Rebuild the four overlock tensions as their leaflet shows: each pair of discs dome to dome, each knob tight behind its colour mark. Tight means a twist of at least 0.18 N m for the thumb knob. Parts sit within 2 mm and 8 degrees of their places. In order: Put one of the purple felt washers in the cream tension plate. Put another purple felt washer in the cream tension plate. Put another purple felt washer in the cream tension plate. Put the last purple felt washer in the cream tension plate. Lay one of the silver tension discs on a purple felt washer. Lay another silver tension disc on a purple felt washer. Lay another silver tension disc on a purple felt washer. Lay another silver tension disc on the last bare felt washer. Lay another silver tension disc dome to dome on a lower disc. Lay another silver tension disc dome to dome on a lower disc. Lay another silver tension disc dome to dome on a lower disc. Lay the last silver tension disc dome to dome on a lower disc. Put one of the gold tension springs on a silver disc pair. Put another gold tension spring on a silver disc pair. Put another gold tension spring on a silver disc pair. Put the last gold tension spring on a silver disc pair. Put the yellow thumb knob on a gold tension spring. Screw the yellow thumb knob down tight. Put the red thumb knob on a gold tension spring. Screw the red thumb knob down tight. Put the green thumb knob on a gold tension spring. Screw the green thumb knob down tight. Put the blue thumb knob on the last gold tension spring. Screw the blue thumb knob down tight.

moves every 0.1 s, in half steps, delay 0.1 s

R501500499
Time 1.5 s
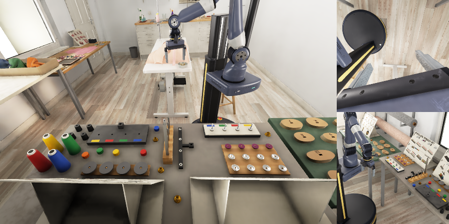C537 R506589511500600500406500467110e582494508

B501497499
B503491495
B506481489
B509472484
R497500497 B511463479
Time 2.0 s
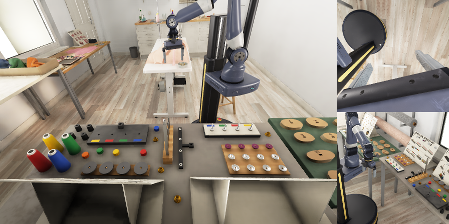C537 R501589509500600500405500469110e578494505

B513455475
B515448471
B517444468
B519438464
B519436464
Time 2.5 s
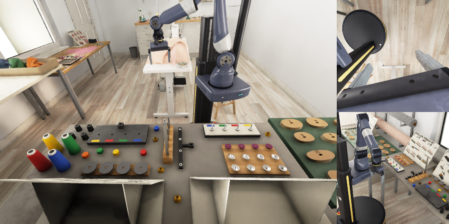C537 R477589504500600500402500479110e555494493

B519434463
B518435464
B518436464
B518438465
B517443468
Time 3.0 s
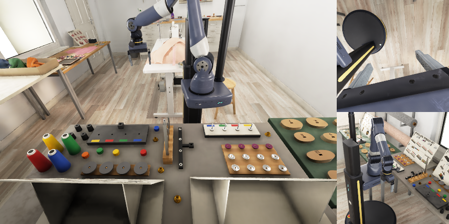C537 R442590501500600500400500494110e514494478

B515449471
B514455474
B511464479
B509472484
B506480489
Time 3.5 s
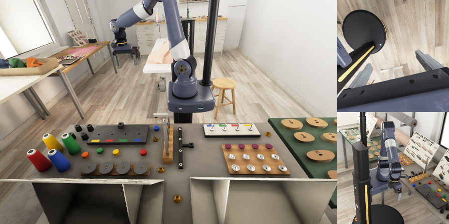C537 R423589502500600500400500503110e495494473

B503490495
hold
hold
hold
hold
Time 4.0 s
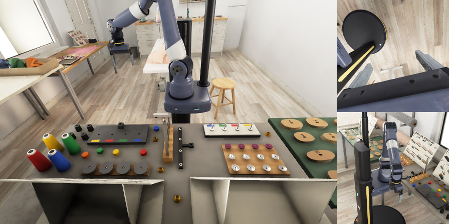C537 R420589503500600500400500504110e489494472

R507502487500500500460
R517504474500500500460
R529506453501500501460
R540508433503500500460
R550512417501500499460
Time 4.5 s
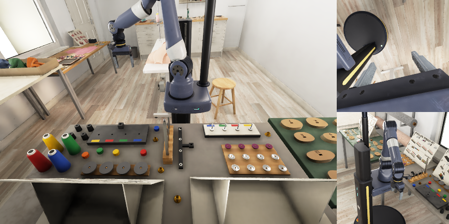C537 R425591493500600501400500504083e495492467

R556516412501500499460
R557516410500500500464
R558514406500500500500
R557514405
R557514407501500499500
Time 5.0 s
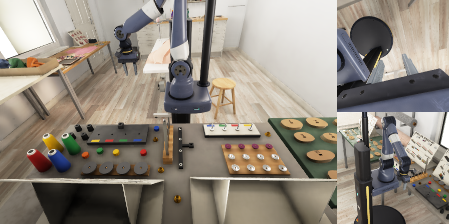C537 R440595468500600502400500504038e511490461

R557514407
R557516407500500500500
R557516407
R556516409
R557516407499500499500
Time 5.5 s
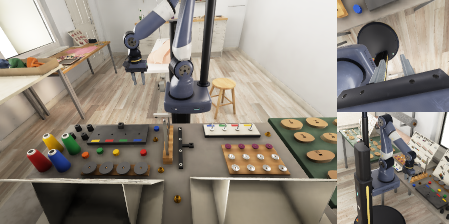C537 R456600444500600504400499504038e520490464

R561516406
R564516412
R568516416
R574514424
R583514427
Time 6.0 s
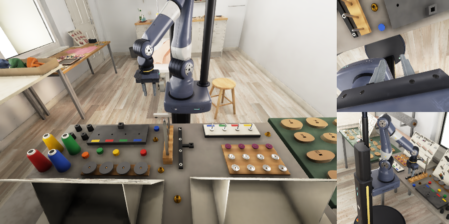C537 R472604423500600504400499504038e518490466

R586516435
R593516442
R598514451
R601514456
R606514461
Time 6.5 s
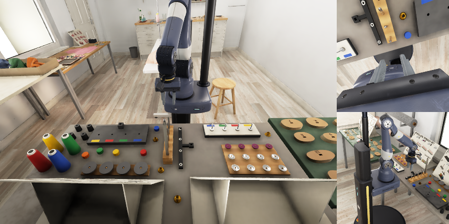C537 R497608407499600504400499504038e513490464

R606512463
R603512466
R606514466497500497500
R606514469
R609512469
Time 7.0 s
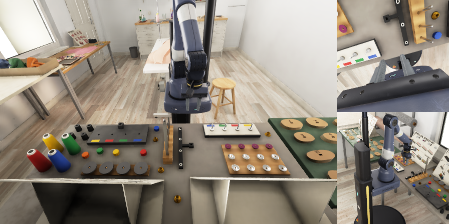C537 R528612398499600503400499504038e515491451

R606512469497502497500
R606514469
R607514468
R606514466499500499500
R606514466
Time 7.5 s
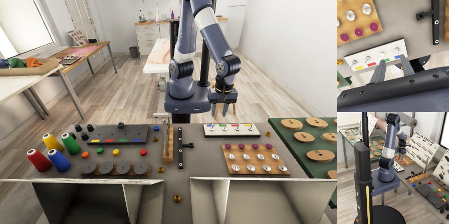C537 R557616389499600501400499505038e527494437

R601514468
R597512469497500497500
R586510472
R561506481
R538504487
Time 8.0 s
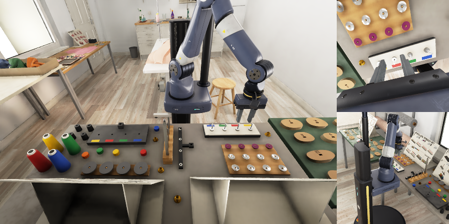C537 R580619382499600500400499505038e541501428

R518502493
R504500499
hold
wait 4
R496498501
hold
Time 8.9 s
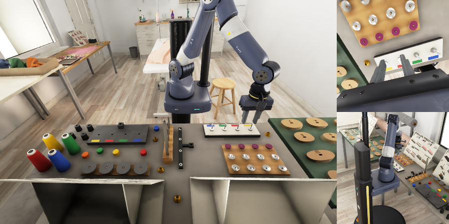C537 R582619381500600500400500505038e542502427

hold
hold
R507502496
R518510487
R538520476
R556528463
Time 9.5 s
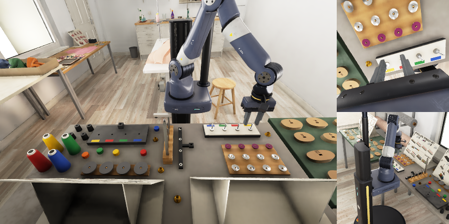C537 R587621378500600500400500505038e546505424

R569534453
R574538450
R562540460
R545542471
R524536487
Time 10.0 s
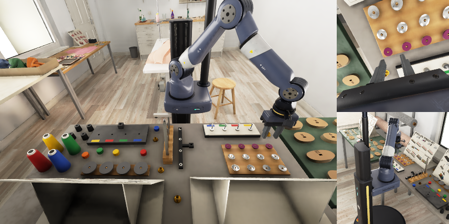C537 R604632367500600500400500505038e559519413

R508528497
R500514500
hold
hold
hold
hold
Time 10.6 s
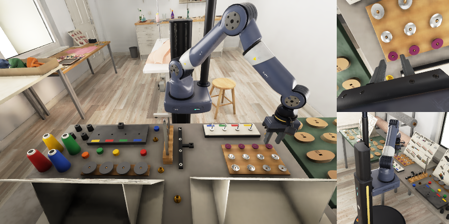C537 R605636366500600500400500505038e561521412

R499510501
R499522501
R499528501
R499528501
R499520501
R499508501
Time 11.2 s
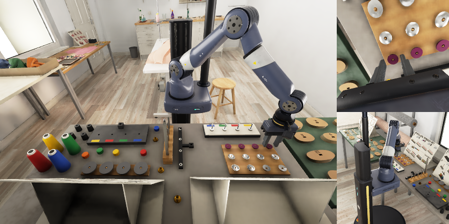C537 R605642366500600500400500505038e562524410

R499502501
hold
R499500501500500500463
hold
R499498501
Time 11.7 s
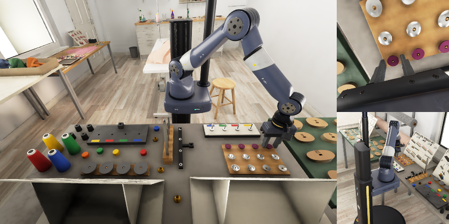C537 R605643366500600500400500505030e563525410

hold
hold
hold
R497488500
R497476503
R494460509
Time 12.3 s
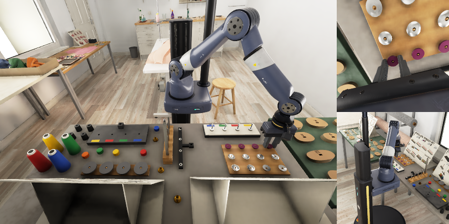C537 R605642366500600500400500505027e562524410

R492450520
R482452544
R474460567
R467466580
R467470580
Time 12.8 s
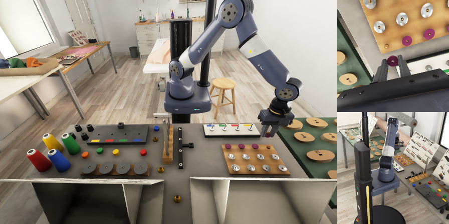C537 R602632375500600500400500505027e557514418

R471478572
R478488560
R485502538
R492512517
R496514504
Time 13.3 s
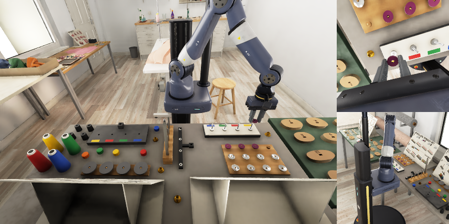C537 R595628393500600500400500505027e552506428

R499508501
R499504501
hold
hold
hold
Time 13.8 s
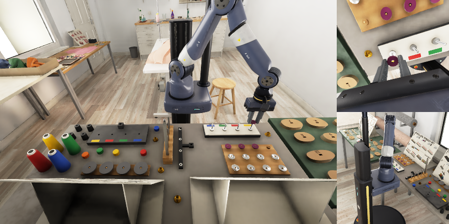C537 R595630393500600500400500505027e553506428

R499500499
R499504499
R499508499
R500508500
R499508501
R499508501
R497510500
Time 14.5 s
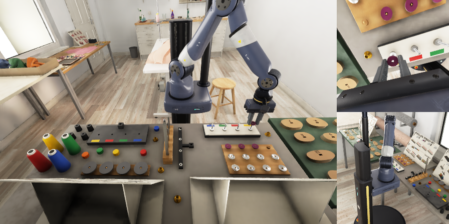C537 R595632393500600500400500505027e554508427

R497510500
R499508501
R499508501
R499510501
R497510500
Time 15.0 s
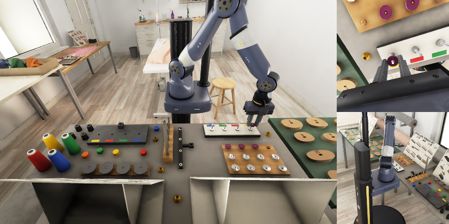C537 R595635393500600500400500505027e555509426

R499510501
R499510501
R499510501
R497508500
R497508500
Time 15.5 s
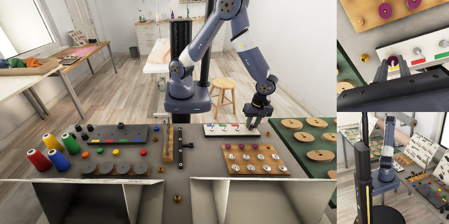C537 R595638393500600500400500505027e557511424

R499510501
R499508501
R500504500
R500502500500500500514
R499500501500500500511
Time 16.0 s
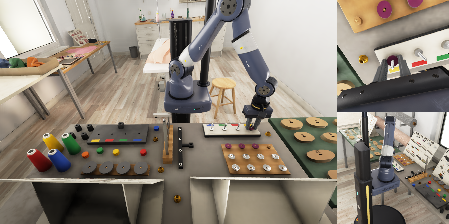C537 R595640393500600500400500505028e558512423

hold
R497498500
hold
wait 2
R499486501
R499470501
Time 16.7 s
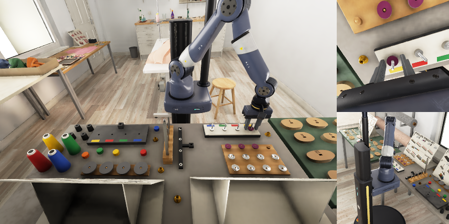C537 R595640393500600500400500505038e558512423

R497452500
R497442497
R496454479
R492472459
R487496434
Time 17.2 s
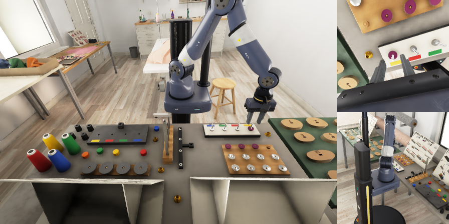C537 R594628390500600500400500505038e552507426

R482512413
R479524407
R482528421
R488528449
R494524480
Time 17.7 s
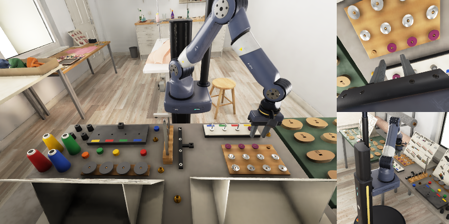C537 R590633368500600501400500505038e552515413

R497516494
hold
hold
hold
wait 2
R500498503
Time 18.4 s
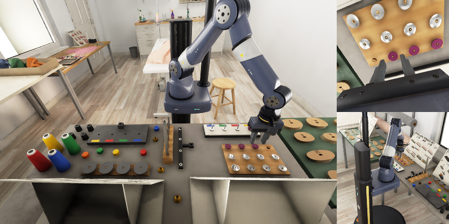C537 R590636367500600500400500505038e553516412

hold
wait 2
R499510501
R499522501
R497528503
R499528501
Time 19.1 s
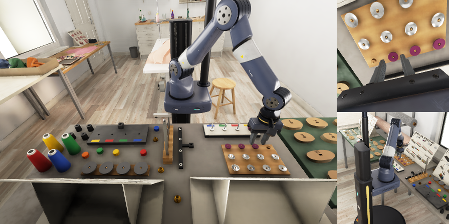C537 R590639367500600500400500505038e554518410

R497520500
R497510500
R499502501
R499500501
R499498501500500500462
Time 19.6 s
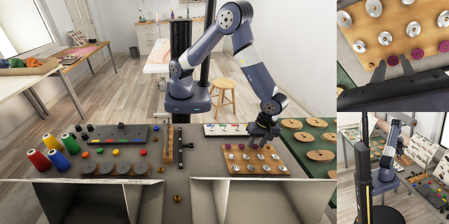C537 R590643367500600500400500505038e555520409

hold
hold
hold
hold
hold
R499490501
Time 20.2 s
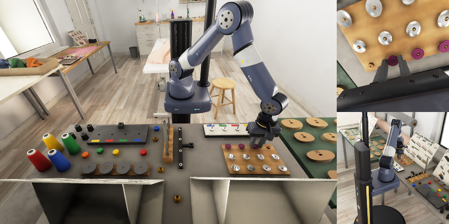C537 R590643367500600500400500505027e555520409

R497478503
R496462510
R490452521
R481452545
R471462567
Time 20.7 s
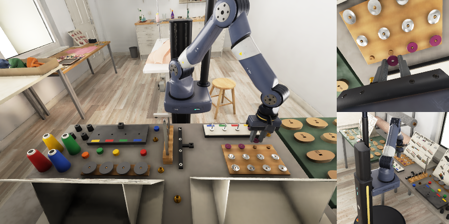C537 R589635370500600500400500505027e553515413

R466466581
R461472582
R467480571
R475490557
R485502536
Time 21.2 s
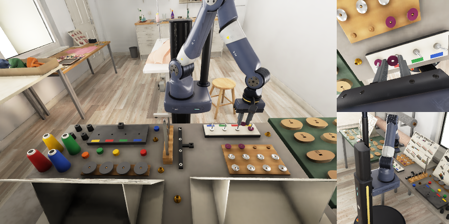C537 R580628390500600500400500505027e545503427

R492512520
R496512507
R497508503
R499504501
hold
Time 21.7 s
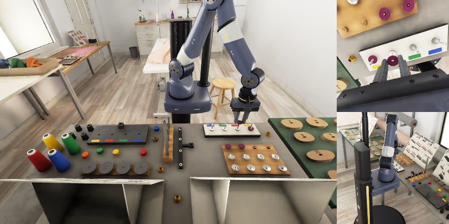C537 R579630394500600500400500505027e545502429

hold
hold
R499502499
R499506499
R499508499
R499510499
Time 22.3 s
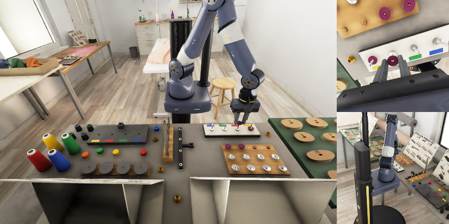C537 R579631394500600500400500505027e545503428

R497510500
R499508501
R499508501
R499510501
R497510500
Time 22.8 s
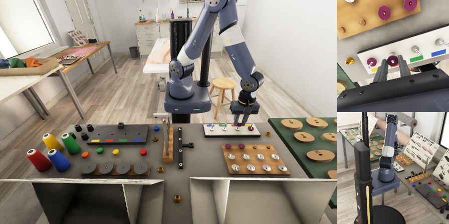C537 R579634394500600500400500505027e547504426

R497510500
R497508500
R499508501
R499510501
R499510501
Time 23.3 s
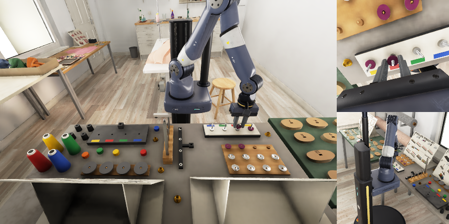C537 R579637394500600500400500505027e548506425

R497510500
R497510500
R499508501
R499506501
R499504501499500499515
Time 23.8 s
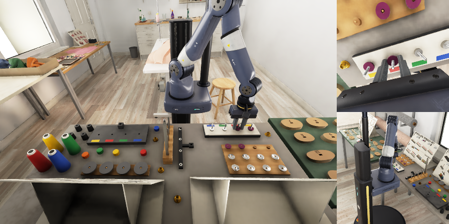C537 R579640394500600500400500505027e550507423

R497500500499500499511
hold
hold
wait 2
R499486501
R499470501
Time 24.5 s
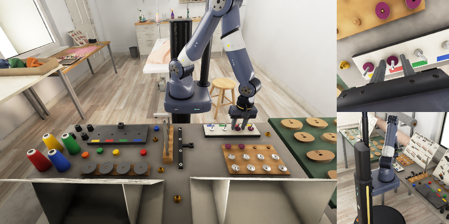C537 R579640394500600500400500505038e550507423

R500454500
R499444496
R497452480
R491474460
R487496431
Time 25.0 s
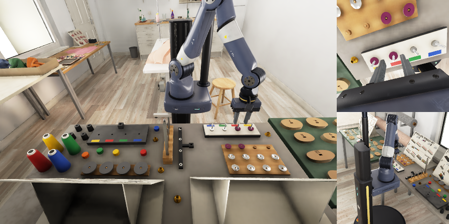C537 R579628389500600500400500505038e543502428

R482512410
R483524408
R486528422
R491528452
R496524479
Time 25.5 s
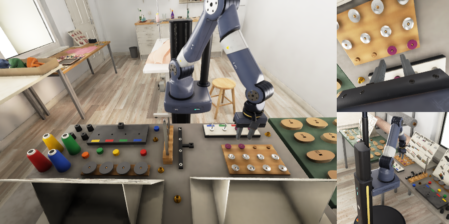C537 R575634369500600500400500505038e545510414

R497514494
R497504500500500500500
hold
hold
R500510503
R500522503
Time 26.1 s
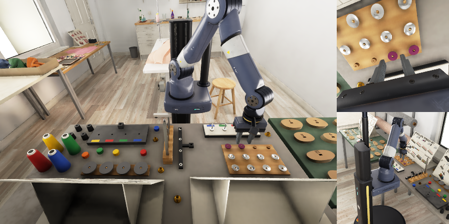C537 R575636368500600500400500505038e545512412

R499530501
R497528503
R499520501
R499510501
R499502501
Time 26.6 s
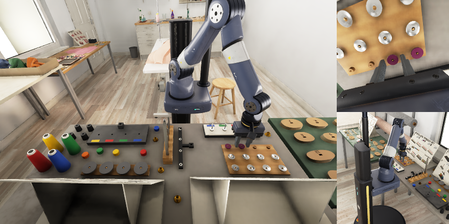C537 R575643368500600500400500505038e548515409

R499500501
R499500501500500500462
hold
hold
hold
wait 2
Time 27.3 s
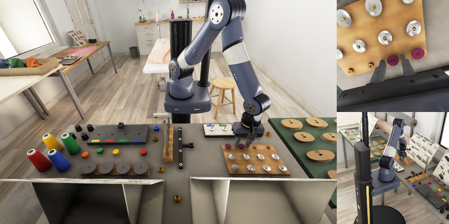C537 R575643368500600500400500505038e548516409

hold
hold
hold
hold
R499488501
R497476503
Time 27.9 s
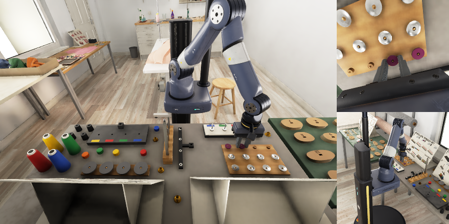C537 R575643368500600500400500505027e548515409

R494462511
R489454523
R478452546
R467460565
R461466580
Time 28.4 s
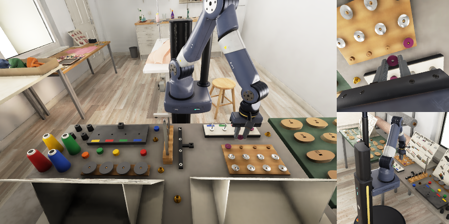C537 R571632377500600500400500505027e542506419

R463472581
R467480571
R472490554
R482502536
R492512520
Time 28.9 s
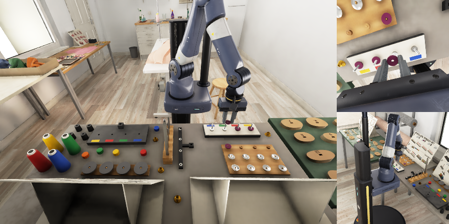C537 R564628393500600500400500505027e536499430

R496514507
R499508501
R500504500
hold
hold
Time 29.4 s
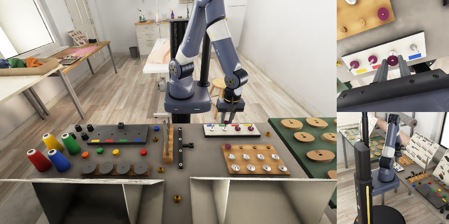C537 R563630395500600500400500505027e537499429

hold
R497500500
R497506500
R497510500
R499510501
R499510501
R499510501
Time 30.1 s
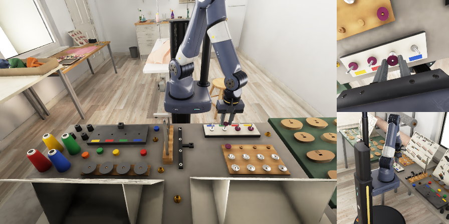C537 R563633395500600500400500505027e538500428

R499510501
R499510501
R499510501
R499510501
R500510500
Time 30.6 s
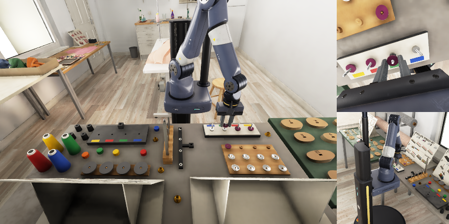C537 R563636395500600500400500505027e540502425

R497508500
R497508500
R499510501
R499510501
R499510501
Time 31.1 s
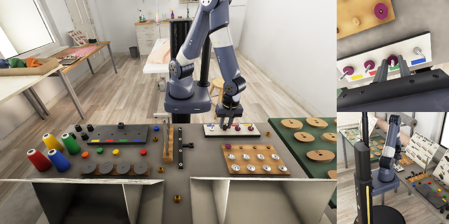C537 R563638395500600500400500505027e541503424

R499508499
R499506499
R497504500500500500515
R499502501500500500511
hold
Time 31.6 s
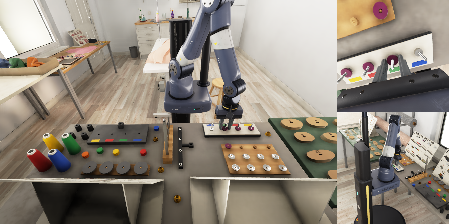C537 R563640395500600500400500505037e542504422

hold
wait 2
R497486500
R497470500
R499452501
R499442496
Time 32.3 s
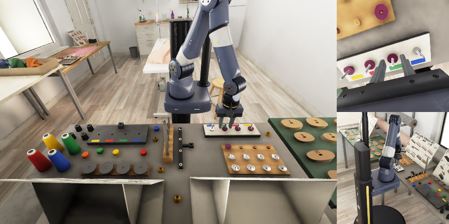C537 R563634394500600500400500505038e539501426

R497452480
R492472459
R491496432500500500500
R489512411
R488524407
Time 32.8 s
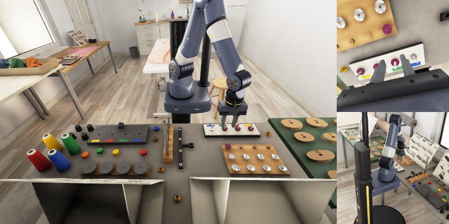C537 R562628383500600500400500505038e535500426

R489528420
R492528451
R496526479
R497516494
hold
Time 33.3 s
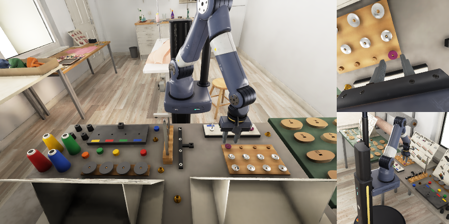C537 R560636368500600500400500505038e538508412

hold
R499498501
R499500501
R499510501
R499522501
R499530501
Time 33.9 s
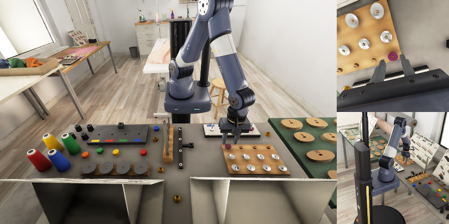C537 R560638368500600500400500505038e538510411

R499528501
R499520501
R500510503
hold
R499500501
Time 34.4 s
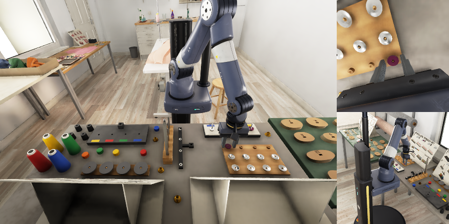C537 R560643369500600500400500505038e540512408

R497500500500500500462
hold
R499498501
hold
hold
hold
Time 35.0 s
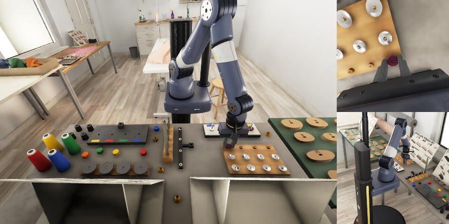C537 R560643368500600500400500505027e540512408

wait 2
R499488501
R497476503
R493462510500498500500
R488452521500494500500
R476454544500494500500
R467462565500496500500
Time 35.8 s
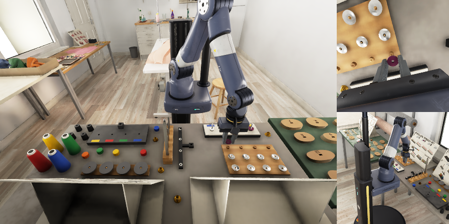C537 R558635372500600500400500502027e536505416

R461466580500496500500
R460470581500494500500
R463480573
R471492558503496500500
R482504536503494500500
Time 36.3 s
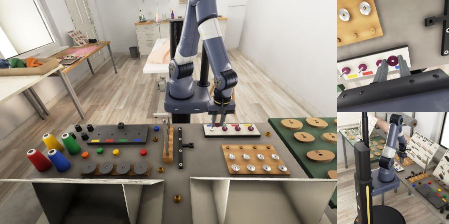C537 R550628390500600499400500498027e529497430

R490512518500496500500
R496512507500498500500
R499508501
hold
hold
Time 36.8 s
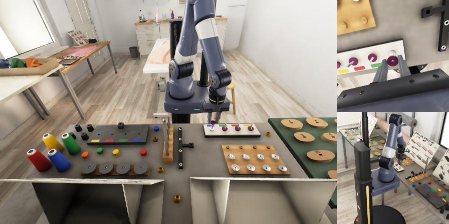C537 R547630395500600500400500495027e528497431

R499500501
hold
hold
R499504501
R499508501
R499510501
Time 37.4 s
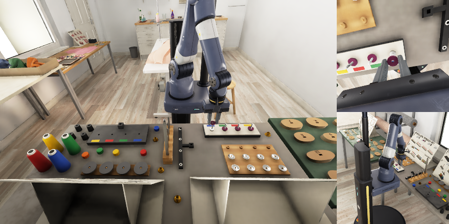C537 R547631395500600500400500495027e529497430

R497510500
R497510500
R499510501
R500510500
R499510501
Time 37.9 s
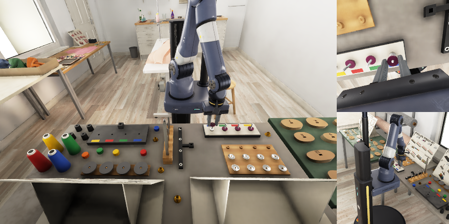C537 R547634395500600500400500495027e530499427

R499510501
R499510501
R499510501
R499510501
R497510500
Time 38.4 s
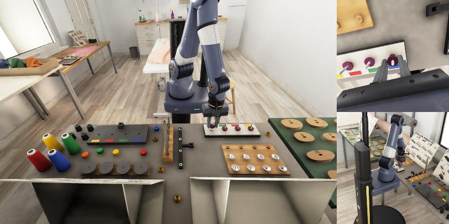C537 R547636395500600500400500495027e532500425

R497510500
R500510500
R500510500
R499508501
R499504501
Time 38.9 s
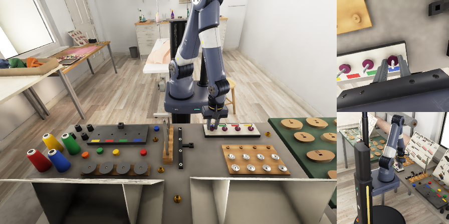C537 R547640395500600500400500495027e533502421

R499502501500500500515
R499500501500500500511
hold
hold
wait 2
R499486499
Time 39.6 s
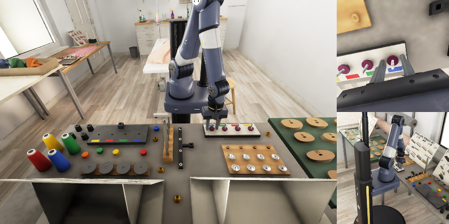C537 R547640395500600500400500495038e533502421

R500472500
R500450500
R503434500
R515438490
R531458477
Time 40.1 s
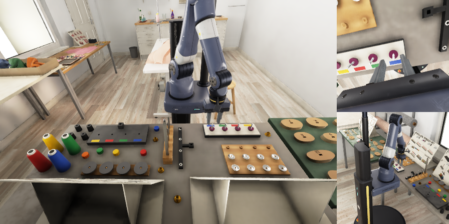C537 R549627394500600500400500496038e528496433

R553480460
R573496445
R581508440
R584510437
R583510438
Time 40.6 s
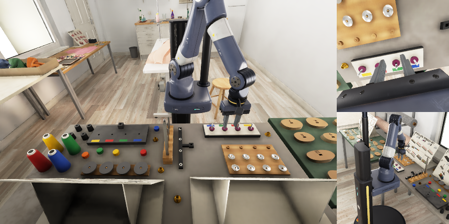C537 R568626380500600501400500495038e538502424

R583510438
R583510438
R583510438
R586510438
R581512443
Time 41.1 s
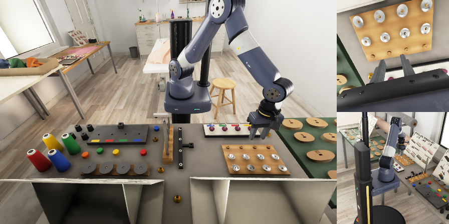C537 R589628364499600501400499495038e549512414

R572520450
R559526457
R535528473
R514524489
R501514499
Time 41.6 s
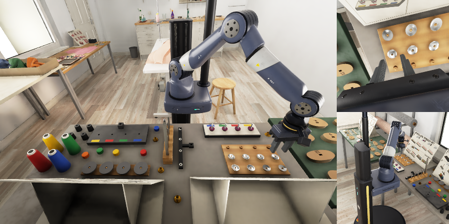C537 R604635353499600501400499495038e560526406

hold
hold
hold
R497510500
R497522500
R497530500
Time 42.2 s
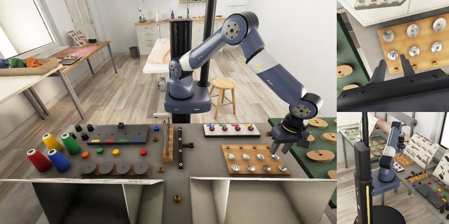C537 R604638353500600500400500495038e561529404

R499528501
R499520501
R499510501
hold
hold
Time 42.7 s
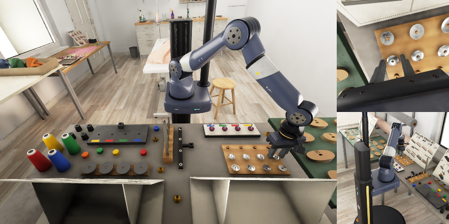C537 R604644353500600500400500495038e562531403

R499498501500500500462
hold
hold
hold
hold
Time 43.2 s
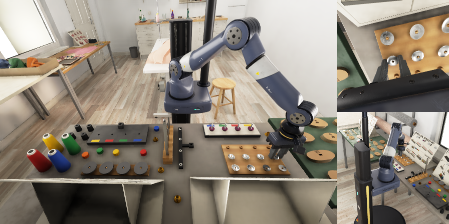C537 R604644353500600500400500495027e562531403

hold
R499488501
R497476503
R496460510
R493452524
R488458550
R484468574
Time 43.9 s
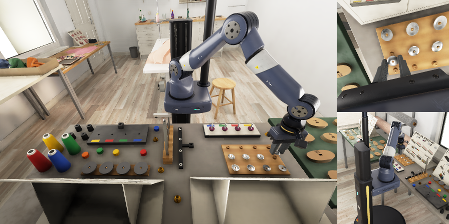C537 R604635356500600500400500496027e559523408

R478472591
R476476596500500500500
R476478596
R478480594
R480486581
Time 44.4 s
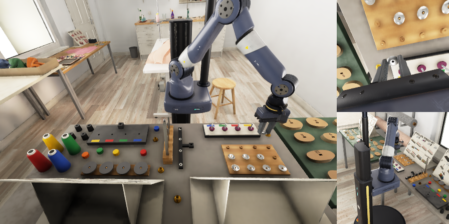C537 R599629378500600500400500495027e555511420

R481494565
R489504540
R495512520
R496514507
R499510501
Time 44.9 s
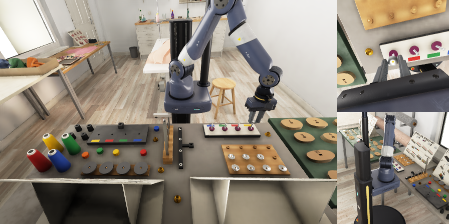C537 R595629393500600500400500495027e553506428

hold
hold
hold
R497500500
R497504500
R497508500
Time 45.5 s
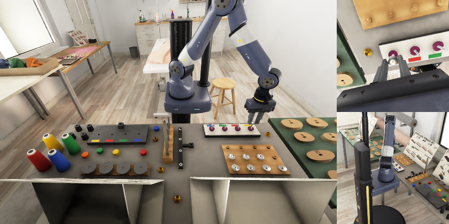C537 R595631393500600500400500495027e553507427

R497510500
R497508500
R499508501
R499508501
R499508501
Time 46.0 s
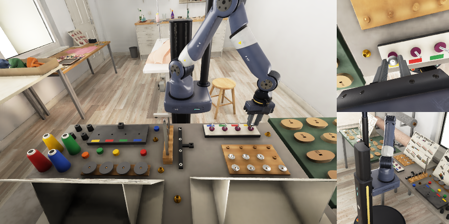C537 R595634393500600500400500495027e555508426

R499508501
R499508501
R497510500
R497510500
R499510501
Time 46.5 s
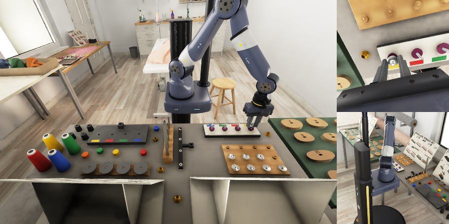C537 R595636393500600500400500495027e556510425

R499508501
R497508500
R497508500
R499506501
R499502501500500500515
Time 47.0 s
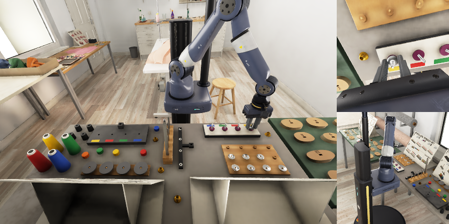C537 R595639393500600500400500495027e557511424

R499500501500500500511
hold
hold
R499498499
hold
hold
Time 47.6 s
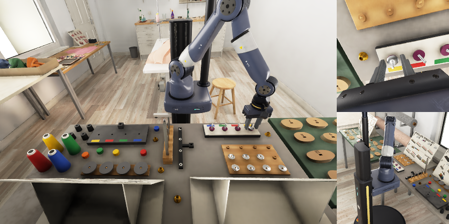C537 R595639393500600500400500495038e557511424

hold
R499486501
R499470501
R499454499
R500446494
R495458476
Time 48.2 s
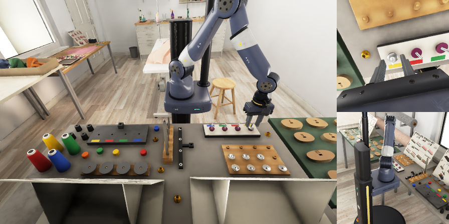C537 R595633392500600500400500495038e555508426

R491476452
R485496424
R483508403
R483514394
R485514398
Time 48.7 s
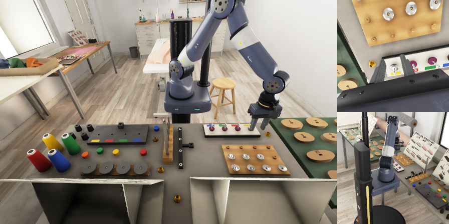C537 R592629374500600501400500495038e552512416

R485518407
R489524422
R492526453
R496524479
R497514494
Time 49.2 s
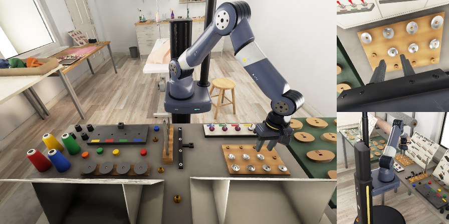C537 R590635354500600501400500495038e552521405

hold
hold
hold
R499510501
R499522501
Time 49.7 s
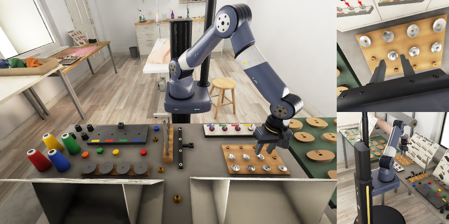C537 R590636353500600500400500495038e553522405

R499528501
R499526501
R499518501
R499510501
hold
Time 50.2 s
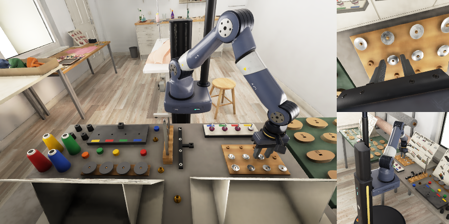C537 R590643353500600500400500495038e554525403

R499500501
R499498501499500499462
hold
R497498503500500500500
hold
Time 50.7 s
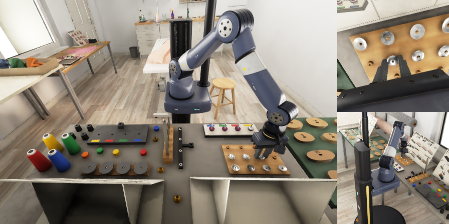C537 R590643353500600500400500495027e554525403

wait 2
R497488500
R499476501
R496462510
R493454524
R486456551
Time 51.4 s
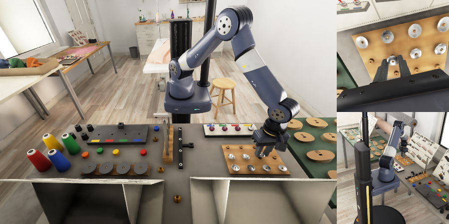C537 R589638355500600500400500495027e552520406

R480466575
R476472591
R474476595
R474478592
R474480592
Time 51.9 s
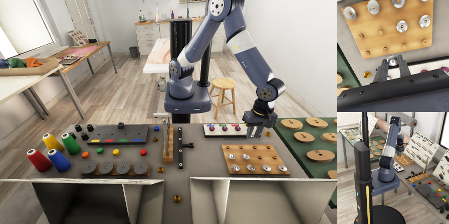C537 R584630373500600500400500495027e548509418

R477486581
R482494567
R488504541
R493512518
R497514506
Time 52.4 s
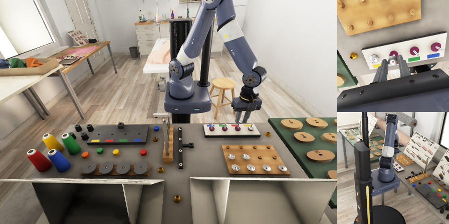C537 R579628393500600500400500495027e544502429

R500510503
R499504501
hold
hold
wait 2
R497504500
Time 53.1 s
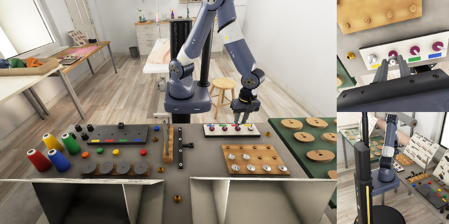C537 R579630393500600500400500495027e545503428

R496508501
R497510503
R499506501
R499506501
R499508501
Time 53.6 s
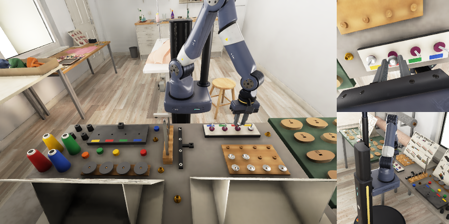C537 R579633394500600500400500495027e546504427

R499510501
R497510500
R497510500
R497510500
R499510501
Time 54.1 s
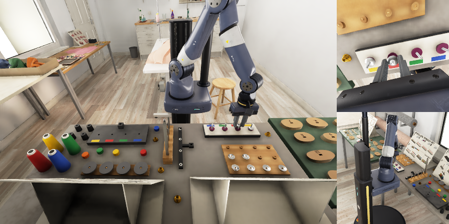C537 R579635394500600500400500495027e547505426

R499510501
R499510501
R497510500
R497508500
R499504499500500500514
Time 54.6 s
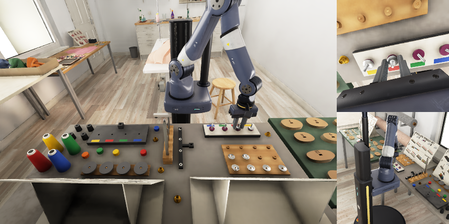C537 R579638394500600500400500495027e549506424

R500500500500500500511
hold
hold
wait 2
R497486500
R497472500
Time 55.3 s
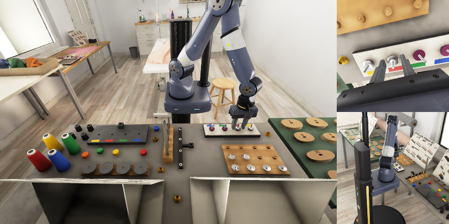C537 R579639393500600500400500495038e550507423

R497454500
R497446494
R495458476
R494478452
R489498422
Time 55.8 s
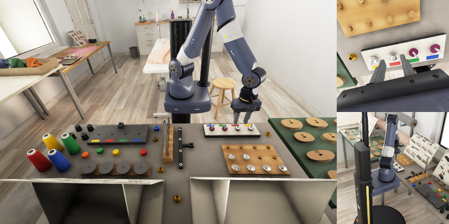C537 R579628390500600500400500495038e544502428

R486510403
R486514394
R488514395
R488518404
R489522422
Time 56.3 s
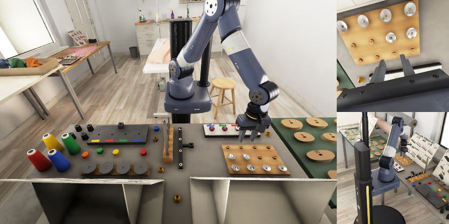C537 R575631361500600501400500495038e544512411

R492524451
R496522482
R499512496
hold
R499498501
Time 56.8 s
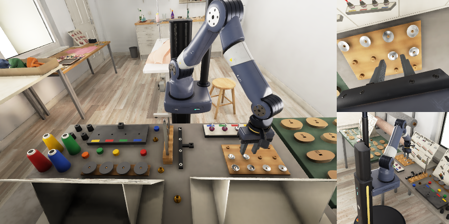C537 R574636354500600500400500495038e545517405

hold
R499500501
R499510501
R497522503
R497528503
R499528501
R499520501
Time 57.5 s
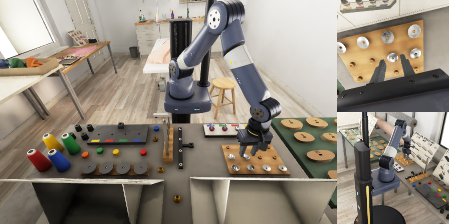C537 R574641354500600500400500495038e546520403

R499510501
hold
hold
R499498501500500500462
hold
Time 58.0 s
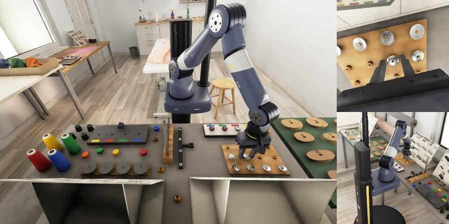C537 R574643354500600500400500495038e547521402

hold
hold
hold
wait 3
R499488501
R497476503
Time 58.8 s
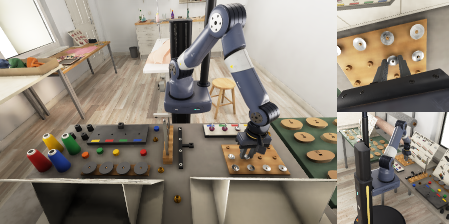C537 R574643354500600500400500495027e546520402

R494462511
R492454523
R485458550
R478468574
R474474589
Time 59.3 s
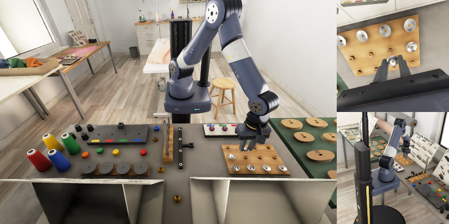C537 R572634362500600500400500495027e543511412

R471476595
R471478598
R473480594
R475486582
R480494567
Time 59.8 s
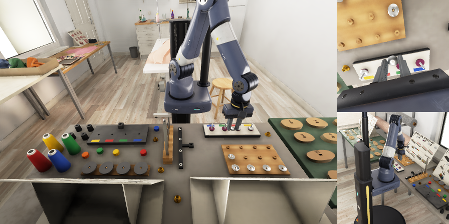C537 R566628384500600500400500495027e538501425

R486504540
R492512520
R496514507
R499510501
hold
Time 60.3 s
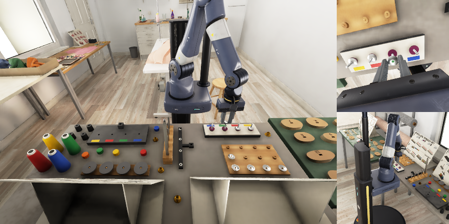C537 R563630395500600500400500495027e537499429

hold
hold
R500502500
R500506500
R499508499
R497508500
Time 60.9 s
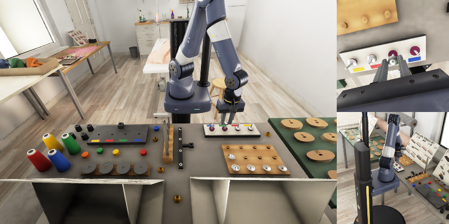C537 R563631394500600500400500495027e537500428

R499508501
R499508501
R499508501
R499508501
R499510501
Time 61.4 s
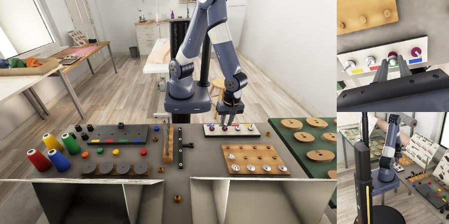C537 R563634394500600500400500495027e539501426

R499512501
R497512500
R499510499499500499500
R499508501
R499510501
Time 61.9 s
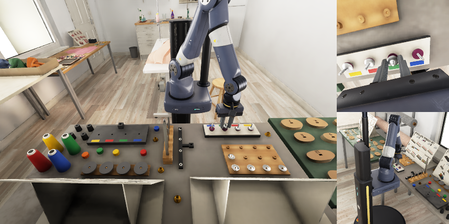C537 R563637394500600500400500495027e540503424

R497510500
R497506500
R499502501500500500515
R499500501500500500511
hold
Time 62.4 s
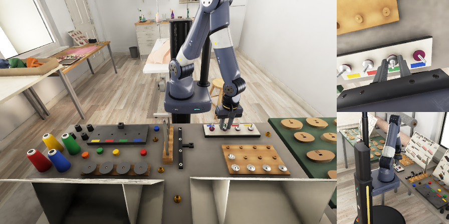C537 R563639394500600500400500495034e541504423

hold
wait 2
R499486501
R499470501
R499452499
R497446494
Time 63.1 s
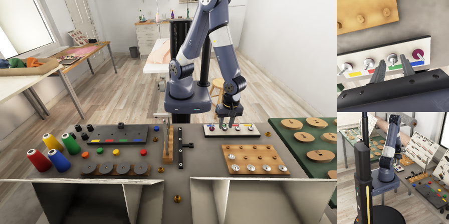C537 R563636394500600500400500495038e540502425

R494458475
R494478449
R491498424
R490508407
R490514395
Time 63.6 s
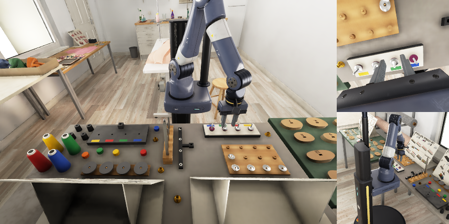C537 R562628381500600500400500495038e535502422

R490516395
R490518407
R492522419
R495526451
R497524480
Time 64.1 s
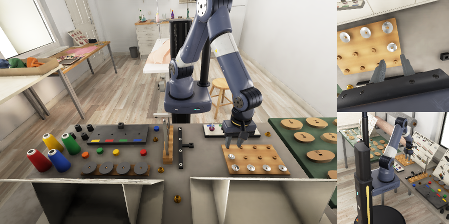C537 R560633356500600500400500495038e537512407

R499512496
hold
hold
R499512501
R499524501
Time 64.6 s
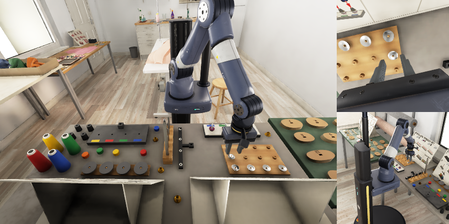C537 R560637355500600500400500495038e537514405

R497530500
R499528501
R499520501
R499512501
hold
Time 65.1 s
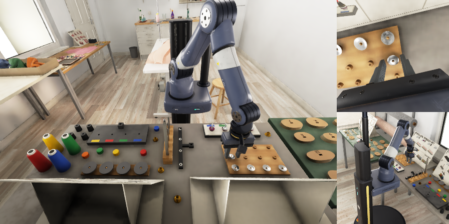C537 R560644355500600500400500495038e539517401

hold
R499498501500500500462
hold
hold
hold
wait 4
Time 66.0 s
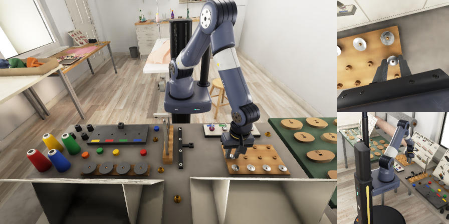C537 R560644355500600500400500495028e539518401

hold
hold
R499488501
R497474503
R494460511
R490454524
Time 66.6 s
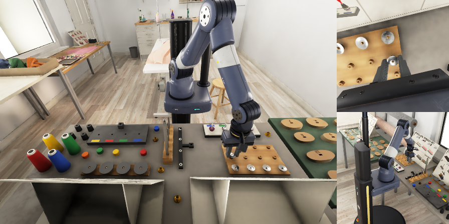C537 R559640355500600500400500495027e538516403

R485458550
R477468575
R471476587
R470476594
R470478597
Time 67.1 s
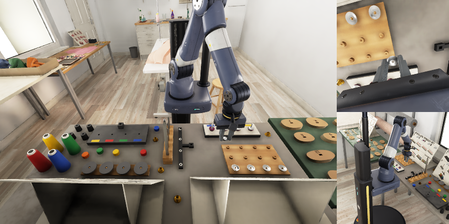C537 R554631372500600500400500495027e534505415

R470480594
R473486582
R478494565
R486504543
R493512521
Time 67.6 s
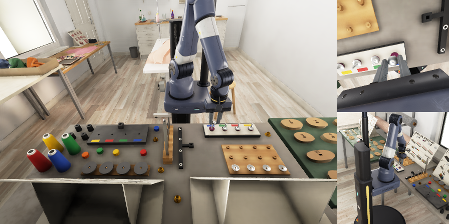C537 R547628394500600500400500495027e528496432

R497514509
R499510501
hold
hold
hold
R499502501
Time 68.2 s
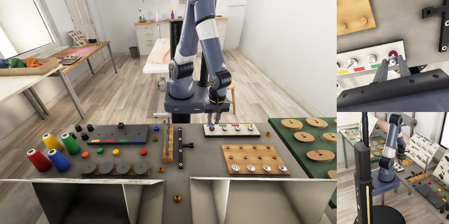C537 R547630395500600500400500495027e529497430

R499508501
R499510501
R497508500
R497506500
R500508500
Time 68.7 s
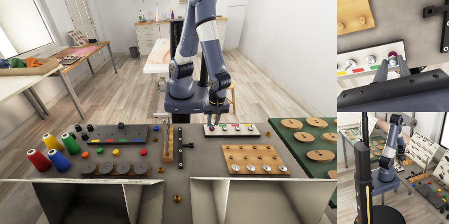C537 R547632395500600500400500495027e530498428

R500510500
R499510501
R499510501
R499510501
R497510500
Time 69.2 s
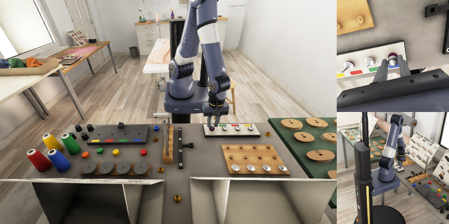C537 R547635395500600500400500495027e531499426

R497510500
R500510500
R500510500
R500508500
R499506501
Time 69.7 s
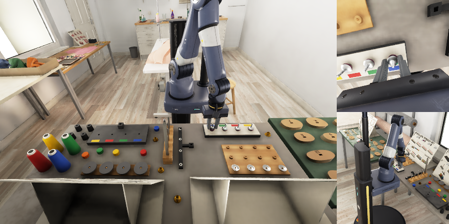C537 R547638395500600500400500495027e532501423

R499502501500500500515
R499500501500500500511
hold
hold
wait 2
R497488500
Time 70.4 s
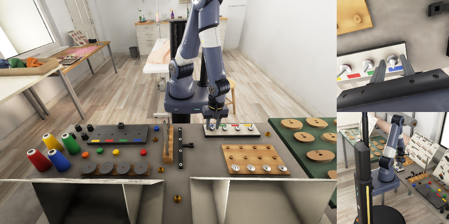C537 R547639395500600500400500495038e533501422

R497472500
R500450500
R503434497
R513438487
R527456473
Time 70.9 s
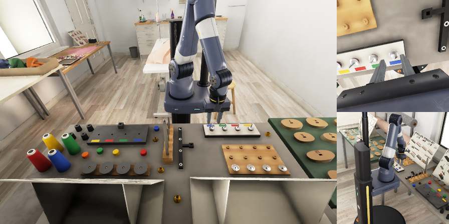C537 R548626394500600500400500495038e527496433

R548480451
R560500439
R571508430
R574508427
R576508426
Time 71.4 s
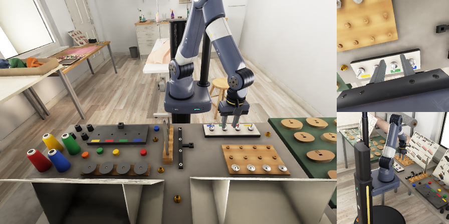C537 R563624379500600500400500495038e534500426

R573508428
R574510427
R574510427
R573508428
R571508430
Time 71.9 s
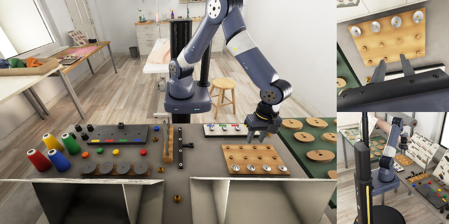C537 R585627357499600500400499495038e548515410

R573508428
R569510430
R557518441
R543526459
R525528477
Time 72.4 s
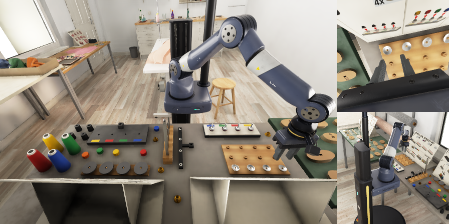C537 R603632340499600501400499495038e558532399

R508524491
R501512499
R499502501
hold
hold
R497510503
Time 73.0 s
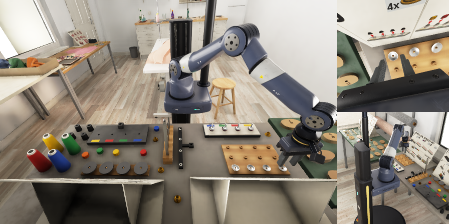C537 R604636339500600500400500495038e560535398

R497522503
R499528501
R499528501
R497522503
R499510501
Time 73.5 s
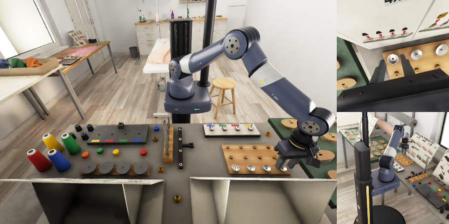C537 R604642339500600500400500495038e561539396

R499502501
hold
R499498501500500500462
hold
hold
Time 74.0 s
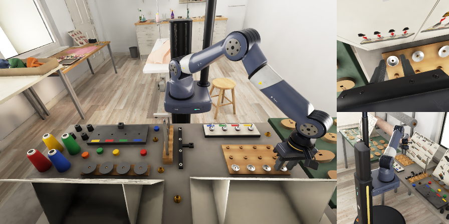C537 R604643339500600500400500495030e561539396

hold
hold
hold
R499488501
R499474504
R496460513
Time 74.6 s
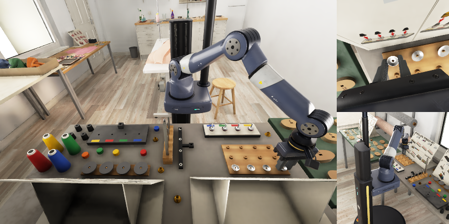C537 R604642339500600500400500495027e561539396

R493452527
R489458557
R487470582
R484478594
R483480598
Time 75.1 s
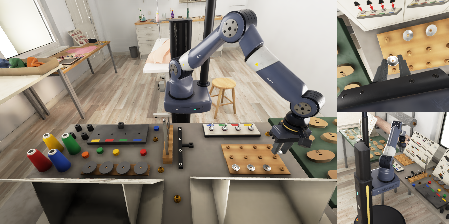C537 R601632355500600500400500495027e557523408

R480480603
R481480605
R481480602
R481482596
R484488585
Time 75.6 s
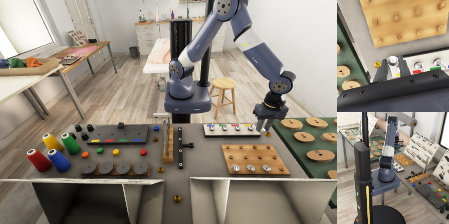C537 R597627382500600500400500495027e553508424

R488498569
R492510543
R496518518
R497516506
R499510501
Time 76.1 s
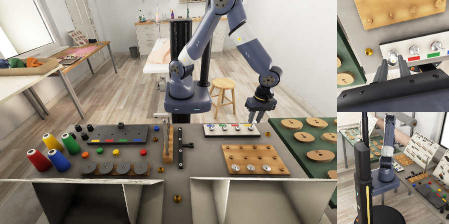C537 R595629393500600500400500495027e553507428

hold
hold
hold
R497502500
R497506500
R496510501
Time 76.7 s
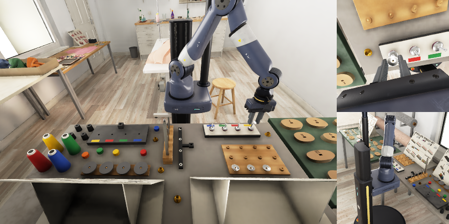C537 R595630392500600500400500495027e553507427

R497510503
R499508501
R499494501
hold
R497494500
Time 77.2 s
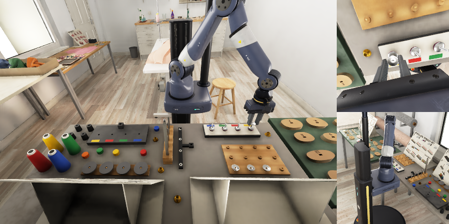C537 R595631393500600500400500495027e554507427

hold
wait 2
R499500501
R500500503
R500502503
R499504501
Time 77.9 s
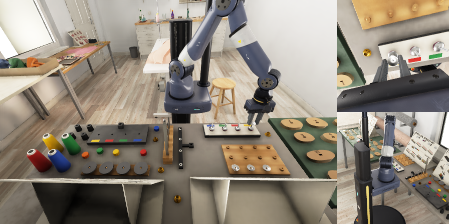C537 R595632393500600500400500495027e554507427

R497506500
R497506500
R500508500
R500508500
R499508501
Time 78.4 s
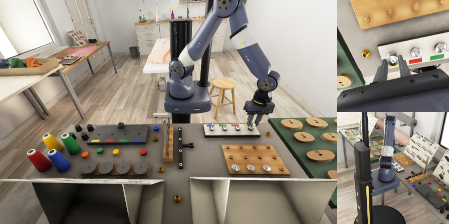C537 R595634393500600500400500495027e555508426

R497510500
R497510500
R499510501
R499510501
R499510501
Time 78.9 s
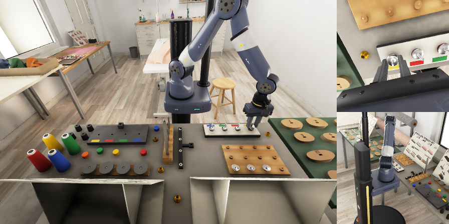C537 R595637393500600500400500495027e556510425

R499506501
R499504501
R497502500500500500514
R497502500500500500511
hold
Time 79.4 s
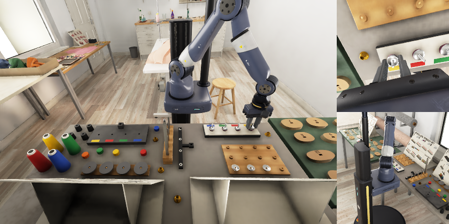C537 R595638393500600500400500495032e557511424

hold
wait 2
R499486501
R499470501
R499452499
R498442490
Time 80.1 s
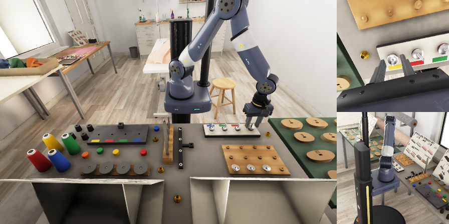C537 R595636393500600500400500495038e556509425

R495456470
R492476445
R489496420
R486506400
R485510393
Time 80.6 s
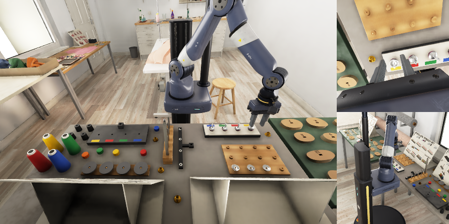C537 R593627379500600500400500495038e551510420

R485510393
R485512390
R486512394
R489516403
R491520421
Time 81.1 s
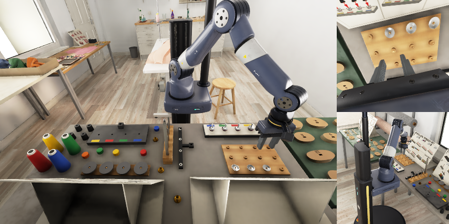C537 R590630352500600501400500495038e551520406

R492524451
R496522479
R499512496
hold
R499498501
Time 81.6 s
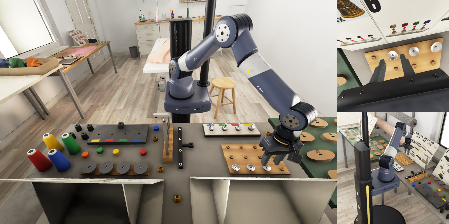C537 R589636339500600500400500495038e552528398

hold
R499500501
R499510501
R499522501
R499528501
R500528503
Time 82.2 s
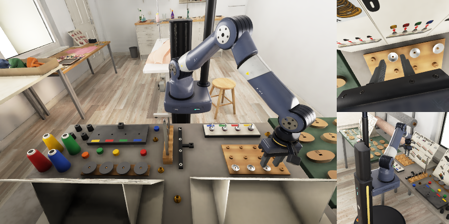C537 R589638339500600500400500495038e552530397

R500520503
R499510501
R497502503
hold
R499498501
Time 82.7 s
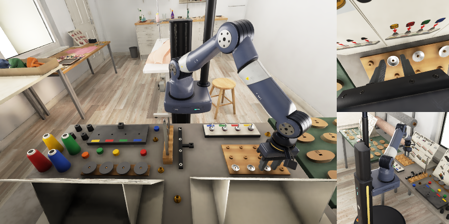C537 R589643340500600500400500495038e553532396

R499498501500500500462
hold
hold
hold
hold
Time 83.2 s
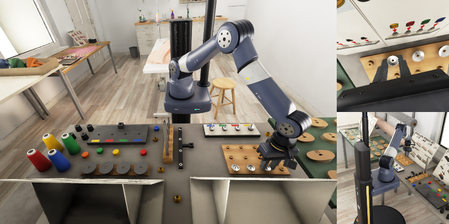C537 R589643340500600500400500495027e553532396

hold
R499488501
R499474504
R497460514
R495452528
R488458555
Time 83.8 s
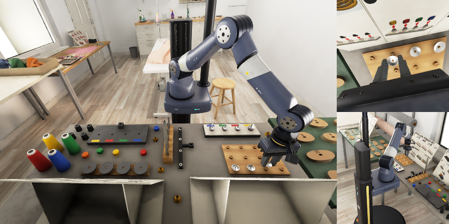C537 R589636342500600500400500495027e552526400

R483470581
R480478595
R480480601
R480482603
R480482601
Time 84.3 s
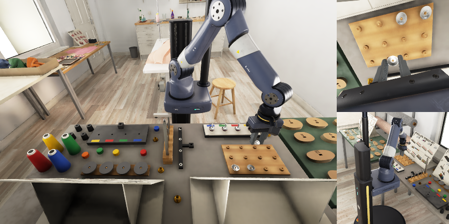C537 R584630367500600500400500495027e548511415

R481480602
R480482598
R483490586
R485498569
R491510541
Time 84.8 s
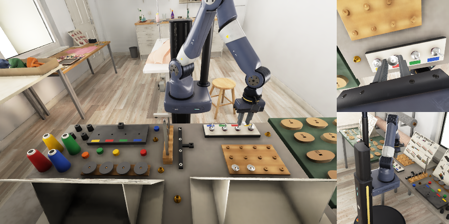C537 R580627391500600500400500495027e543502429

R493518518
R496516507
R499508501
R499504501
hold
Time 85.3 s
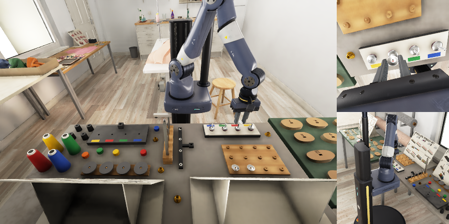C537 R579630394500600500400500495027e545502428

hold
hold
R497502500
R499506499
R500508500
R499506501
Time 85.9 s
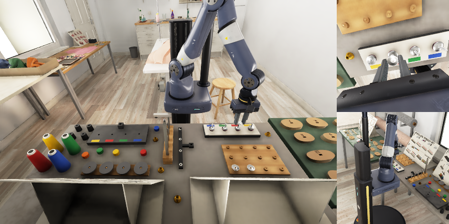C537 R579631393499600500400499495027e546503428

R499506501
R497508500
R499508501
R497508503
R499510501
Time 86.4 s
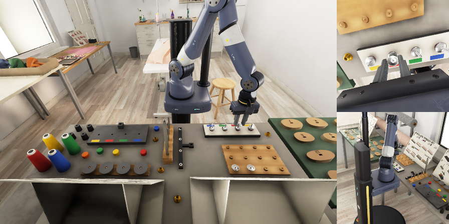C537 R579634394500600500400500495027e547504426

R497510500
R499508501
R499508501
R499510501
R497508500
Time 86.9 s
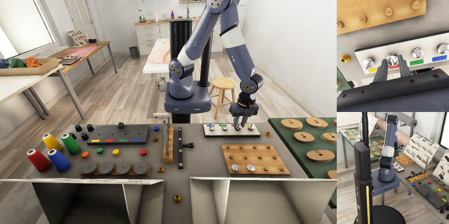C537 R579637394500600500400500495027e548506425

R497508500
hold
R499502501499500499515
R499500501499500499511
hold
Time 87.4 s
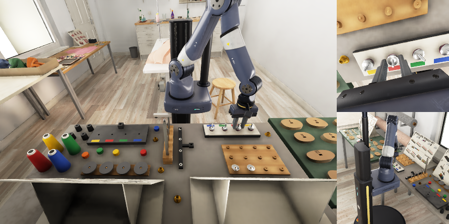C537 R579638394500600500400500495038e549506424

hold
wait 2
R499486501
R497470500
R497452497
R498442490
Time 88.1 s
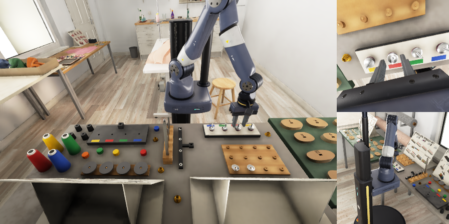C537 R579632393500600500400500495038e546503427

R497456469
R494476443
R491496418
R490508401
R487512393
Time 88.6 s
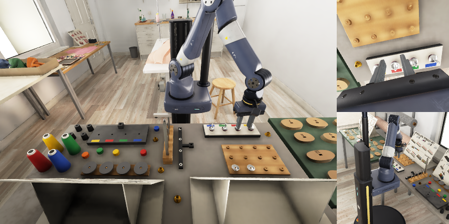C537 R578626379500600500400500495038e543503425

R486512391500500500500
R486510388
R489512391
R489514405
R489520422
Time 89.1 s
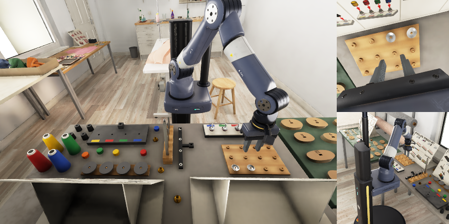C537 R575630350500600501400500495038e544515407

R492524451
R497524477
R497514494
hold
hold
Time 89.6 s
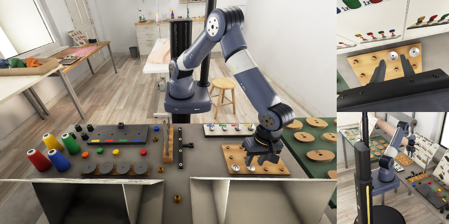C537 R574635340500600500400500495038e544523398

hold
R500510503
R500524503
R497530503
R497528500
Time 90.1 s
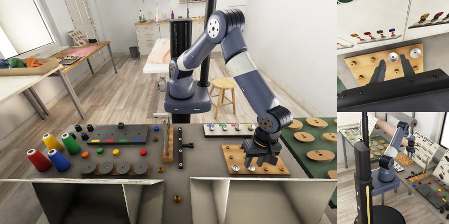C537 R574640340500600500400500495038e545525397

R499520501
R499510501
R497502503
hold
R499498501
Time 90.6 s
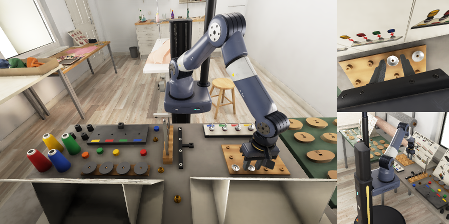C537 R574643340500600500400500495038e546527396

R499498501500500500462
hold
hold
hold
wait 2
R499488501
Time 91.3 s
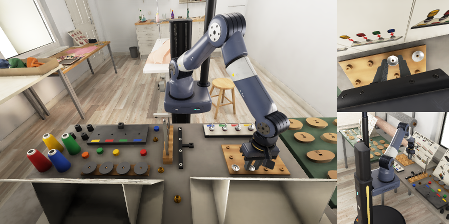C537 R574643340500600500400500495027e546527396

R499474504
R497460514
R493454530
R486458557
R483470581
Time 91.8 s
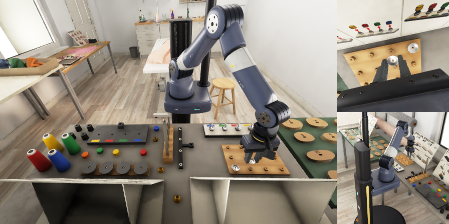C537 R573634347500600500400500495027e543518403

R480478595
R477480601
R477480601
R479482602
R478484599
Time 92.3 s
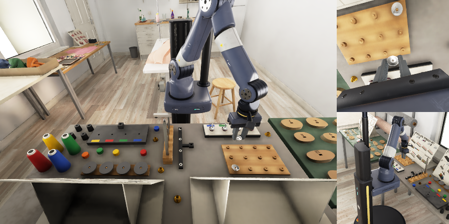C537 R567629374500600499400500495027e539504419

R478484596
R480490586
R484498568
R491510541
R495518520
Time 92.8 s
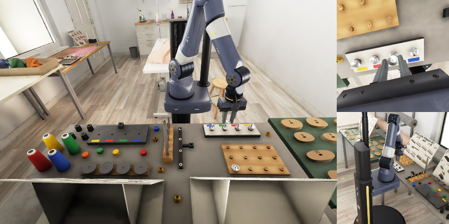C537 R563628394500600500400500495027e535498431

R499516507
R499508501
R500504500
hold
hold
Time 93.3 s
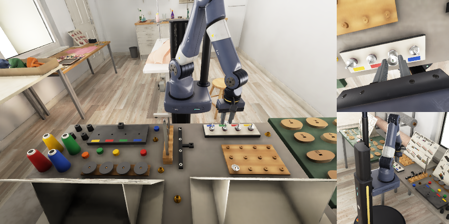C537 R563630394500600500400500495027e537499429

R497498500
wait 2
R500502500
R500506500
R499508501
R499506501
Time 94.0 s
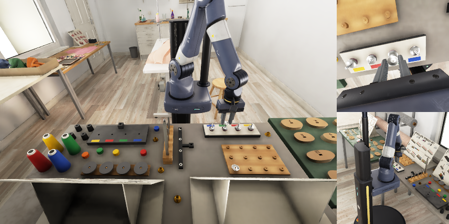C537 R563631394500600500400500495027e537500428

R499506501
R499508501
R499510501
R497510500
R497510500
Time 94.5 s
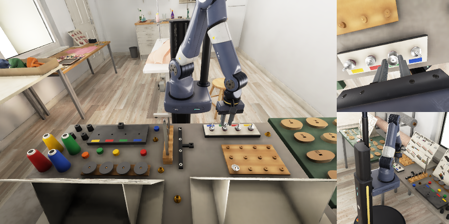C537 R563634394500600500400500495027e539501427

R499510501
R499508501
R499508501
R497508500
R499510501
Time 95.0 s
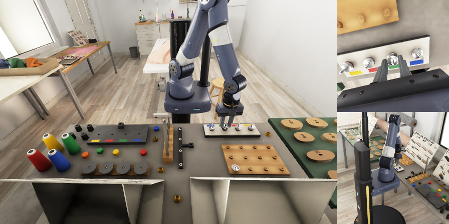C537 R563636394500600500400500495027e540502425

R499508501
R499506501
R497502500500500500515
R499500501500500500511
hold
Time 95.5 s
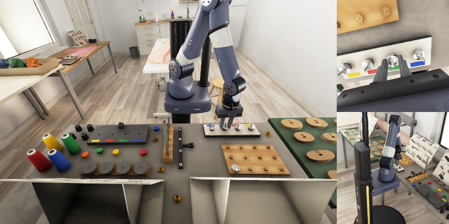C537 R563638394500600500400500495035e541503424

hold
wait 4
R497486500
R497470500
R497452497
R498444490
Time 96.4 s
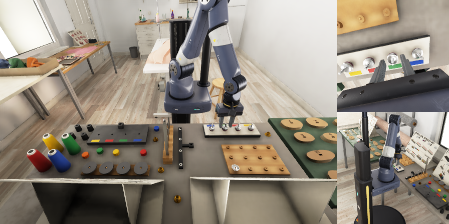C537 R563635394500600500400500495038e539501426

R497456469
R494476443
R491496418
R490508401
R490514393
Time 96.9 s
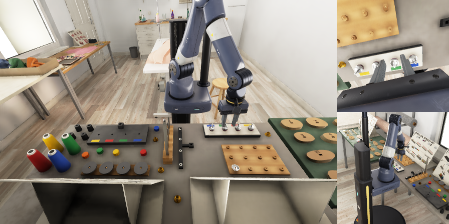C537 R562626383500600500400500495038e535500426

R490514393
R492512391
R492512391
R490516401
R492520419
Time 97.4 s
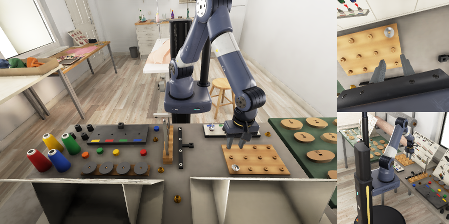C537 R560630350500600501400500495038e536514404

R495524451
R497524477
R499514496
hold
R499498501
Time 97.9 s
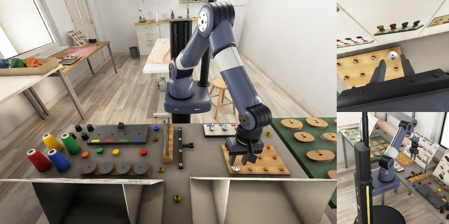C537 R559636341500600500400500495038e537519398

hold
R499500501
R499510501
R499522501
R497528503
R497528503
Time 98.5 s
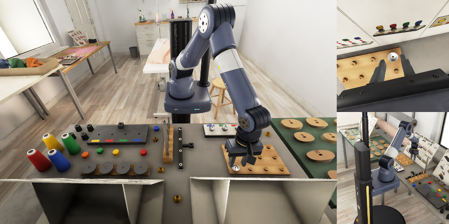C537 R559638341500600500400500495038e537521397

R499520501
R499510501
hold
R500500503
R500498503500500500462
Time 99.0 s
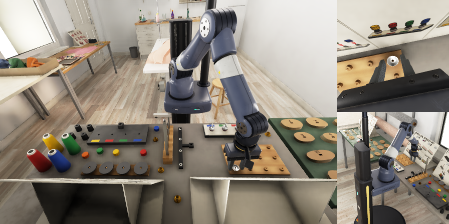C537 R559643341500600500400500495038e538523395

R499498501
hold
hold
hold
hold
R499488501
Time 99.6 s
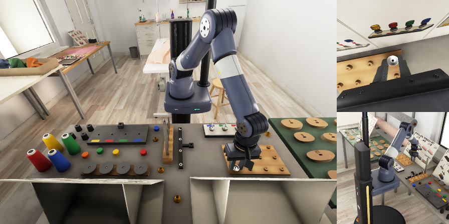C537 R559643341500600500400500495027e538523395

R499474504
R497460514
R493450530
R488458555
R483470581
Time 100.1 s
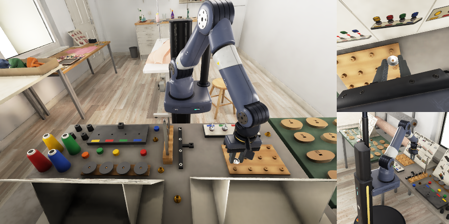C537 R558634347500600500400500495027e536515403

R478478594
R474478601
R476480605
R477480603
R476480602
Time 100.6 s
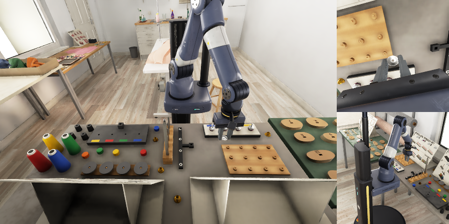C537 R552628374500600500400500495027e531502420

R476482599
R480492586
R482502569
R491512541
R495518520
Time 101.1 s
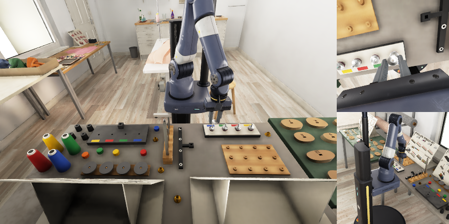C537 R547627394500600500400500495027e527496433

R497516506
R499510501
hold
hold
hold
R499502499
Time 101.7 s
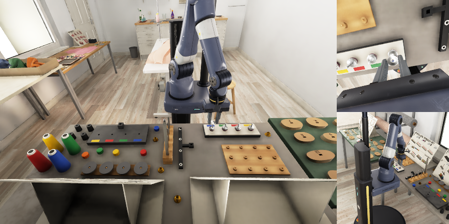C537 R547630395500600500400500495027e529497431

R499508499
R497510500
R499508501
R499506501
R499508501
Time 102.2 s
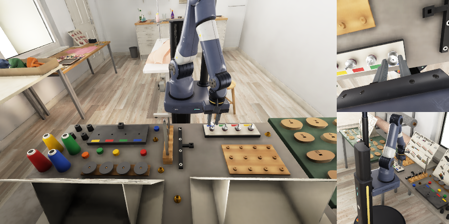C537 R547632395500600500400500495027e530498428

R499510501
R499510501
R499508501
R499508501
R500510500
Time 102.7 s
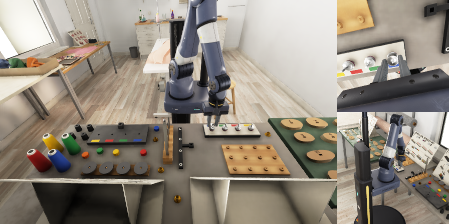C537 R547635395500600500400500495027e531499426

R500510500
R499508499
R497508500
R499510501
R499508501
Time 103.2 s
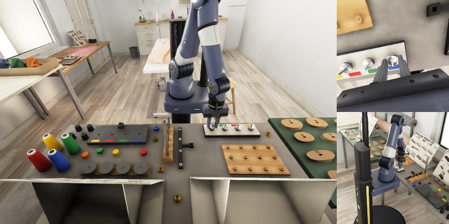C537 R547638395500600500400500495027e532501423

R499502501499500499514
R499500501500500500511
R499500501500500500500
hold
hold
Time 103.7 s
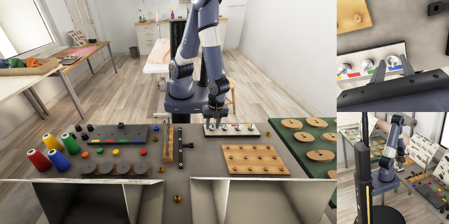C537 R547638395500600500400500495038e533501423

hold
R500486500
R500472500
R500454500500496500500
R504442501500490500500
R523448500500482500500
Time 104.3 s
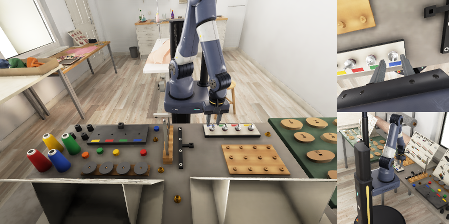C537 R548631395500600500400500493038e530498428

R542464497500478500500
R569484492500478500500
R592498492500480500500
R603506492500482500500
R606508492501482499500
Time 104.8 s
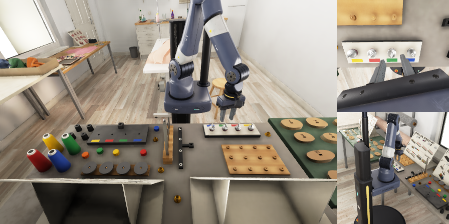C537 R568625393499600499404499473038e536498432

R605510493501482499500
R605510493501482499500
R607510493500482497500
R603508492499482499500
R602508493499482499500
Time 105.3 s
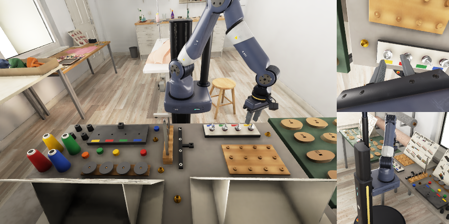C537 R594627391500600500409500458038e550505428

R597512492501480499500
R575520492501480499500
R552528495499480499500
R527524498499484499500
R510518498500488497500
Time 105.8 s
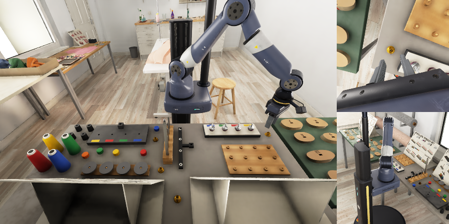C537 R615633389499600500418499442038e564515425

R500510500501494499500
R499504501500498500500
R499498501
hold
hold
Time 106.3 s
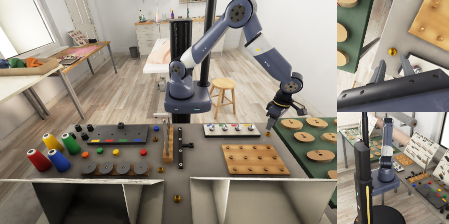C537 R616635389500600500421500439038e566517424

hold
R499512499
R500526497
R501536496
R501538496
R501536496
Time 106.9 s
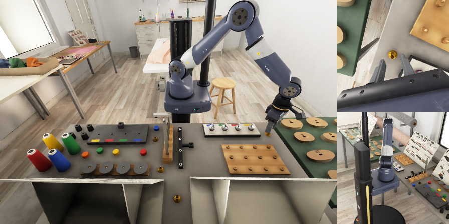C537 R616641389500600500421500439038e568520422

R499530499
R499518501
R499510501
hold
hold
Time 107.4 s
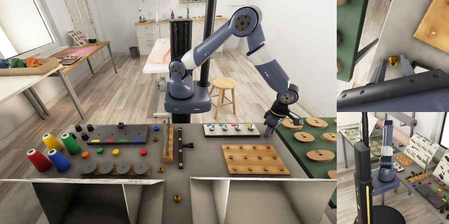C537 R616647388500600500421500439038e571524420

R499498501500500500462
hold
hold
hold
hold
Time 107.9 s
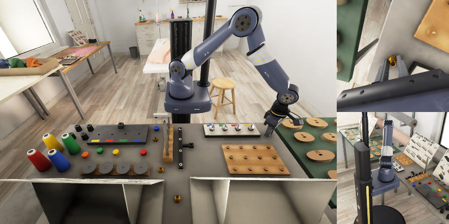C537 R616647388500600500421500439021e571524420

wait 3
R497488500
R497476500
R493458501500504500500
R484444504500508500500
R466440509500510500500
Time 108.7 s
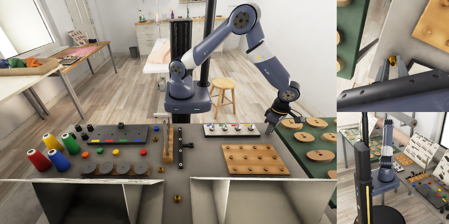C537 R616641388500600500419500441021e567519422

R448448513500510500500
R434454516500510500500
R427458518500510500500
R437470516500508500500
R452486512501508501500
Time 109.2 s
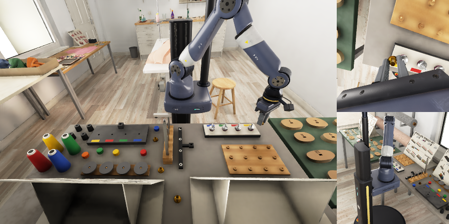C537 R602628392500600500415500448021e556508428

R472500509501508501500
R486510503500508500500
R494512500
R497508497
R499502499
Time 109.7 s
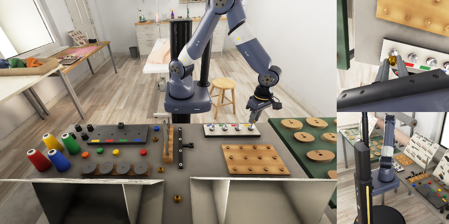C537 R595629393500600500412500453021e552506428

hold
hold
R500502500
R500506497
R500508497
R500508497
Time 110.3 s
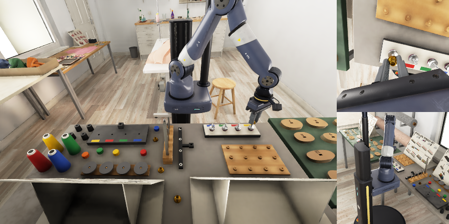C537 R595630393500600500412500453021e553507428

R499508499
R497508500
R499508501
R499508501
R499508501
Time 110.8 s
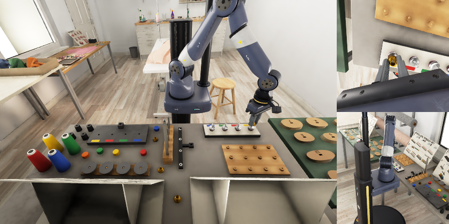C537 R595633392500600500412500453021e554508426

R497508500
R497510500
R497510500
R499510501
R499508501
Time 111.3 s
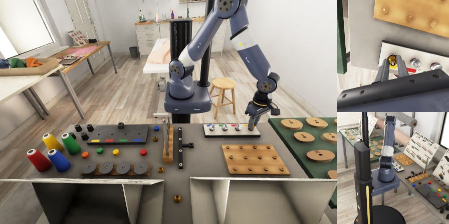C537 R595635392500600500412500453021e556510425

hold
R499500501500500500517
hold
hold
hold
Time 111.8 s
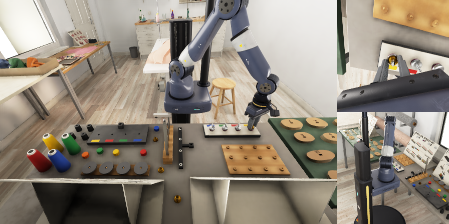C537 R595636393500600500412500453034e556510425

hold
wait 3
R497488500
R497472500
R496446501500496500500
R490426502500490500500
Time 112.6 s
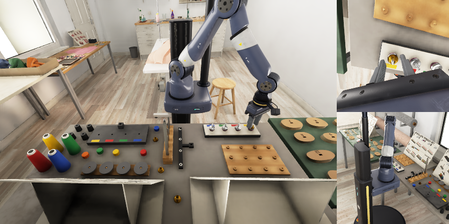C537 R595632393500600500412500453038e553507427

R472426500500484500500
R452438501501480501500
R428460499501482501500
R408476497501482501500
R397488494501482501500
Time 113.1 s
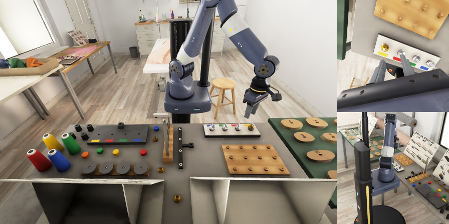C537 R583617392500600501420500440038e538498435

R394490494501484501500
R390490496501484501500
R388488497500482503500
R390488496500482503500
R391490494500484503500
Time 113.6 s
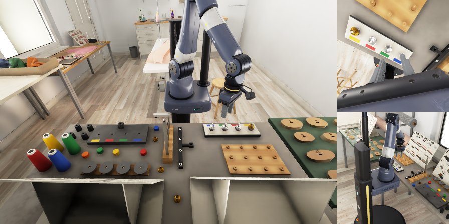C537 R554614391499600502431500428038e524493440

R388492494501484501500
R391492494501484501500
R392490496500484503500
R391490497500484503500
R390494496500484503500
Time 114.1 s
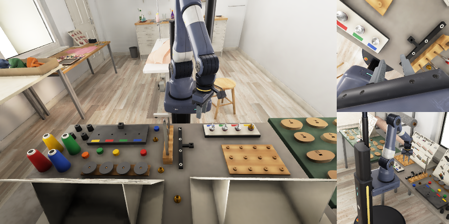C537 R525611390498600502443501418038e515491446

R385498494500484503500
R391502494500486503500
R392508493500486503500
R395518493499488501500
R397530491499490501500
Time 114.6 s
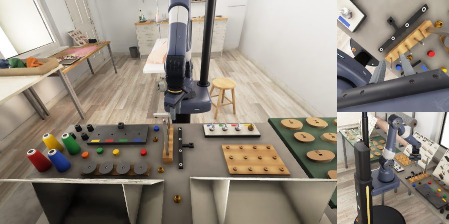C537 R495612388498600502455501411038e508492443

R408548491
R419564491499502501500
R442574494499512499500
R466574495497518497500
R484558496499516499500
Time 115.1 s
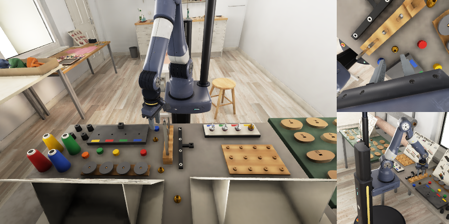C537 R475627387499600501453501412038e495499426

R494538500499512499500
R500516500
R500504500499502501500
hold
hold
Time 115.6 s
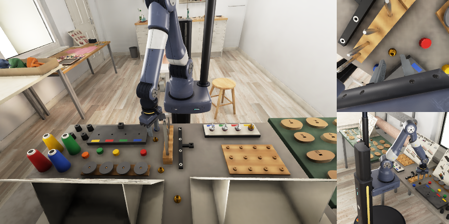C537 R474635386500600500447500416038e492501422

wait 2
R501500501
hold
R501500499
hold
R500500500
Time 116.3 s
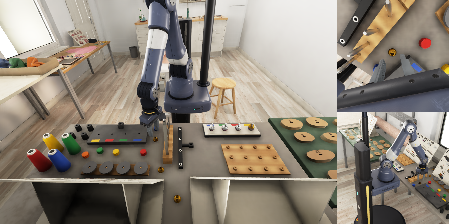C537 R474635386500600500447500416038e492501422

hold
R500506503
R501518501
R503530500
R503538500
R503538500
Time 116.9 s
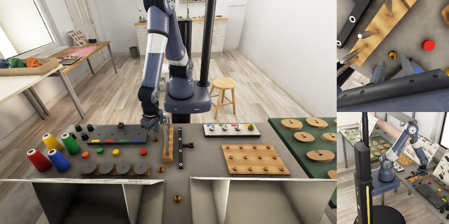C537 R475639386500600500446500416038e491503419

R501534501
R500524500
R500516500
R500508500
hold
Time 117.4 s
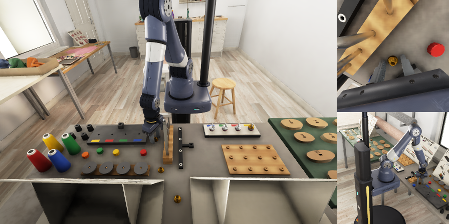C537 R475647386500600500446500416038e488509412

hold
R499500501500500500462
hold
hold
R501498501
hold
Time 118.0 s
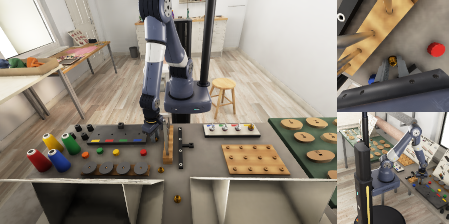C537 R475647386500600500446500416021e488509412

hold
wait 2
R499488501
R499472501500498500500
R501450501503494503500
R504430504504488504500
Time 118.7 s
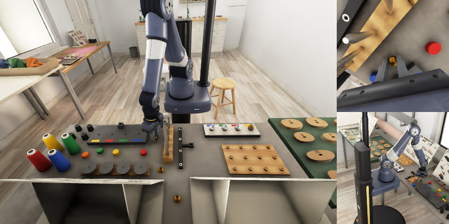C537 R475641386499600501448500414021e490505416

R513412507503488506500
R523406508503490506500
R540410511
R557420511501498501500
R578436512501502501500
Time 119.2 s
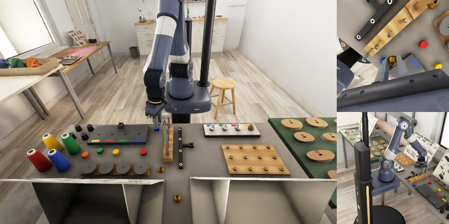C537 R483617388495600502455500411021e504494438

R591458510501504499500
R599476510500506497500
R603488509500508497500
R603498509500510497500
R603504509500510497500
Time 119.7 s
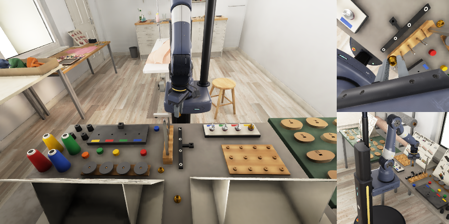C537 R510611391494600503449499414021e513491447

R606510506500510497500
R602512505499510496500
R605514504499510496500
R606514506499510496500
R606516506499510496500
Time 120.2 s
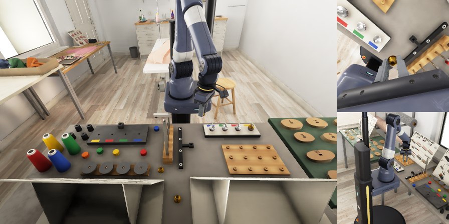C537 R537614392496600502442499419021e519492444

R606516506499510496500
R605516507501512496500
R603516506501512496500
R602518505499510496500
R596524505497510497500
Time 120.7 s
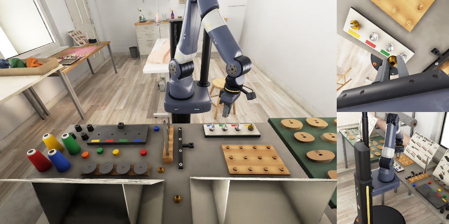C537 R563617394498600502435500424021e529495438

R578536503499512496500
R554546502499514496500
R525542500499512496500
R510532498499508499500
R501518499
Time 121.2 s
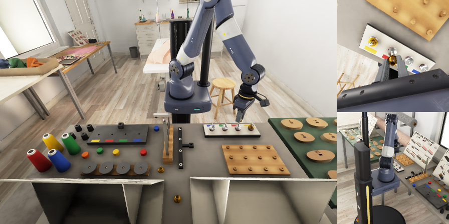C537 R578627394500600500427500432021e543501430

R501510499
R500506500
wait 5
R497498500
hold
R496498501
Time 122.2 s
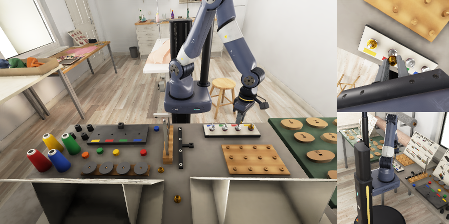C537 R579629394500600500427500432021e544502429

hold
hold
hold
R501502499
R503508497
R503510497
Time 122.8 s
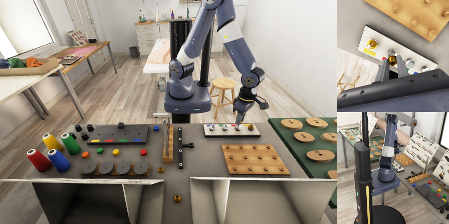C537 R579630394499600500427500432021e544502429

R499508499
R497506500
R497508500
R497508500
R497508500
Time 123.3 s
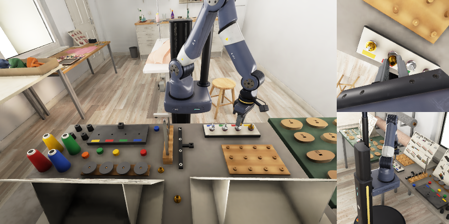C537 R579632393499600500427500432021e546503427

R499510501
R499510501
R499510501
R497510500
R497508500
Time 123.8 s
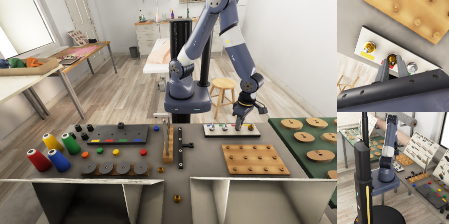C537 R579635393499600500427500432021e548505425

R497506503
R497504503500500500517
hold
hold
hold
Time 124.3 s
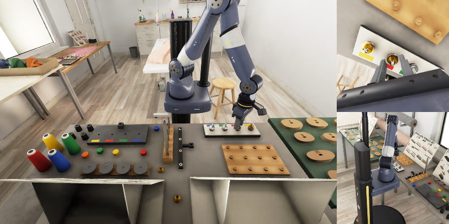C537 R579637394499600500427500432038e548506425

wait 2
R500488500
R500474500500498497500
R499456499499488496500
R494444497496474496500
R490444490494456494500
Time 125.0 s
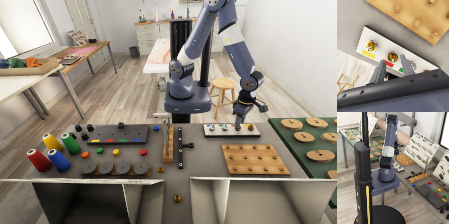C537 R579631393501600500429500429038e545503428

R480448480494442492500
R463464466496440490500
R446480453496442490500
R431494441496446490500
R421502434498446490500
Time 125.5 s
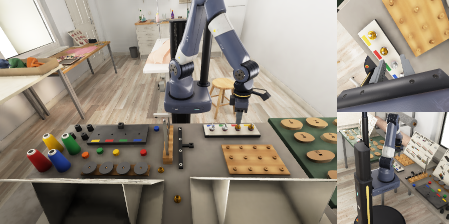C537 R572620386510599497471500404038e534497432

R420506433498448490500
R420506433498448490500
R422504437500448492500
R422504437500448492500
R419506437503450491500
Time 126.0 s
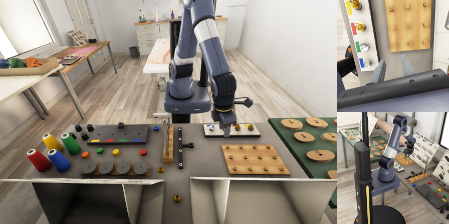C537 R548621366520598505524500403038e522502417

R417508439504452493500
R413506440503454494500
R412504444503456494500
R406504450503458494500
R405504454503462494500
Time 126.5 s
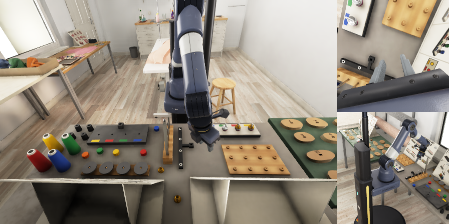C537 R525623350522596518563500422038e511512402

R402504463504470496500
R396506469503476497500
R399508480500484500500
R397508488
R401510498499502501500
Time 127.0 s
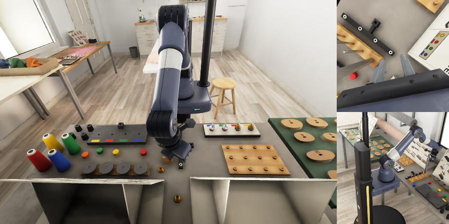C537 R498625341520595525579500439038e498521394

R414516505497510503500
R439530508494524506500
R468540507494534506500
R487536507496530507500
R499524504497520506500
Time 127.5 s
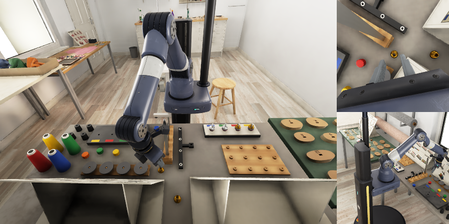C537 R481631342521596519568500427038e490523394

R503510503497510503500
hold
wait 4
R501500501
hold
hold
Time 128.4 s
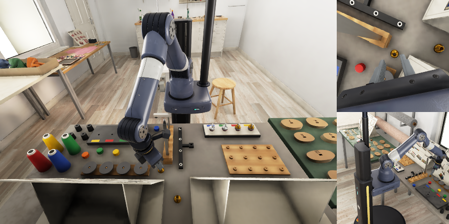C537 R481635343520597516561500421038e490523394

R501498501
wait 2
R503510503
R509524503
R511534503
R513536504
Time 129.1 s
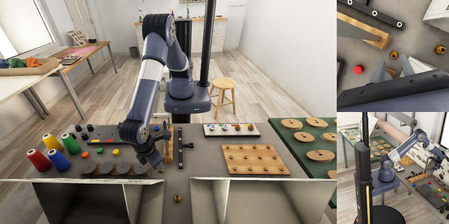C537 R483639343520597516561500421038e490525392

R510534507
R507528507
R504518504
R503510503
hold
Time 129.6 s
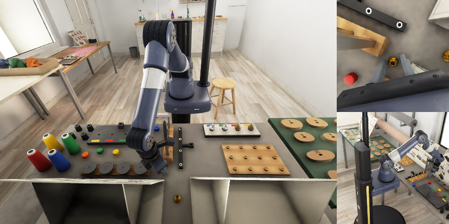C537 R485646344520597516561500421038e490529390

hold
R499498501500500500462
hold
hold
hold
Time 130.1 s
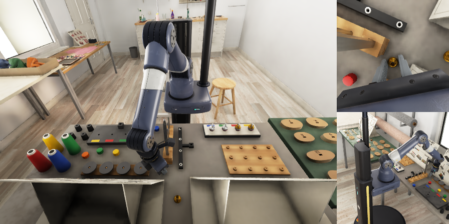C537 R485646344520597516561500421022e490529390

hold
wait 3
R497486500500498500500
R497472497501494499500
R504452496503482497500
R518442493506470494500
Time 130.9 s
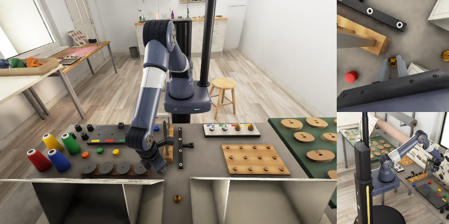C537 R484643343520596517563500422021e490527391

R547446492506472494500
R573462494504482496500
R593474502504494496500
R603480512503504497500
R605482524500514497500
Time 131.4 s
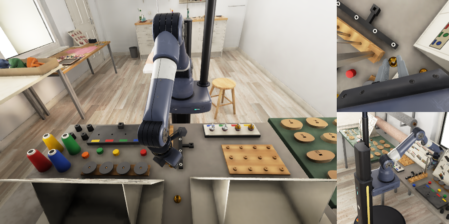C537 R502631342521595525576501435021e502522393

R602482538500524497500
R597482550500536500500
R593482560499546501500
R587482568499554501500
R580484573499560501500
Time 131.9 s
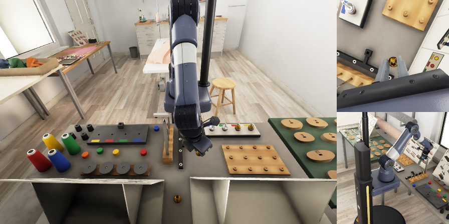C537 R529627354527595517552500415021e514509405

R574486576499564501500
R570486577499570501500
R564484577500572503500
R562484577501574501500
R557488576501572501500
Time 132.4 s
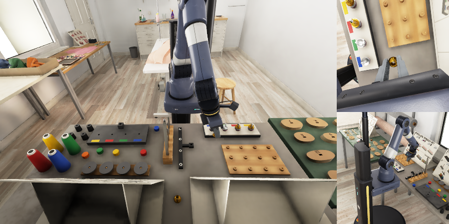C537 R549623374529596497491500400021e522498426

R553490572501570501500
R543492559500562500500
R534496548501558499500
R526500539503554500500
R519506529503556500500
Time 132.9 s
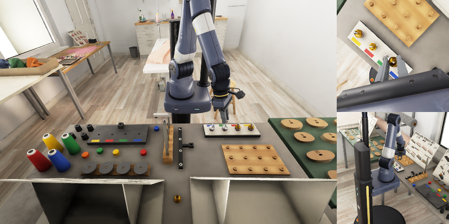C537 R561622390521596482436500423021e526494440

R512512520503556500500
R507518513503556500500
R503522508503558500500
R501520504501550499500
R499516501500536500500
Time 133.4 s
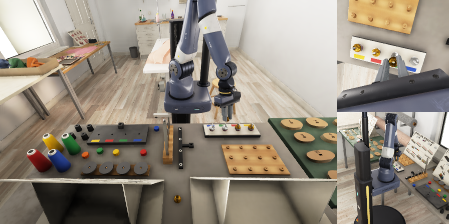C537 R564626395509597476406500465021e533495439

R496510499500522500500
R497508497
R499506496500504500500
hold
hold
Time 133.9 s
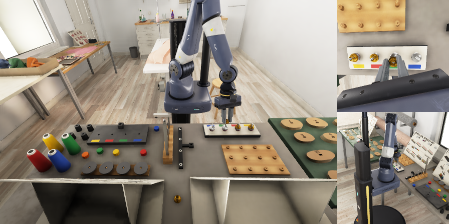C537 R564629394505597475402500478021e535496436

hold
hold
hold
R497500500
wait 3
R497500500
R496504496
R497508494
R499510496
R499508499
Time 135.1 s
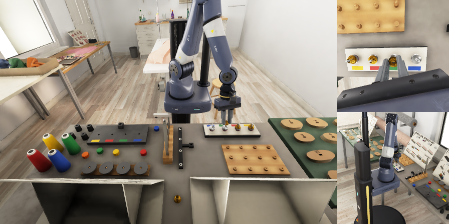C537 R563630393505597475402500478021e536497435

R499506501
R499506501
R499508501
R497510500
R499510501
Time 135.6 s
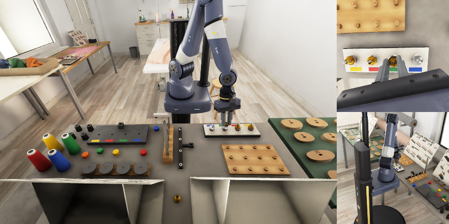C537 R563633393505597475402500478021e538498433

R499510501
R499510501
R497510500
R497508500
R499504501
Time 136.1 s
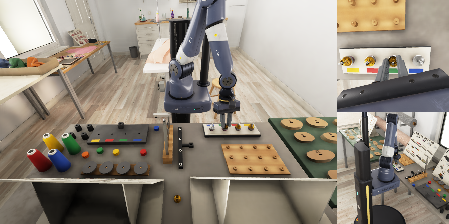C537 R563636393505597475402500478021e540500430

R499502501500500500517
hold
hold
hold
hold
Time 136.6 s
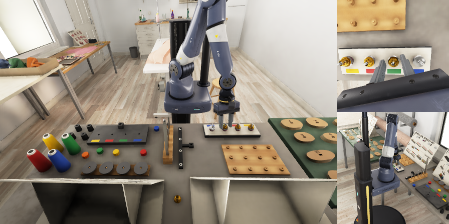C537 R563636393505597475402500478038e540500430

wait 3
R500486500
R499472501
R499458501503492500500
R496450499507484501500
R490448490511476503500
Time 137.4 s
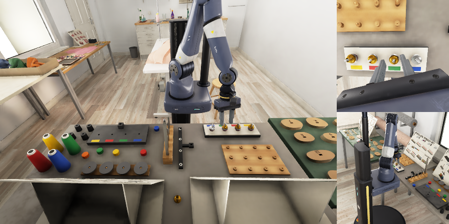C537 R563628393506597477404500473038e534496436

R481452482514470505500
R467468465514468505500
R454484447513468507500
R440494430511468508500
R433498420511468508500
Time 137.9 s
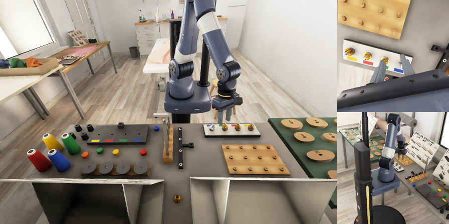C537 R555620384506599490414500449038e527495436

R427500415511466508500
R426500416511466511500
R426500416510466513500
R428500419509466511500
R426502419506466511500
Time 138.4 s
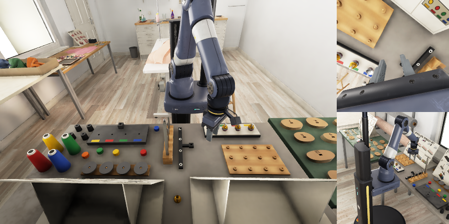C537 R534620359498600503436501423038e522502416

R423502419504466510500
R421504420503468508500
R420506422503468508500
R421508426500470506500
R421512429499470501500
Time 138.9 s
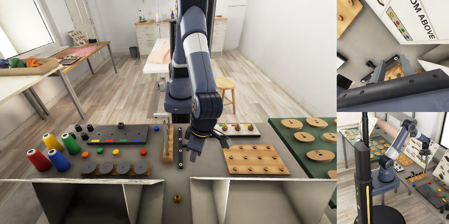C537 R515622339490599505460501408038e517510404

R424518432499470499500
R431526436497470494500
R456534448494472489500
R477542458496472484500
R493550462497482489500
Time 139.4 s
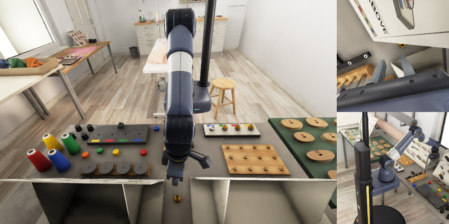C537 R498630321497600501489501401038e506524390

R500554466497492494500
R501542476
R500528486
R500512492
hold
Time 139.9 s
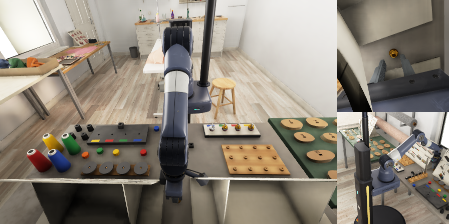C537 R498640315500600500493500400038e505533384

hold
R500498503
R500500503
R500508503
R501518501
R501524501
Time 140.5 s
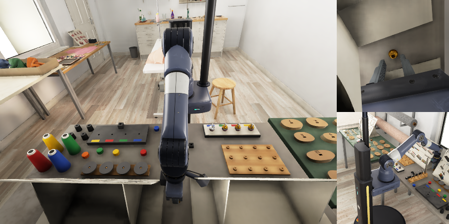C537 R498642315500600500492500400038e505534383

R500524500
R499518501
R500508500
hold
hold
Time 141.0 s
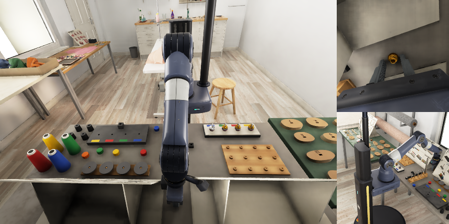C537 R498646315500600500492500400038e505537382

R500498503500500500462
hold
hold
hold
hold
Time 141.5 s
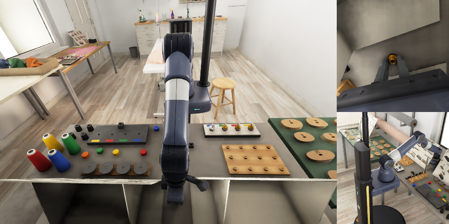C537 R499646315500600500492500400020e505537382

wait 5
R500498503
hold
hold
hold
R499488507
R500472514
R500450523
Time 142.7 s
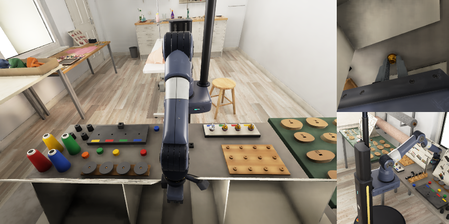C537 R499644316500600500492500400019e505534383

R502434533501502504500
R509428545503508514500
R519434555503512523500
R540452565503514523500
R559470574503514514500
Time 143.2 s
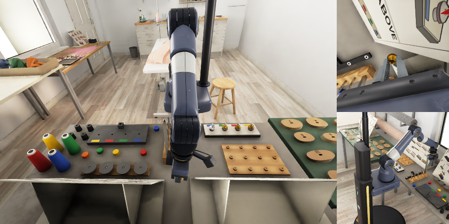C537 R502628327488599501486500401019e509521393

R566482581503514508500
R566488584501514504500
R565490588501516501500
R562488591501518499500
R558488593500518497500
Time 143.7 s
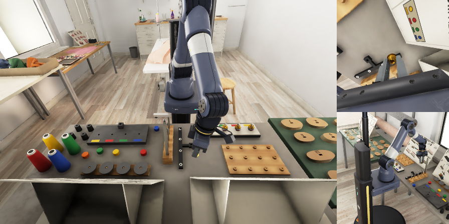C537 R521624352483598505470500405019e521507409

R553492594500518494500
R552492598499520493500
R551490597499520493500
R549490596497520492500
R548492594497520492500
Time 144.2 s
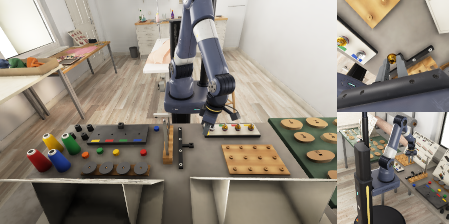C537 R536622377489599505454499411019e525498425

R545496591497520492500
R541504584496520490500
R532518562494522489500
R520530537496524490500
R510528515497518492500
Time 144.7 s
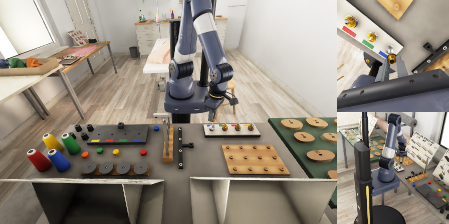C537 R545625396497600502437500423019e526495435

R504520507497510494500
R501514501497506497500
R501508499
R500504497
hold
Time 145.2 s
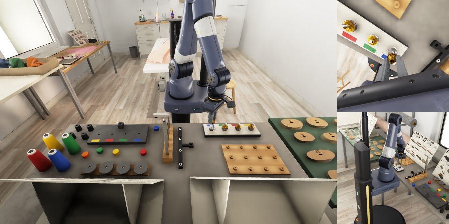C537 R546629396500600500432500426019e527496433

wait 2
R499502501
R499506499
R500510497
R500510497
R500508500
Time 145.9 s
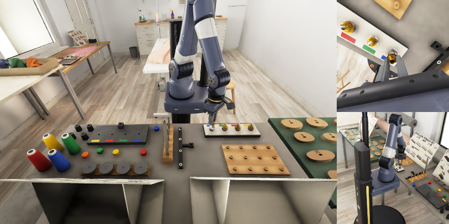C537 R546630396500600500432500426019e528497430

R499506501
R499508501
R499508501
R499508501
R499510501
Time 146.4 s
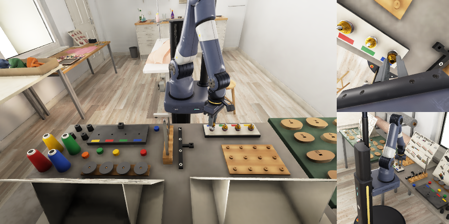C537 R546633396500600500432500426019e530498428

R499510501
R499510501
R499510501
R497510500
R497506500
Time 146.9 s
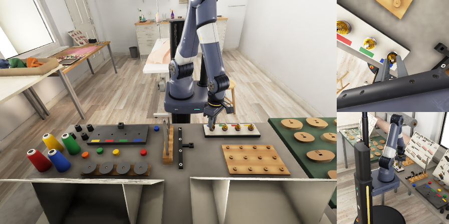C537 R546635396500600500432500426019e531499425

R499502501500500500519
R500500500
hold
hold
R499500501
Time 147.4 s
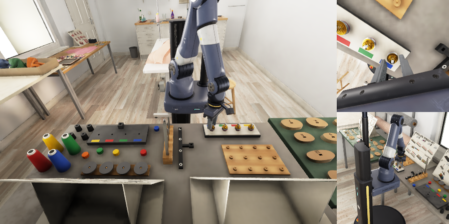C537 R546636396500600500432500426038e531500425

hold
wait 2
R499488501
R497472500
R497450500
R493434499500502500500
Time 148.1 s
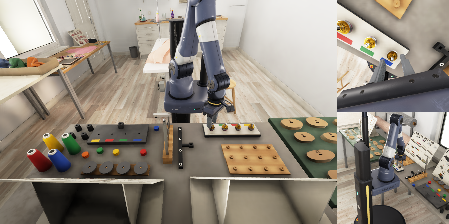C537 R546631396500600500432500426038e528497430

R476430496500504500500
R457440489500504500500
R433458482
R416476480500502500500
R402488477500504500500
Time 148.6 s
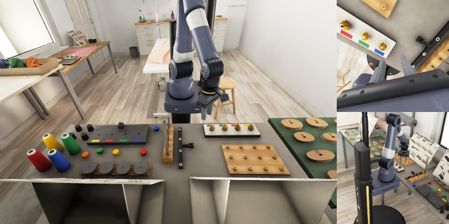C537 R535617393500600500431500428038e520492442

R398492476
R398492473500504503500
R398492473500504503500
R396492474
R396496474499502501500
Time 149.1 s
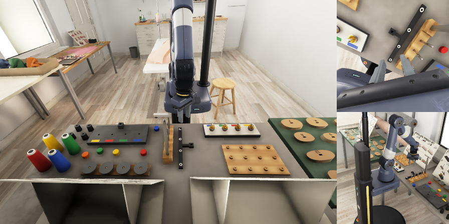C537 R508615386501600500428501430038e512492442

R396500474499504501500
R396502474501504501500
R396504474501504501500
R396508474
R396514474500502503500
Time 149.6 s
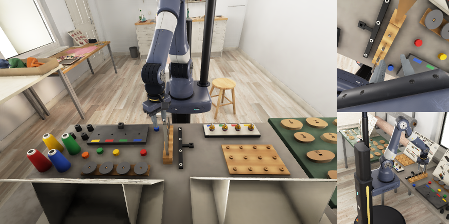C537 R478615379501600500426501433038e500496432

R398518476500504503500
R398518476
R398518476499504501500
R398520473499504501500
R398522473
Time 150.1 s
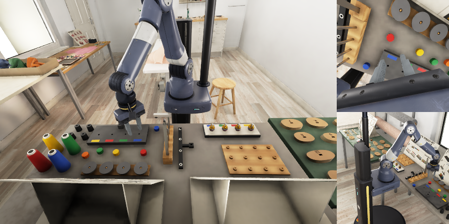C537 R453619373501600500424501435038e489501424

R404524476500504503500
R414530480
R435542484500504500500
R457552489500504500500
R479546493
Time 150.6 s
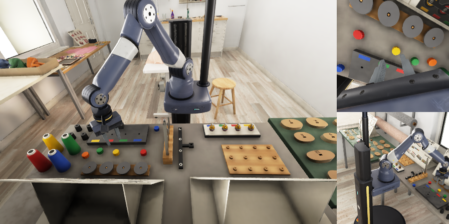C537 R430630367501600500422501438038e471515414

R494532497499502501500
R500514500499502501500
R501504501
hold
hold
hold
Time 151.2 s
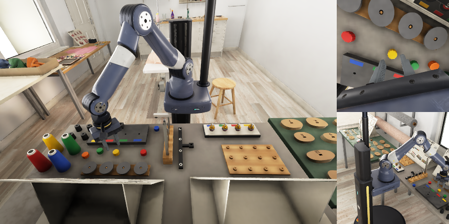C537 R429634366500600500421500439038e470517412

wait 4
R503512500
R503526500
R503536503
R501538504
R500536503
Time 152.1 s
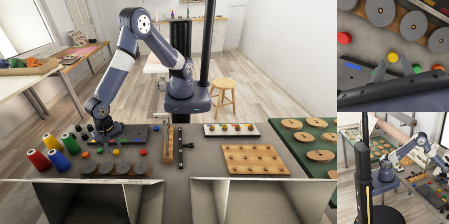C537 R430640366500600500421500439038e468520411

R500528503
R500518500
R500510500
hold
hold
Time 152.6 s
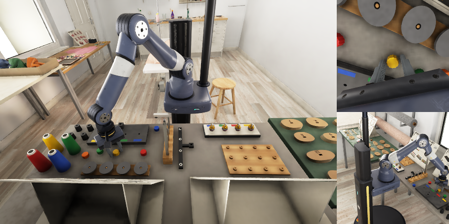C537 R429646366500600500421500439038e466523408

R501498501500500500462
hold
hold
hold
hold
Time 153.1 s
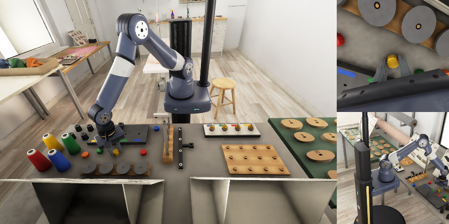C537 R430646366500600500421500439028e466523408

hold
R500486500
R501470501
R506448503
R513428504500502500500
R530420507
R548424511
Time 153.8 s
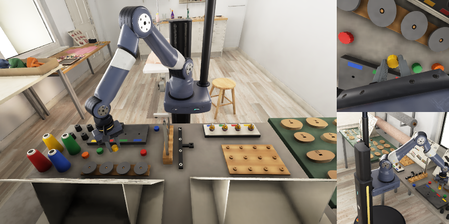C537 R431636366500600500421500439028e470517412

R572444515500502500500
R591462519
R598470520
R601470520500502497500
R602472519
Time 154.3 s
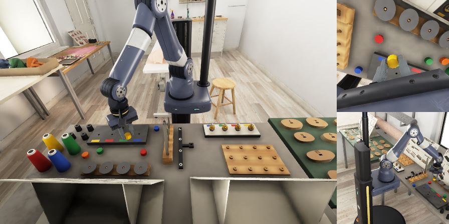C537 R450622370500600500420499440028e485504421

R602476519
R602478519500502500500
R602478519
R605482519500502497500
R605486519500502497500
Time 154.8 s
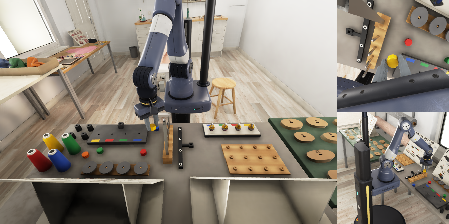C537 R479615375499600500419499442028e501496431

R606490517
R605492516500502500500
R602496516501504499500
R606496517500504497500
R605498516
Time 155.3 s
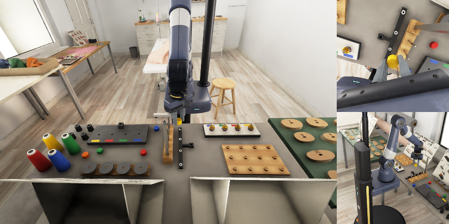C537 R507612380499600500417499444028e511493439

R606498514500502497500
R605500513501504499500
R606500514
R606502514500502497500
R606502517500504497500
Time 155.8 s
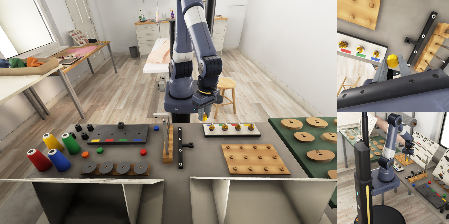C537 R536612384499600500416499446028e519493440

R606502517
R608502516500504500500
R606502517
R605502516500502497500
R605502516500504497500
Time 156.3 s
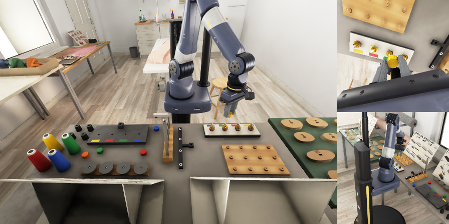C537 R567613390499600500414499449028e532495437

R605504516501504499500
R593512513501504499500
R579524510
R554544508500504497500
R533558507
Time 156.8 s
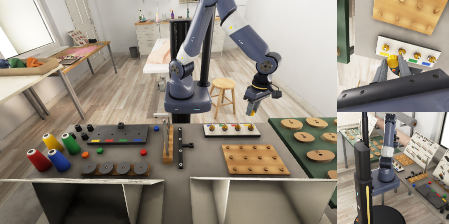C537 R592617393500600500412500452028e546501433

R514552503500502500500
R504534501500502500500
R500520500
R499510499
R499504499
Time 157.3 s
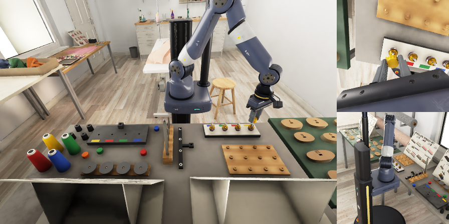C537 R595628394500600500412500453028e552506429

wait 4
R497498500
hold
R496500501
hold
R497498500
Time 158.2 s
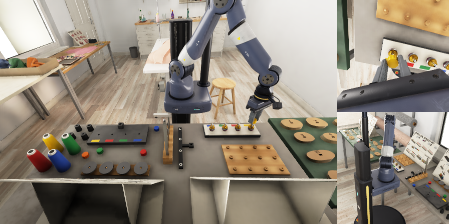C537 R595628393500600500412500453028e552506429

hold
R499502499
R500506497
R500508497
R500508497
R499510499
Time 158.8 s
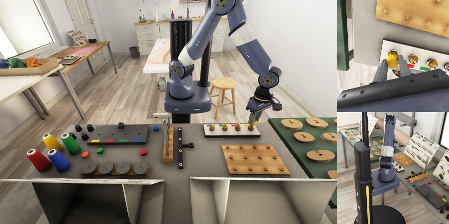C537 R595630393500600500412500453028e553507428

R499510501
hold
R499504501
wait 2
R499502501500540500500
R497502500500580500500
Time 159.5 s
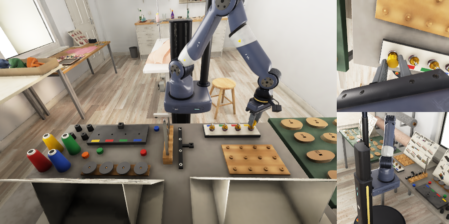C537 R595631393500600500412500453028e553507427

R497502500500596500500
R497502500500598500500
R499502501500598500500
R499502501500598500500
R499502501500596500500
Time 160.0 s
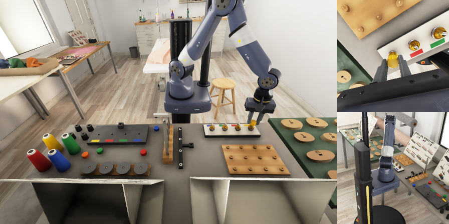C537 R595631393500600500409500542028e553507427

R499502501500596500500
R499502501500594500500
R497502500500596500500
R497502500500596500500
R497502500500598500500
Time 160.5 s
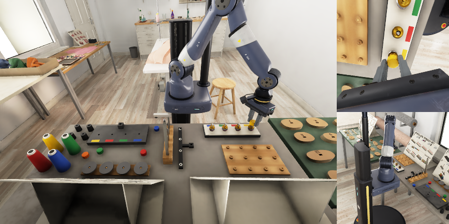C537 R595631393500600500467500594028e553507427

R497502500500596500500
R497502500500590500514
R497502500500556500507
R497502500500520500500
hold
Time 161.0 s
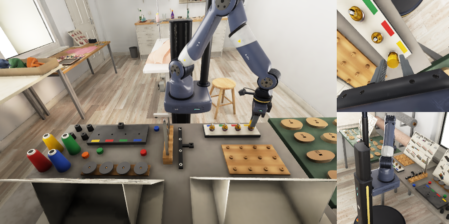C537 R595631393500600500544500590035e553507427

R499498501500494500500
R499498501500456500500
R499496501500414500500
R499496501500394500500
R500498500500390500500
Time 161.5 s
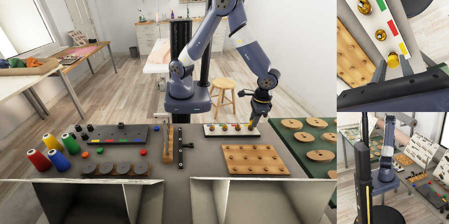C537 R595631393500600500504500600035e553507427

R500498500500390500500
R499498501500392500500
R499498501500392500500
R497500500500392500500
R497500500500390500500
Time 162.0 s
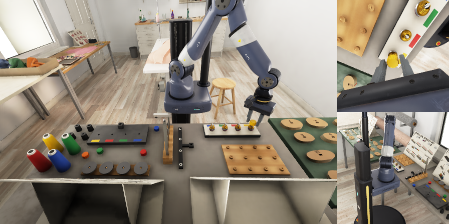C537 R595631393500600500417500556035e553507427

R499500501500392500500
R499498501500392500500
R499498501500392500500
R497498500500392500500
R500500500500394500500
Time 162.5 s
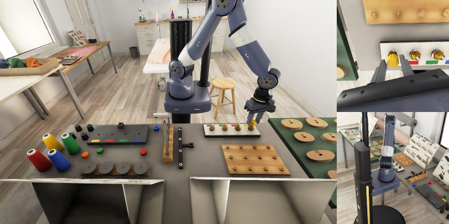C537 R595631393500600500409500459035e553507427

R500500500500392500500
R499500501501392501500
R497498500500390500500
R497498500500394500500
R499498501500394500500
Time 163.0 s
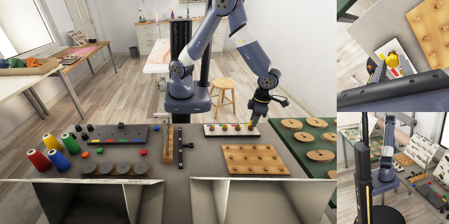C537 R595631393500600500478500403035e553507427

R499500501500390500500
R499500501500392500500
R497498500500392500500
R497498500500390500500
R497498500500398500500
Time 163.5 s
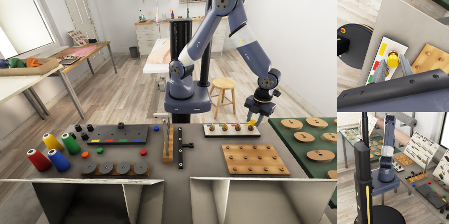C537 R595631393500600500577500436035e553507427

R499500501500436500500
R500500500500478500500
hold
R499498501499500499465
hold
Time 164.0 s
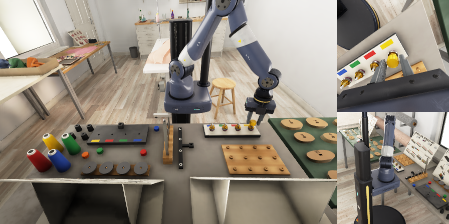C537 R595631393500600500595500470034e553507427

hold
hold
hold
hold
R499498501500546500500
R499500501500590500500
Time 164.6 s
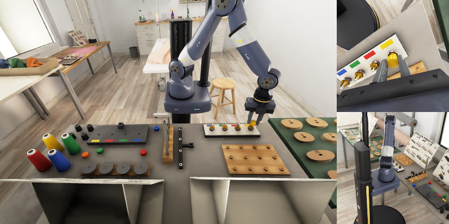C537 R595631393500600500590500457028e553507427

R499500501500606500500
R499502501500608500500
R499502501500608500500
R497502500500606500500
R499502501500610500500
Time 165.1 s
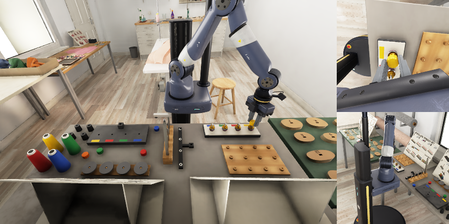C537 R595631393500600500513500401028e554507427

R499502501500608500500
R499502501500608500500
R497502500500606500500
R497502500499606499500
R497502500499608499500
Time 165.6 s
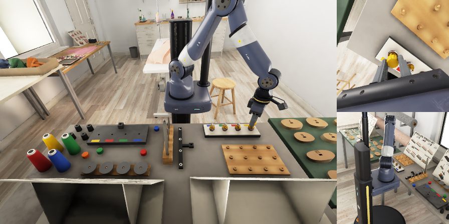C537 R595631393500600500423500437028e554507427

R497502500500608500500
R497502500500608500500
R497502500500608500500
R497502500500606500500
R497502500500606500500
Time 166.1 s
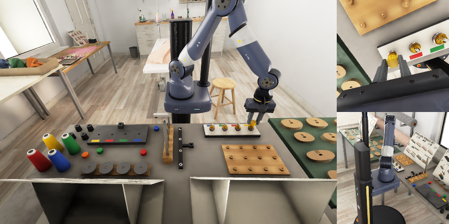C537 R595631393500600500403500523028e554507427

R497502500500610500500
R497502500500610500500
R497502500500606500500
R497502500500606500500
R497502500500610500500
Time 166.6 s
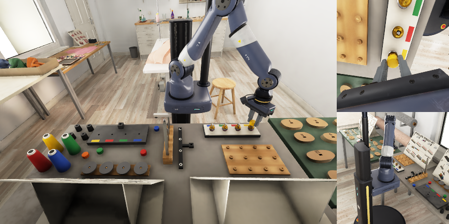C537 R595631393500600500478500597028e554507427

R497502500500608500500
R499502501500600500515
R499502501500564500507
hold
hold
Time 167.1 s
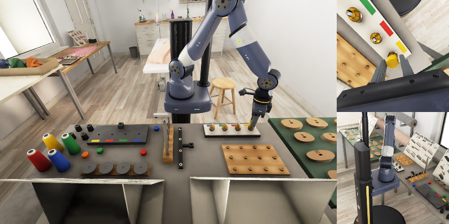C537 R595632393500600500545500590035e554507427

R497498500500492500500
R497498500500454500500
R499498499499414499500
R500496500499396499500
R499496501500392500500
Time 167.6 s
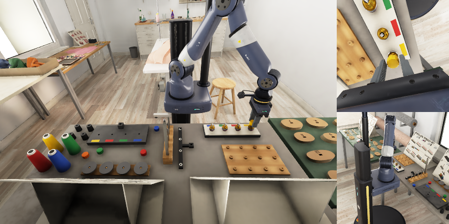C537 R595631393500600500493500600035e553507427

R499498501500392500500
R497498500500392500500
R497498500500390500500
R499498501500392500500
R499500501500392500500
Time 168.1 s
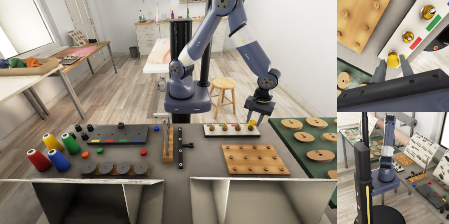C537 R595631393500600500411500546035e553507427

R499500501500394500500
R497498500500392500500
R497498500500392500500
R499498501500394500500
R499500501500392500500
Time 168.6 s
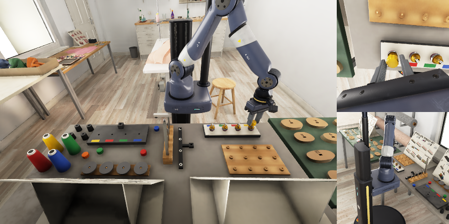C537 R595631393500600500409500459035e553507427

R500500500500390500500
R499500499500394500500
R497498500500394500500
R499498501500392500500
R499498501500392500500
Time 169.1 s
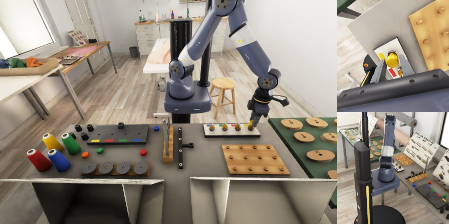C537 R595631393500600500487500401035e553507427

R499500501500392500500
R497500500500390500500
R497500500500392500500
R499498501500394500500
R499498501500398500500
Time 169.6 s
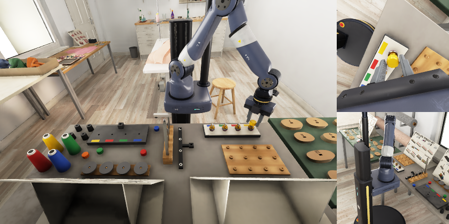C537 R595631393500600500577500436035e554507427

R500498500500438500500
R499498499500480500500
hold
R499500501499500499465
R499500501
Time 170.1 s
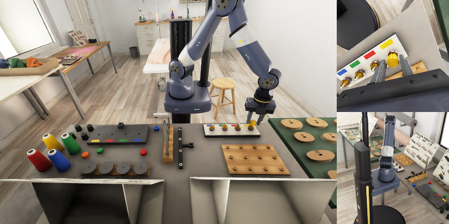C537 R595631393500600500595500470032e554507427

hold
hold
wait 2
R499498501500546500500
R499498501500590500500
R499498501500608500500
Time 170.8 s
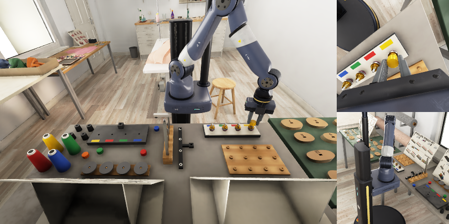C537 R595631393500600500591500458028e554507427

R499498501500606500500
R499498501499608499500
R499498501499610499500
R499498501500608500500
R499498501500608500500
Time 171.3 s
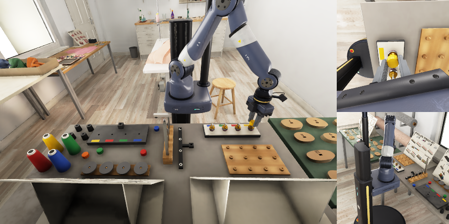C537 R595631393500600500513500401028e554507427

R499498501500606500500
R499498501500608500500
R499498501500608500500
R499498501500610500500
R499498501499610501500
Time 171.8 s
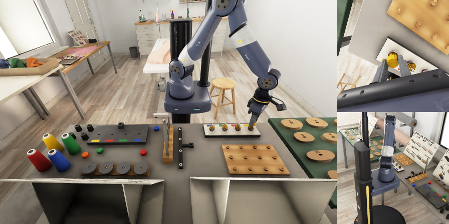C537 R595631393500600501417500445028e553507427

R499498501499608501500
R499498501500606500500
R499498501500608500500
R497498500500608500500
R497498500500608500500
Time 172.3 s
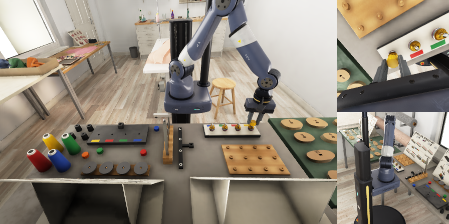C537 R595631393500600500409500541028e554507427

R499498501500610500500
R499498501500610500500
R499498501500608500500
R499498501500608500500
R499498501500610500500
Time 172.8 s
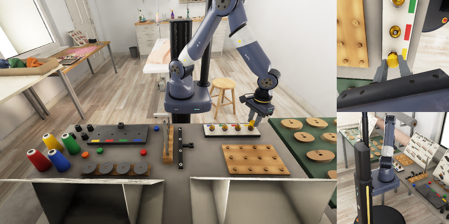C537 R595631393500600500488500599028e554507427

R499498501500600500515
R499498501501562499507
R499498501500522500500
hold
R497500500500492500500
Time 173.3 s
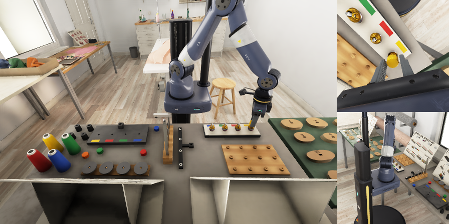C537 R595631393500600500545500589035e554507427

R497500500500454500500
R497498500500414500500
R499498501500396500500
R499498501500392500500
R499500501500392500500
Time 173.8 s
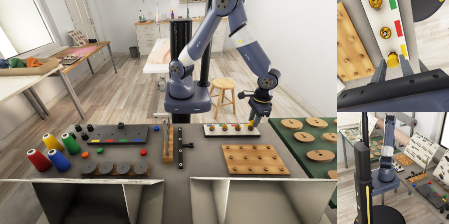C537 R595631393500600500493500600035e554507427

R499500499501392499500
R499498499501392499500
R497498500500392500500
R499498501500394500500
R499500501500392500500
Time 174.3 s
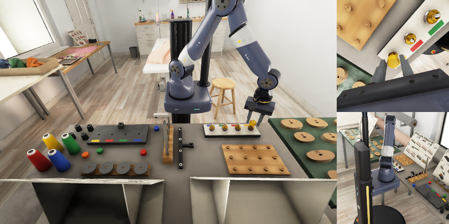C537 R595631393500600500412500547035e554507427

R499500501500390500500
R499498501500390500500
R499498501500392500500
R499498501500394500500
R499498501500394500500
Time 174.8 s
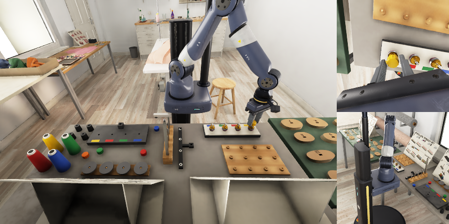C537 R595631393500600500414500449035e554507427

R499498499500394500500
R499500499500394500500
R499500501500392500500
R499498501500392500500
R497498500500392500500
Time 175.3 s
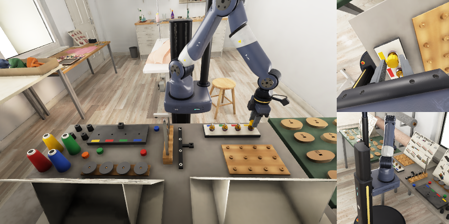C537 R595631393500600500507500400035e554507427

R497498500500392500500
R497498500500392500500
R499498501500392500500
R499500501500400500500
R499500501500438500500
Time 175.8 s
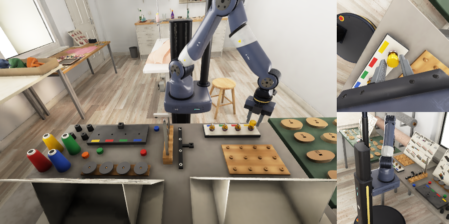C537 R595631393500600500583500445035e554507427

R497500500500478500500
R497498500
R499498501500500500465
R499498501
hold
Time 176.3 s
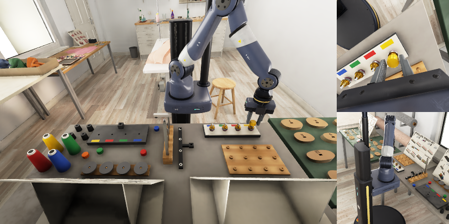C537 R595631393499600500596501470029e554507427

hold
hold
hold
R497500500500546500500
R497500500499590499500
R497500500499606499500
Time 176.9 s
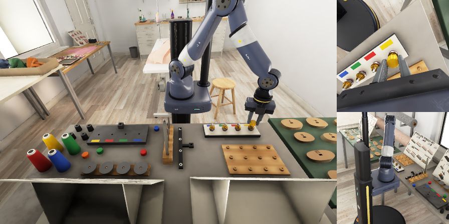C537 R595631393500600500586500450028e554507427

R497500500500610500500
R497500500500608500500
R497500500499606499500
R497500500500608500500
R497500500500610500500
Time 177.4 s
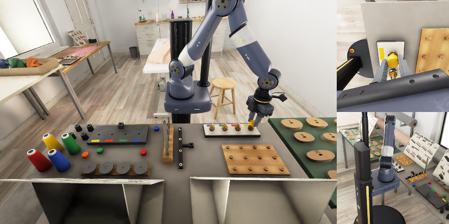C537 R595631393500600500502500400028e554507427

R497500500500608500500
R497500500500606500500
R497500500500608500500
R497500500500606500500
R497500500500608500500
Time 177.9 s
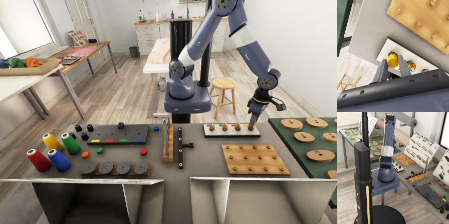C537 R595631393500600500422500437028e554507427

R499500501500608500500
R499500501500608500500
R499500501500608500500
R499500501500610500500
R497500500500610500500
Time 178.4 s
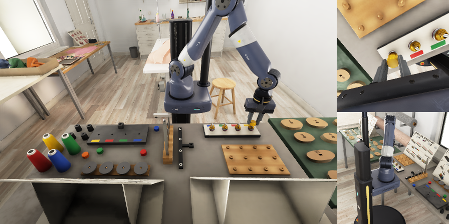C537 R595631393500600500409500541028e554507427

R499500501500608500500
R499500501500606500500
R499500501500610500500
R499500501500608500500
R499500501500608500500
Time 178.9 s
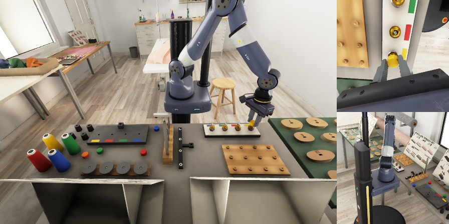C537 R595631393500600500477500597028e554507427

R499500501500600500514
R499500501500562500507
R499500501500524500500
hold
R497498500500492500500
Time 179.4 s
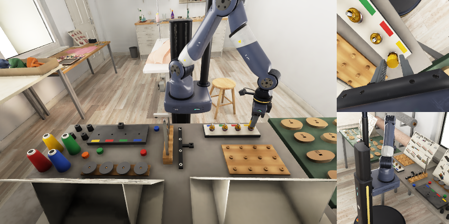C537 R595632393500600500544500590035e554507427

R499498499500454500500
R499498499500414500500
R499498501500396500500
R499498501501394499500
R499498501501394499500
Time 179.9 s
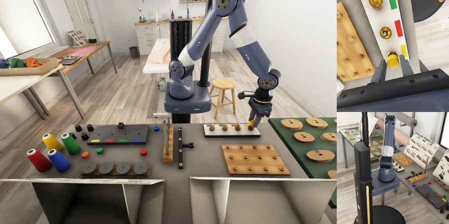C537 R595631393500600500482500598035e554507427

R497500500500394500500
R499500501500392500500
R500498500500392500500
R500498500500392500500
R499498501500394500500
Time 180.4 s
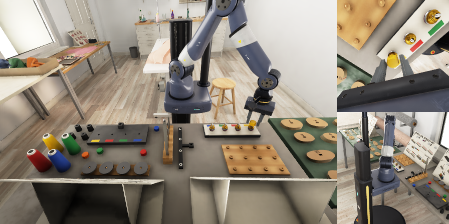C537 R595631393500600500407500537035e554507427

R497498500500394500500
R497498500501394499500
R497500500501392499500
R499500501500390500500
R499500501500394500500
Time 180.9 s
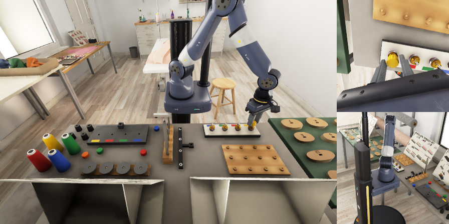C537 R595631393500600500419500441035e554507427

R499498501500392500500
R497498500500392500500
R497498500500392500500
R497500500500392500500
R499500501500394500500
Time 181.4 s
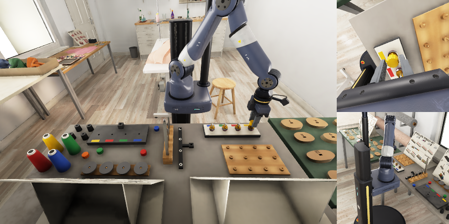C537 R595631393500600500497500400035e554507427

R499498501500392500500
R500498500500390500500
R500498500499390499500
R499500501500398500500
R497498500500438500500
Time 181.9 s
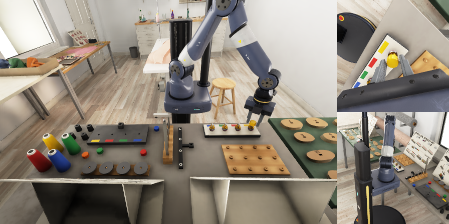C537 R595631393500600500584500445035e554507427

hold
hold
R499500501500500500465
hold
hold
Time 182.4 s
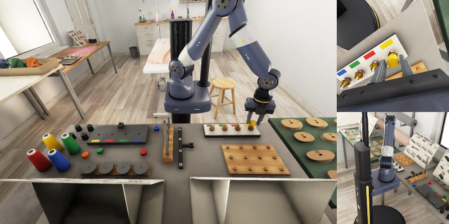C537 R595632393500600500595500470028e554507427

hold
hold
hold
R499498501500546500500
R499498501500590500500
R499498501500608500500
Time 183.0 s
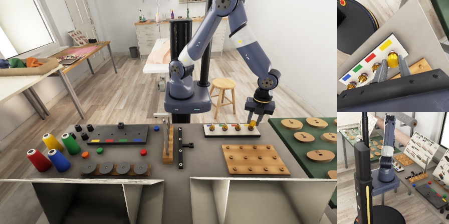C537 R595632393500600500586500449028e554507427

R499498501500608500500
R499498501500608500500
R500498500500606500500
R500498500500608500500
R500498500500608500500
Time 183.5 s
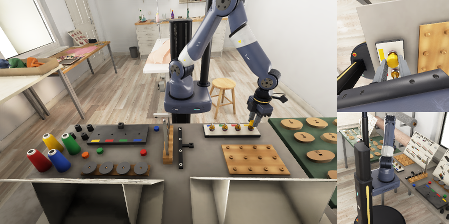C537 R595632393500600500503500400028e554507427

R499500501500608500500
R499500501500608500500
R499500501500608500500
R499500501500608500500
R499500501500610500500
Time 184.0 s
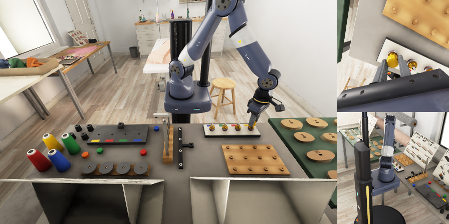C537 R595632393500600500411500454028e554507427

R497500500500608500500
R497500500499608499500
R500500500499608499500
R500500500500608500500
R499500501500610500500
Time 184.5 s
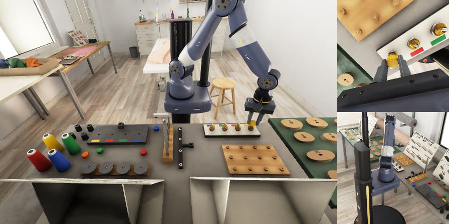C537 R595632393500600500413500550028e554507427

R497500500500610500500
R497500500500606500500
R497500500500608500500
R497500500500610500500
R499500501500608500500
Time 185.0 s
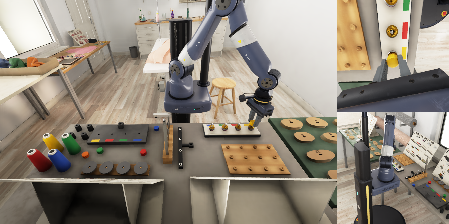C537 R595632393500600500497500600028e554507427

R499500501500600500515
R499500501500564500507
R499500501500524500500
hold
hold
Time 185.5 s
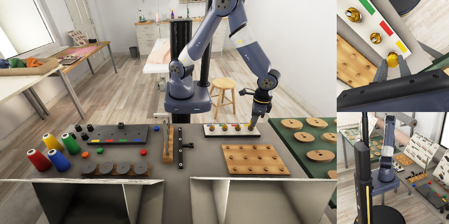C537 R595632393500600500545500590028e554507427

hold
R497498500500492500500
R499498499500454500500
R499498499500414500500
R499498501500398500500
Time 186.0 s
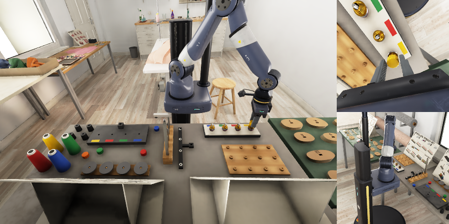C537 R595632393500600500513500599035e554508427

R499498501500394500500
R499498501500394500500
R497498500500390500500
R497498500500392500500
R500498500500394500500
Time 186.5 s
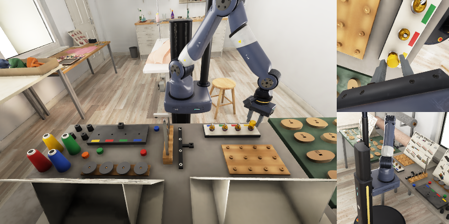C537 R595632393500600500423500564035e554507427

R500500500501392499500
R499500501501392499500
R497498500500392500500
R499498501500392500500
R499498501500394500500
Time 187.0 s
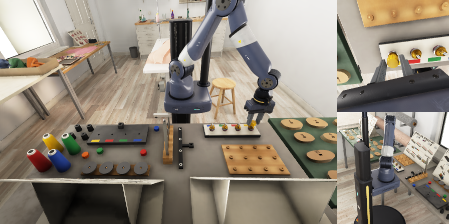C537 R595632393500600500405500469035e554507427

R497500500500392500500
R497500500500392500500
R499500501500390500500
R499498501500394500500
R499498501500392500500
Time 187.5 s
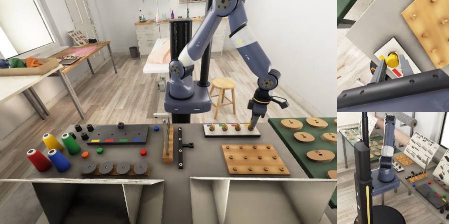C537 R595632393500600500467500406035e554507427

R497498500500392500500
R497498500500390500500
R499500501500394500500
R499500501500394500500
R499498501500392500500
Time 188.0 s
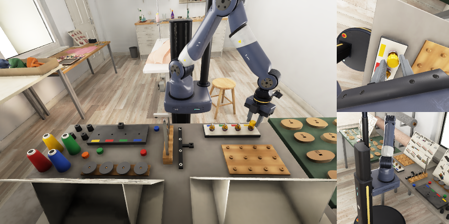C537 R595632393500600500570500428035e554507427

R499498499500398500500
R499498499500438500500
R499500501500478500500
hold
R499498501500500500466
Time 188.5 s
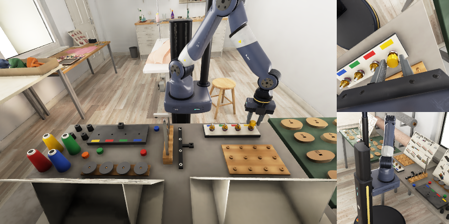C537 R595632393499600500596501470035e554507427

hold
hold
hold
hold
hold
R497500500500542497500
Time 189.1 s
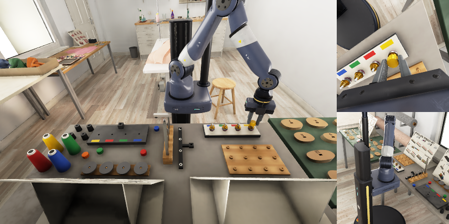C537 R595632393499600500596501470028e554507427

R499500499499584499500
R499500499500600500500
R499500499500598500500
R497500500500600500500
R497500500500600500500
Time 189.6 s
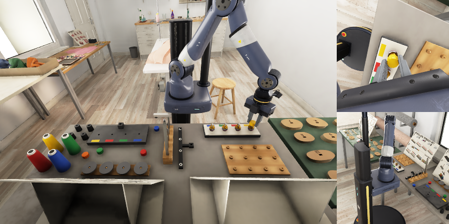C537 R595632393500600500548500412028e554507427

R497500500500598500500
R497500500500600500500
R497500500500600500500
R497500500500600500500
R497500500500598500500
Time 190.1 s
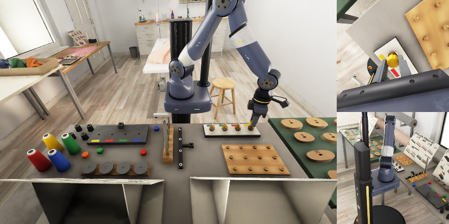C537 R595632393500600500457500410028e554507427

R497500500500598500500
R499500501500598500500
R499500501500598500500
R499500501500598500500
R499500501500598500500
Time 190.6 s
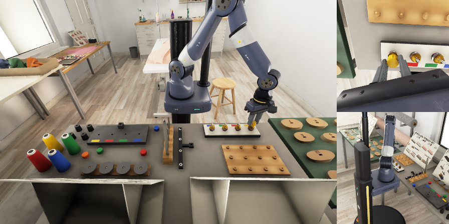C537 R595632393500600500402500479028e554507427

R500500500500590500500
R500500500500578500500
R499500501500566500500
R499500501500558500500
R499500501500552500500
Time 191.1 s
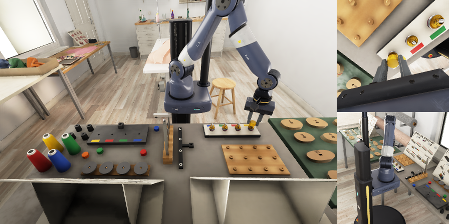C537 R595632393500600500417500555028e554507427

R499500501500546500500
R499500501500542500500
R499500501500542500500
R499500501501542501500
R499500501501540501500
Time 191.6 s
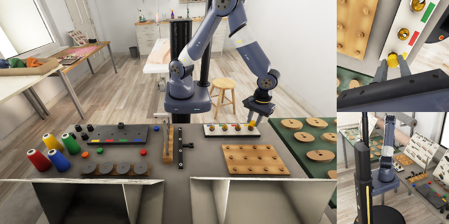C537 R595632393500600500442500582028e554507427

R499500501500530500500
R499500501500520500500
R497500500500516500500
R497500500500516500500
R497500500500514500500
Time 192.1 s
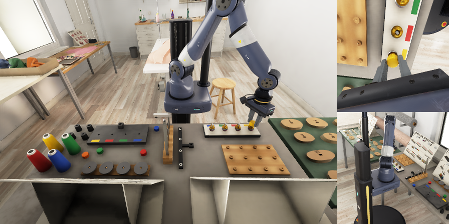C537 R595632393500600500463500593028e554507427

R497500500500516500500
R497500500500526500500
R499500499500536500500
R499500499500532500500
R499500499500520500500
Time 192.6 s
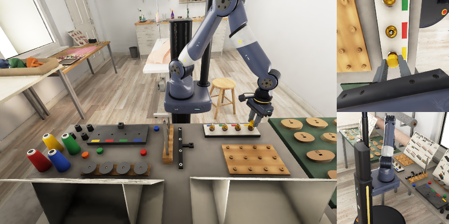C537 R595632393500600500484500599028e554507427

R499498501500492500500
hold
hold
hold
hold
R497498500500510500500
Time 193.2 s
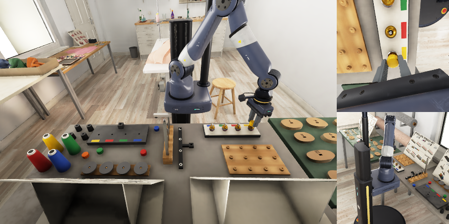C537 R595632393500600500483500599028e554507427

R497500500499520499500
R497500500499516499500
R497500500500508500500
hold
hold
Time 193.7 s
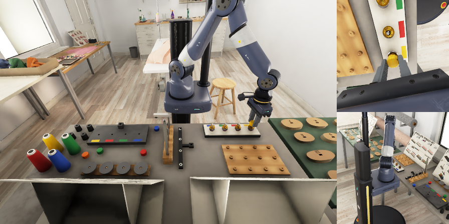C537 R595632393500600500491500600028e554507427

R499500501500502500514
R499500501500502500510
hold
R499498499
R499492499
R499480501
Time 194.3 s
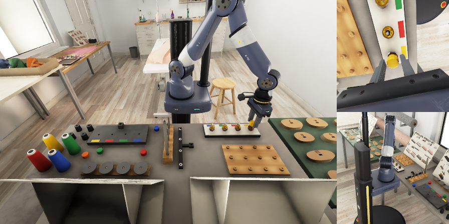C537 R595632393500600500492500600038e554507427

R496460501499490501500
R492436500499472501500
R477428497499458501500
R458436495500450503500
R435454492500448503500
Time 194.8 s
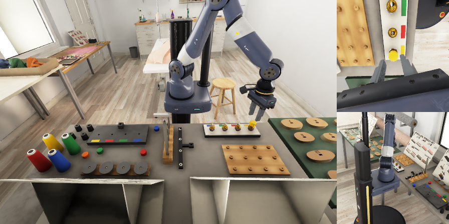C537 R592618392499600499470501595038e544500434

R412476490500452503500
R401492487499456501500
R394496486499456501500
R395496487500458503500
R392496487497458503500
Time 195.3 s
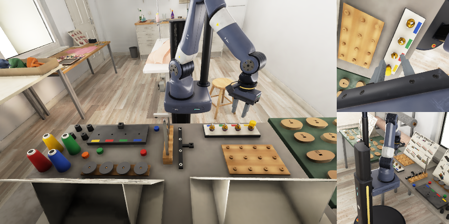C537 R567613389499600498432501573038e530495438

R391496486497456503500
R392496484497458503500
R391496483499458501500
R391496483499458501500
R394496483497458503500
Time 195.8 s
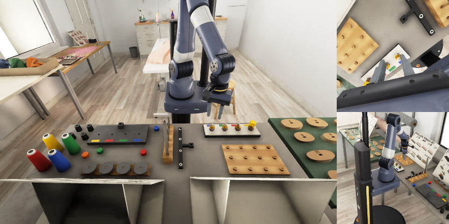C537 R538612385499600495409501541038e518492443

R394498483497458503500
R392498481497458503500
R394500480499460501500
R392504479499460501500
R394506480499460501500
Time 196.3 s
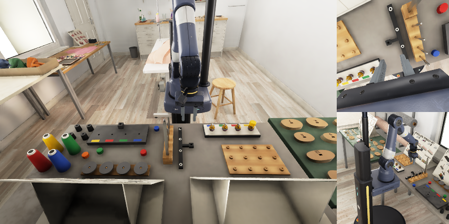C537 R510612380501600494400501503038e511492441

R395508476500460503500
R398512473500460503500
R398520467500460503500
R398526464501460501500
R403532461501460501500
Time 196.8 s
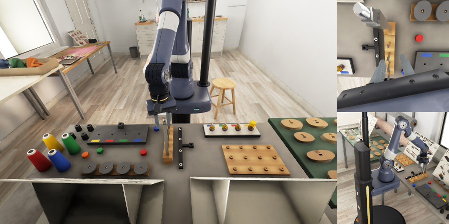C537 R485615374503600494405501470038e503495433

R410542463503460503500
R428554468504460504500
R449566478506456506500
R470562488504460507500
R489544494503474506500
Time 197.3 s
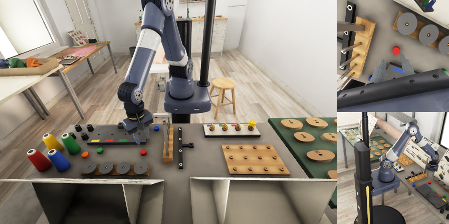C537 R463629366502600500426501433038e487507414

R499526499500486503500
R500510500499494501500
hold
hold
R501498501
hold
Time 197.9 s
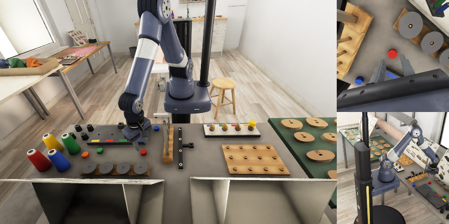C537 R462634365500600500433500426038e486509412

hold
R504500501
hold
R501498501
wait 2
R499512501
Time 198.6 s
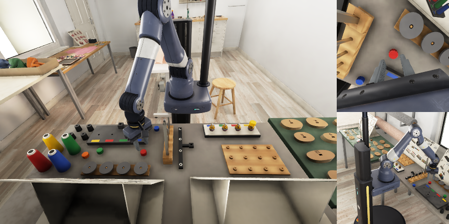C537 R463634365500600500433500426038e487509412

R499526501
R499536501
R499538501
R500536503
R500528503
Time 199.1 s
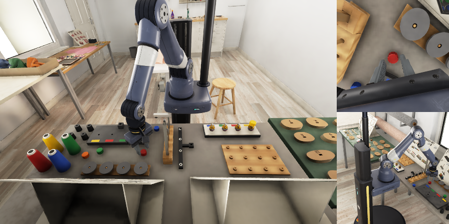C537 R462643365500600500433500426038e484514407

R500520503
R500510500
R500502500
R500500500
R501500501500500500463
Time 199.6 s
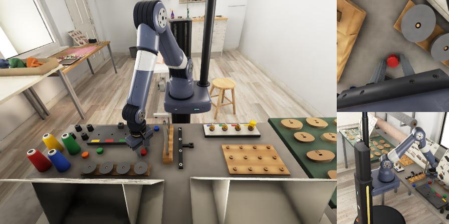C537 R462646365500600500433500426038e483516405

hold
hold
hold
R499498501
hold
hold
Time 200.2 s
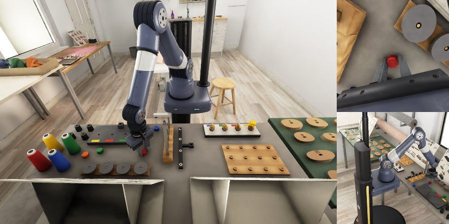C537 R462646365500600500433500426028e483516405

hold
R501488501
R501472501
R506448506499500499500
R513430510
R528420517497498497500
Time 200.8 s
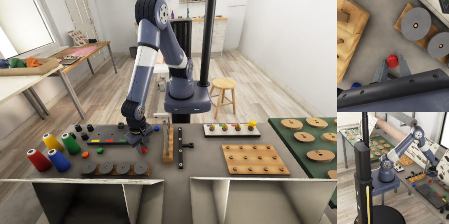C537 R463640366500600500433500426028e485512409

R548420525499498496500
R564426532
R573436535500500497500
R580446533
R585454533499498499500
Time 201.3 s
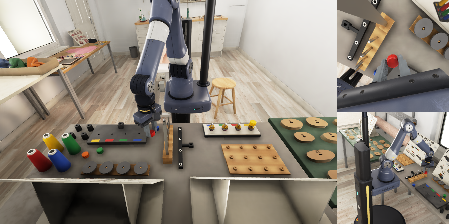C537 R479618373502600498434500425028e500497429

R592464532499498499500
R596474527
R601484526
R604490526
R602496524500498497500
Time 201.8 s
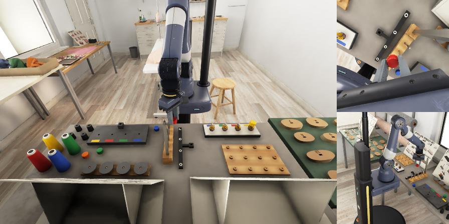C537 R505611381502600497434499425028e511492443

R599500522
R602504519
R603508517501498499500
R602512519
R601512517501498499500
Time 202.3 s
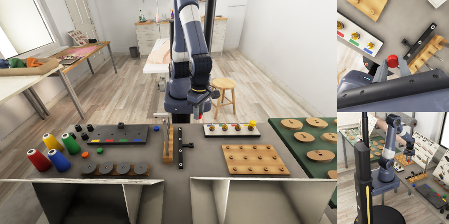C537 R532611386502600497435500424028e517492444

R602512519
R603514517501498499500
R605514516501498501500
R605514516501496501500
R601518517
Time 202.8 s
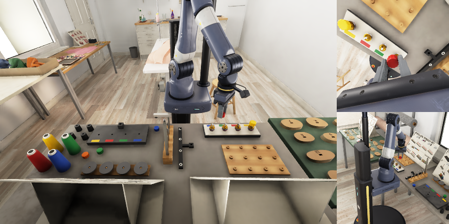C537 R560615391501600498437499423028e529494439

R591524516501498499500
R569538512503496500500
R545550508503496500500
R521544504
R507532501500498500500
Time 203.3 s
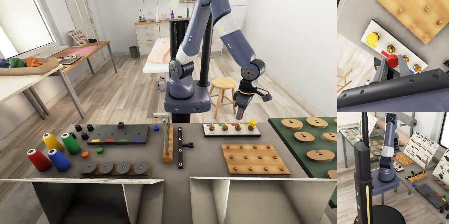C537 R579624395500600500439500421028e542500432

R500520500
R500510497
R499504499
hold
hold
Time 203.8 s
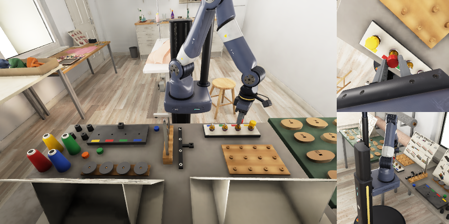C537 R579628394500600500440500420028e544502430

hold
hold
hold
R497498500
R494498500
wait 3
R500502500
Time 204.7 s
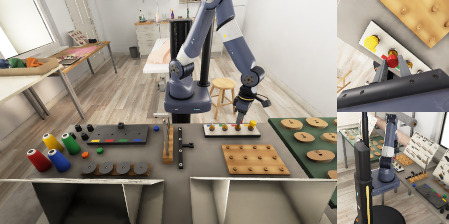C537 R579628394500600500440500420028e543501430

R501506499
R500510497
R500510497
R500508500
R499508501
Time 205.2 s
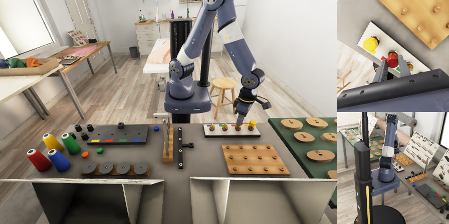C537 R579630394500600500440500420028e545503428

hold
R499504501
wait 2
R499504501500542500500
R499502501500584500500
R499502501500600500500
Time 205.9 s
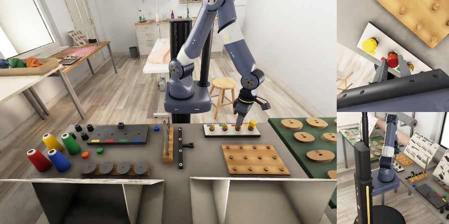C537 R579631394500600500431500428028e545503428

R499504501500604500500
R499504501500604500500
R499504501500602500500
R499504501500602500500
R500504500500602500500
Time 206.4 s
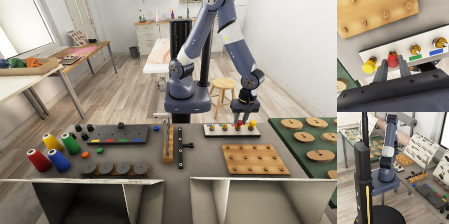C537 R579631394500600500401500514028e545503428

R499504501500604500500
R499504501499602499500
R499504501499602499500
R499502501500602500500
R499502501500604500500
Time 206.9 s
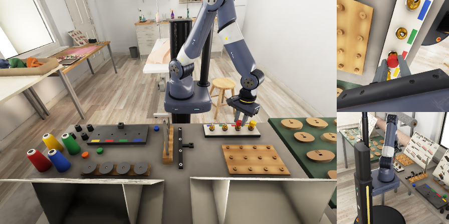C537 R579631394500600500463500593028e545503428

R499504501500604500500
R499504501500602500500
R499504501500596500515
R499504501500562500508
hold
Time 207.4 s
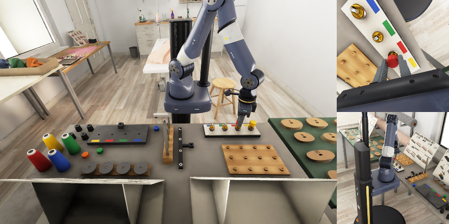C537 R579631394500600500550500587034e546503428

R497498500
R497498500500492500500
R499498501500454500500
R500496500500412500500
R500496500499392499500
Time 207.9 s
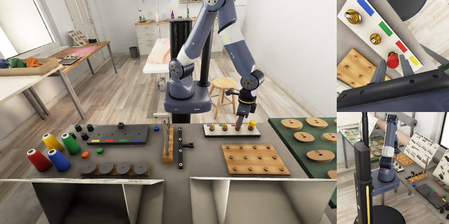C537 R579632394500600500540500592036e546503428

R499496501499390499500
R496498501500390500500
R497500500501388501500
R497500500500388500500
R499498501500388500500
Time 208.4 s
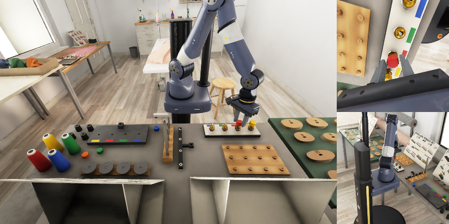C537 R579631394500600500443500582036e545503428

R499498501500390500500
R499500501500388500500
R497500500500390500500
R497498500500390500500
R499498501500390500500
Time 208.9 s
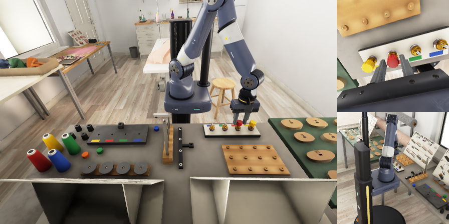C537 R579631394500600500402500480036e545503428

R499498501500390500500
R499500501500388500500
R497500500500390500500
R497498500500388500500
R499498501500390500500
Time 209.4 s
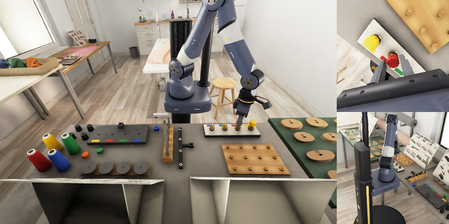C537 R579631394500600500467500405036e545503428

R500498500500390500500
R499500499500388500500
R497500500500390500500
R499498501500390500500
R499498501500388500500
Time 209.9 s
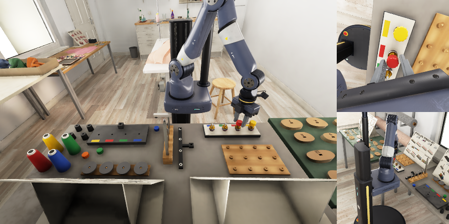C537 R579631394500600500565501424036e545503428

R497498500499388499500
R497500500499390499500
R499500501500388500500
R499500501500390500500
R497498500500396500500
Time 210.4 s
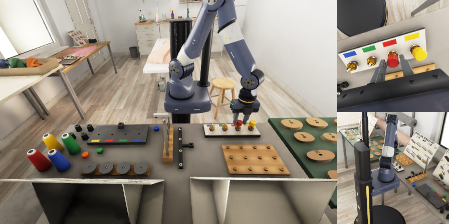C537 R579631394500600500600500508036e545503428

R497498500500434500500
hold
hold
R499498501500500500465
hold
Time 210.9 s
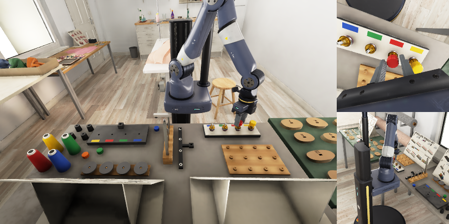C537 R579631393500600500584500555035e545503428

hold
hold
hold
hold
R499500501500548500500
R499500501500594500500
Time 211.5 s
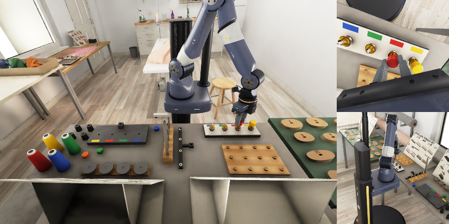C537 R579631394500600500586501551028e545503428

R499502501499608499500
R499502501500612500500
R499502501500612500500
R499502501500610500500
R499502501500612500500
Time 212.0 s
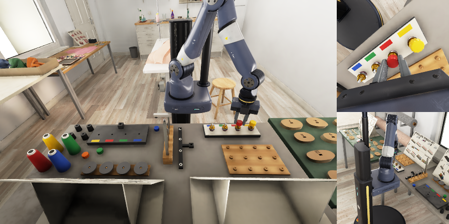C537 R579631394499600500583501445028e545503428

R499502501500614500500
R499502501500610500500
R499502501500612500500
R499502501500610500500
R499502501500612500500
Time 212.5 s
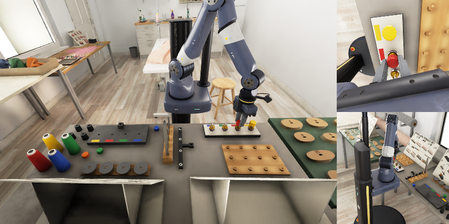C537 R579631394500600501493501400028e545503428

R497502500500610500500
R497502500499610501500
R497504500499610501500
R499504501500610500500
R499504501500612500500
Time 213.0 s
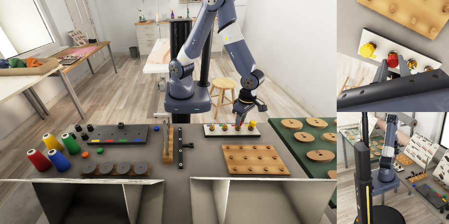C537 R579631394500600501410501456028e545503428

R499504501500612500500
R499504501500612500500
R499502501500612500500
R499502501500612500500
R499502501500610500500
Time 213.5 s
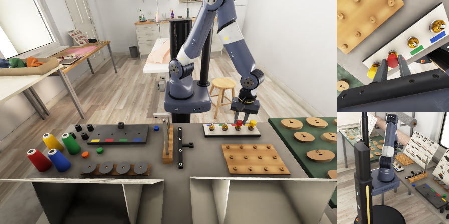C537 R579631394501600500412501547028e545503428

R499502501500610500500
R499502501500610500500
R499502501500612500500
R499502501500610500500
R499502501500610500500
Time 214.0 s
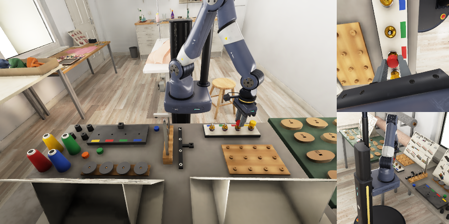C537 R579631394500600499506500600028e545503428

R499502501500604500515
R499502501500564500507
R497502500500524500500
hold
R497498500500492500500
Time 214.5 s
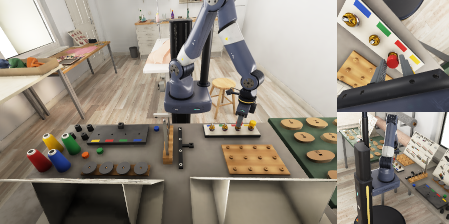C537 R579632393500600500553500585035e546503428

R499498501500452500500
R499498501500412500500
R499496501500394500500
R499496501501388499500
R499498501501388499500
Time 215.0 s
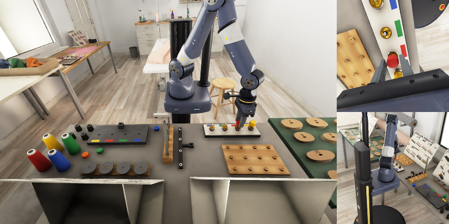C537 R579631394500600500481500598035e545503428

R499498499500388500500
R497498500500388500500
R499500501500388500500
R499500501500388500500
R499500501500390500500
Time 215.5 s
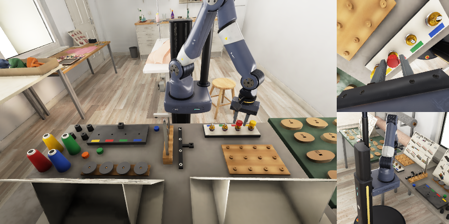C537 R579631394500600500409500542035e545503428

R497498500500388500500
R497498500500388500500
R499498501500388500500
R499500501500392500500
R497500500500390500500
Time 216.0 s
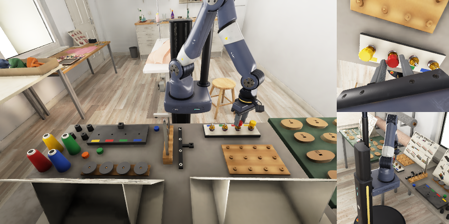C537 R579631394500600500418500443035e545503428

R497500500500390500500
R499498501500388500500
R499498501500388500500
R499500499500388500500
R499500499500388500500
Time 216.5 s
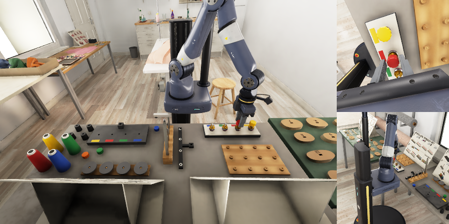C537 R579631394500600500508500400035e545503428

R499500501500390500500
R499498501500390500500
R497498500500388500500
R497498500500390500500
R499498501500390500500
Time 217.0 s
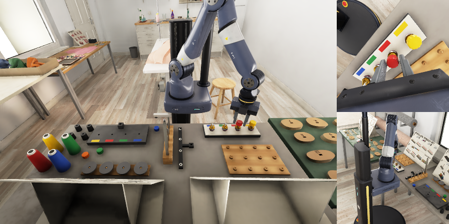C537 R579631393500600500594500466035e545503428

R499498501500386500500
R499500501500390500500
R497500500500398500500
R497500500500436500500
R497498500499478499500
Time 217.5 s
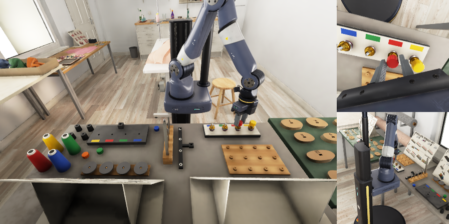C537 R579631393499600500585501553035e546503428

hold
R499498501501500499465
hold
hold
hold
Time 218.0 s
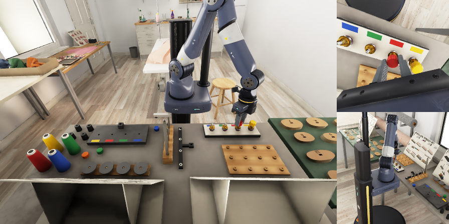C537 R579631393500600500584500555028e545503428

hold
hold
R499500501500546500500
R499500501500594500500
R499500501500610500500
R499500501500610500500
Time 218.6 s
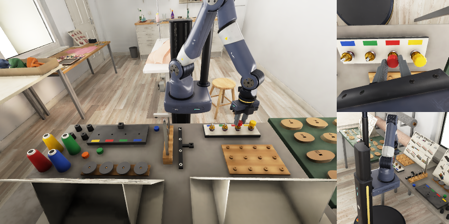C537 R579631393500600500599500513028e545503428

R499500501500612500500
R499500501500610500500
R499500501500610500500
R499500501500614500500
R499500501500614500500
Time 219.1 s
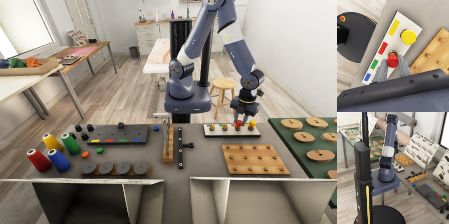C537 R579631393500600500553500415028e545503428

R499500501500612500500
R499500501500610500500
R499500501500612500500
R499500501500612500500
R499500501500612500500
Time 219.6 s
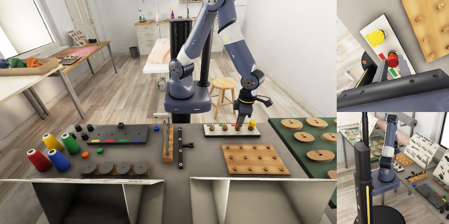C537 R579631394500600500454500411028e545503428

R499500501500612500500
R499500501500612500500
R499500501500614500500
R499500501500612500500
R499500501500612500500
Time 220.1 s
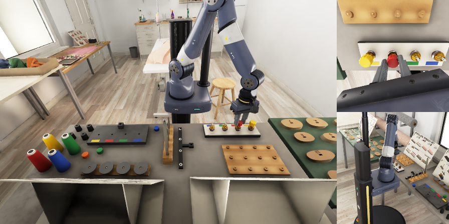C537 R579631394500600500401500486028e545503428

R499500501500612500500
R500500500500612500500
R500500500500612500500
R500500500500610500500
R500500500500612500500
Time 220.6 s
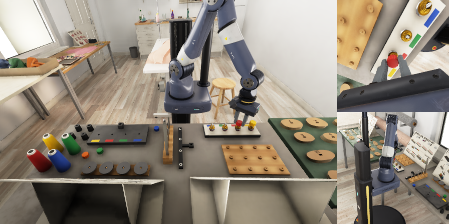C537 R579631394500600500446500584028e545503428

R500500500500612500500
R500500500500612500500
R500500500500612500500
R500500500500604500514
R500500500500564500507
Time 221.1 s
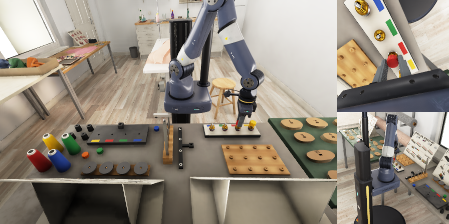C537 R579631393500600500536500593028e545503428

R499500501
hold
R497498500500492500500
R497498500500454500500
R497498500500412500500
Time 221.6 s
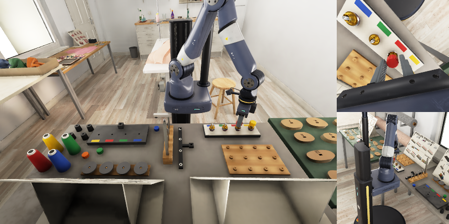C537 R579632393500600500548500588035e546503428

R499500501500392500500
R499500501501390499500
R499498501501388499500
R497498500500388500500
R499498501500390500500
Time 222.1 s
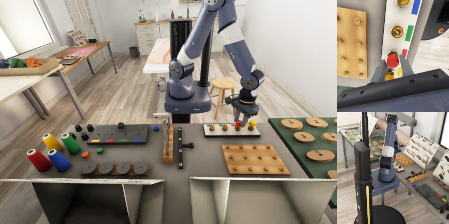C537 R579631394500600500442500582035e545503428

R499500501500390500500
R500500500500390500500
R497498500500390500500
R497498500500390500500
R497498500500390500500
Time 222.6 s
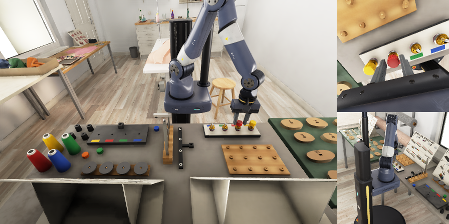C537 R579631394500600500400500502035e546503428

R499500501500388500500
R499498501501386499500
R499498501500390500500
R497498500500390500500
R497500500500388500500
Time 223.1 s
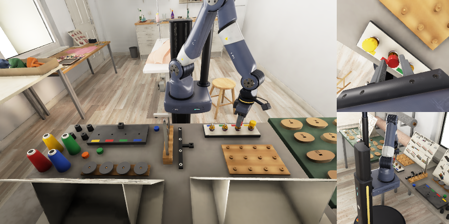C537 R579631394500600500448500415035e545503428

R497500500500388500500
R499498501500390500500
R499498501500388500500
R499498501500388500500
R497500500500392500500
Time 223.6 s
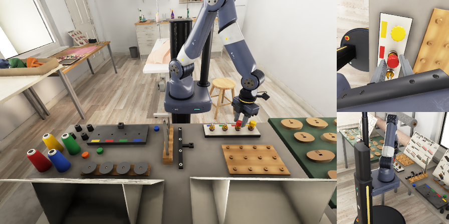C537 R579631394500600500548500412035e546503428

R497500500500390500500
R499498499500388500500
R500498500500388500500
R499498501499390499500
R499500501500388497500
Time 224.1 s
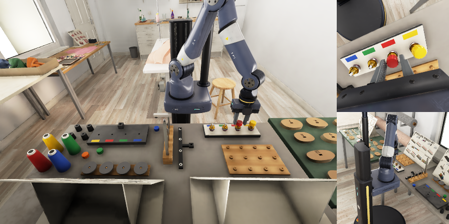C537 R579631393500600500600500508035e546503428

R497500500500398500500
R497500500500438500500
R499498501500478500500
hold
R499498501500500500465
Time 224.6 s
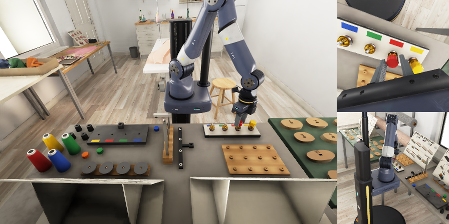C537 R579631393500600500584500555035e546503428

hold
hold
hold
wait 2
R499500501500548500500
R499500501500594500500
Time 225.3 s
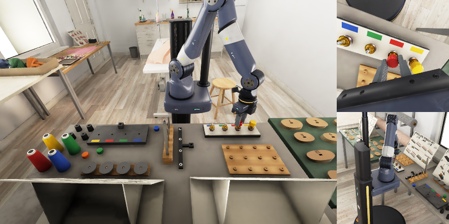C537 R579631393500600500586501551028e546503428

R499500501500612500500
R499500501500612500500
R499500501500612500500
R499500501500614500500
R500500503500614500500
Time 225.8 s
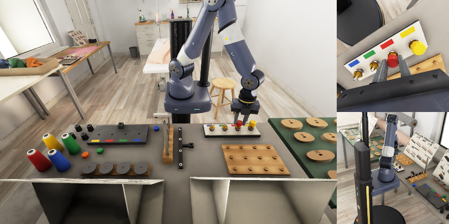C537 R579631393499600500593500463028e546503428

R500500503500612500500
R500500503500612500500
R500500503500610500500
R500500503500612500500
R500500503500610500500
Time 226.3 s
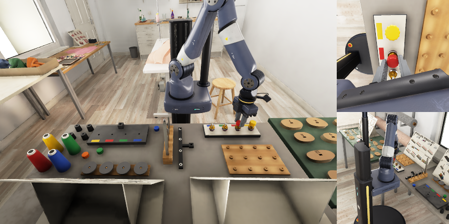C537 R579632394499600500504500400028e546503428

R500500500500612500500
R500500500500612500500
R500500500499612499500
R500500500499612499500
R500500500500612500500
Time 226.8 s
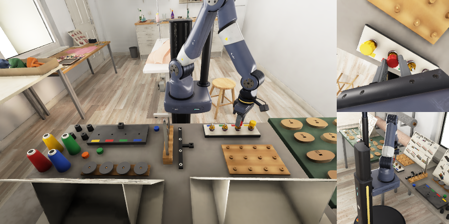C537 R579632394500600501422500438028e546503427

R500500500500612500500
R499500501500610500500
R499500501500610500500
R499500501500610500500
R499500501500610500500
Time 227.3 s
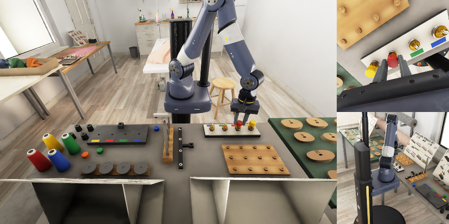C537 R579632394501600500412500547028e545503428

R499500501500610500500
R499500501500610500500
R499500501500612500500
R499500501500612500500
R499500501500612500500
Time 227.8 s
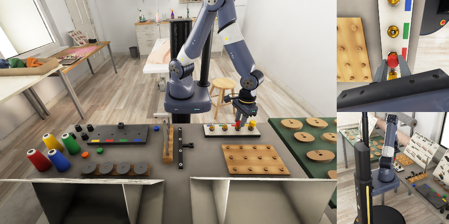C537 R579632394501600500485501599028e545503428

R499500501500604500514
R499500501500564500507
hold
hold
R497498500500492500500
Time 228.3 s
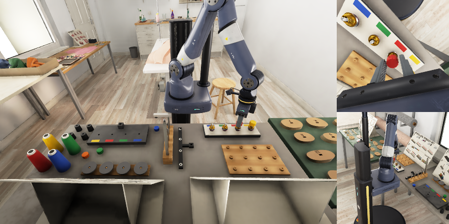C537 R579632394500600499553501585035e546503428

R497498500500454500500
R499498501500412500500
R499498501500392500500
R499498501500388500500
R497500500500390500500
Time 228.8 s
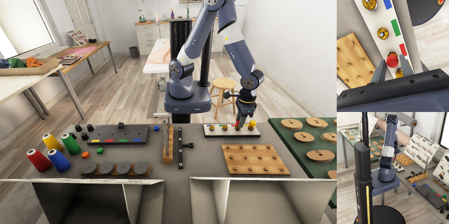C537 R579632394500600499501501600035e546503428

R499500499500388500500
R500500500500388500500
R499498501500390500500
R499498501500388500500
R497498500501390501500
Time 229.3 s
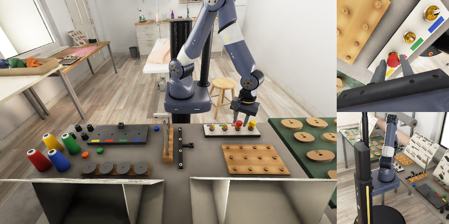C537 R579632394500600500414501551035e546503428

R497500500501390501500
R497500500500390500500
R499498501500388500500
R497498503500388500500
R499498501500390500500
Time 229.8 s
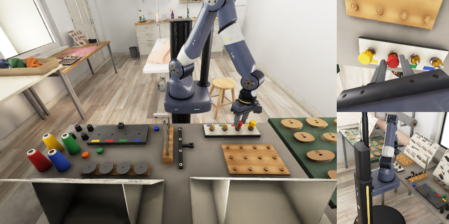C537 R579632394500600500418500443035e546503428

R497498500500388500500
R497500500500388500500
R497500500500388500500
R499500501500388500500
R499498501500390500500
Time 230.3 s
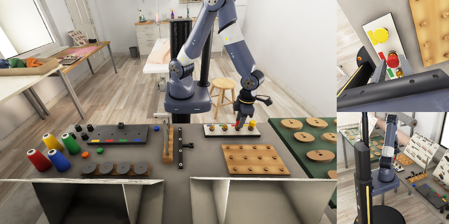C537 R579632394500600500508500400035e546503428

R499498501500388500500
R497498500500388500500
R497498500500390500500
R497498500500388500500
R499500501500388500500
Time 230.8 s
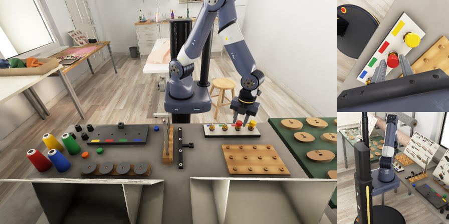C537 R579632394500600500590500457035e546503428

R499500501500390500500
R499500501500390500500
R497498500500398500500
R497498500500438500500
R499498499500478500500
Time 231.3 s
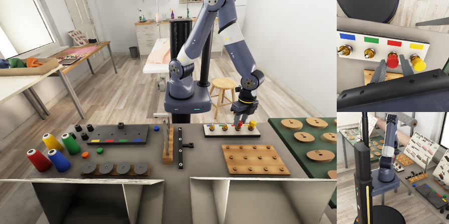C537 R579632394499600500589501546035e546503428

hold
R499500501500500500465
hold
hold
hold
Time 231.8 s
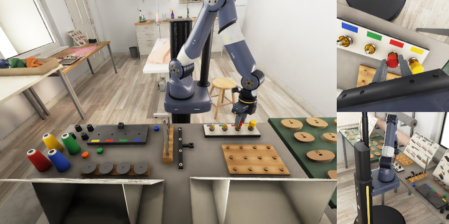C537 R579632393499600500584501555029e546503428

hold
hold
R499498501500544497500
R499500501500588497500
R499500501500604500500
R499500501500608500500
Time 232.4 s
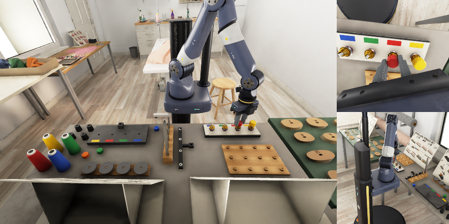C537 R579632393500600500599501516028e546503428

R499500501500606500500
R499500501500606500500
R499500501500606500500
R499500501500604500500
R499500501500604500500
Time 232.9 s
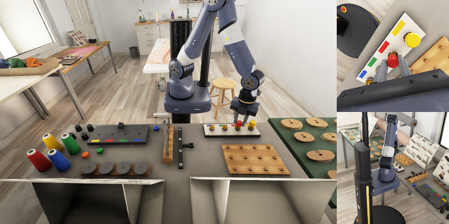C537 R579632394499600500567501426028e546503427

R499500501500606500500
R499498501500606500500
R499498501499606499500
R499500501499606499500
R499500501500604500500
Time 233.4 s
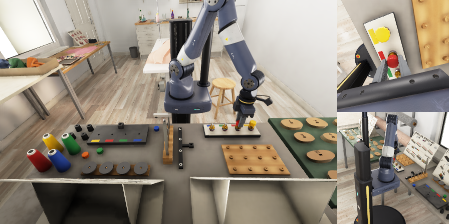C537 R579632394500600500475500403028e546503427

R499500501500606500500
R499500501500606500500
R499500501500606500500
R499500501500606500500
R499500501500608500500
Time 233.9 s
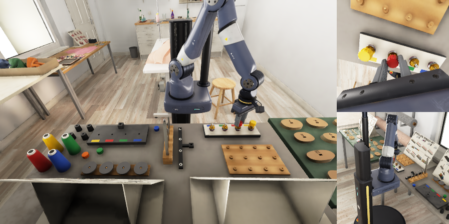C537 R579632394500600500409500458028e546503427

R499500501500606500500
R499500501500606500500
R499500501500604500500
R499500501500592500500
R499500501500580500500
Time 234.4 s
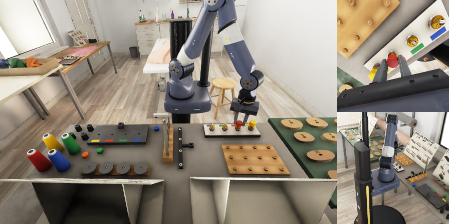C537 R579632394501600500420500560028e546503427

R499500501500570500500
R499500501500560500500
R499500501500548500500
R499500501500544500500
R499500501500542500500
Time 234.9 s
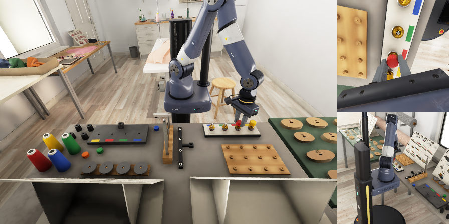C537 R579632394500600499462501593028e546503428

R499500501500542500500
R499500501500542500500
R499500501500542500500
R499500501501542499500
R499500501501540499500
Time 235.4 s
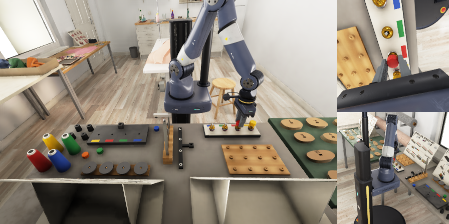C537 R579632394500600499500501600028e546503428

R499500501500532500500
R499500501500520500500
R499500501500516500500
R499500501500516500500
R499500501500516500500
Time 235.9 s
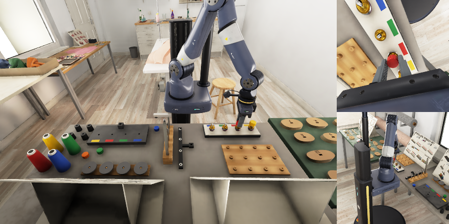C537 R579632394500600499527501596028e546503428

R499500501500514500500
R499500501501514499500
R499498501500498500500
hold
hold
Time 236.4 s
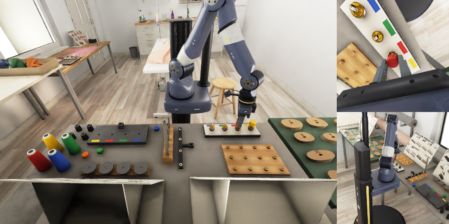C537 R579632393500600499533501595028e546503428

hold
hold
R499498501500510500500
R499498501500520500500
R499498501500518500500
hold
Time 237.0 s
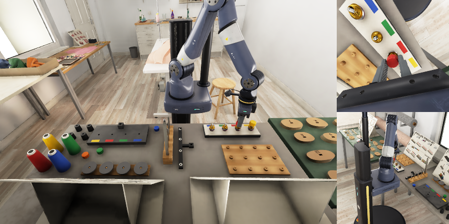C537 R579632393500600500540501592028e546503428

hold
R496500501500500500515
R496500501500500500510
R499498501
hold
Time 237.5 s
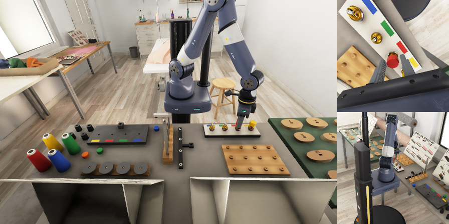C537 R579632394500600500541501591038e546503428

hold
R497486500
R497470500501498499500
R494444500501486499500
R489424500500472500500
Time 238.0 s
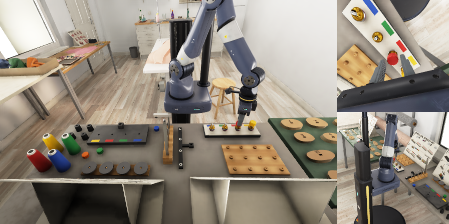C537 R579626393500600500537500593038e542500431

R476418499500460500500
R458428495500454500500
R432456492500456500500
R412482490500458500500
R401498487500458500500
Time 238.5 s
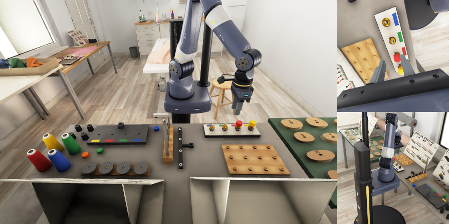C537 R565611392501600500499500600038e528494441

R394502486500458500500
R390504484499458501500
R388506483499458501500
R390506484499458501500
R387506484500456503500
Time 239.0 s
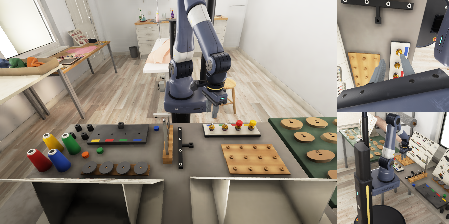C537 R536612388501600500460501592038e518492444

R385506483500456503500
R387506484500458503500
R387504484499458501500
R388504486499458501500
R387506484500456503500
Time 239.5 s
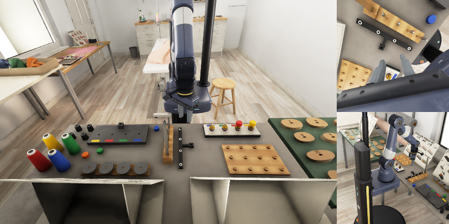C537 R506613384501600500428501569038e511492441

R388506483500456503500
R392506484500458503500
R391506486500458503500
R390508484501458501500
R391510483500458500500
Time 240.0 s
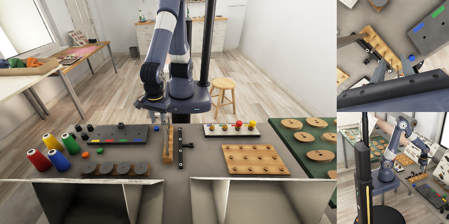C537 R476615380501600500406501534038e500495433

R391510483499458501500
R391508483500458503500
R389508481500456503500
R391510483499456501500
R391510483499456501500
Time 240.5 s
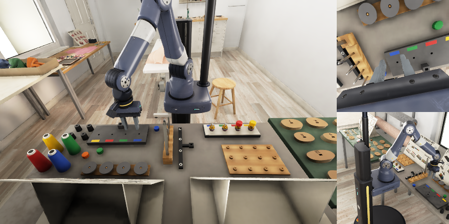C537 R450617376501600500400501499038e488500427

R390510484500456503500
R390510484500458503500
R394510486500458500500
R405516485500458500500
R419526488499456501500
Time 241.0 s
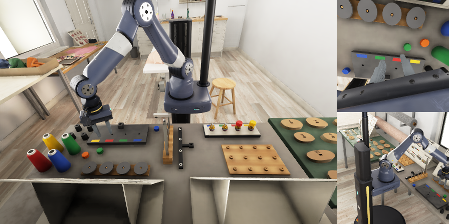C537 R420620371501600500409501459038e471511420

R443546489499452501500
R465562493499452501500
R484554496500464503500
R496536501500478503500
R501518501499490501500
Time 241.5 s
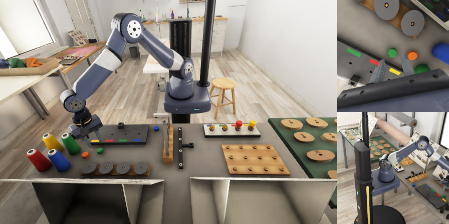C537 R408632369500600501431501428038e460523415

hold
hold
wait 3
R503498500
R504498501
hold
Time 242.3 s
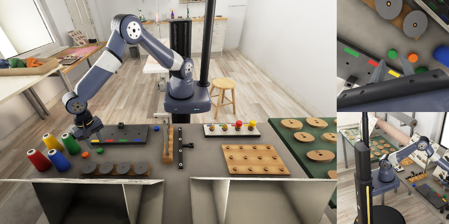C537 R409634369500600500433500426038e459524414

hold
hold
R500510503
R500524503
R500536503
R500540503
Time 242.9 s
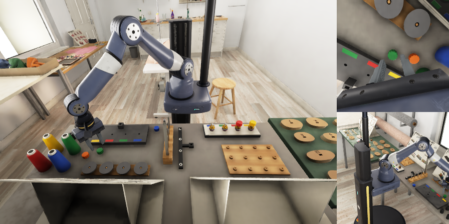C537 R409639370500600500433500426038e458526413

R500536503
R501530501
R501520501
R501510501
hold
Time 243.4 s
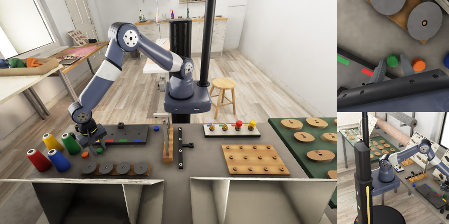C537 R409646370500600500433500426038e456530411

hold
R501498501500500500462
hold
hold
hold
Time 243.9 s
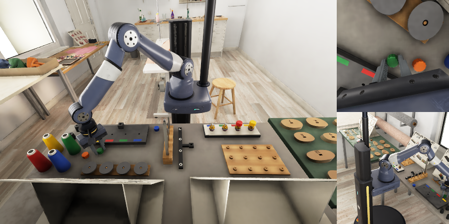C537 R409646370500600500433500426028e456530411

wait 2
R500488500
R501472501
R506448503500498500500
R513430504500496500500
R531426505500494500500
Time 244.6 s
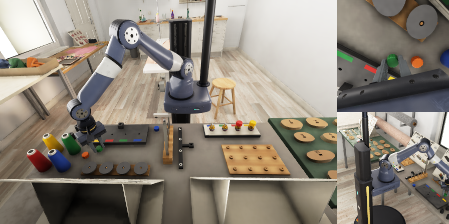C537 R409638370500600500434500425028e459524414

R552434509
R575452512501496499500
R592468515501496499500
R601476517499496499500
R602478519499496499500
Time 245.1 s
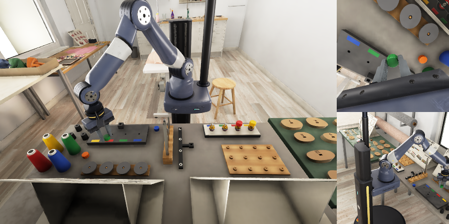C537 R425625372500600500436500423028e471512419

R601478517501496499500
R602478516501496499500
R602478519499496499500
R603478520499496499500
R603478520501496499500
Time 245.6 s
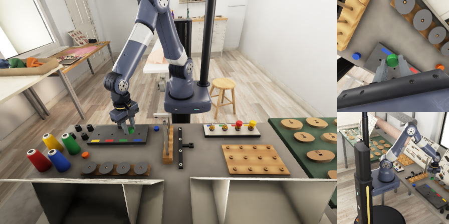C537 R455619377500600499440500420028e491499428

R602480519501496499500
R605484519499496499500
R603486517499496499500
R603488517501496499500
R605490516501496499500
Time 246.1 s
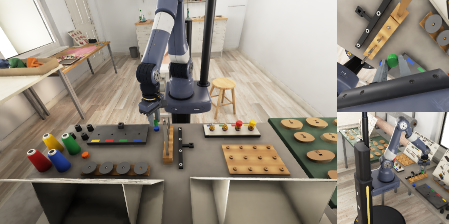C537 R483614382500600499443499418028e505493438

R603492517500496497500
R603494517500496497500
R603498517501496499500
R605500516501494499500
R605500516
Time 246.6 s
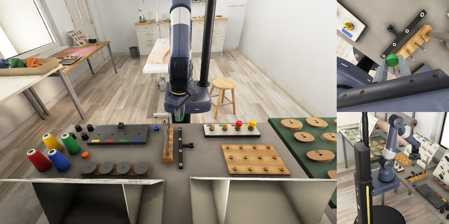C537 R512613387500600500446500416028e513492444

R606502517499496499500
R603504517499496499500
R606504517500496497500
R605504516501496499500
R601506514501496499500
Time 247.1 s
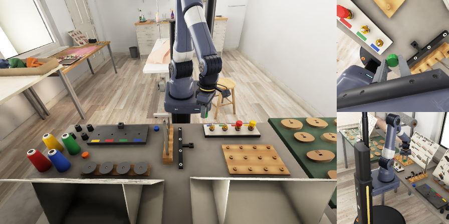C537 R540614392500600500449499414028e520492444

R595514515501496499500
R584524512501496499500
R559540508500494497500
R537556505500494497500
R516550501
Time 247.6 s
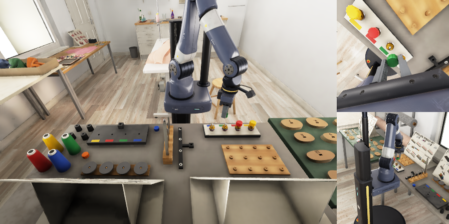C537 R560619395500600500453500412028e529495438

R506532500500498500500
R501516499
R500510497
R499504499
hold
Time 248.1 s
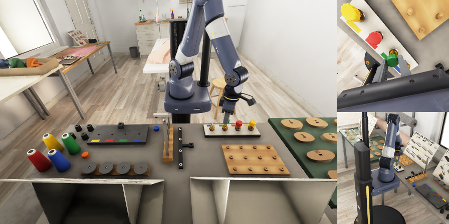C537 R563628395500600500455500411028e535498431

hold
hold
hold
R497500500
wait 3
R497500500
R499504499
R500508497
R500510497
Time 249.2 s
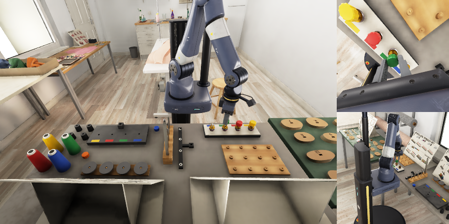C537 R563629395500600500455500411028e536499430

R499510499
R500508500
R499506501
hold
hold
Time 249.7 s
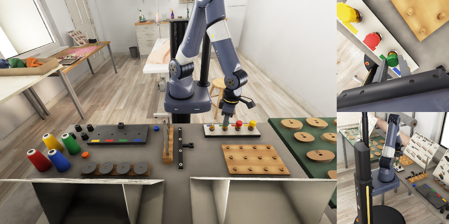C537 R563631394500600500455500411028e537499429

R501504501500542500500
R501504501500584500500
R501504501500598500500
R500504500499598499500
R500504500499600499500
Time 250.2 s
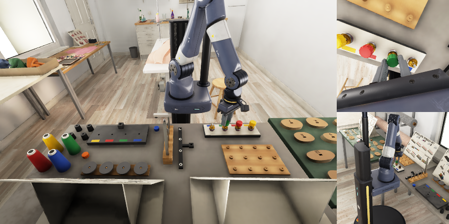C537 R563631395500600500409500458028e537499429

R500504500500602500500
R500504500500602500500
R500504500500598500500
R499504499500598500500
R499504499500600500500
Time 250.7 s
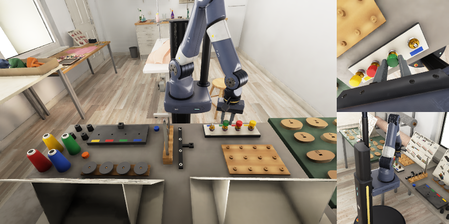C537 R563631395500600500408500539028e537499429

R499504499500602500500
R497504500500602500500
R497504500500600500500
R497504500500600500500
R497504500500602500500
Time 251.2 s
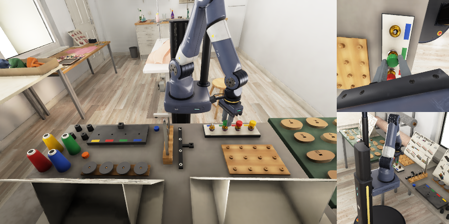C537 R564631394500600500487500599028e537499429

R497504500500598500500
R496504501500600500500
R496504501501594501515
R496504501501560501507
hold
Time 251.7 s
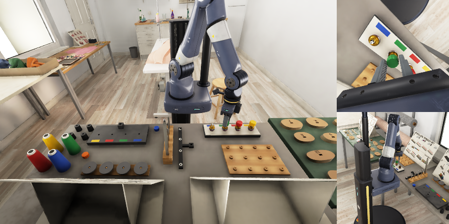C537 R563631394500600500560500580036e537500429

hold
R499498501500492500500
R499498501500454500500
R499498501500412500500
R499498501501392499500
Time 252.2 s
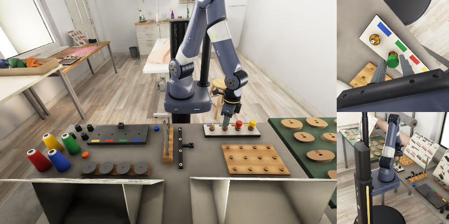C537 R563631394499600500543500590035e537500429

R497496500501392499500
R497496500499390499500
R499498501499390499500
R499500501500388500500
R500500500500388500500
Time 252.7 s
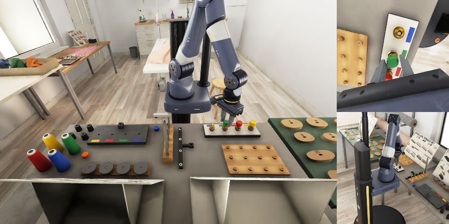C537 R563631394500600500437500577035e537499429

R500500500500388500500
R499498501500390500500
R499498501500390500500
R499500501500390500500
R497500500500388500500
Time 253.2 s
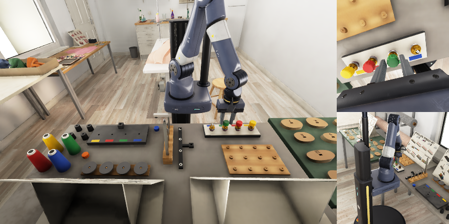C537 R563631394500600500401500484035e537499429

R497498500500388500500
R499498501500388500500
R499500501500390500500
R499500501500388500500
R499498499500388500500
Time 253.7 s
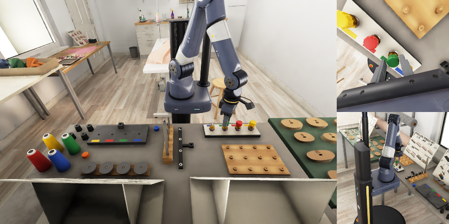C537 R563631394500600500455500411035e537499429

R499498499500390500500
R497500500500390500500
R499500501500388500500
R499500501500390500500
R500498500499390499500
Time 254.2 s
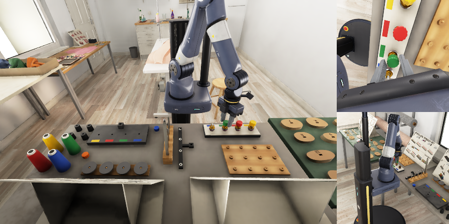C537 R563631394499600501563501422035e537500429

R497498500499390499500
R497500500500390500500
R499500501500390500500
R500498500500390500500
R499498501500396500500
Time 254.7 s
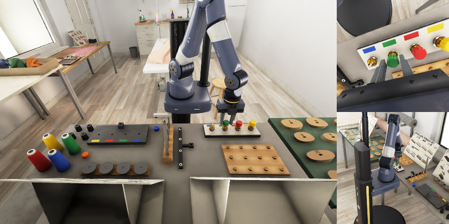C537 R563631394500600500599500515035e537500429

R499500501500436500500
hold
hold
R497498500500500500465
hold
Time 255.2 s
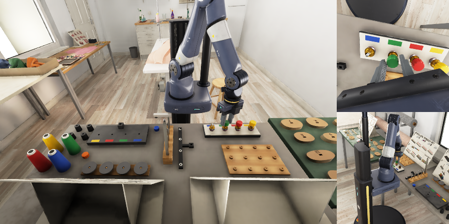C537 R563631394499600500591501542035e537500429

hold
hold
hold
hold
R500500500499546499500
R500502500499592499500
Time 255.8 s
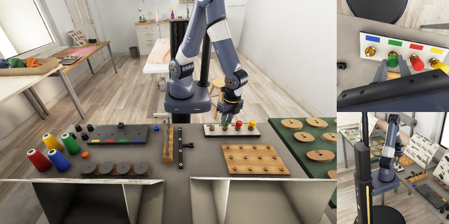C537 R563631394499600500596501530028e537499429

R500502500500610500500
R499504501500612500500
R497504500499610499500
R497504500500610500500
R497504500500610500500
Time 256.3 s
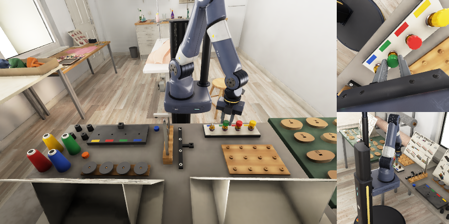C537 R563631394500600500574501433028e537500429

R499504501500610500500
R499504501500612500500
R499504501500612500500
R499504501500610500500
R499504501500610500500
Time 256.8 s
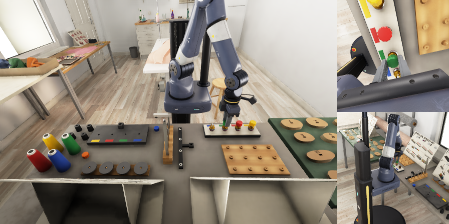C537 R563631394500600500481500402028e537500429

R499504501500614500500
R499504501500612500500
R499504501500610500500
R499504501500610500500
R499504501500610500500
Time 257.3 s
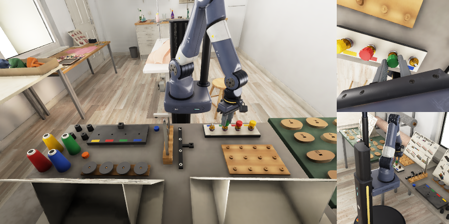C537 R563631394500600500409500458028e537500429

R499504501500612500500
R499504501500610500500
R499504501500612500500
R499504501500612500500
R499504501500610500500
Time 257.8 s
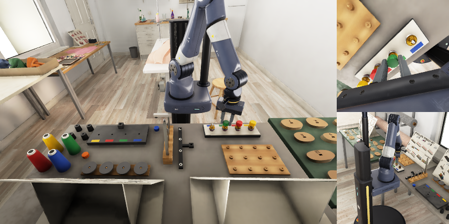C537 R563631394500600500424500566028e537500429

R499504501500610500500
R499504501500612500500
R499504501500612500500
R499504501500612500500
R499504501500610500500
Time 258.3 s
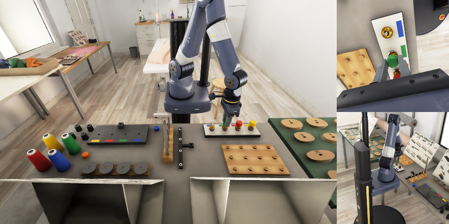C537 R563631394500600499519501598028e537500429

R499504501500602500515
R499504501500566500508
hold
hold
R499498501500492500500
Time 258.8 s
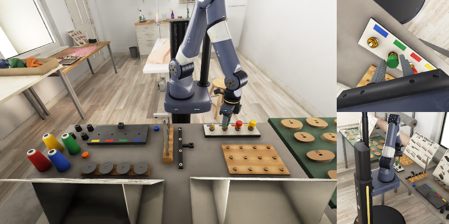C537 R563632394499600500563501578036e537500428

R500498500500454500500
R500498500500412500500
R499498501501392499500
R499496501501390499500
R497496500500390500500
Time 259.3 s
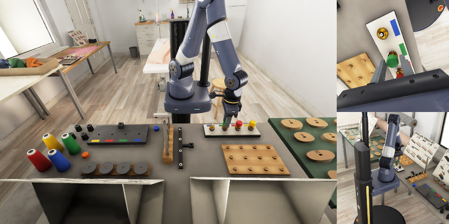C537 R563631394500600500492500600036e537500429

R497498500500390500500
R499500501500388500500
R500500500500390500500
R499500501500390500500
R497498500501388499500
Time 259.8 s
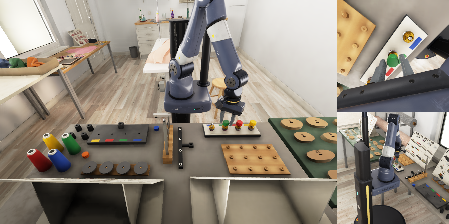C537 R563631394500600500415500553036e537500429

R497498500501390499500
R497500500500388500500
R499500501500390500500
R499498501500390500500
R499498501500388500500
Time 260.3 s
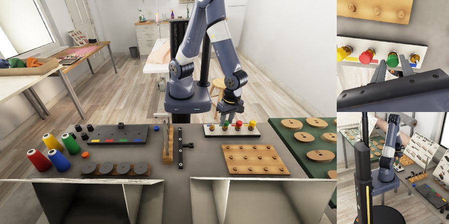C537 R563631394500600501411500454036e537500429

R499500501500390500500
R499500501500390500500
R500500500500388500500
R499500501500388500500
R497498500500392500500
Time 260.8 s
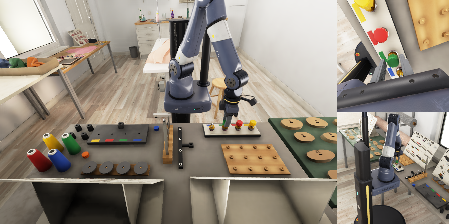C537 R563631394499600500505500400036e537500429

R497498500500390500500
R499500501500388500500
R499500501500390500500
R499500501500390500500
R499498499501390499500
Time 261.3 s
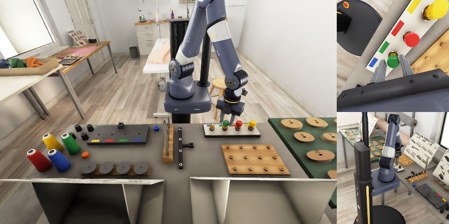C537 R563631394499600500584501446036e537500429

R499498499501390499500
R497500500500390500500
R499500501499398499500
R499498501499436499500
R499498501500476500500
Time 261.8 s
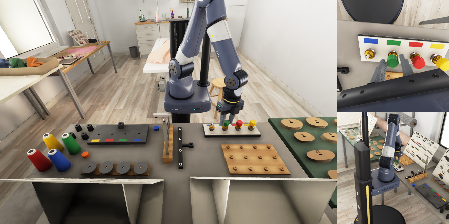C537 R563631394500600500591500541036e537500429

hold
R499500499500502500465
hold
hold
hold
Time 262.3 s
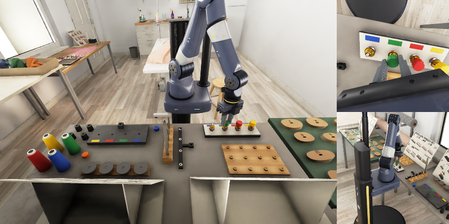C537 R563631394500600500591500542028e537500429

hold
hold
R499500501500546500500
R499500501500592500500
R499500501500610500500
R499500501500610500500
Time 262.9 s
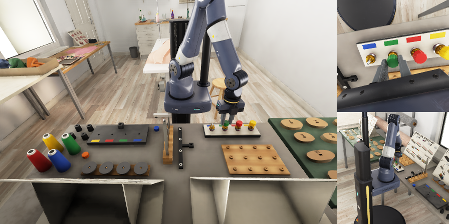C537 R563631394500600500599500490028e537500429

R499500501500612500500
R499500501500612500500
R499500501500610500500
R499500501500610500500
R499500501500610500500
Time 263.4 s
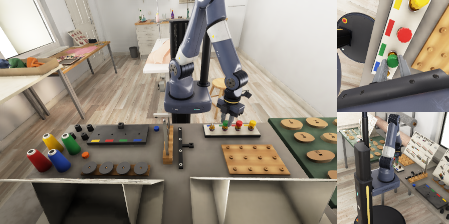C537 R563631394500600500550500413028e537500428

R499500501500610500500
R499500501500610500500
R499500501500612500500
R499500501500612500500
R499500501500612500500
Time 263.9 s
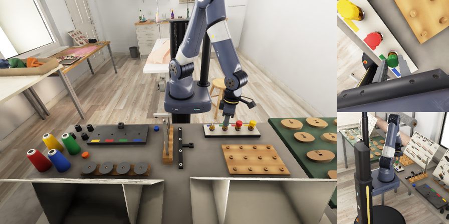C537 R563631394500600500451500413028e537500428

R499500501500610500500
R499500501500610500500
R499500501500612500500
R499498501500612500500
R499498501500610500500
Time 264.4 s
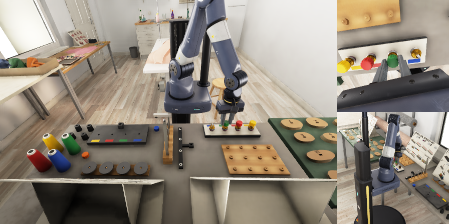C537 R563631394500600500400500499028e537500428

R499498501500612500500
R499498501500612500500
R499500501500610500500
R499498501500610500500
R499498501500610500500
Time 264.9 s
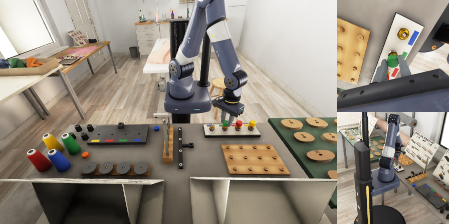C537 R563631394500600500458501591028e537500429

R499498501500610500500
R499498501500612500500
R499498501500612500500
R499498501500606500514
R499498501500566500507
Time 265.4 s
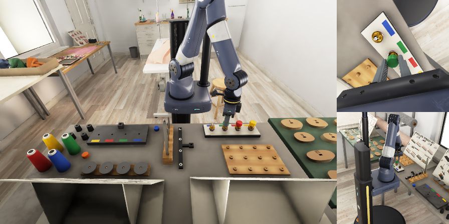C537 R563631394500600499547501588028e537500429

hold
hold
R499500501500492500500
R499500501501454499500
R497500500501412499500
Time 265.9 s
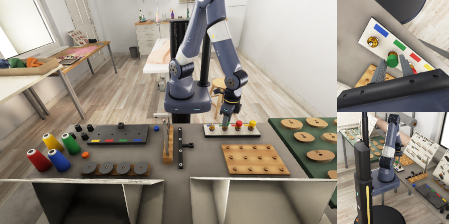C537 R563631394500600500551500586035e537500429

R497498500500392500500
R499498501500390500500
R499500501500392500500
R499500501500390500500
R499500501500388500500
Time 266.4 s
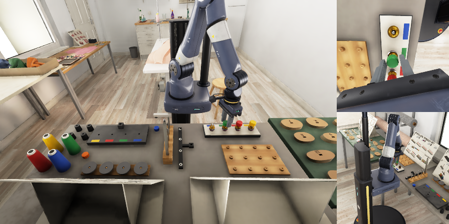C537 R563631394500600500463500593035e537500429

R499498501500388500500
R497498500500388500500
R497500500501390499500
R500500500501390499500
R500498500500388500500
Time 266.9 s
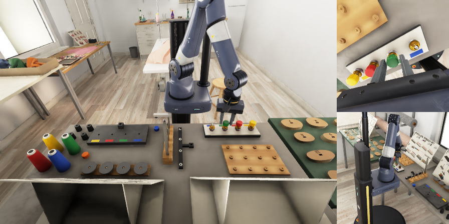C537 R563631394500600500400500505035e537500428

R499498501500388500500
R497500500500388500500
R497500500500390500500
R499498501500390500500
R499498501500390500500
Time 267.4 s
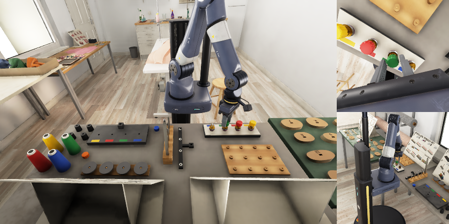C537 R563631394500600500446500416035e537500428

R499500501500390500500
R499500501500390500500
R500498500500392500500
R499498499500388500500
R497500500500388500500
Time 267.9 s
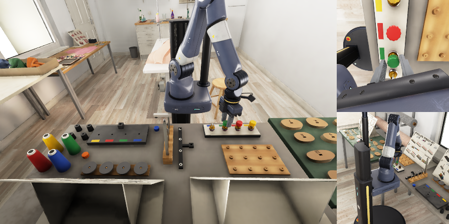C537 R563631394499600500545501411035e537500428

R497500500500388500500
R499498501500388500500
R499498501500390500500
R499500501501388499500
R497500500501390499500
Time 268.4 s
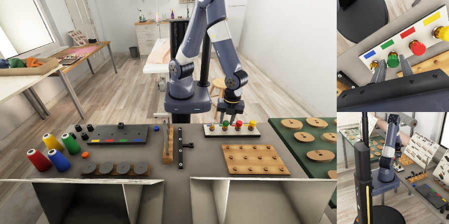C537 R563631394499600500600501493035e537500428

R499498499500396500500
R500498500499436499500
hold
hold
R497500500500500500465
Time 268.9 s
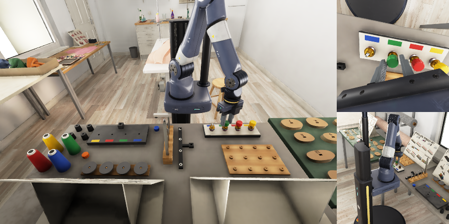C537 R563631394500600500591500542035e537500429

hold
hold
R499498501
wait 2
R499498501500546500500
R499500501500594500500
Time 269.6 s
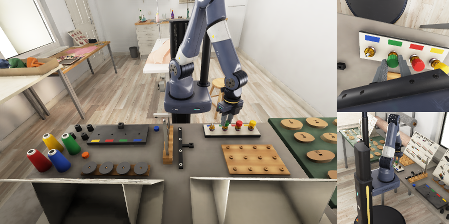C537 R563631394500600500592500539028e537500429

R499500501500612500500
R499500501500610500500
R499500501500610500500
R499500501500612500500
R499500501500610500500
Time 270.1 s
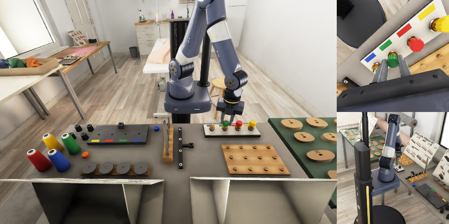C537 R563631394500600500581500441028e537500428

R499500501500610500500
R499500501500612500500
R499500501500612500500
R499500501500610500500
R499500501500612500500
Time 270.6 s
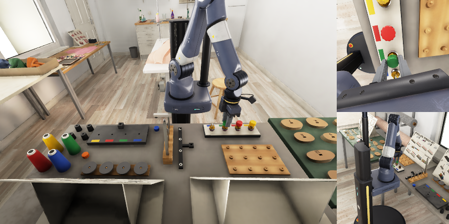C537 R563631394500600500501500400028e537500428

R499500501500610500500
R499500501500612500500
R499500501500612500500
R499500501500610500500
R499500501500610500500
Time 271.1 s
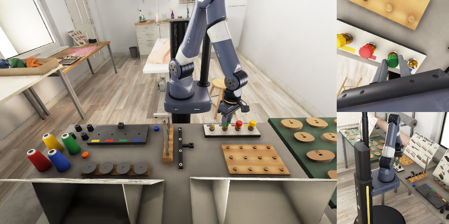C537 R563631394500600500409500458028e537500428

R499500501500612500500
R499500501500612500500
R499500501500610500500
R500500503500612500500
R500500503500612500500
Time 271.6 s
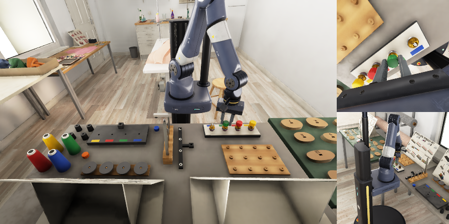C537 R563631394500600500412500548028e537500428

R500500503500612500500
R500500503500612500500
R500500503500610500500
R500500503500610500500
R499500501500610500500
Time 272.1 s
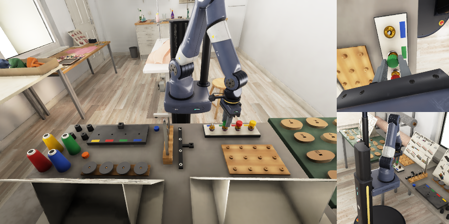C537 R563632394500600500498500600028e537500428

R499500501500604500515
R499500501500566500507
R499498501500524500500
hold
R500498500500492500500
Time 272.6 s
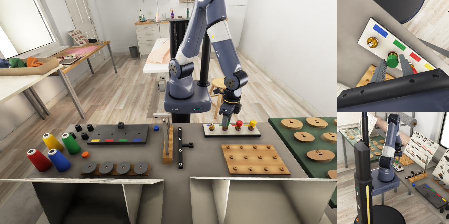C537 R563631394500600500563500577035e537500428

R500500500500452500500
R499500501500412500500
R497498500500394500500
R497498500499390499500
R499500501499388499500
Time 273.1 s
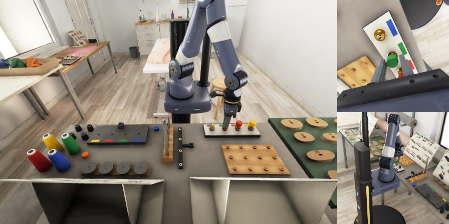C537 R563631394500600500514500599035e537500428

R499500501500390500500
R499500501500388500500
R499498499500388500500
R497498500500390500500
R499500501500390500500
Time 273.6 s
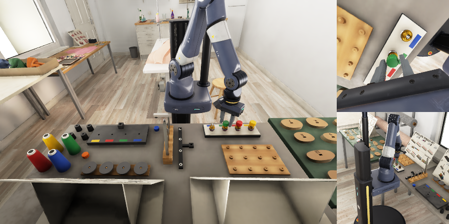C537 R563632394500600500421500562035e537500428

R499500501500390500500
R499500501500388500500
R497498500500390500500
R497498500500388500500
R500498500500388500500
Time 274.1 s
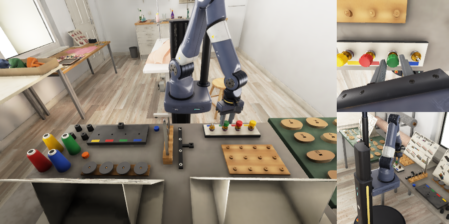C537 R563631394500600500411500455035e537500428

R499500501500388500500
R499500501500390500500
R499500501500388500500
R499498501500390500500
R497498500500388500500
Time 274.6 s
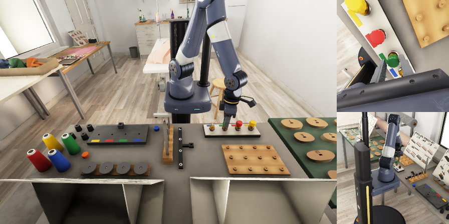C537 R563632395500600500484500401035e537500428

R499498499500388500500
R500500500500392500500
R499500501500390500500
R497500500499390499500
R497500500499390499500
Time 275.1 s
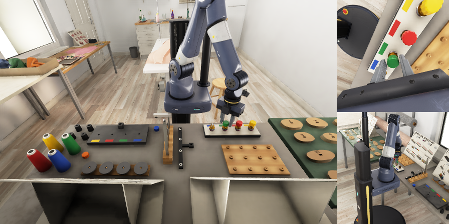C537 R563632394499600500584501446035e537500428

R499498501500392500500
R499498501500388500500
R499498501500396500500
R499500501500436500500
R500500500500478500500
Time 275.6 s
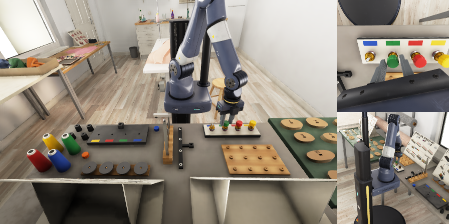C537 R563632394500600500594500533035e537500428

hold
R497498500500500500465
hold
hold
hold
hold
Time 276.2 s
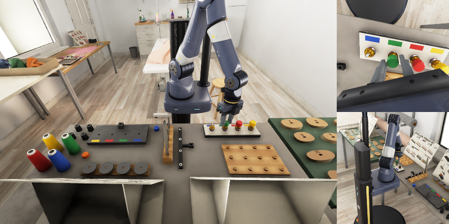C537 R563631394499600500591501542032e537500428

hold
hold
hold
R499500501500546500500
R500500500500592500500
R499500501500608500500
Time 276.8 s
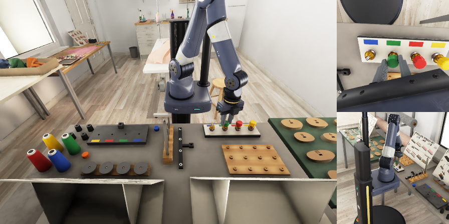C537 R563632394499600500599501510028e537500428

R499500501499610499500
R499500501500610500500
R499500501500610500500
R499500501500610500500
R499500501500610500500
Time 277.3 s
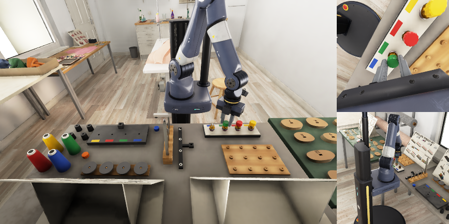C537 R563632394499600500560501420028e538500428

R499500501500610500500
R499500501500610500500
R499500501500608500500
R499500501500608500500
R499500501500610500500
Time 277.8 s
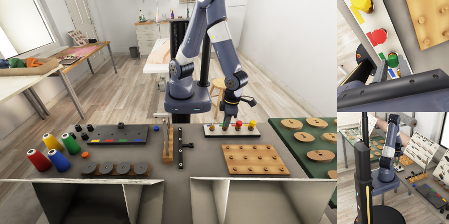C537 R563632394500600501473501404028e537500428

R497500503500612500500
R497500503499608501500
R497500503499610501500
R497500503500610500500
R497500503500610500500
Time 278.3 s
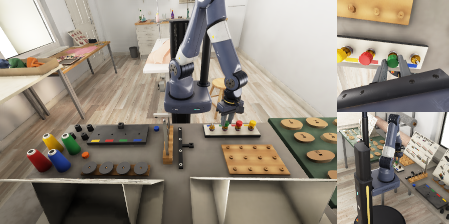C537 R563632394500600500403500474028e537500428

R499500504500610500500
R499500504500608500500
R500500503500596500500
R500500503500582500500
R500500503500568500500
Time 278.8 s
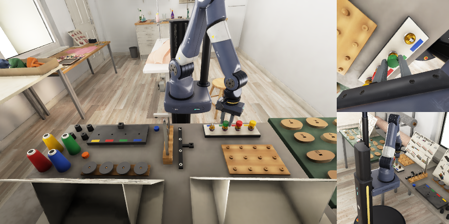C537 R563632394500600500423500564028e537500428

R500500503500560500500
R500500503500550500500
R500500503500544500500
R500500503500542500500
R500500503500542500500
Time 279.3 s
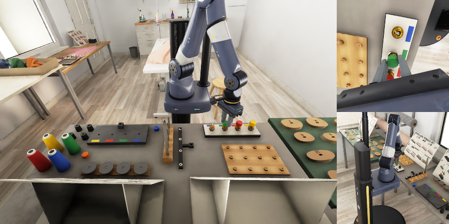C537 R563632394500600500467500594028e537500428

R500500503501542499500
R500500503501542499500
R500500503500542500500
R500500503500540500500
R500500503500530500500
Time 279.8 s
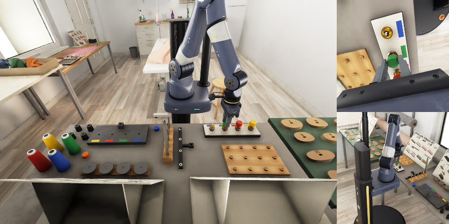C537 R563632394500600500505500600028e537500428

R500500503500520500500
R500500503500516500500
R500500503500516500500
R500500503500516500500
R500500503501514499500
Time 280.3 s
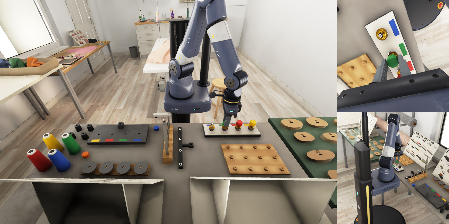C537 R563632394499600500521500598028e538500428

R499498501500500500500
hold
hold
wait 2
R499500501500508500500
R499500501500518500500
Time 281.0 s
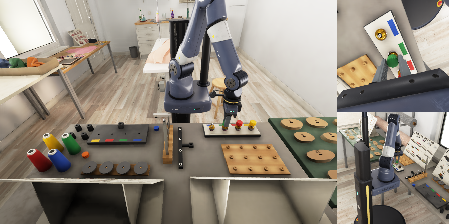C537 R563632394499600500522500598028e538500428

R499500501500516500500
R499500501500508500500
hold
hold
R499498501500502500514
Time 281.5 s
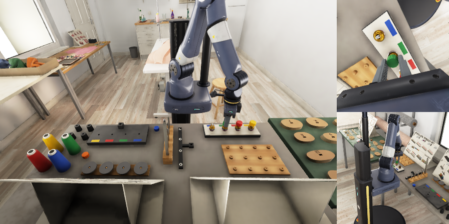C537 R563632394499600500530500595028e538500428

R499498501500502500510
hold
R497500500
R497494500
R497482500
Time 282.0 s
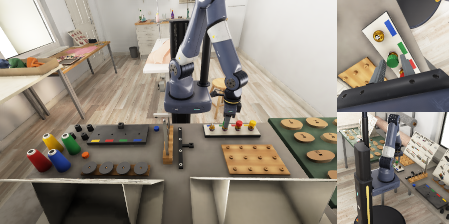C537 R563631394499600500531500595038e537500429

R496462501
R492444500500496500500
R472440503500494500500
R446450506501494501500
R421464509501496501500
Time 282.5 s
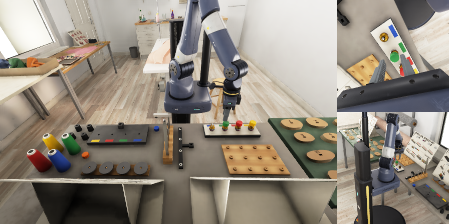C537 R557618395499600500528500596038e528494439

R405478511500496503500
R395482512500496503500
R393484513501494501500
R395484512500494500500
R394486514500494503500
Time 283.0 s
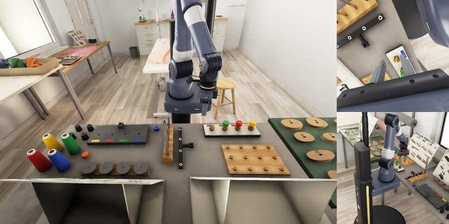C537 R533614398499600501524500597038e517491448

R391488514500494503500
R391492511500492503500
R391498511500490503500
R390504513500490503500
R393514513500486503500
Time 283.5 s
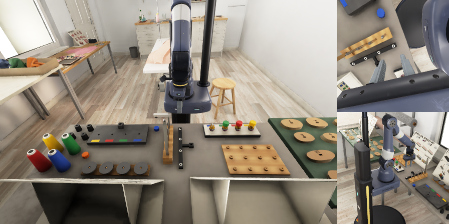C537 R501612402498600500516500599038e512490457

R398530512500482503500
R407544512500480503500
R417556511500476500500
R436560508500472500500
R455558506500468500500
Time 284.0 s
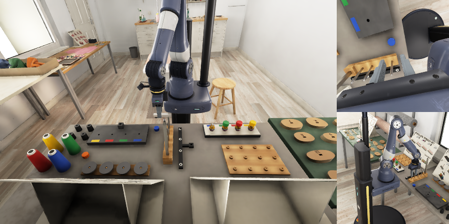C537 R480622405499600500498500600038e505492446

R475548503500466500500
R487540502500468500500
R494530500500476500500
R499520501500484500500
R499510501500490500500
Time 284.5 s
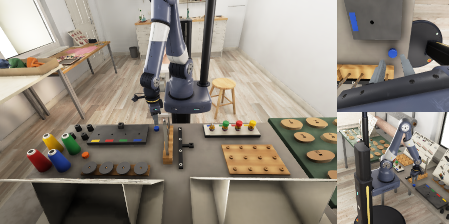C537 R475633405500600500471500596038e493497432

hold
hold
hold
R500512500
R501526501
R501536501
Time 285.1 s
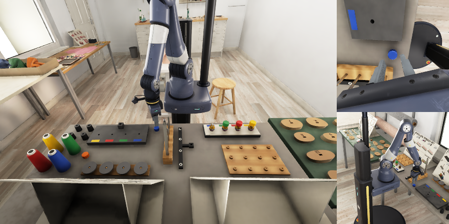C537 R475636405500600500469500595038e492498431

R500538500
R500536500
R500530500
R500520500
R500510500
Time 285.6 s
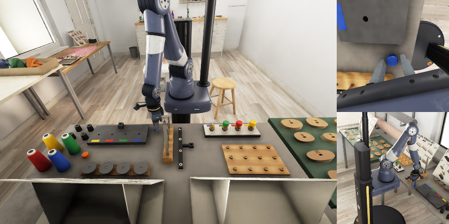C537 R475645405500600500469500595038e485504421

R501504501
hold
hold
R500500500500500500462
hold
hold
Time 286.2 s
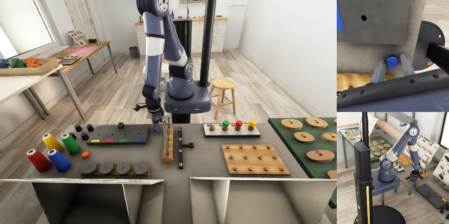C537 R475646405500600500469500595030e485505420

hold
hold
hold
R499486501500496500500
R500470500500490500500
R504448504500474500500
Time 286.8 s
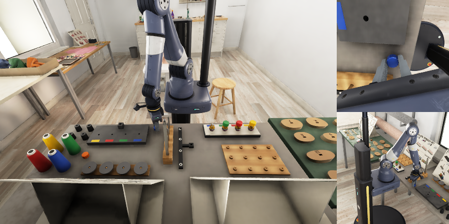C537 R475643405500600500466500594028e487502423

R509426508500456500500
R521410515501446499500
R536406521501442499500
R551414516501440499500
R565430508501440499500
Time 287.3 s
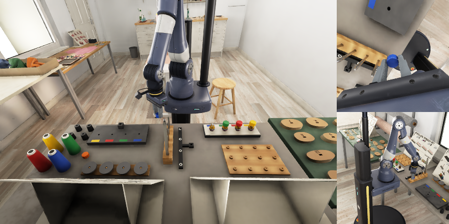C537 R481623408500600500430500571028e501492443

R582454493501440499500
R595476483501440499500
R600494478500442497500
R604506476500446497500
R606514475500448497500
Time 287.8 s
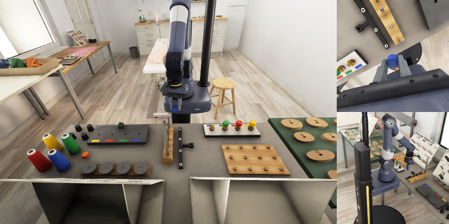C537 R507614405499600500402499519028e512490457

R609518475500448497500
R606520478500452497500
R606520478500452497500
R602522479500452497500
R589524481500452497500
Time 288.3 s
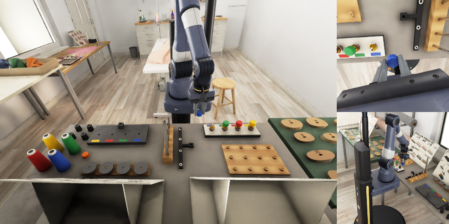C537 R533619399500600500403500477028e517491447

R571532485501450499500
R547536490500452500500
R521530496499464499500
R507520499499476499500
R501514499
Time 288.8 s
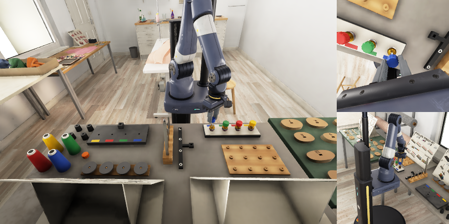C537 R546627396500600500421500439028e526495434

R500510500
R500504500
hold
hold
R499502499
R500506497
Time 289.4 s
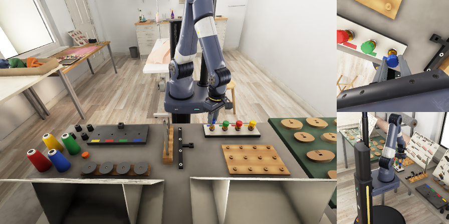C537 R546628396500600500421500439028e527496433

R503510497
R503510497
R501510499500498500500
R500508500
R497506500
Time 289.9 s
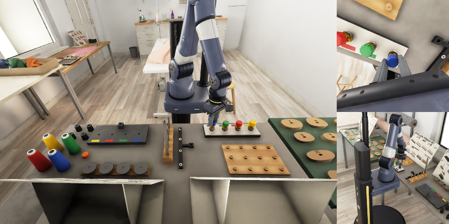C537 R547631395500600500422500438028e529497429

hold
hold
R500504500500544500500
R500504500500586500500
R500504500499600499500
R500504500499602499500
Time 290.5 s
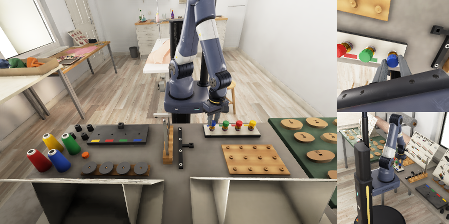C537 R547631395500600500403500474028e529497430

R500504500500602500500
R499504499500604500500
R499504499499604499500
R499502499499604499500
R499504499500602500500
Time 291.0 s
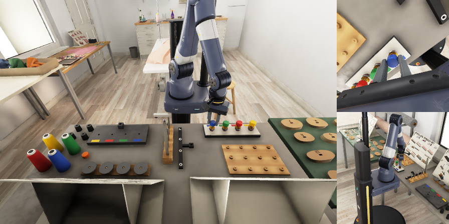C537 R547631395500600500423500564028e529497430

R499504499500604500500
R499504499500602500500
R499504499500602500500
R497504500500602500500
R497504500500606500500
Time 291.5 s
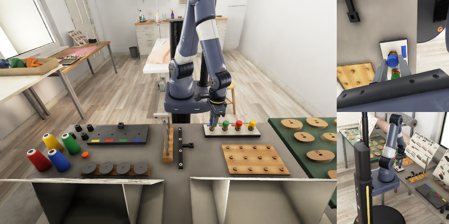C537 R547631395500600500508500600028e529497429

R497504500500602500500
R497504500500596500514
R497504500500562500507
hold
R499498501500504500500
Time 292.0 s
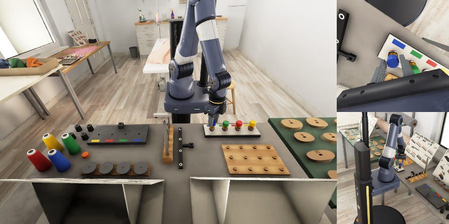C537 R547632395500600500573500569035e529498429

R499498501500494500500
R500498500500456500500
R500498500500416500500
R499498501500396500500
R499498501500394500500
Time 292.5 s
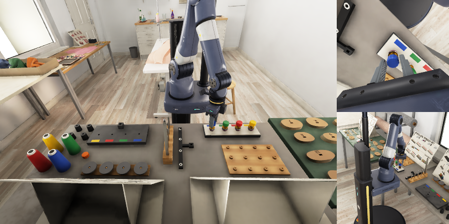C537 R547631395500600500541500591035e529497429

R499498501500394500500
R499496501499394499500
R499498501500394500500
R497500500500396500500
R500500500500394500500
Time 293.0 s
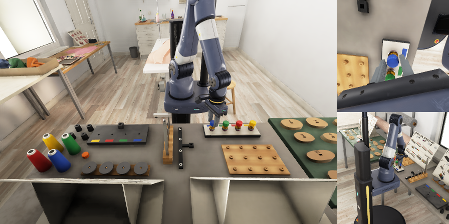C537 R547631395500600500445500584035e529497430

R499498501500396500500
R499498501500392500500
R499500501500394500500
R500500500500396500500
R500500500500394500500
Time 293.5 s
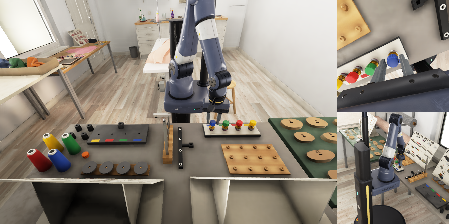C537 R547631395500600500401500511035e529497430

R497498500500394500500
R497498500500394500500
R499500501500394500500
R499500501500396500500
R499500501500396500500
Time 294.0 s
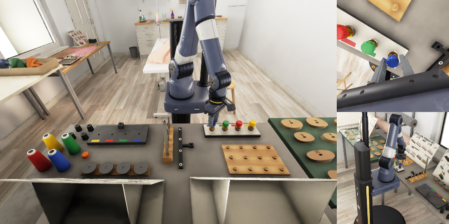C537 R547631395500600500437500422035e529497430

R497498500500394500500
R499500499500396500500
R500500500500394500500
R499500501500394500500
R499498501500402500500
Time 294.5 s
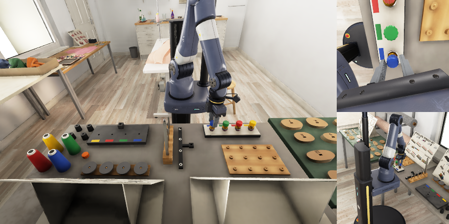C537 R547631395500600501530501405035e529497429

R499498501500438500500
hold
hold
R499500501500500500465
hold
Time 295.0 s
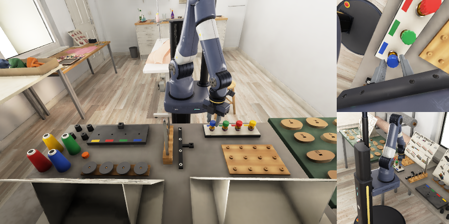C537 R547631395500600501570501429035e529497430

hold
hold
hold
hold
R499500501500544500500
R499500501500588500500
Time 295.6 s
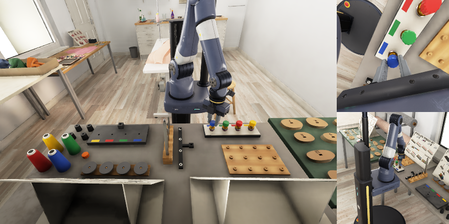C537 R547631395499600501568501427028e529497430

R500502500500606500500
R500502500500606500500
R497504500500606500500
R497504500500606500500
R497504500499606501500
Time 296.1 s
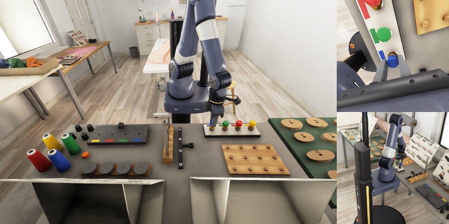C537 R547631395500600501487501401028e529497429

R499504501499608501500
R499504501500606500500
R499504501500604500500
R499504501500604500500
R499504501500606500500
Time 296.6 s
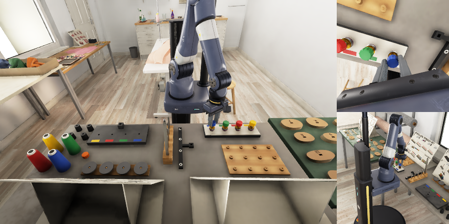C537 R547631395500600500410500457028e529497429

R499504501500606500500
R499504501500606500500
R499504501500606500500
R499504501500606500500
R500504500500604500500
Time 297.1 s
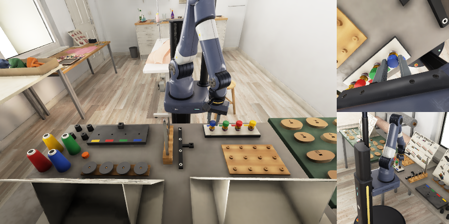C537 R547631395500600500415500552028e529497429

R500504500500606500500
R500504500500604500500
R500504500500606500500
R500504500500606500500
R500504500500606500500
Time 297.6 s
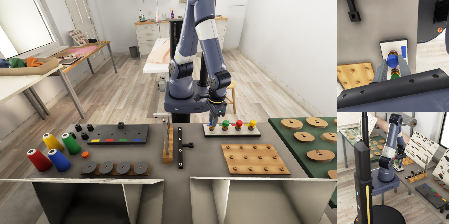C537 R547631395500600500506500600028e529497429

R500504500500606500500
R500504500500598500515
R500504500500562500507
R500504500500522500500
hold
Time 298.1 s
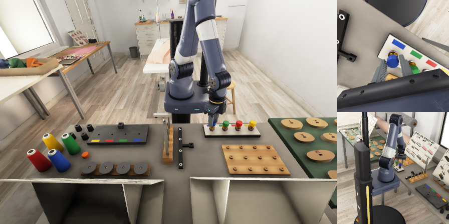C537 R547632395500600500574500567035e529498429

R497498500500492500500
R497498500500456500500
R500496500500416500500
R500496500500398500500
R499498501499396499500
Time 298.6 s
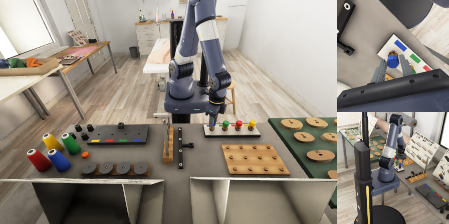C537 R547631395500600500540500592035e529497429

R499498501499396499500
R499498501500394500500
R499500499500392500500
R499500499500394500500
R499500501500396500500
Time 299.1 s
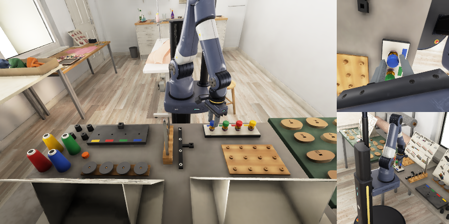C537 R547631395500600500454500589035e529497429

R499500501500396500500
R499500501500394500500
R499500501500394500500
R499500501500396500500
R500498500500394500500
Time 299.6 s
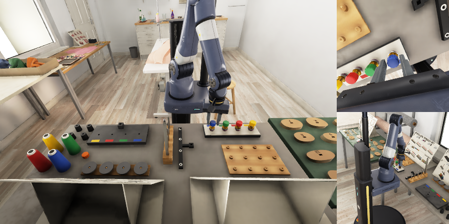C537 R547631395500600500400500500035e529497429

R499498499500394500500
R497500500500396500500
R499500501500396500500
R499498501500394500500
R500498500500394500500
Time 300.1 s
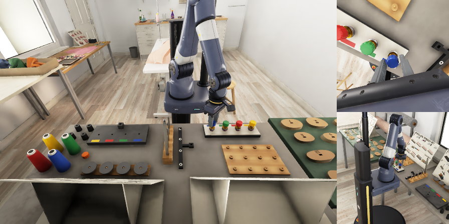C537 R547631395500600500444501417035e529497429

R497500500500394500500
R499500501500394500500
R499500501500396500500
R499500501500396500500
R499498501500404500500
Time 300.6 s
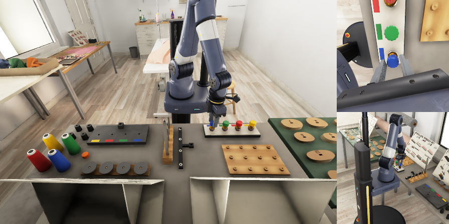C537 R547631395500600501531501405035e529497429

R499498501499438499500
hold
R499500499500498500500
R499500499500500500465
R499500501500500500500
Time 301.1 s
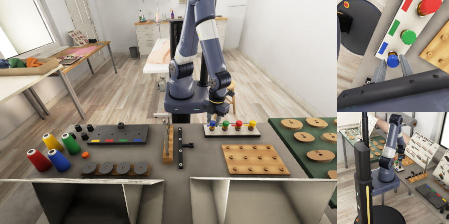C537 R547631395500600500570500429035e529497429

hold
hold
hold
hold
hold
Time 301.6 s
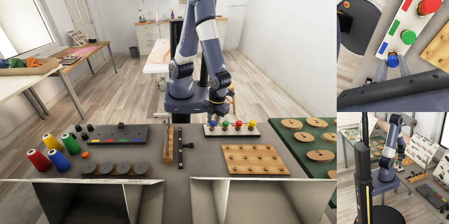C537 R547631395500600500570500429028e529497429

hold
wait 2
R499498501500544500500
R499498501500588500500
R499500501500604500500
R499500501500604500500
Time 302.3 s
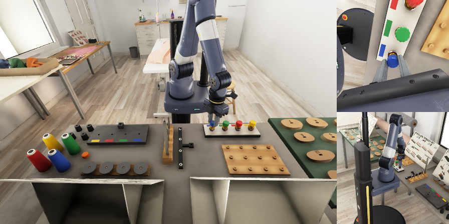C537 R547631395500600500544500410028e529497429

R499500501500606500500
R499500501500608500500
R499500501500604500500
R499498501500604500500
R499498501500606500500
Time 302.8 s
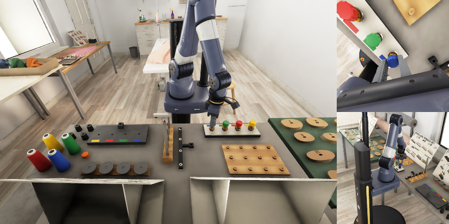C537 R547631395500600501441501419028e529497429

R499498501500606500500
R499498501499604501500
R499498501499604501500
R499498501500606500500
R499498501500604500500
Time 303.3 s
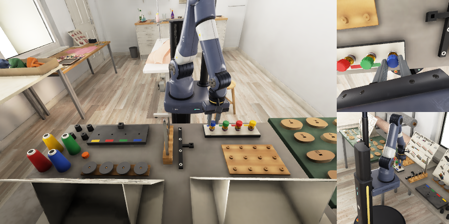C537 R547631395500600500400500505028e529497429

R500498500500604500500
R500500500500606500500
R500500500500608500500
R499500501500608500500
R499500501500606500500
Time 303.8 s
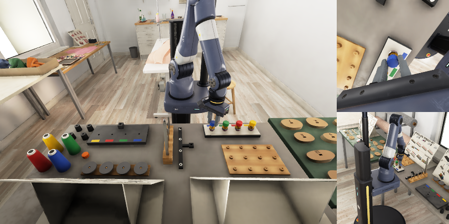C537 R547631395500600500450501586028e529497429

R499500501500604500500
R499500501500606500500
R499500501500606500500
R499500501500606500500
R499500501500598500500
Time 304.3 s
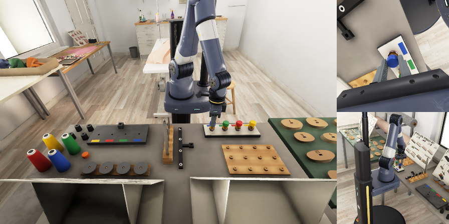C537 R547631395500600499535501594028e529497429

R499500501500562500500
hold
hold
hold
R499500501500500500515
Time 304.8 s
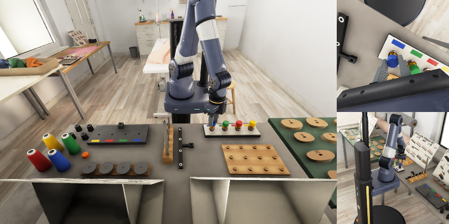C537 R547631395500600500574501567028e529497429

R499500501500500500507
hold
R499498499
R499498499500476500500
R500498500500434500500
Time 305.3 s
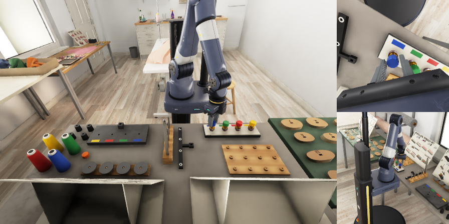C537 R547631395500600500569501572035e529497429

R499498501500406500500
R499500501500396500500
R499500501500394500500
R500500500501394499500
R499498499501394499500
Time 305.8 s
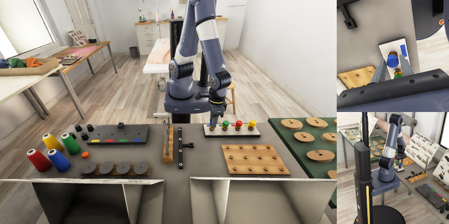C537 R547631395500600500492500600035e529497429

R497498500500396500500
R499500501500396500500
R500500500500394500500
R500498500500394500500
R499498501500394500500
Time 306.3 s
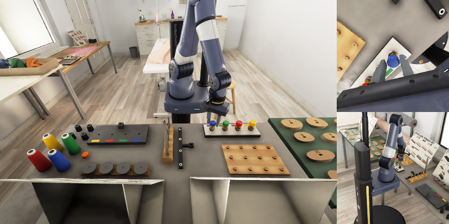C537 R547631395500600500408500539035e529497429

R499500501500396500500
R497500500500394500500
R497500500500394500500
R499500501500394500500
R499500501500394500500
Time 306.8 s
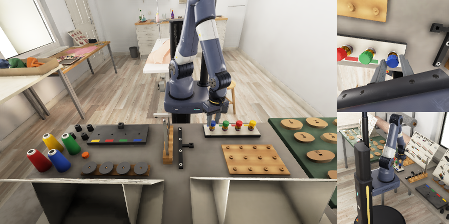C537 R547631395500600500412500453035e529497429

R499498501500396500500
R499498501500396500500
R499500501500392500500
R499500499500394500500
R499500499500396500500
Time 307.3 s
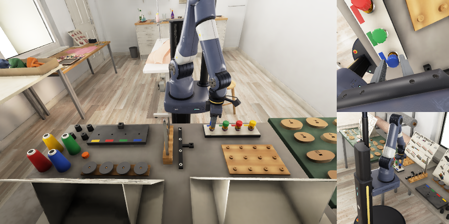C537 R547631395500600500501500400035e529497429

R499498501500396500500
R499498501500396500500
R499500501500418500500
R500500500500462500500
hold
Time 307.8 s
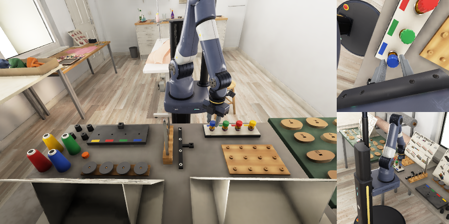C537 R547631395500600500569501428035e529497429

hold
R497500500500500500465
hold
hold
hold
hold
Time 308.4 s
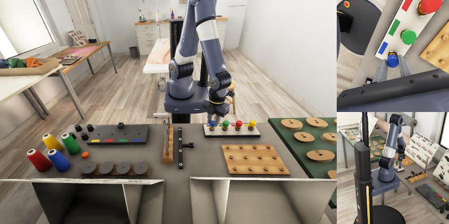C537 R547631395499600500570501429028e529498429

hold
R499500501500544500500
R500500500500588500500
R500500500500604500500
R500500500500606500500
R500500500500606500500
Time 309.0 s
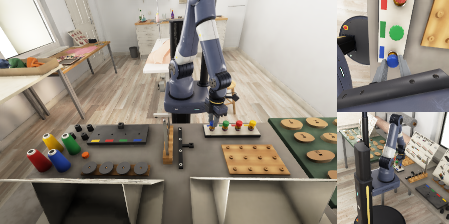C537 R547631395500600501526501404028e529498429

R500500500500606500500
R500500500500606500500
R500500500500604500500
R500500500500604500500
R500500500500604500500
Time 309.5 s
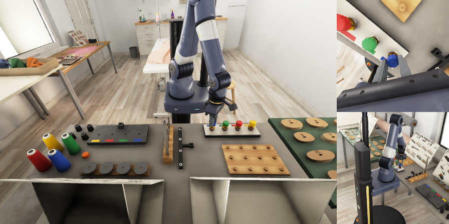C537 R547631395500600501426501433028e529497429

R500500500500604500500
R500500500500606500500
R500500500500606500500
R500500500500606500500
R500500500500604500500
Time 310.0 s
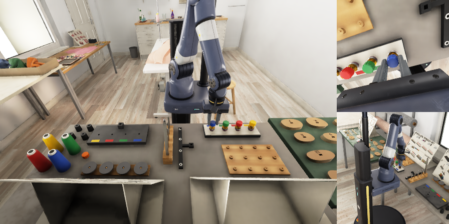C537 R547631395501600500403501525028e529497429

R500500500500604500500
R499500499501606501500
R499500499501608501500
R499500499500606500500
R499500499500606500500
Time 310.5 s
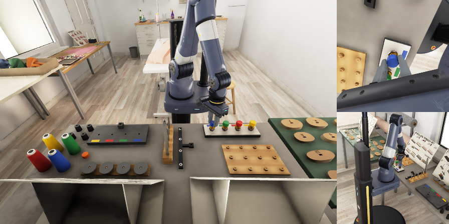C537 R547631395500600500467500594028e529497429

R500500500500606500500
R499500501500604500500
R499500501500604500500
R499500501500598500515
R499500501500560500507
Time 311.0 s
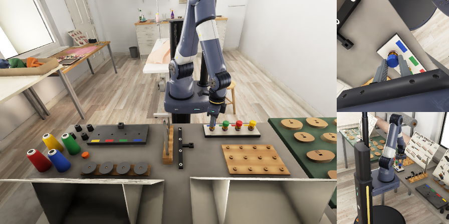C537 R547631395500600500553500585028e529497429

R499500501500522500500
hold
R500498500500494500500
R500498500500456500500
R497498500500416500500
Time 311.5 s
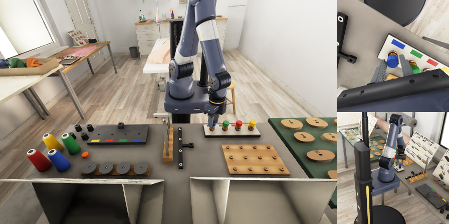C537 R547631395500600500570500571035e529498429

R497500500500398500500
R499500501500396500500
R499500501500394500500
R499498501500396500500
R500498500500396500500
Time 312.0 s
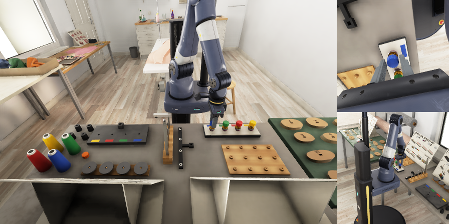C537 R547632395500600500482500598035e529497429

R500498500500394500500
R499500501500394500500
R499500501500396500500
R497500500500394500500
R499500499500394500500
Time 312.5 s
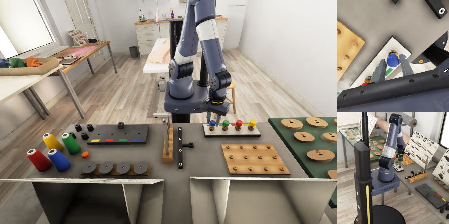C537 R547631395500600500412500548035e529497429

R500500500500394500500
R499498501500396500500
R499498501500394500500
R499498501500394500500
R499500501500396500500
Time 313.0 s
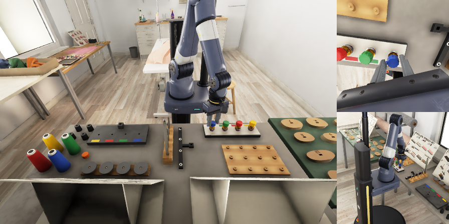C537 R547631395500600500417500444035e529497429

R497500500500396500500
R497500500500394500500
R499500501500394500500
R499500501500394500500
R499498501500394500500
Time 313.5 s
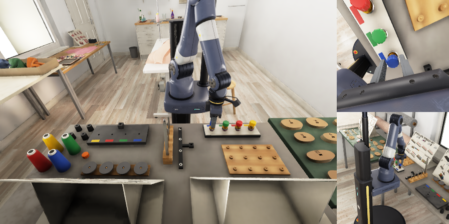C537 R547632395500600500491500400035e529498429

R499498499500396500500
R499498499500402500500
R499500501500440500500
R499500501500480500500
hold
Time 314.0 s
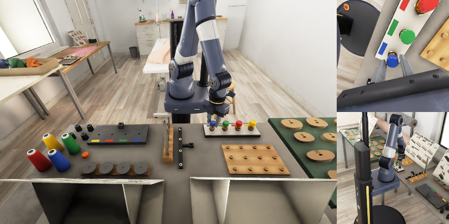C537 R547631395500600501569501428035e529498429

R499498501500500500465
hold
hold
hold
hold
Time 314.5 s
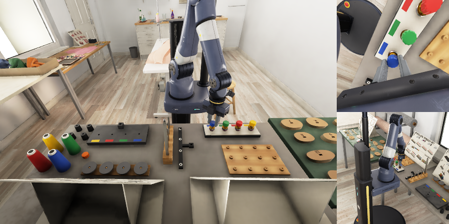C537 R547631395500600501570501429028e529498429

hold
R499500501499544499500
R499500501499588499500
R499500501500604500500
R500500500499606501500
R499500501499606501500
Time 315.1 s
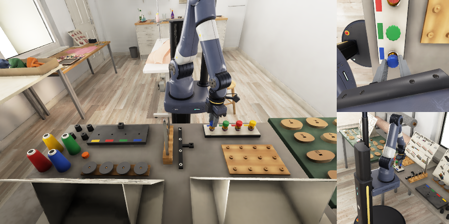C537 R547631395500600501506501400028e529498429

R499500501500606500500
R499500501500606500500
R499500501500606500500
R499500501500606500500
R499500501500604500500
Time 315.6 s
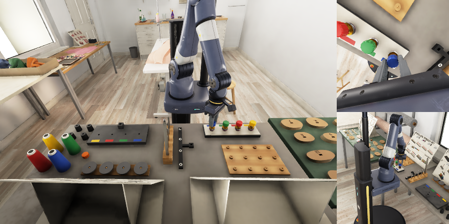C537 R547631395500600501420501440028e529498429

R499500501499604501500
R499500501499606501500
R499500501500608500500
R499500501500604500500
R500500500500604500500
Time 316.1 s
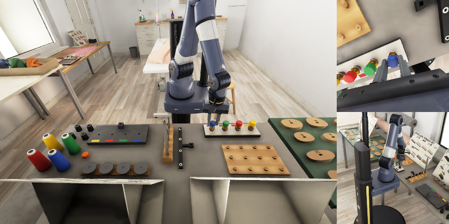C537 R547631395501600500403501524028e529497429

R500500500500606500500
R500500500500606500500
R500500500500606500500
R500500500500604500500
R500500500500604500500
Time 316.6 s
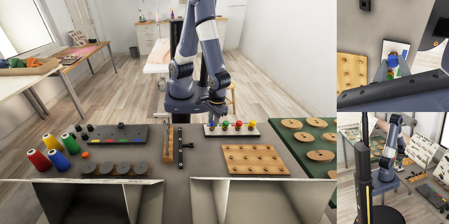C537 R547632395500600500477500597028e529497429

R500500500500604500500
R500500500500606500500
R500500500500604500500
R500500500500598500514
R500500500500562500507
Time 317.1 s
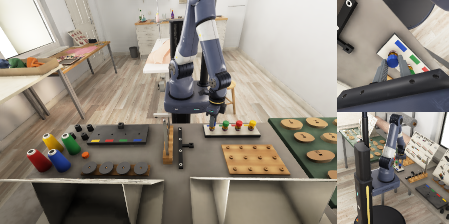C537 R547632395500600500567500574029e529498429

hold
hold
R499500501500494500500
R499500501500456500500
R497498500500416500500
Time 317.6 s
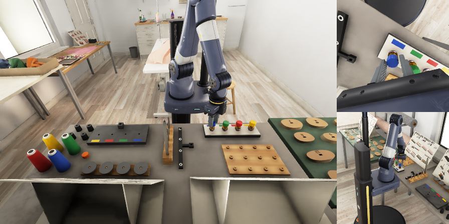C537 R547632395500600500570500572035e530498429

R497498500500398500500
R499498501500394500500
R499500501500396500500
R499500501500396500500
R500500500500394500500
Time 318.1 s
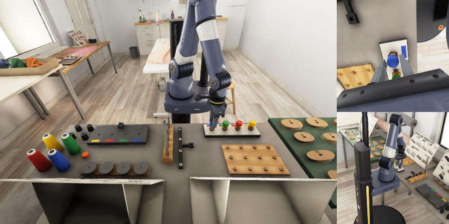C537 R547632395500600500472500596035e529498429

R500498500501396499500
R499500501501394499500
R497500500500396500500
R497500500500394500500
R500498500500396500500
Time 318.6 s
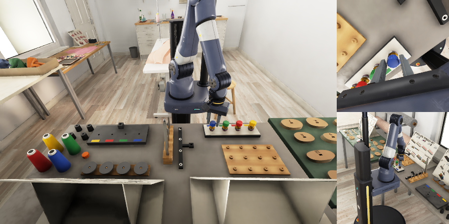C537 R547632395500600500408500539035e529498429

R500498500500394500500
R499500501500394500500
R499500501500396500500
R499500501500392500500
R499498501500392500500
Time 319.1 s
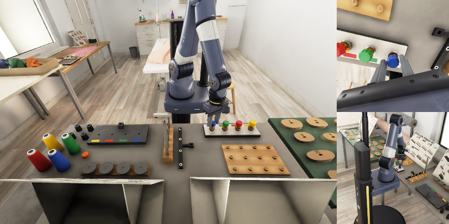C537 R547632395500600500417500445035e529498429

R499498501500394500500
R497498500500396500500
R497500500500396500500
R500500500500396500500
R500500500500396500500
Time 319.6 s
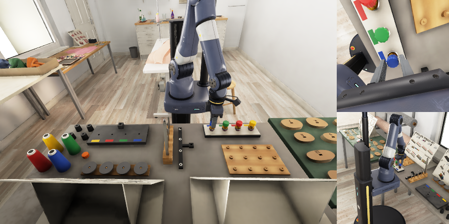C537 R547632395500600500510500401035e529498429

R499498501500394500500
R497498500500402500500
R497500500500438500500
R499500501500478500500
hold
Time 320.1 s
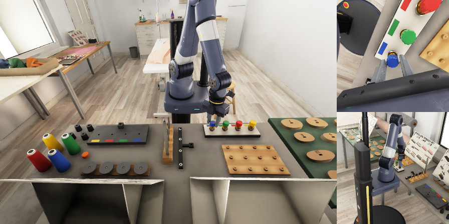C537 R547632395500600500570500429035e529498429

R500498500500500500466
hold
hold
hold
hold
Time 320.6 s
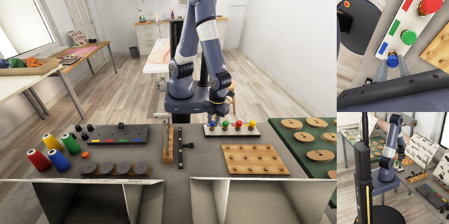C537 R547631395499600500571501429028e529498429

hold
R500500500499546499500
R500500500499592499500
R500500500500608500500
R500500500500610500500
R500500500499612499500
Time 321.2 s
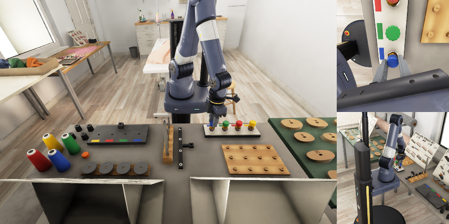C537 R547632395500600501515501401028e529498429

R500500500499610499500
R499502501500608500500
R499502501500608500500
R499502501500610500500
R499502501500610500500
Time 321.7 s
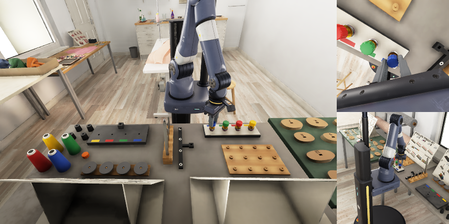C537 R547632395501600500417501445028e529498429

R499502501500610500500
R499502501500610500500
R499502501500608500500
R499502501500608500500
R499502501501594501500
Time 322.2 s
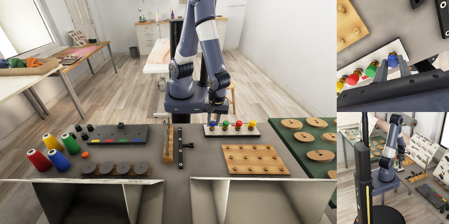C537 R547632395501600500409501542028e529497429

R499502501501580501500
R499502501500568500500
R499502501500558500500
R499502501500550500500
R500500500500544500500
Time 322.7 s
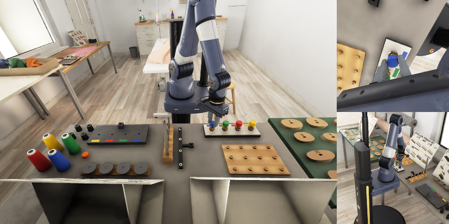C537 R547632395500600500450500587028e529498429

R500500500500544500500
R500500500500542500500
R500500500500540500500
R500500500500542500500
R500500500500542500500
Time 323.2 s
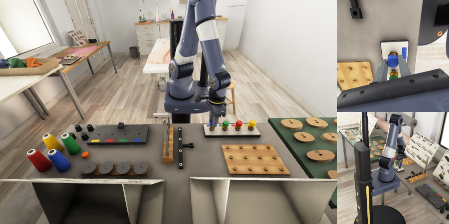C537 R547632395500600499488501599028e529498429

R500502500501540499500
R500502500501532499500
R500500500500520500500
R500500500500516500500
R500500500500516500500
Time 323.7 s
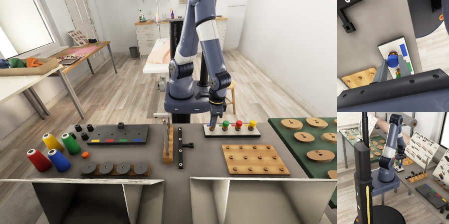C537 R547632395500600500513500599028e529498429

R500500500500514500500
R500500500500514500500
R500500500500516500500
R500500500500516500500
R499500501500494500500
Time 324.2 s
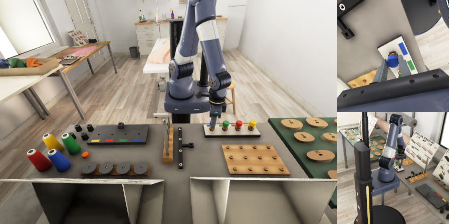C537 R547632395499600500526500597028e529498429

hold
hold
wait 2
R499500501500510500500
R499500501500520500500
R499500501501518499500
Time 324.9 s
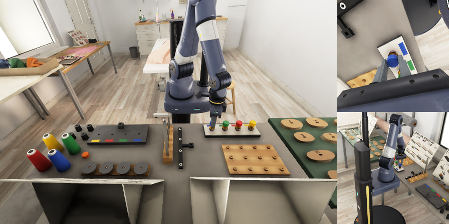C537 R547632395500600500523501597028e529498429

hold
hold
R499500501500504500514
R499500501500502500510
hold
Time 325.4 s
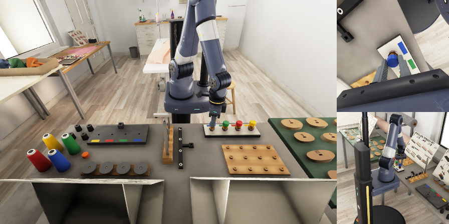C537 R547632395500600500530501595036e530498429

hold
R499496499
R499488501
R499474501
R499450501
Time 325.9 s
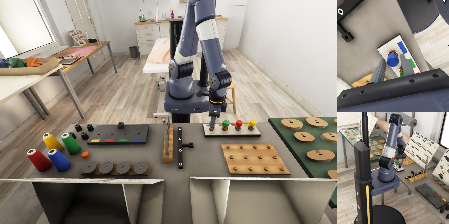C537 R547630395500600500531500595038e528496431

R499428504500500500540
R499422510500500500540
R500424517501500499539
R500436534
R502448549
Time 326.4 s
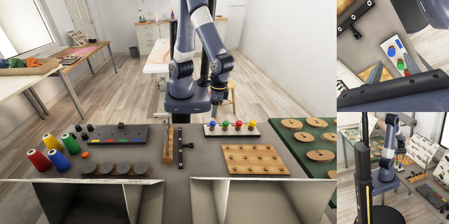C537 R547613397500600500531500595059e520491447

R502452558
R501454559
R501464545
R500478528
R500492511
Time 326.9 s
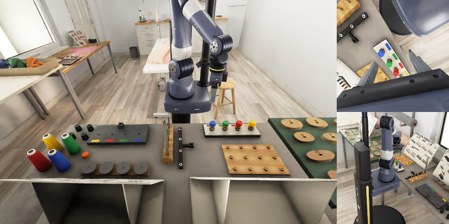C537 R548600411500600500531500595080e508490467

hold
hold
R497498500
hold
hold
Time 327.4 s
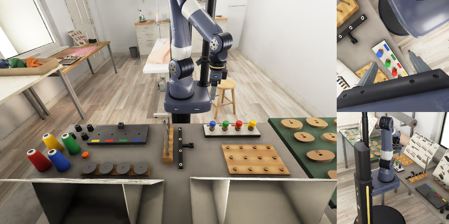C537 R548599412500600500531500595080e508490468

R500500500
hold
hold
hold
hold
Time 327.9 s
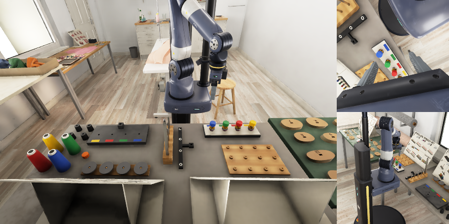C537 R548599412500600500531500595080e508490467

hold
hold
hold
hold
hold
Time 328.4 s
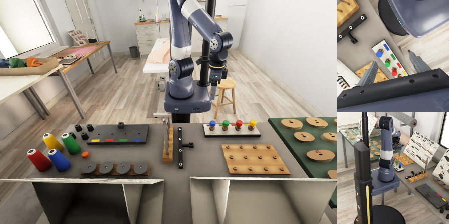C537 R548599412500600500531500595080e508490467

done
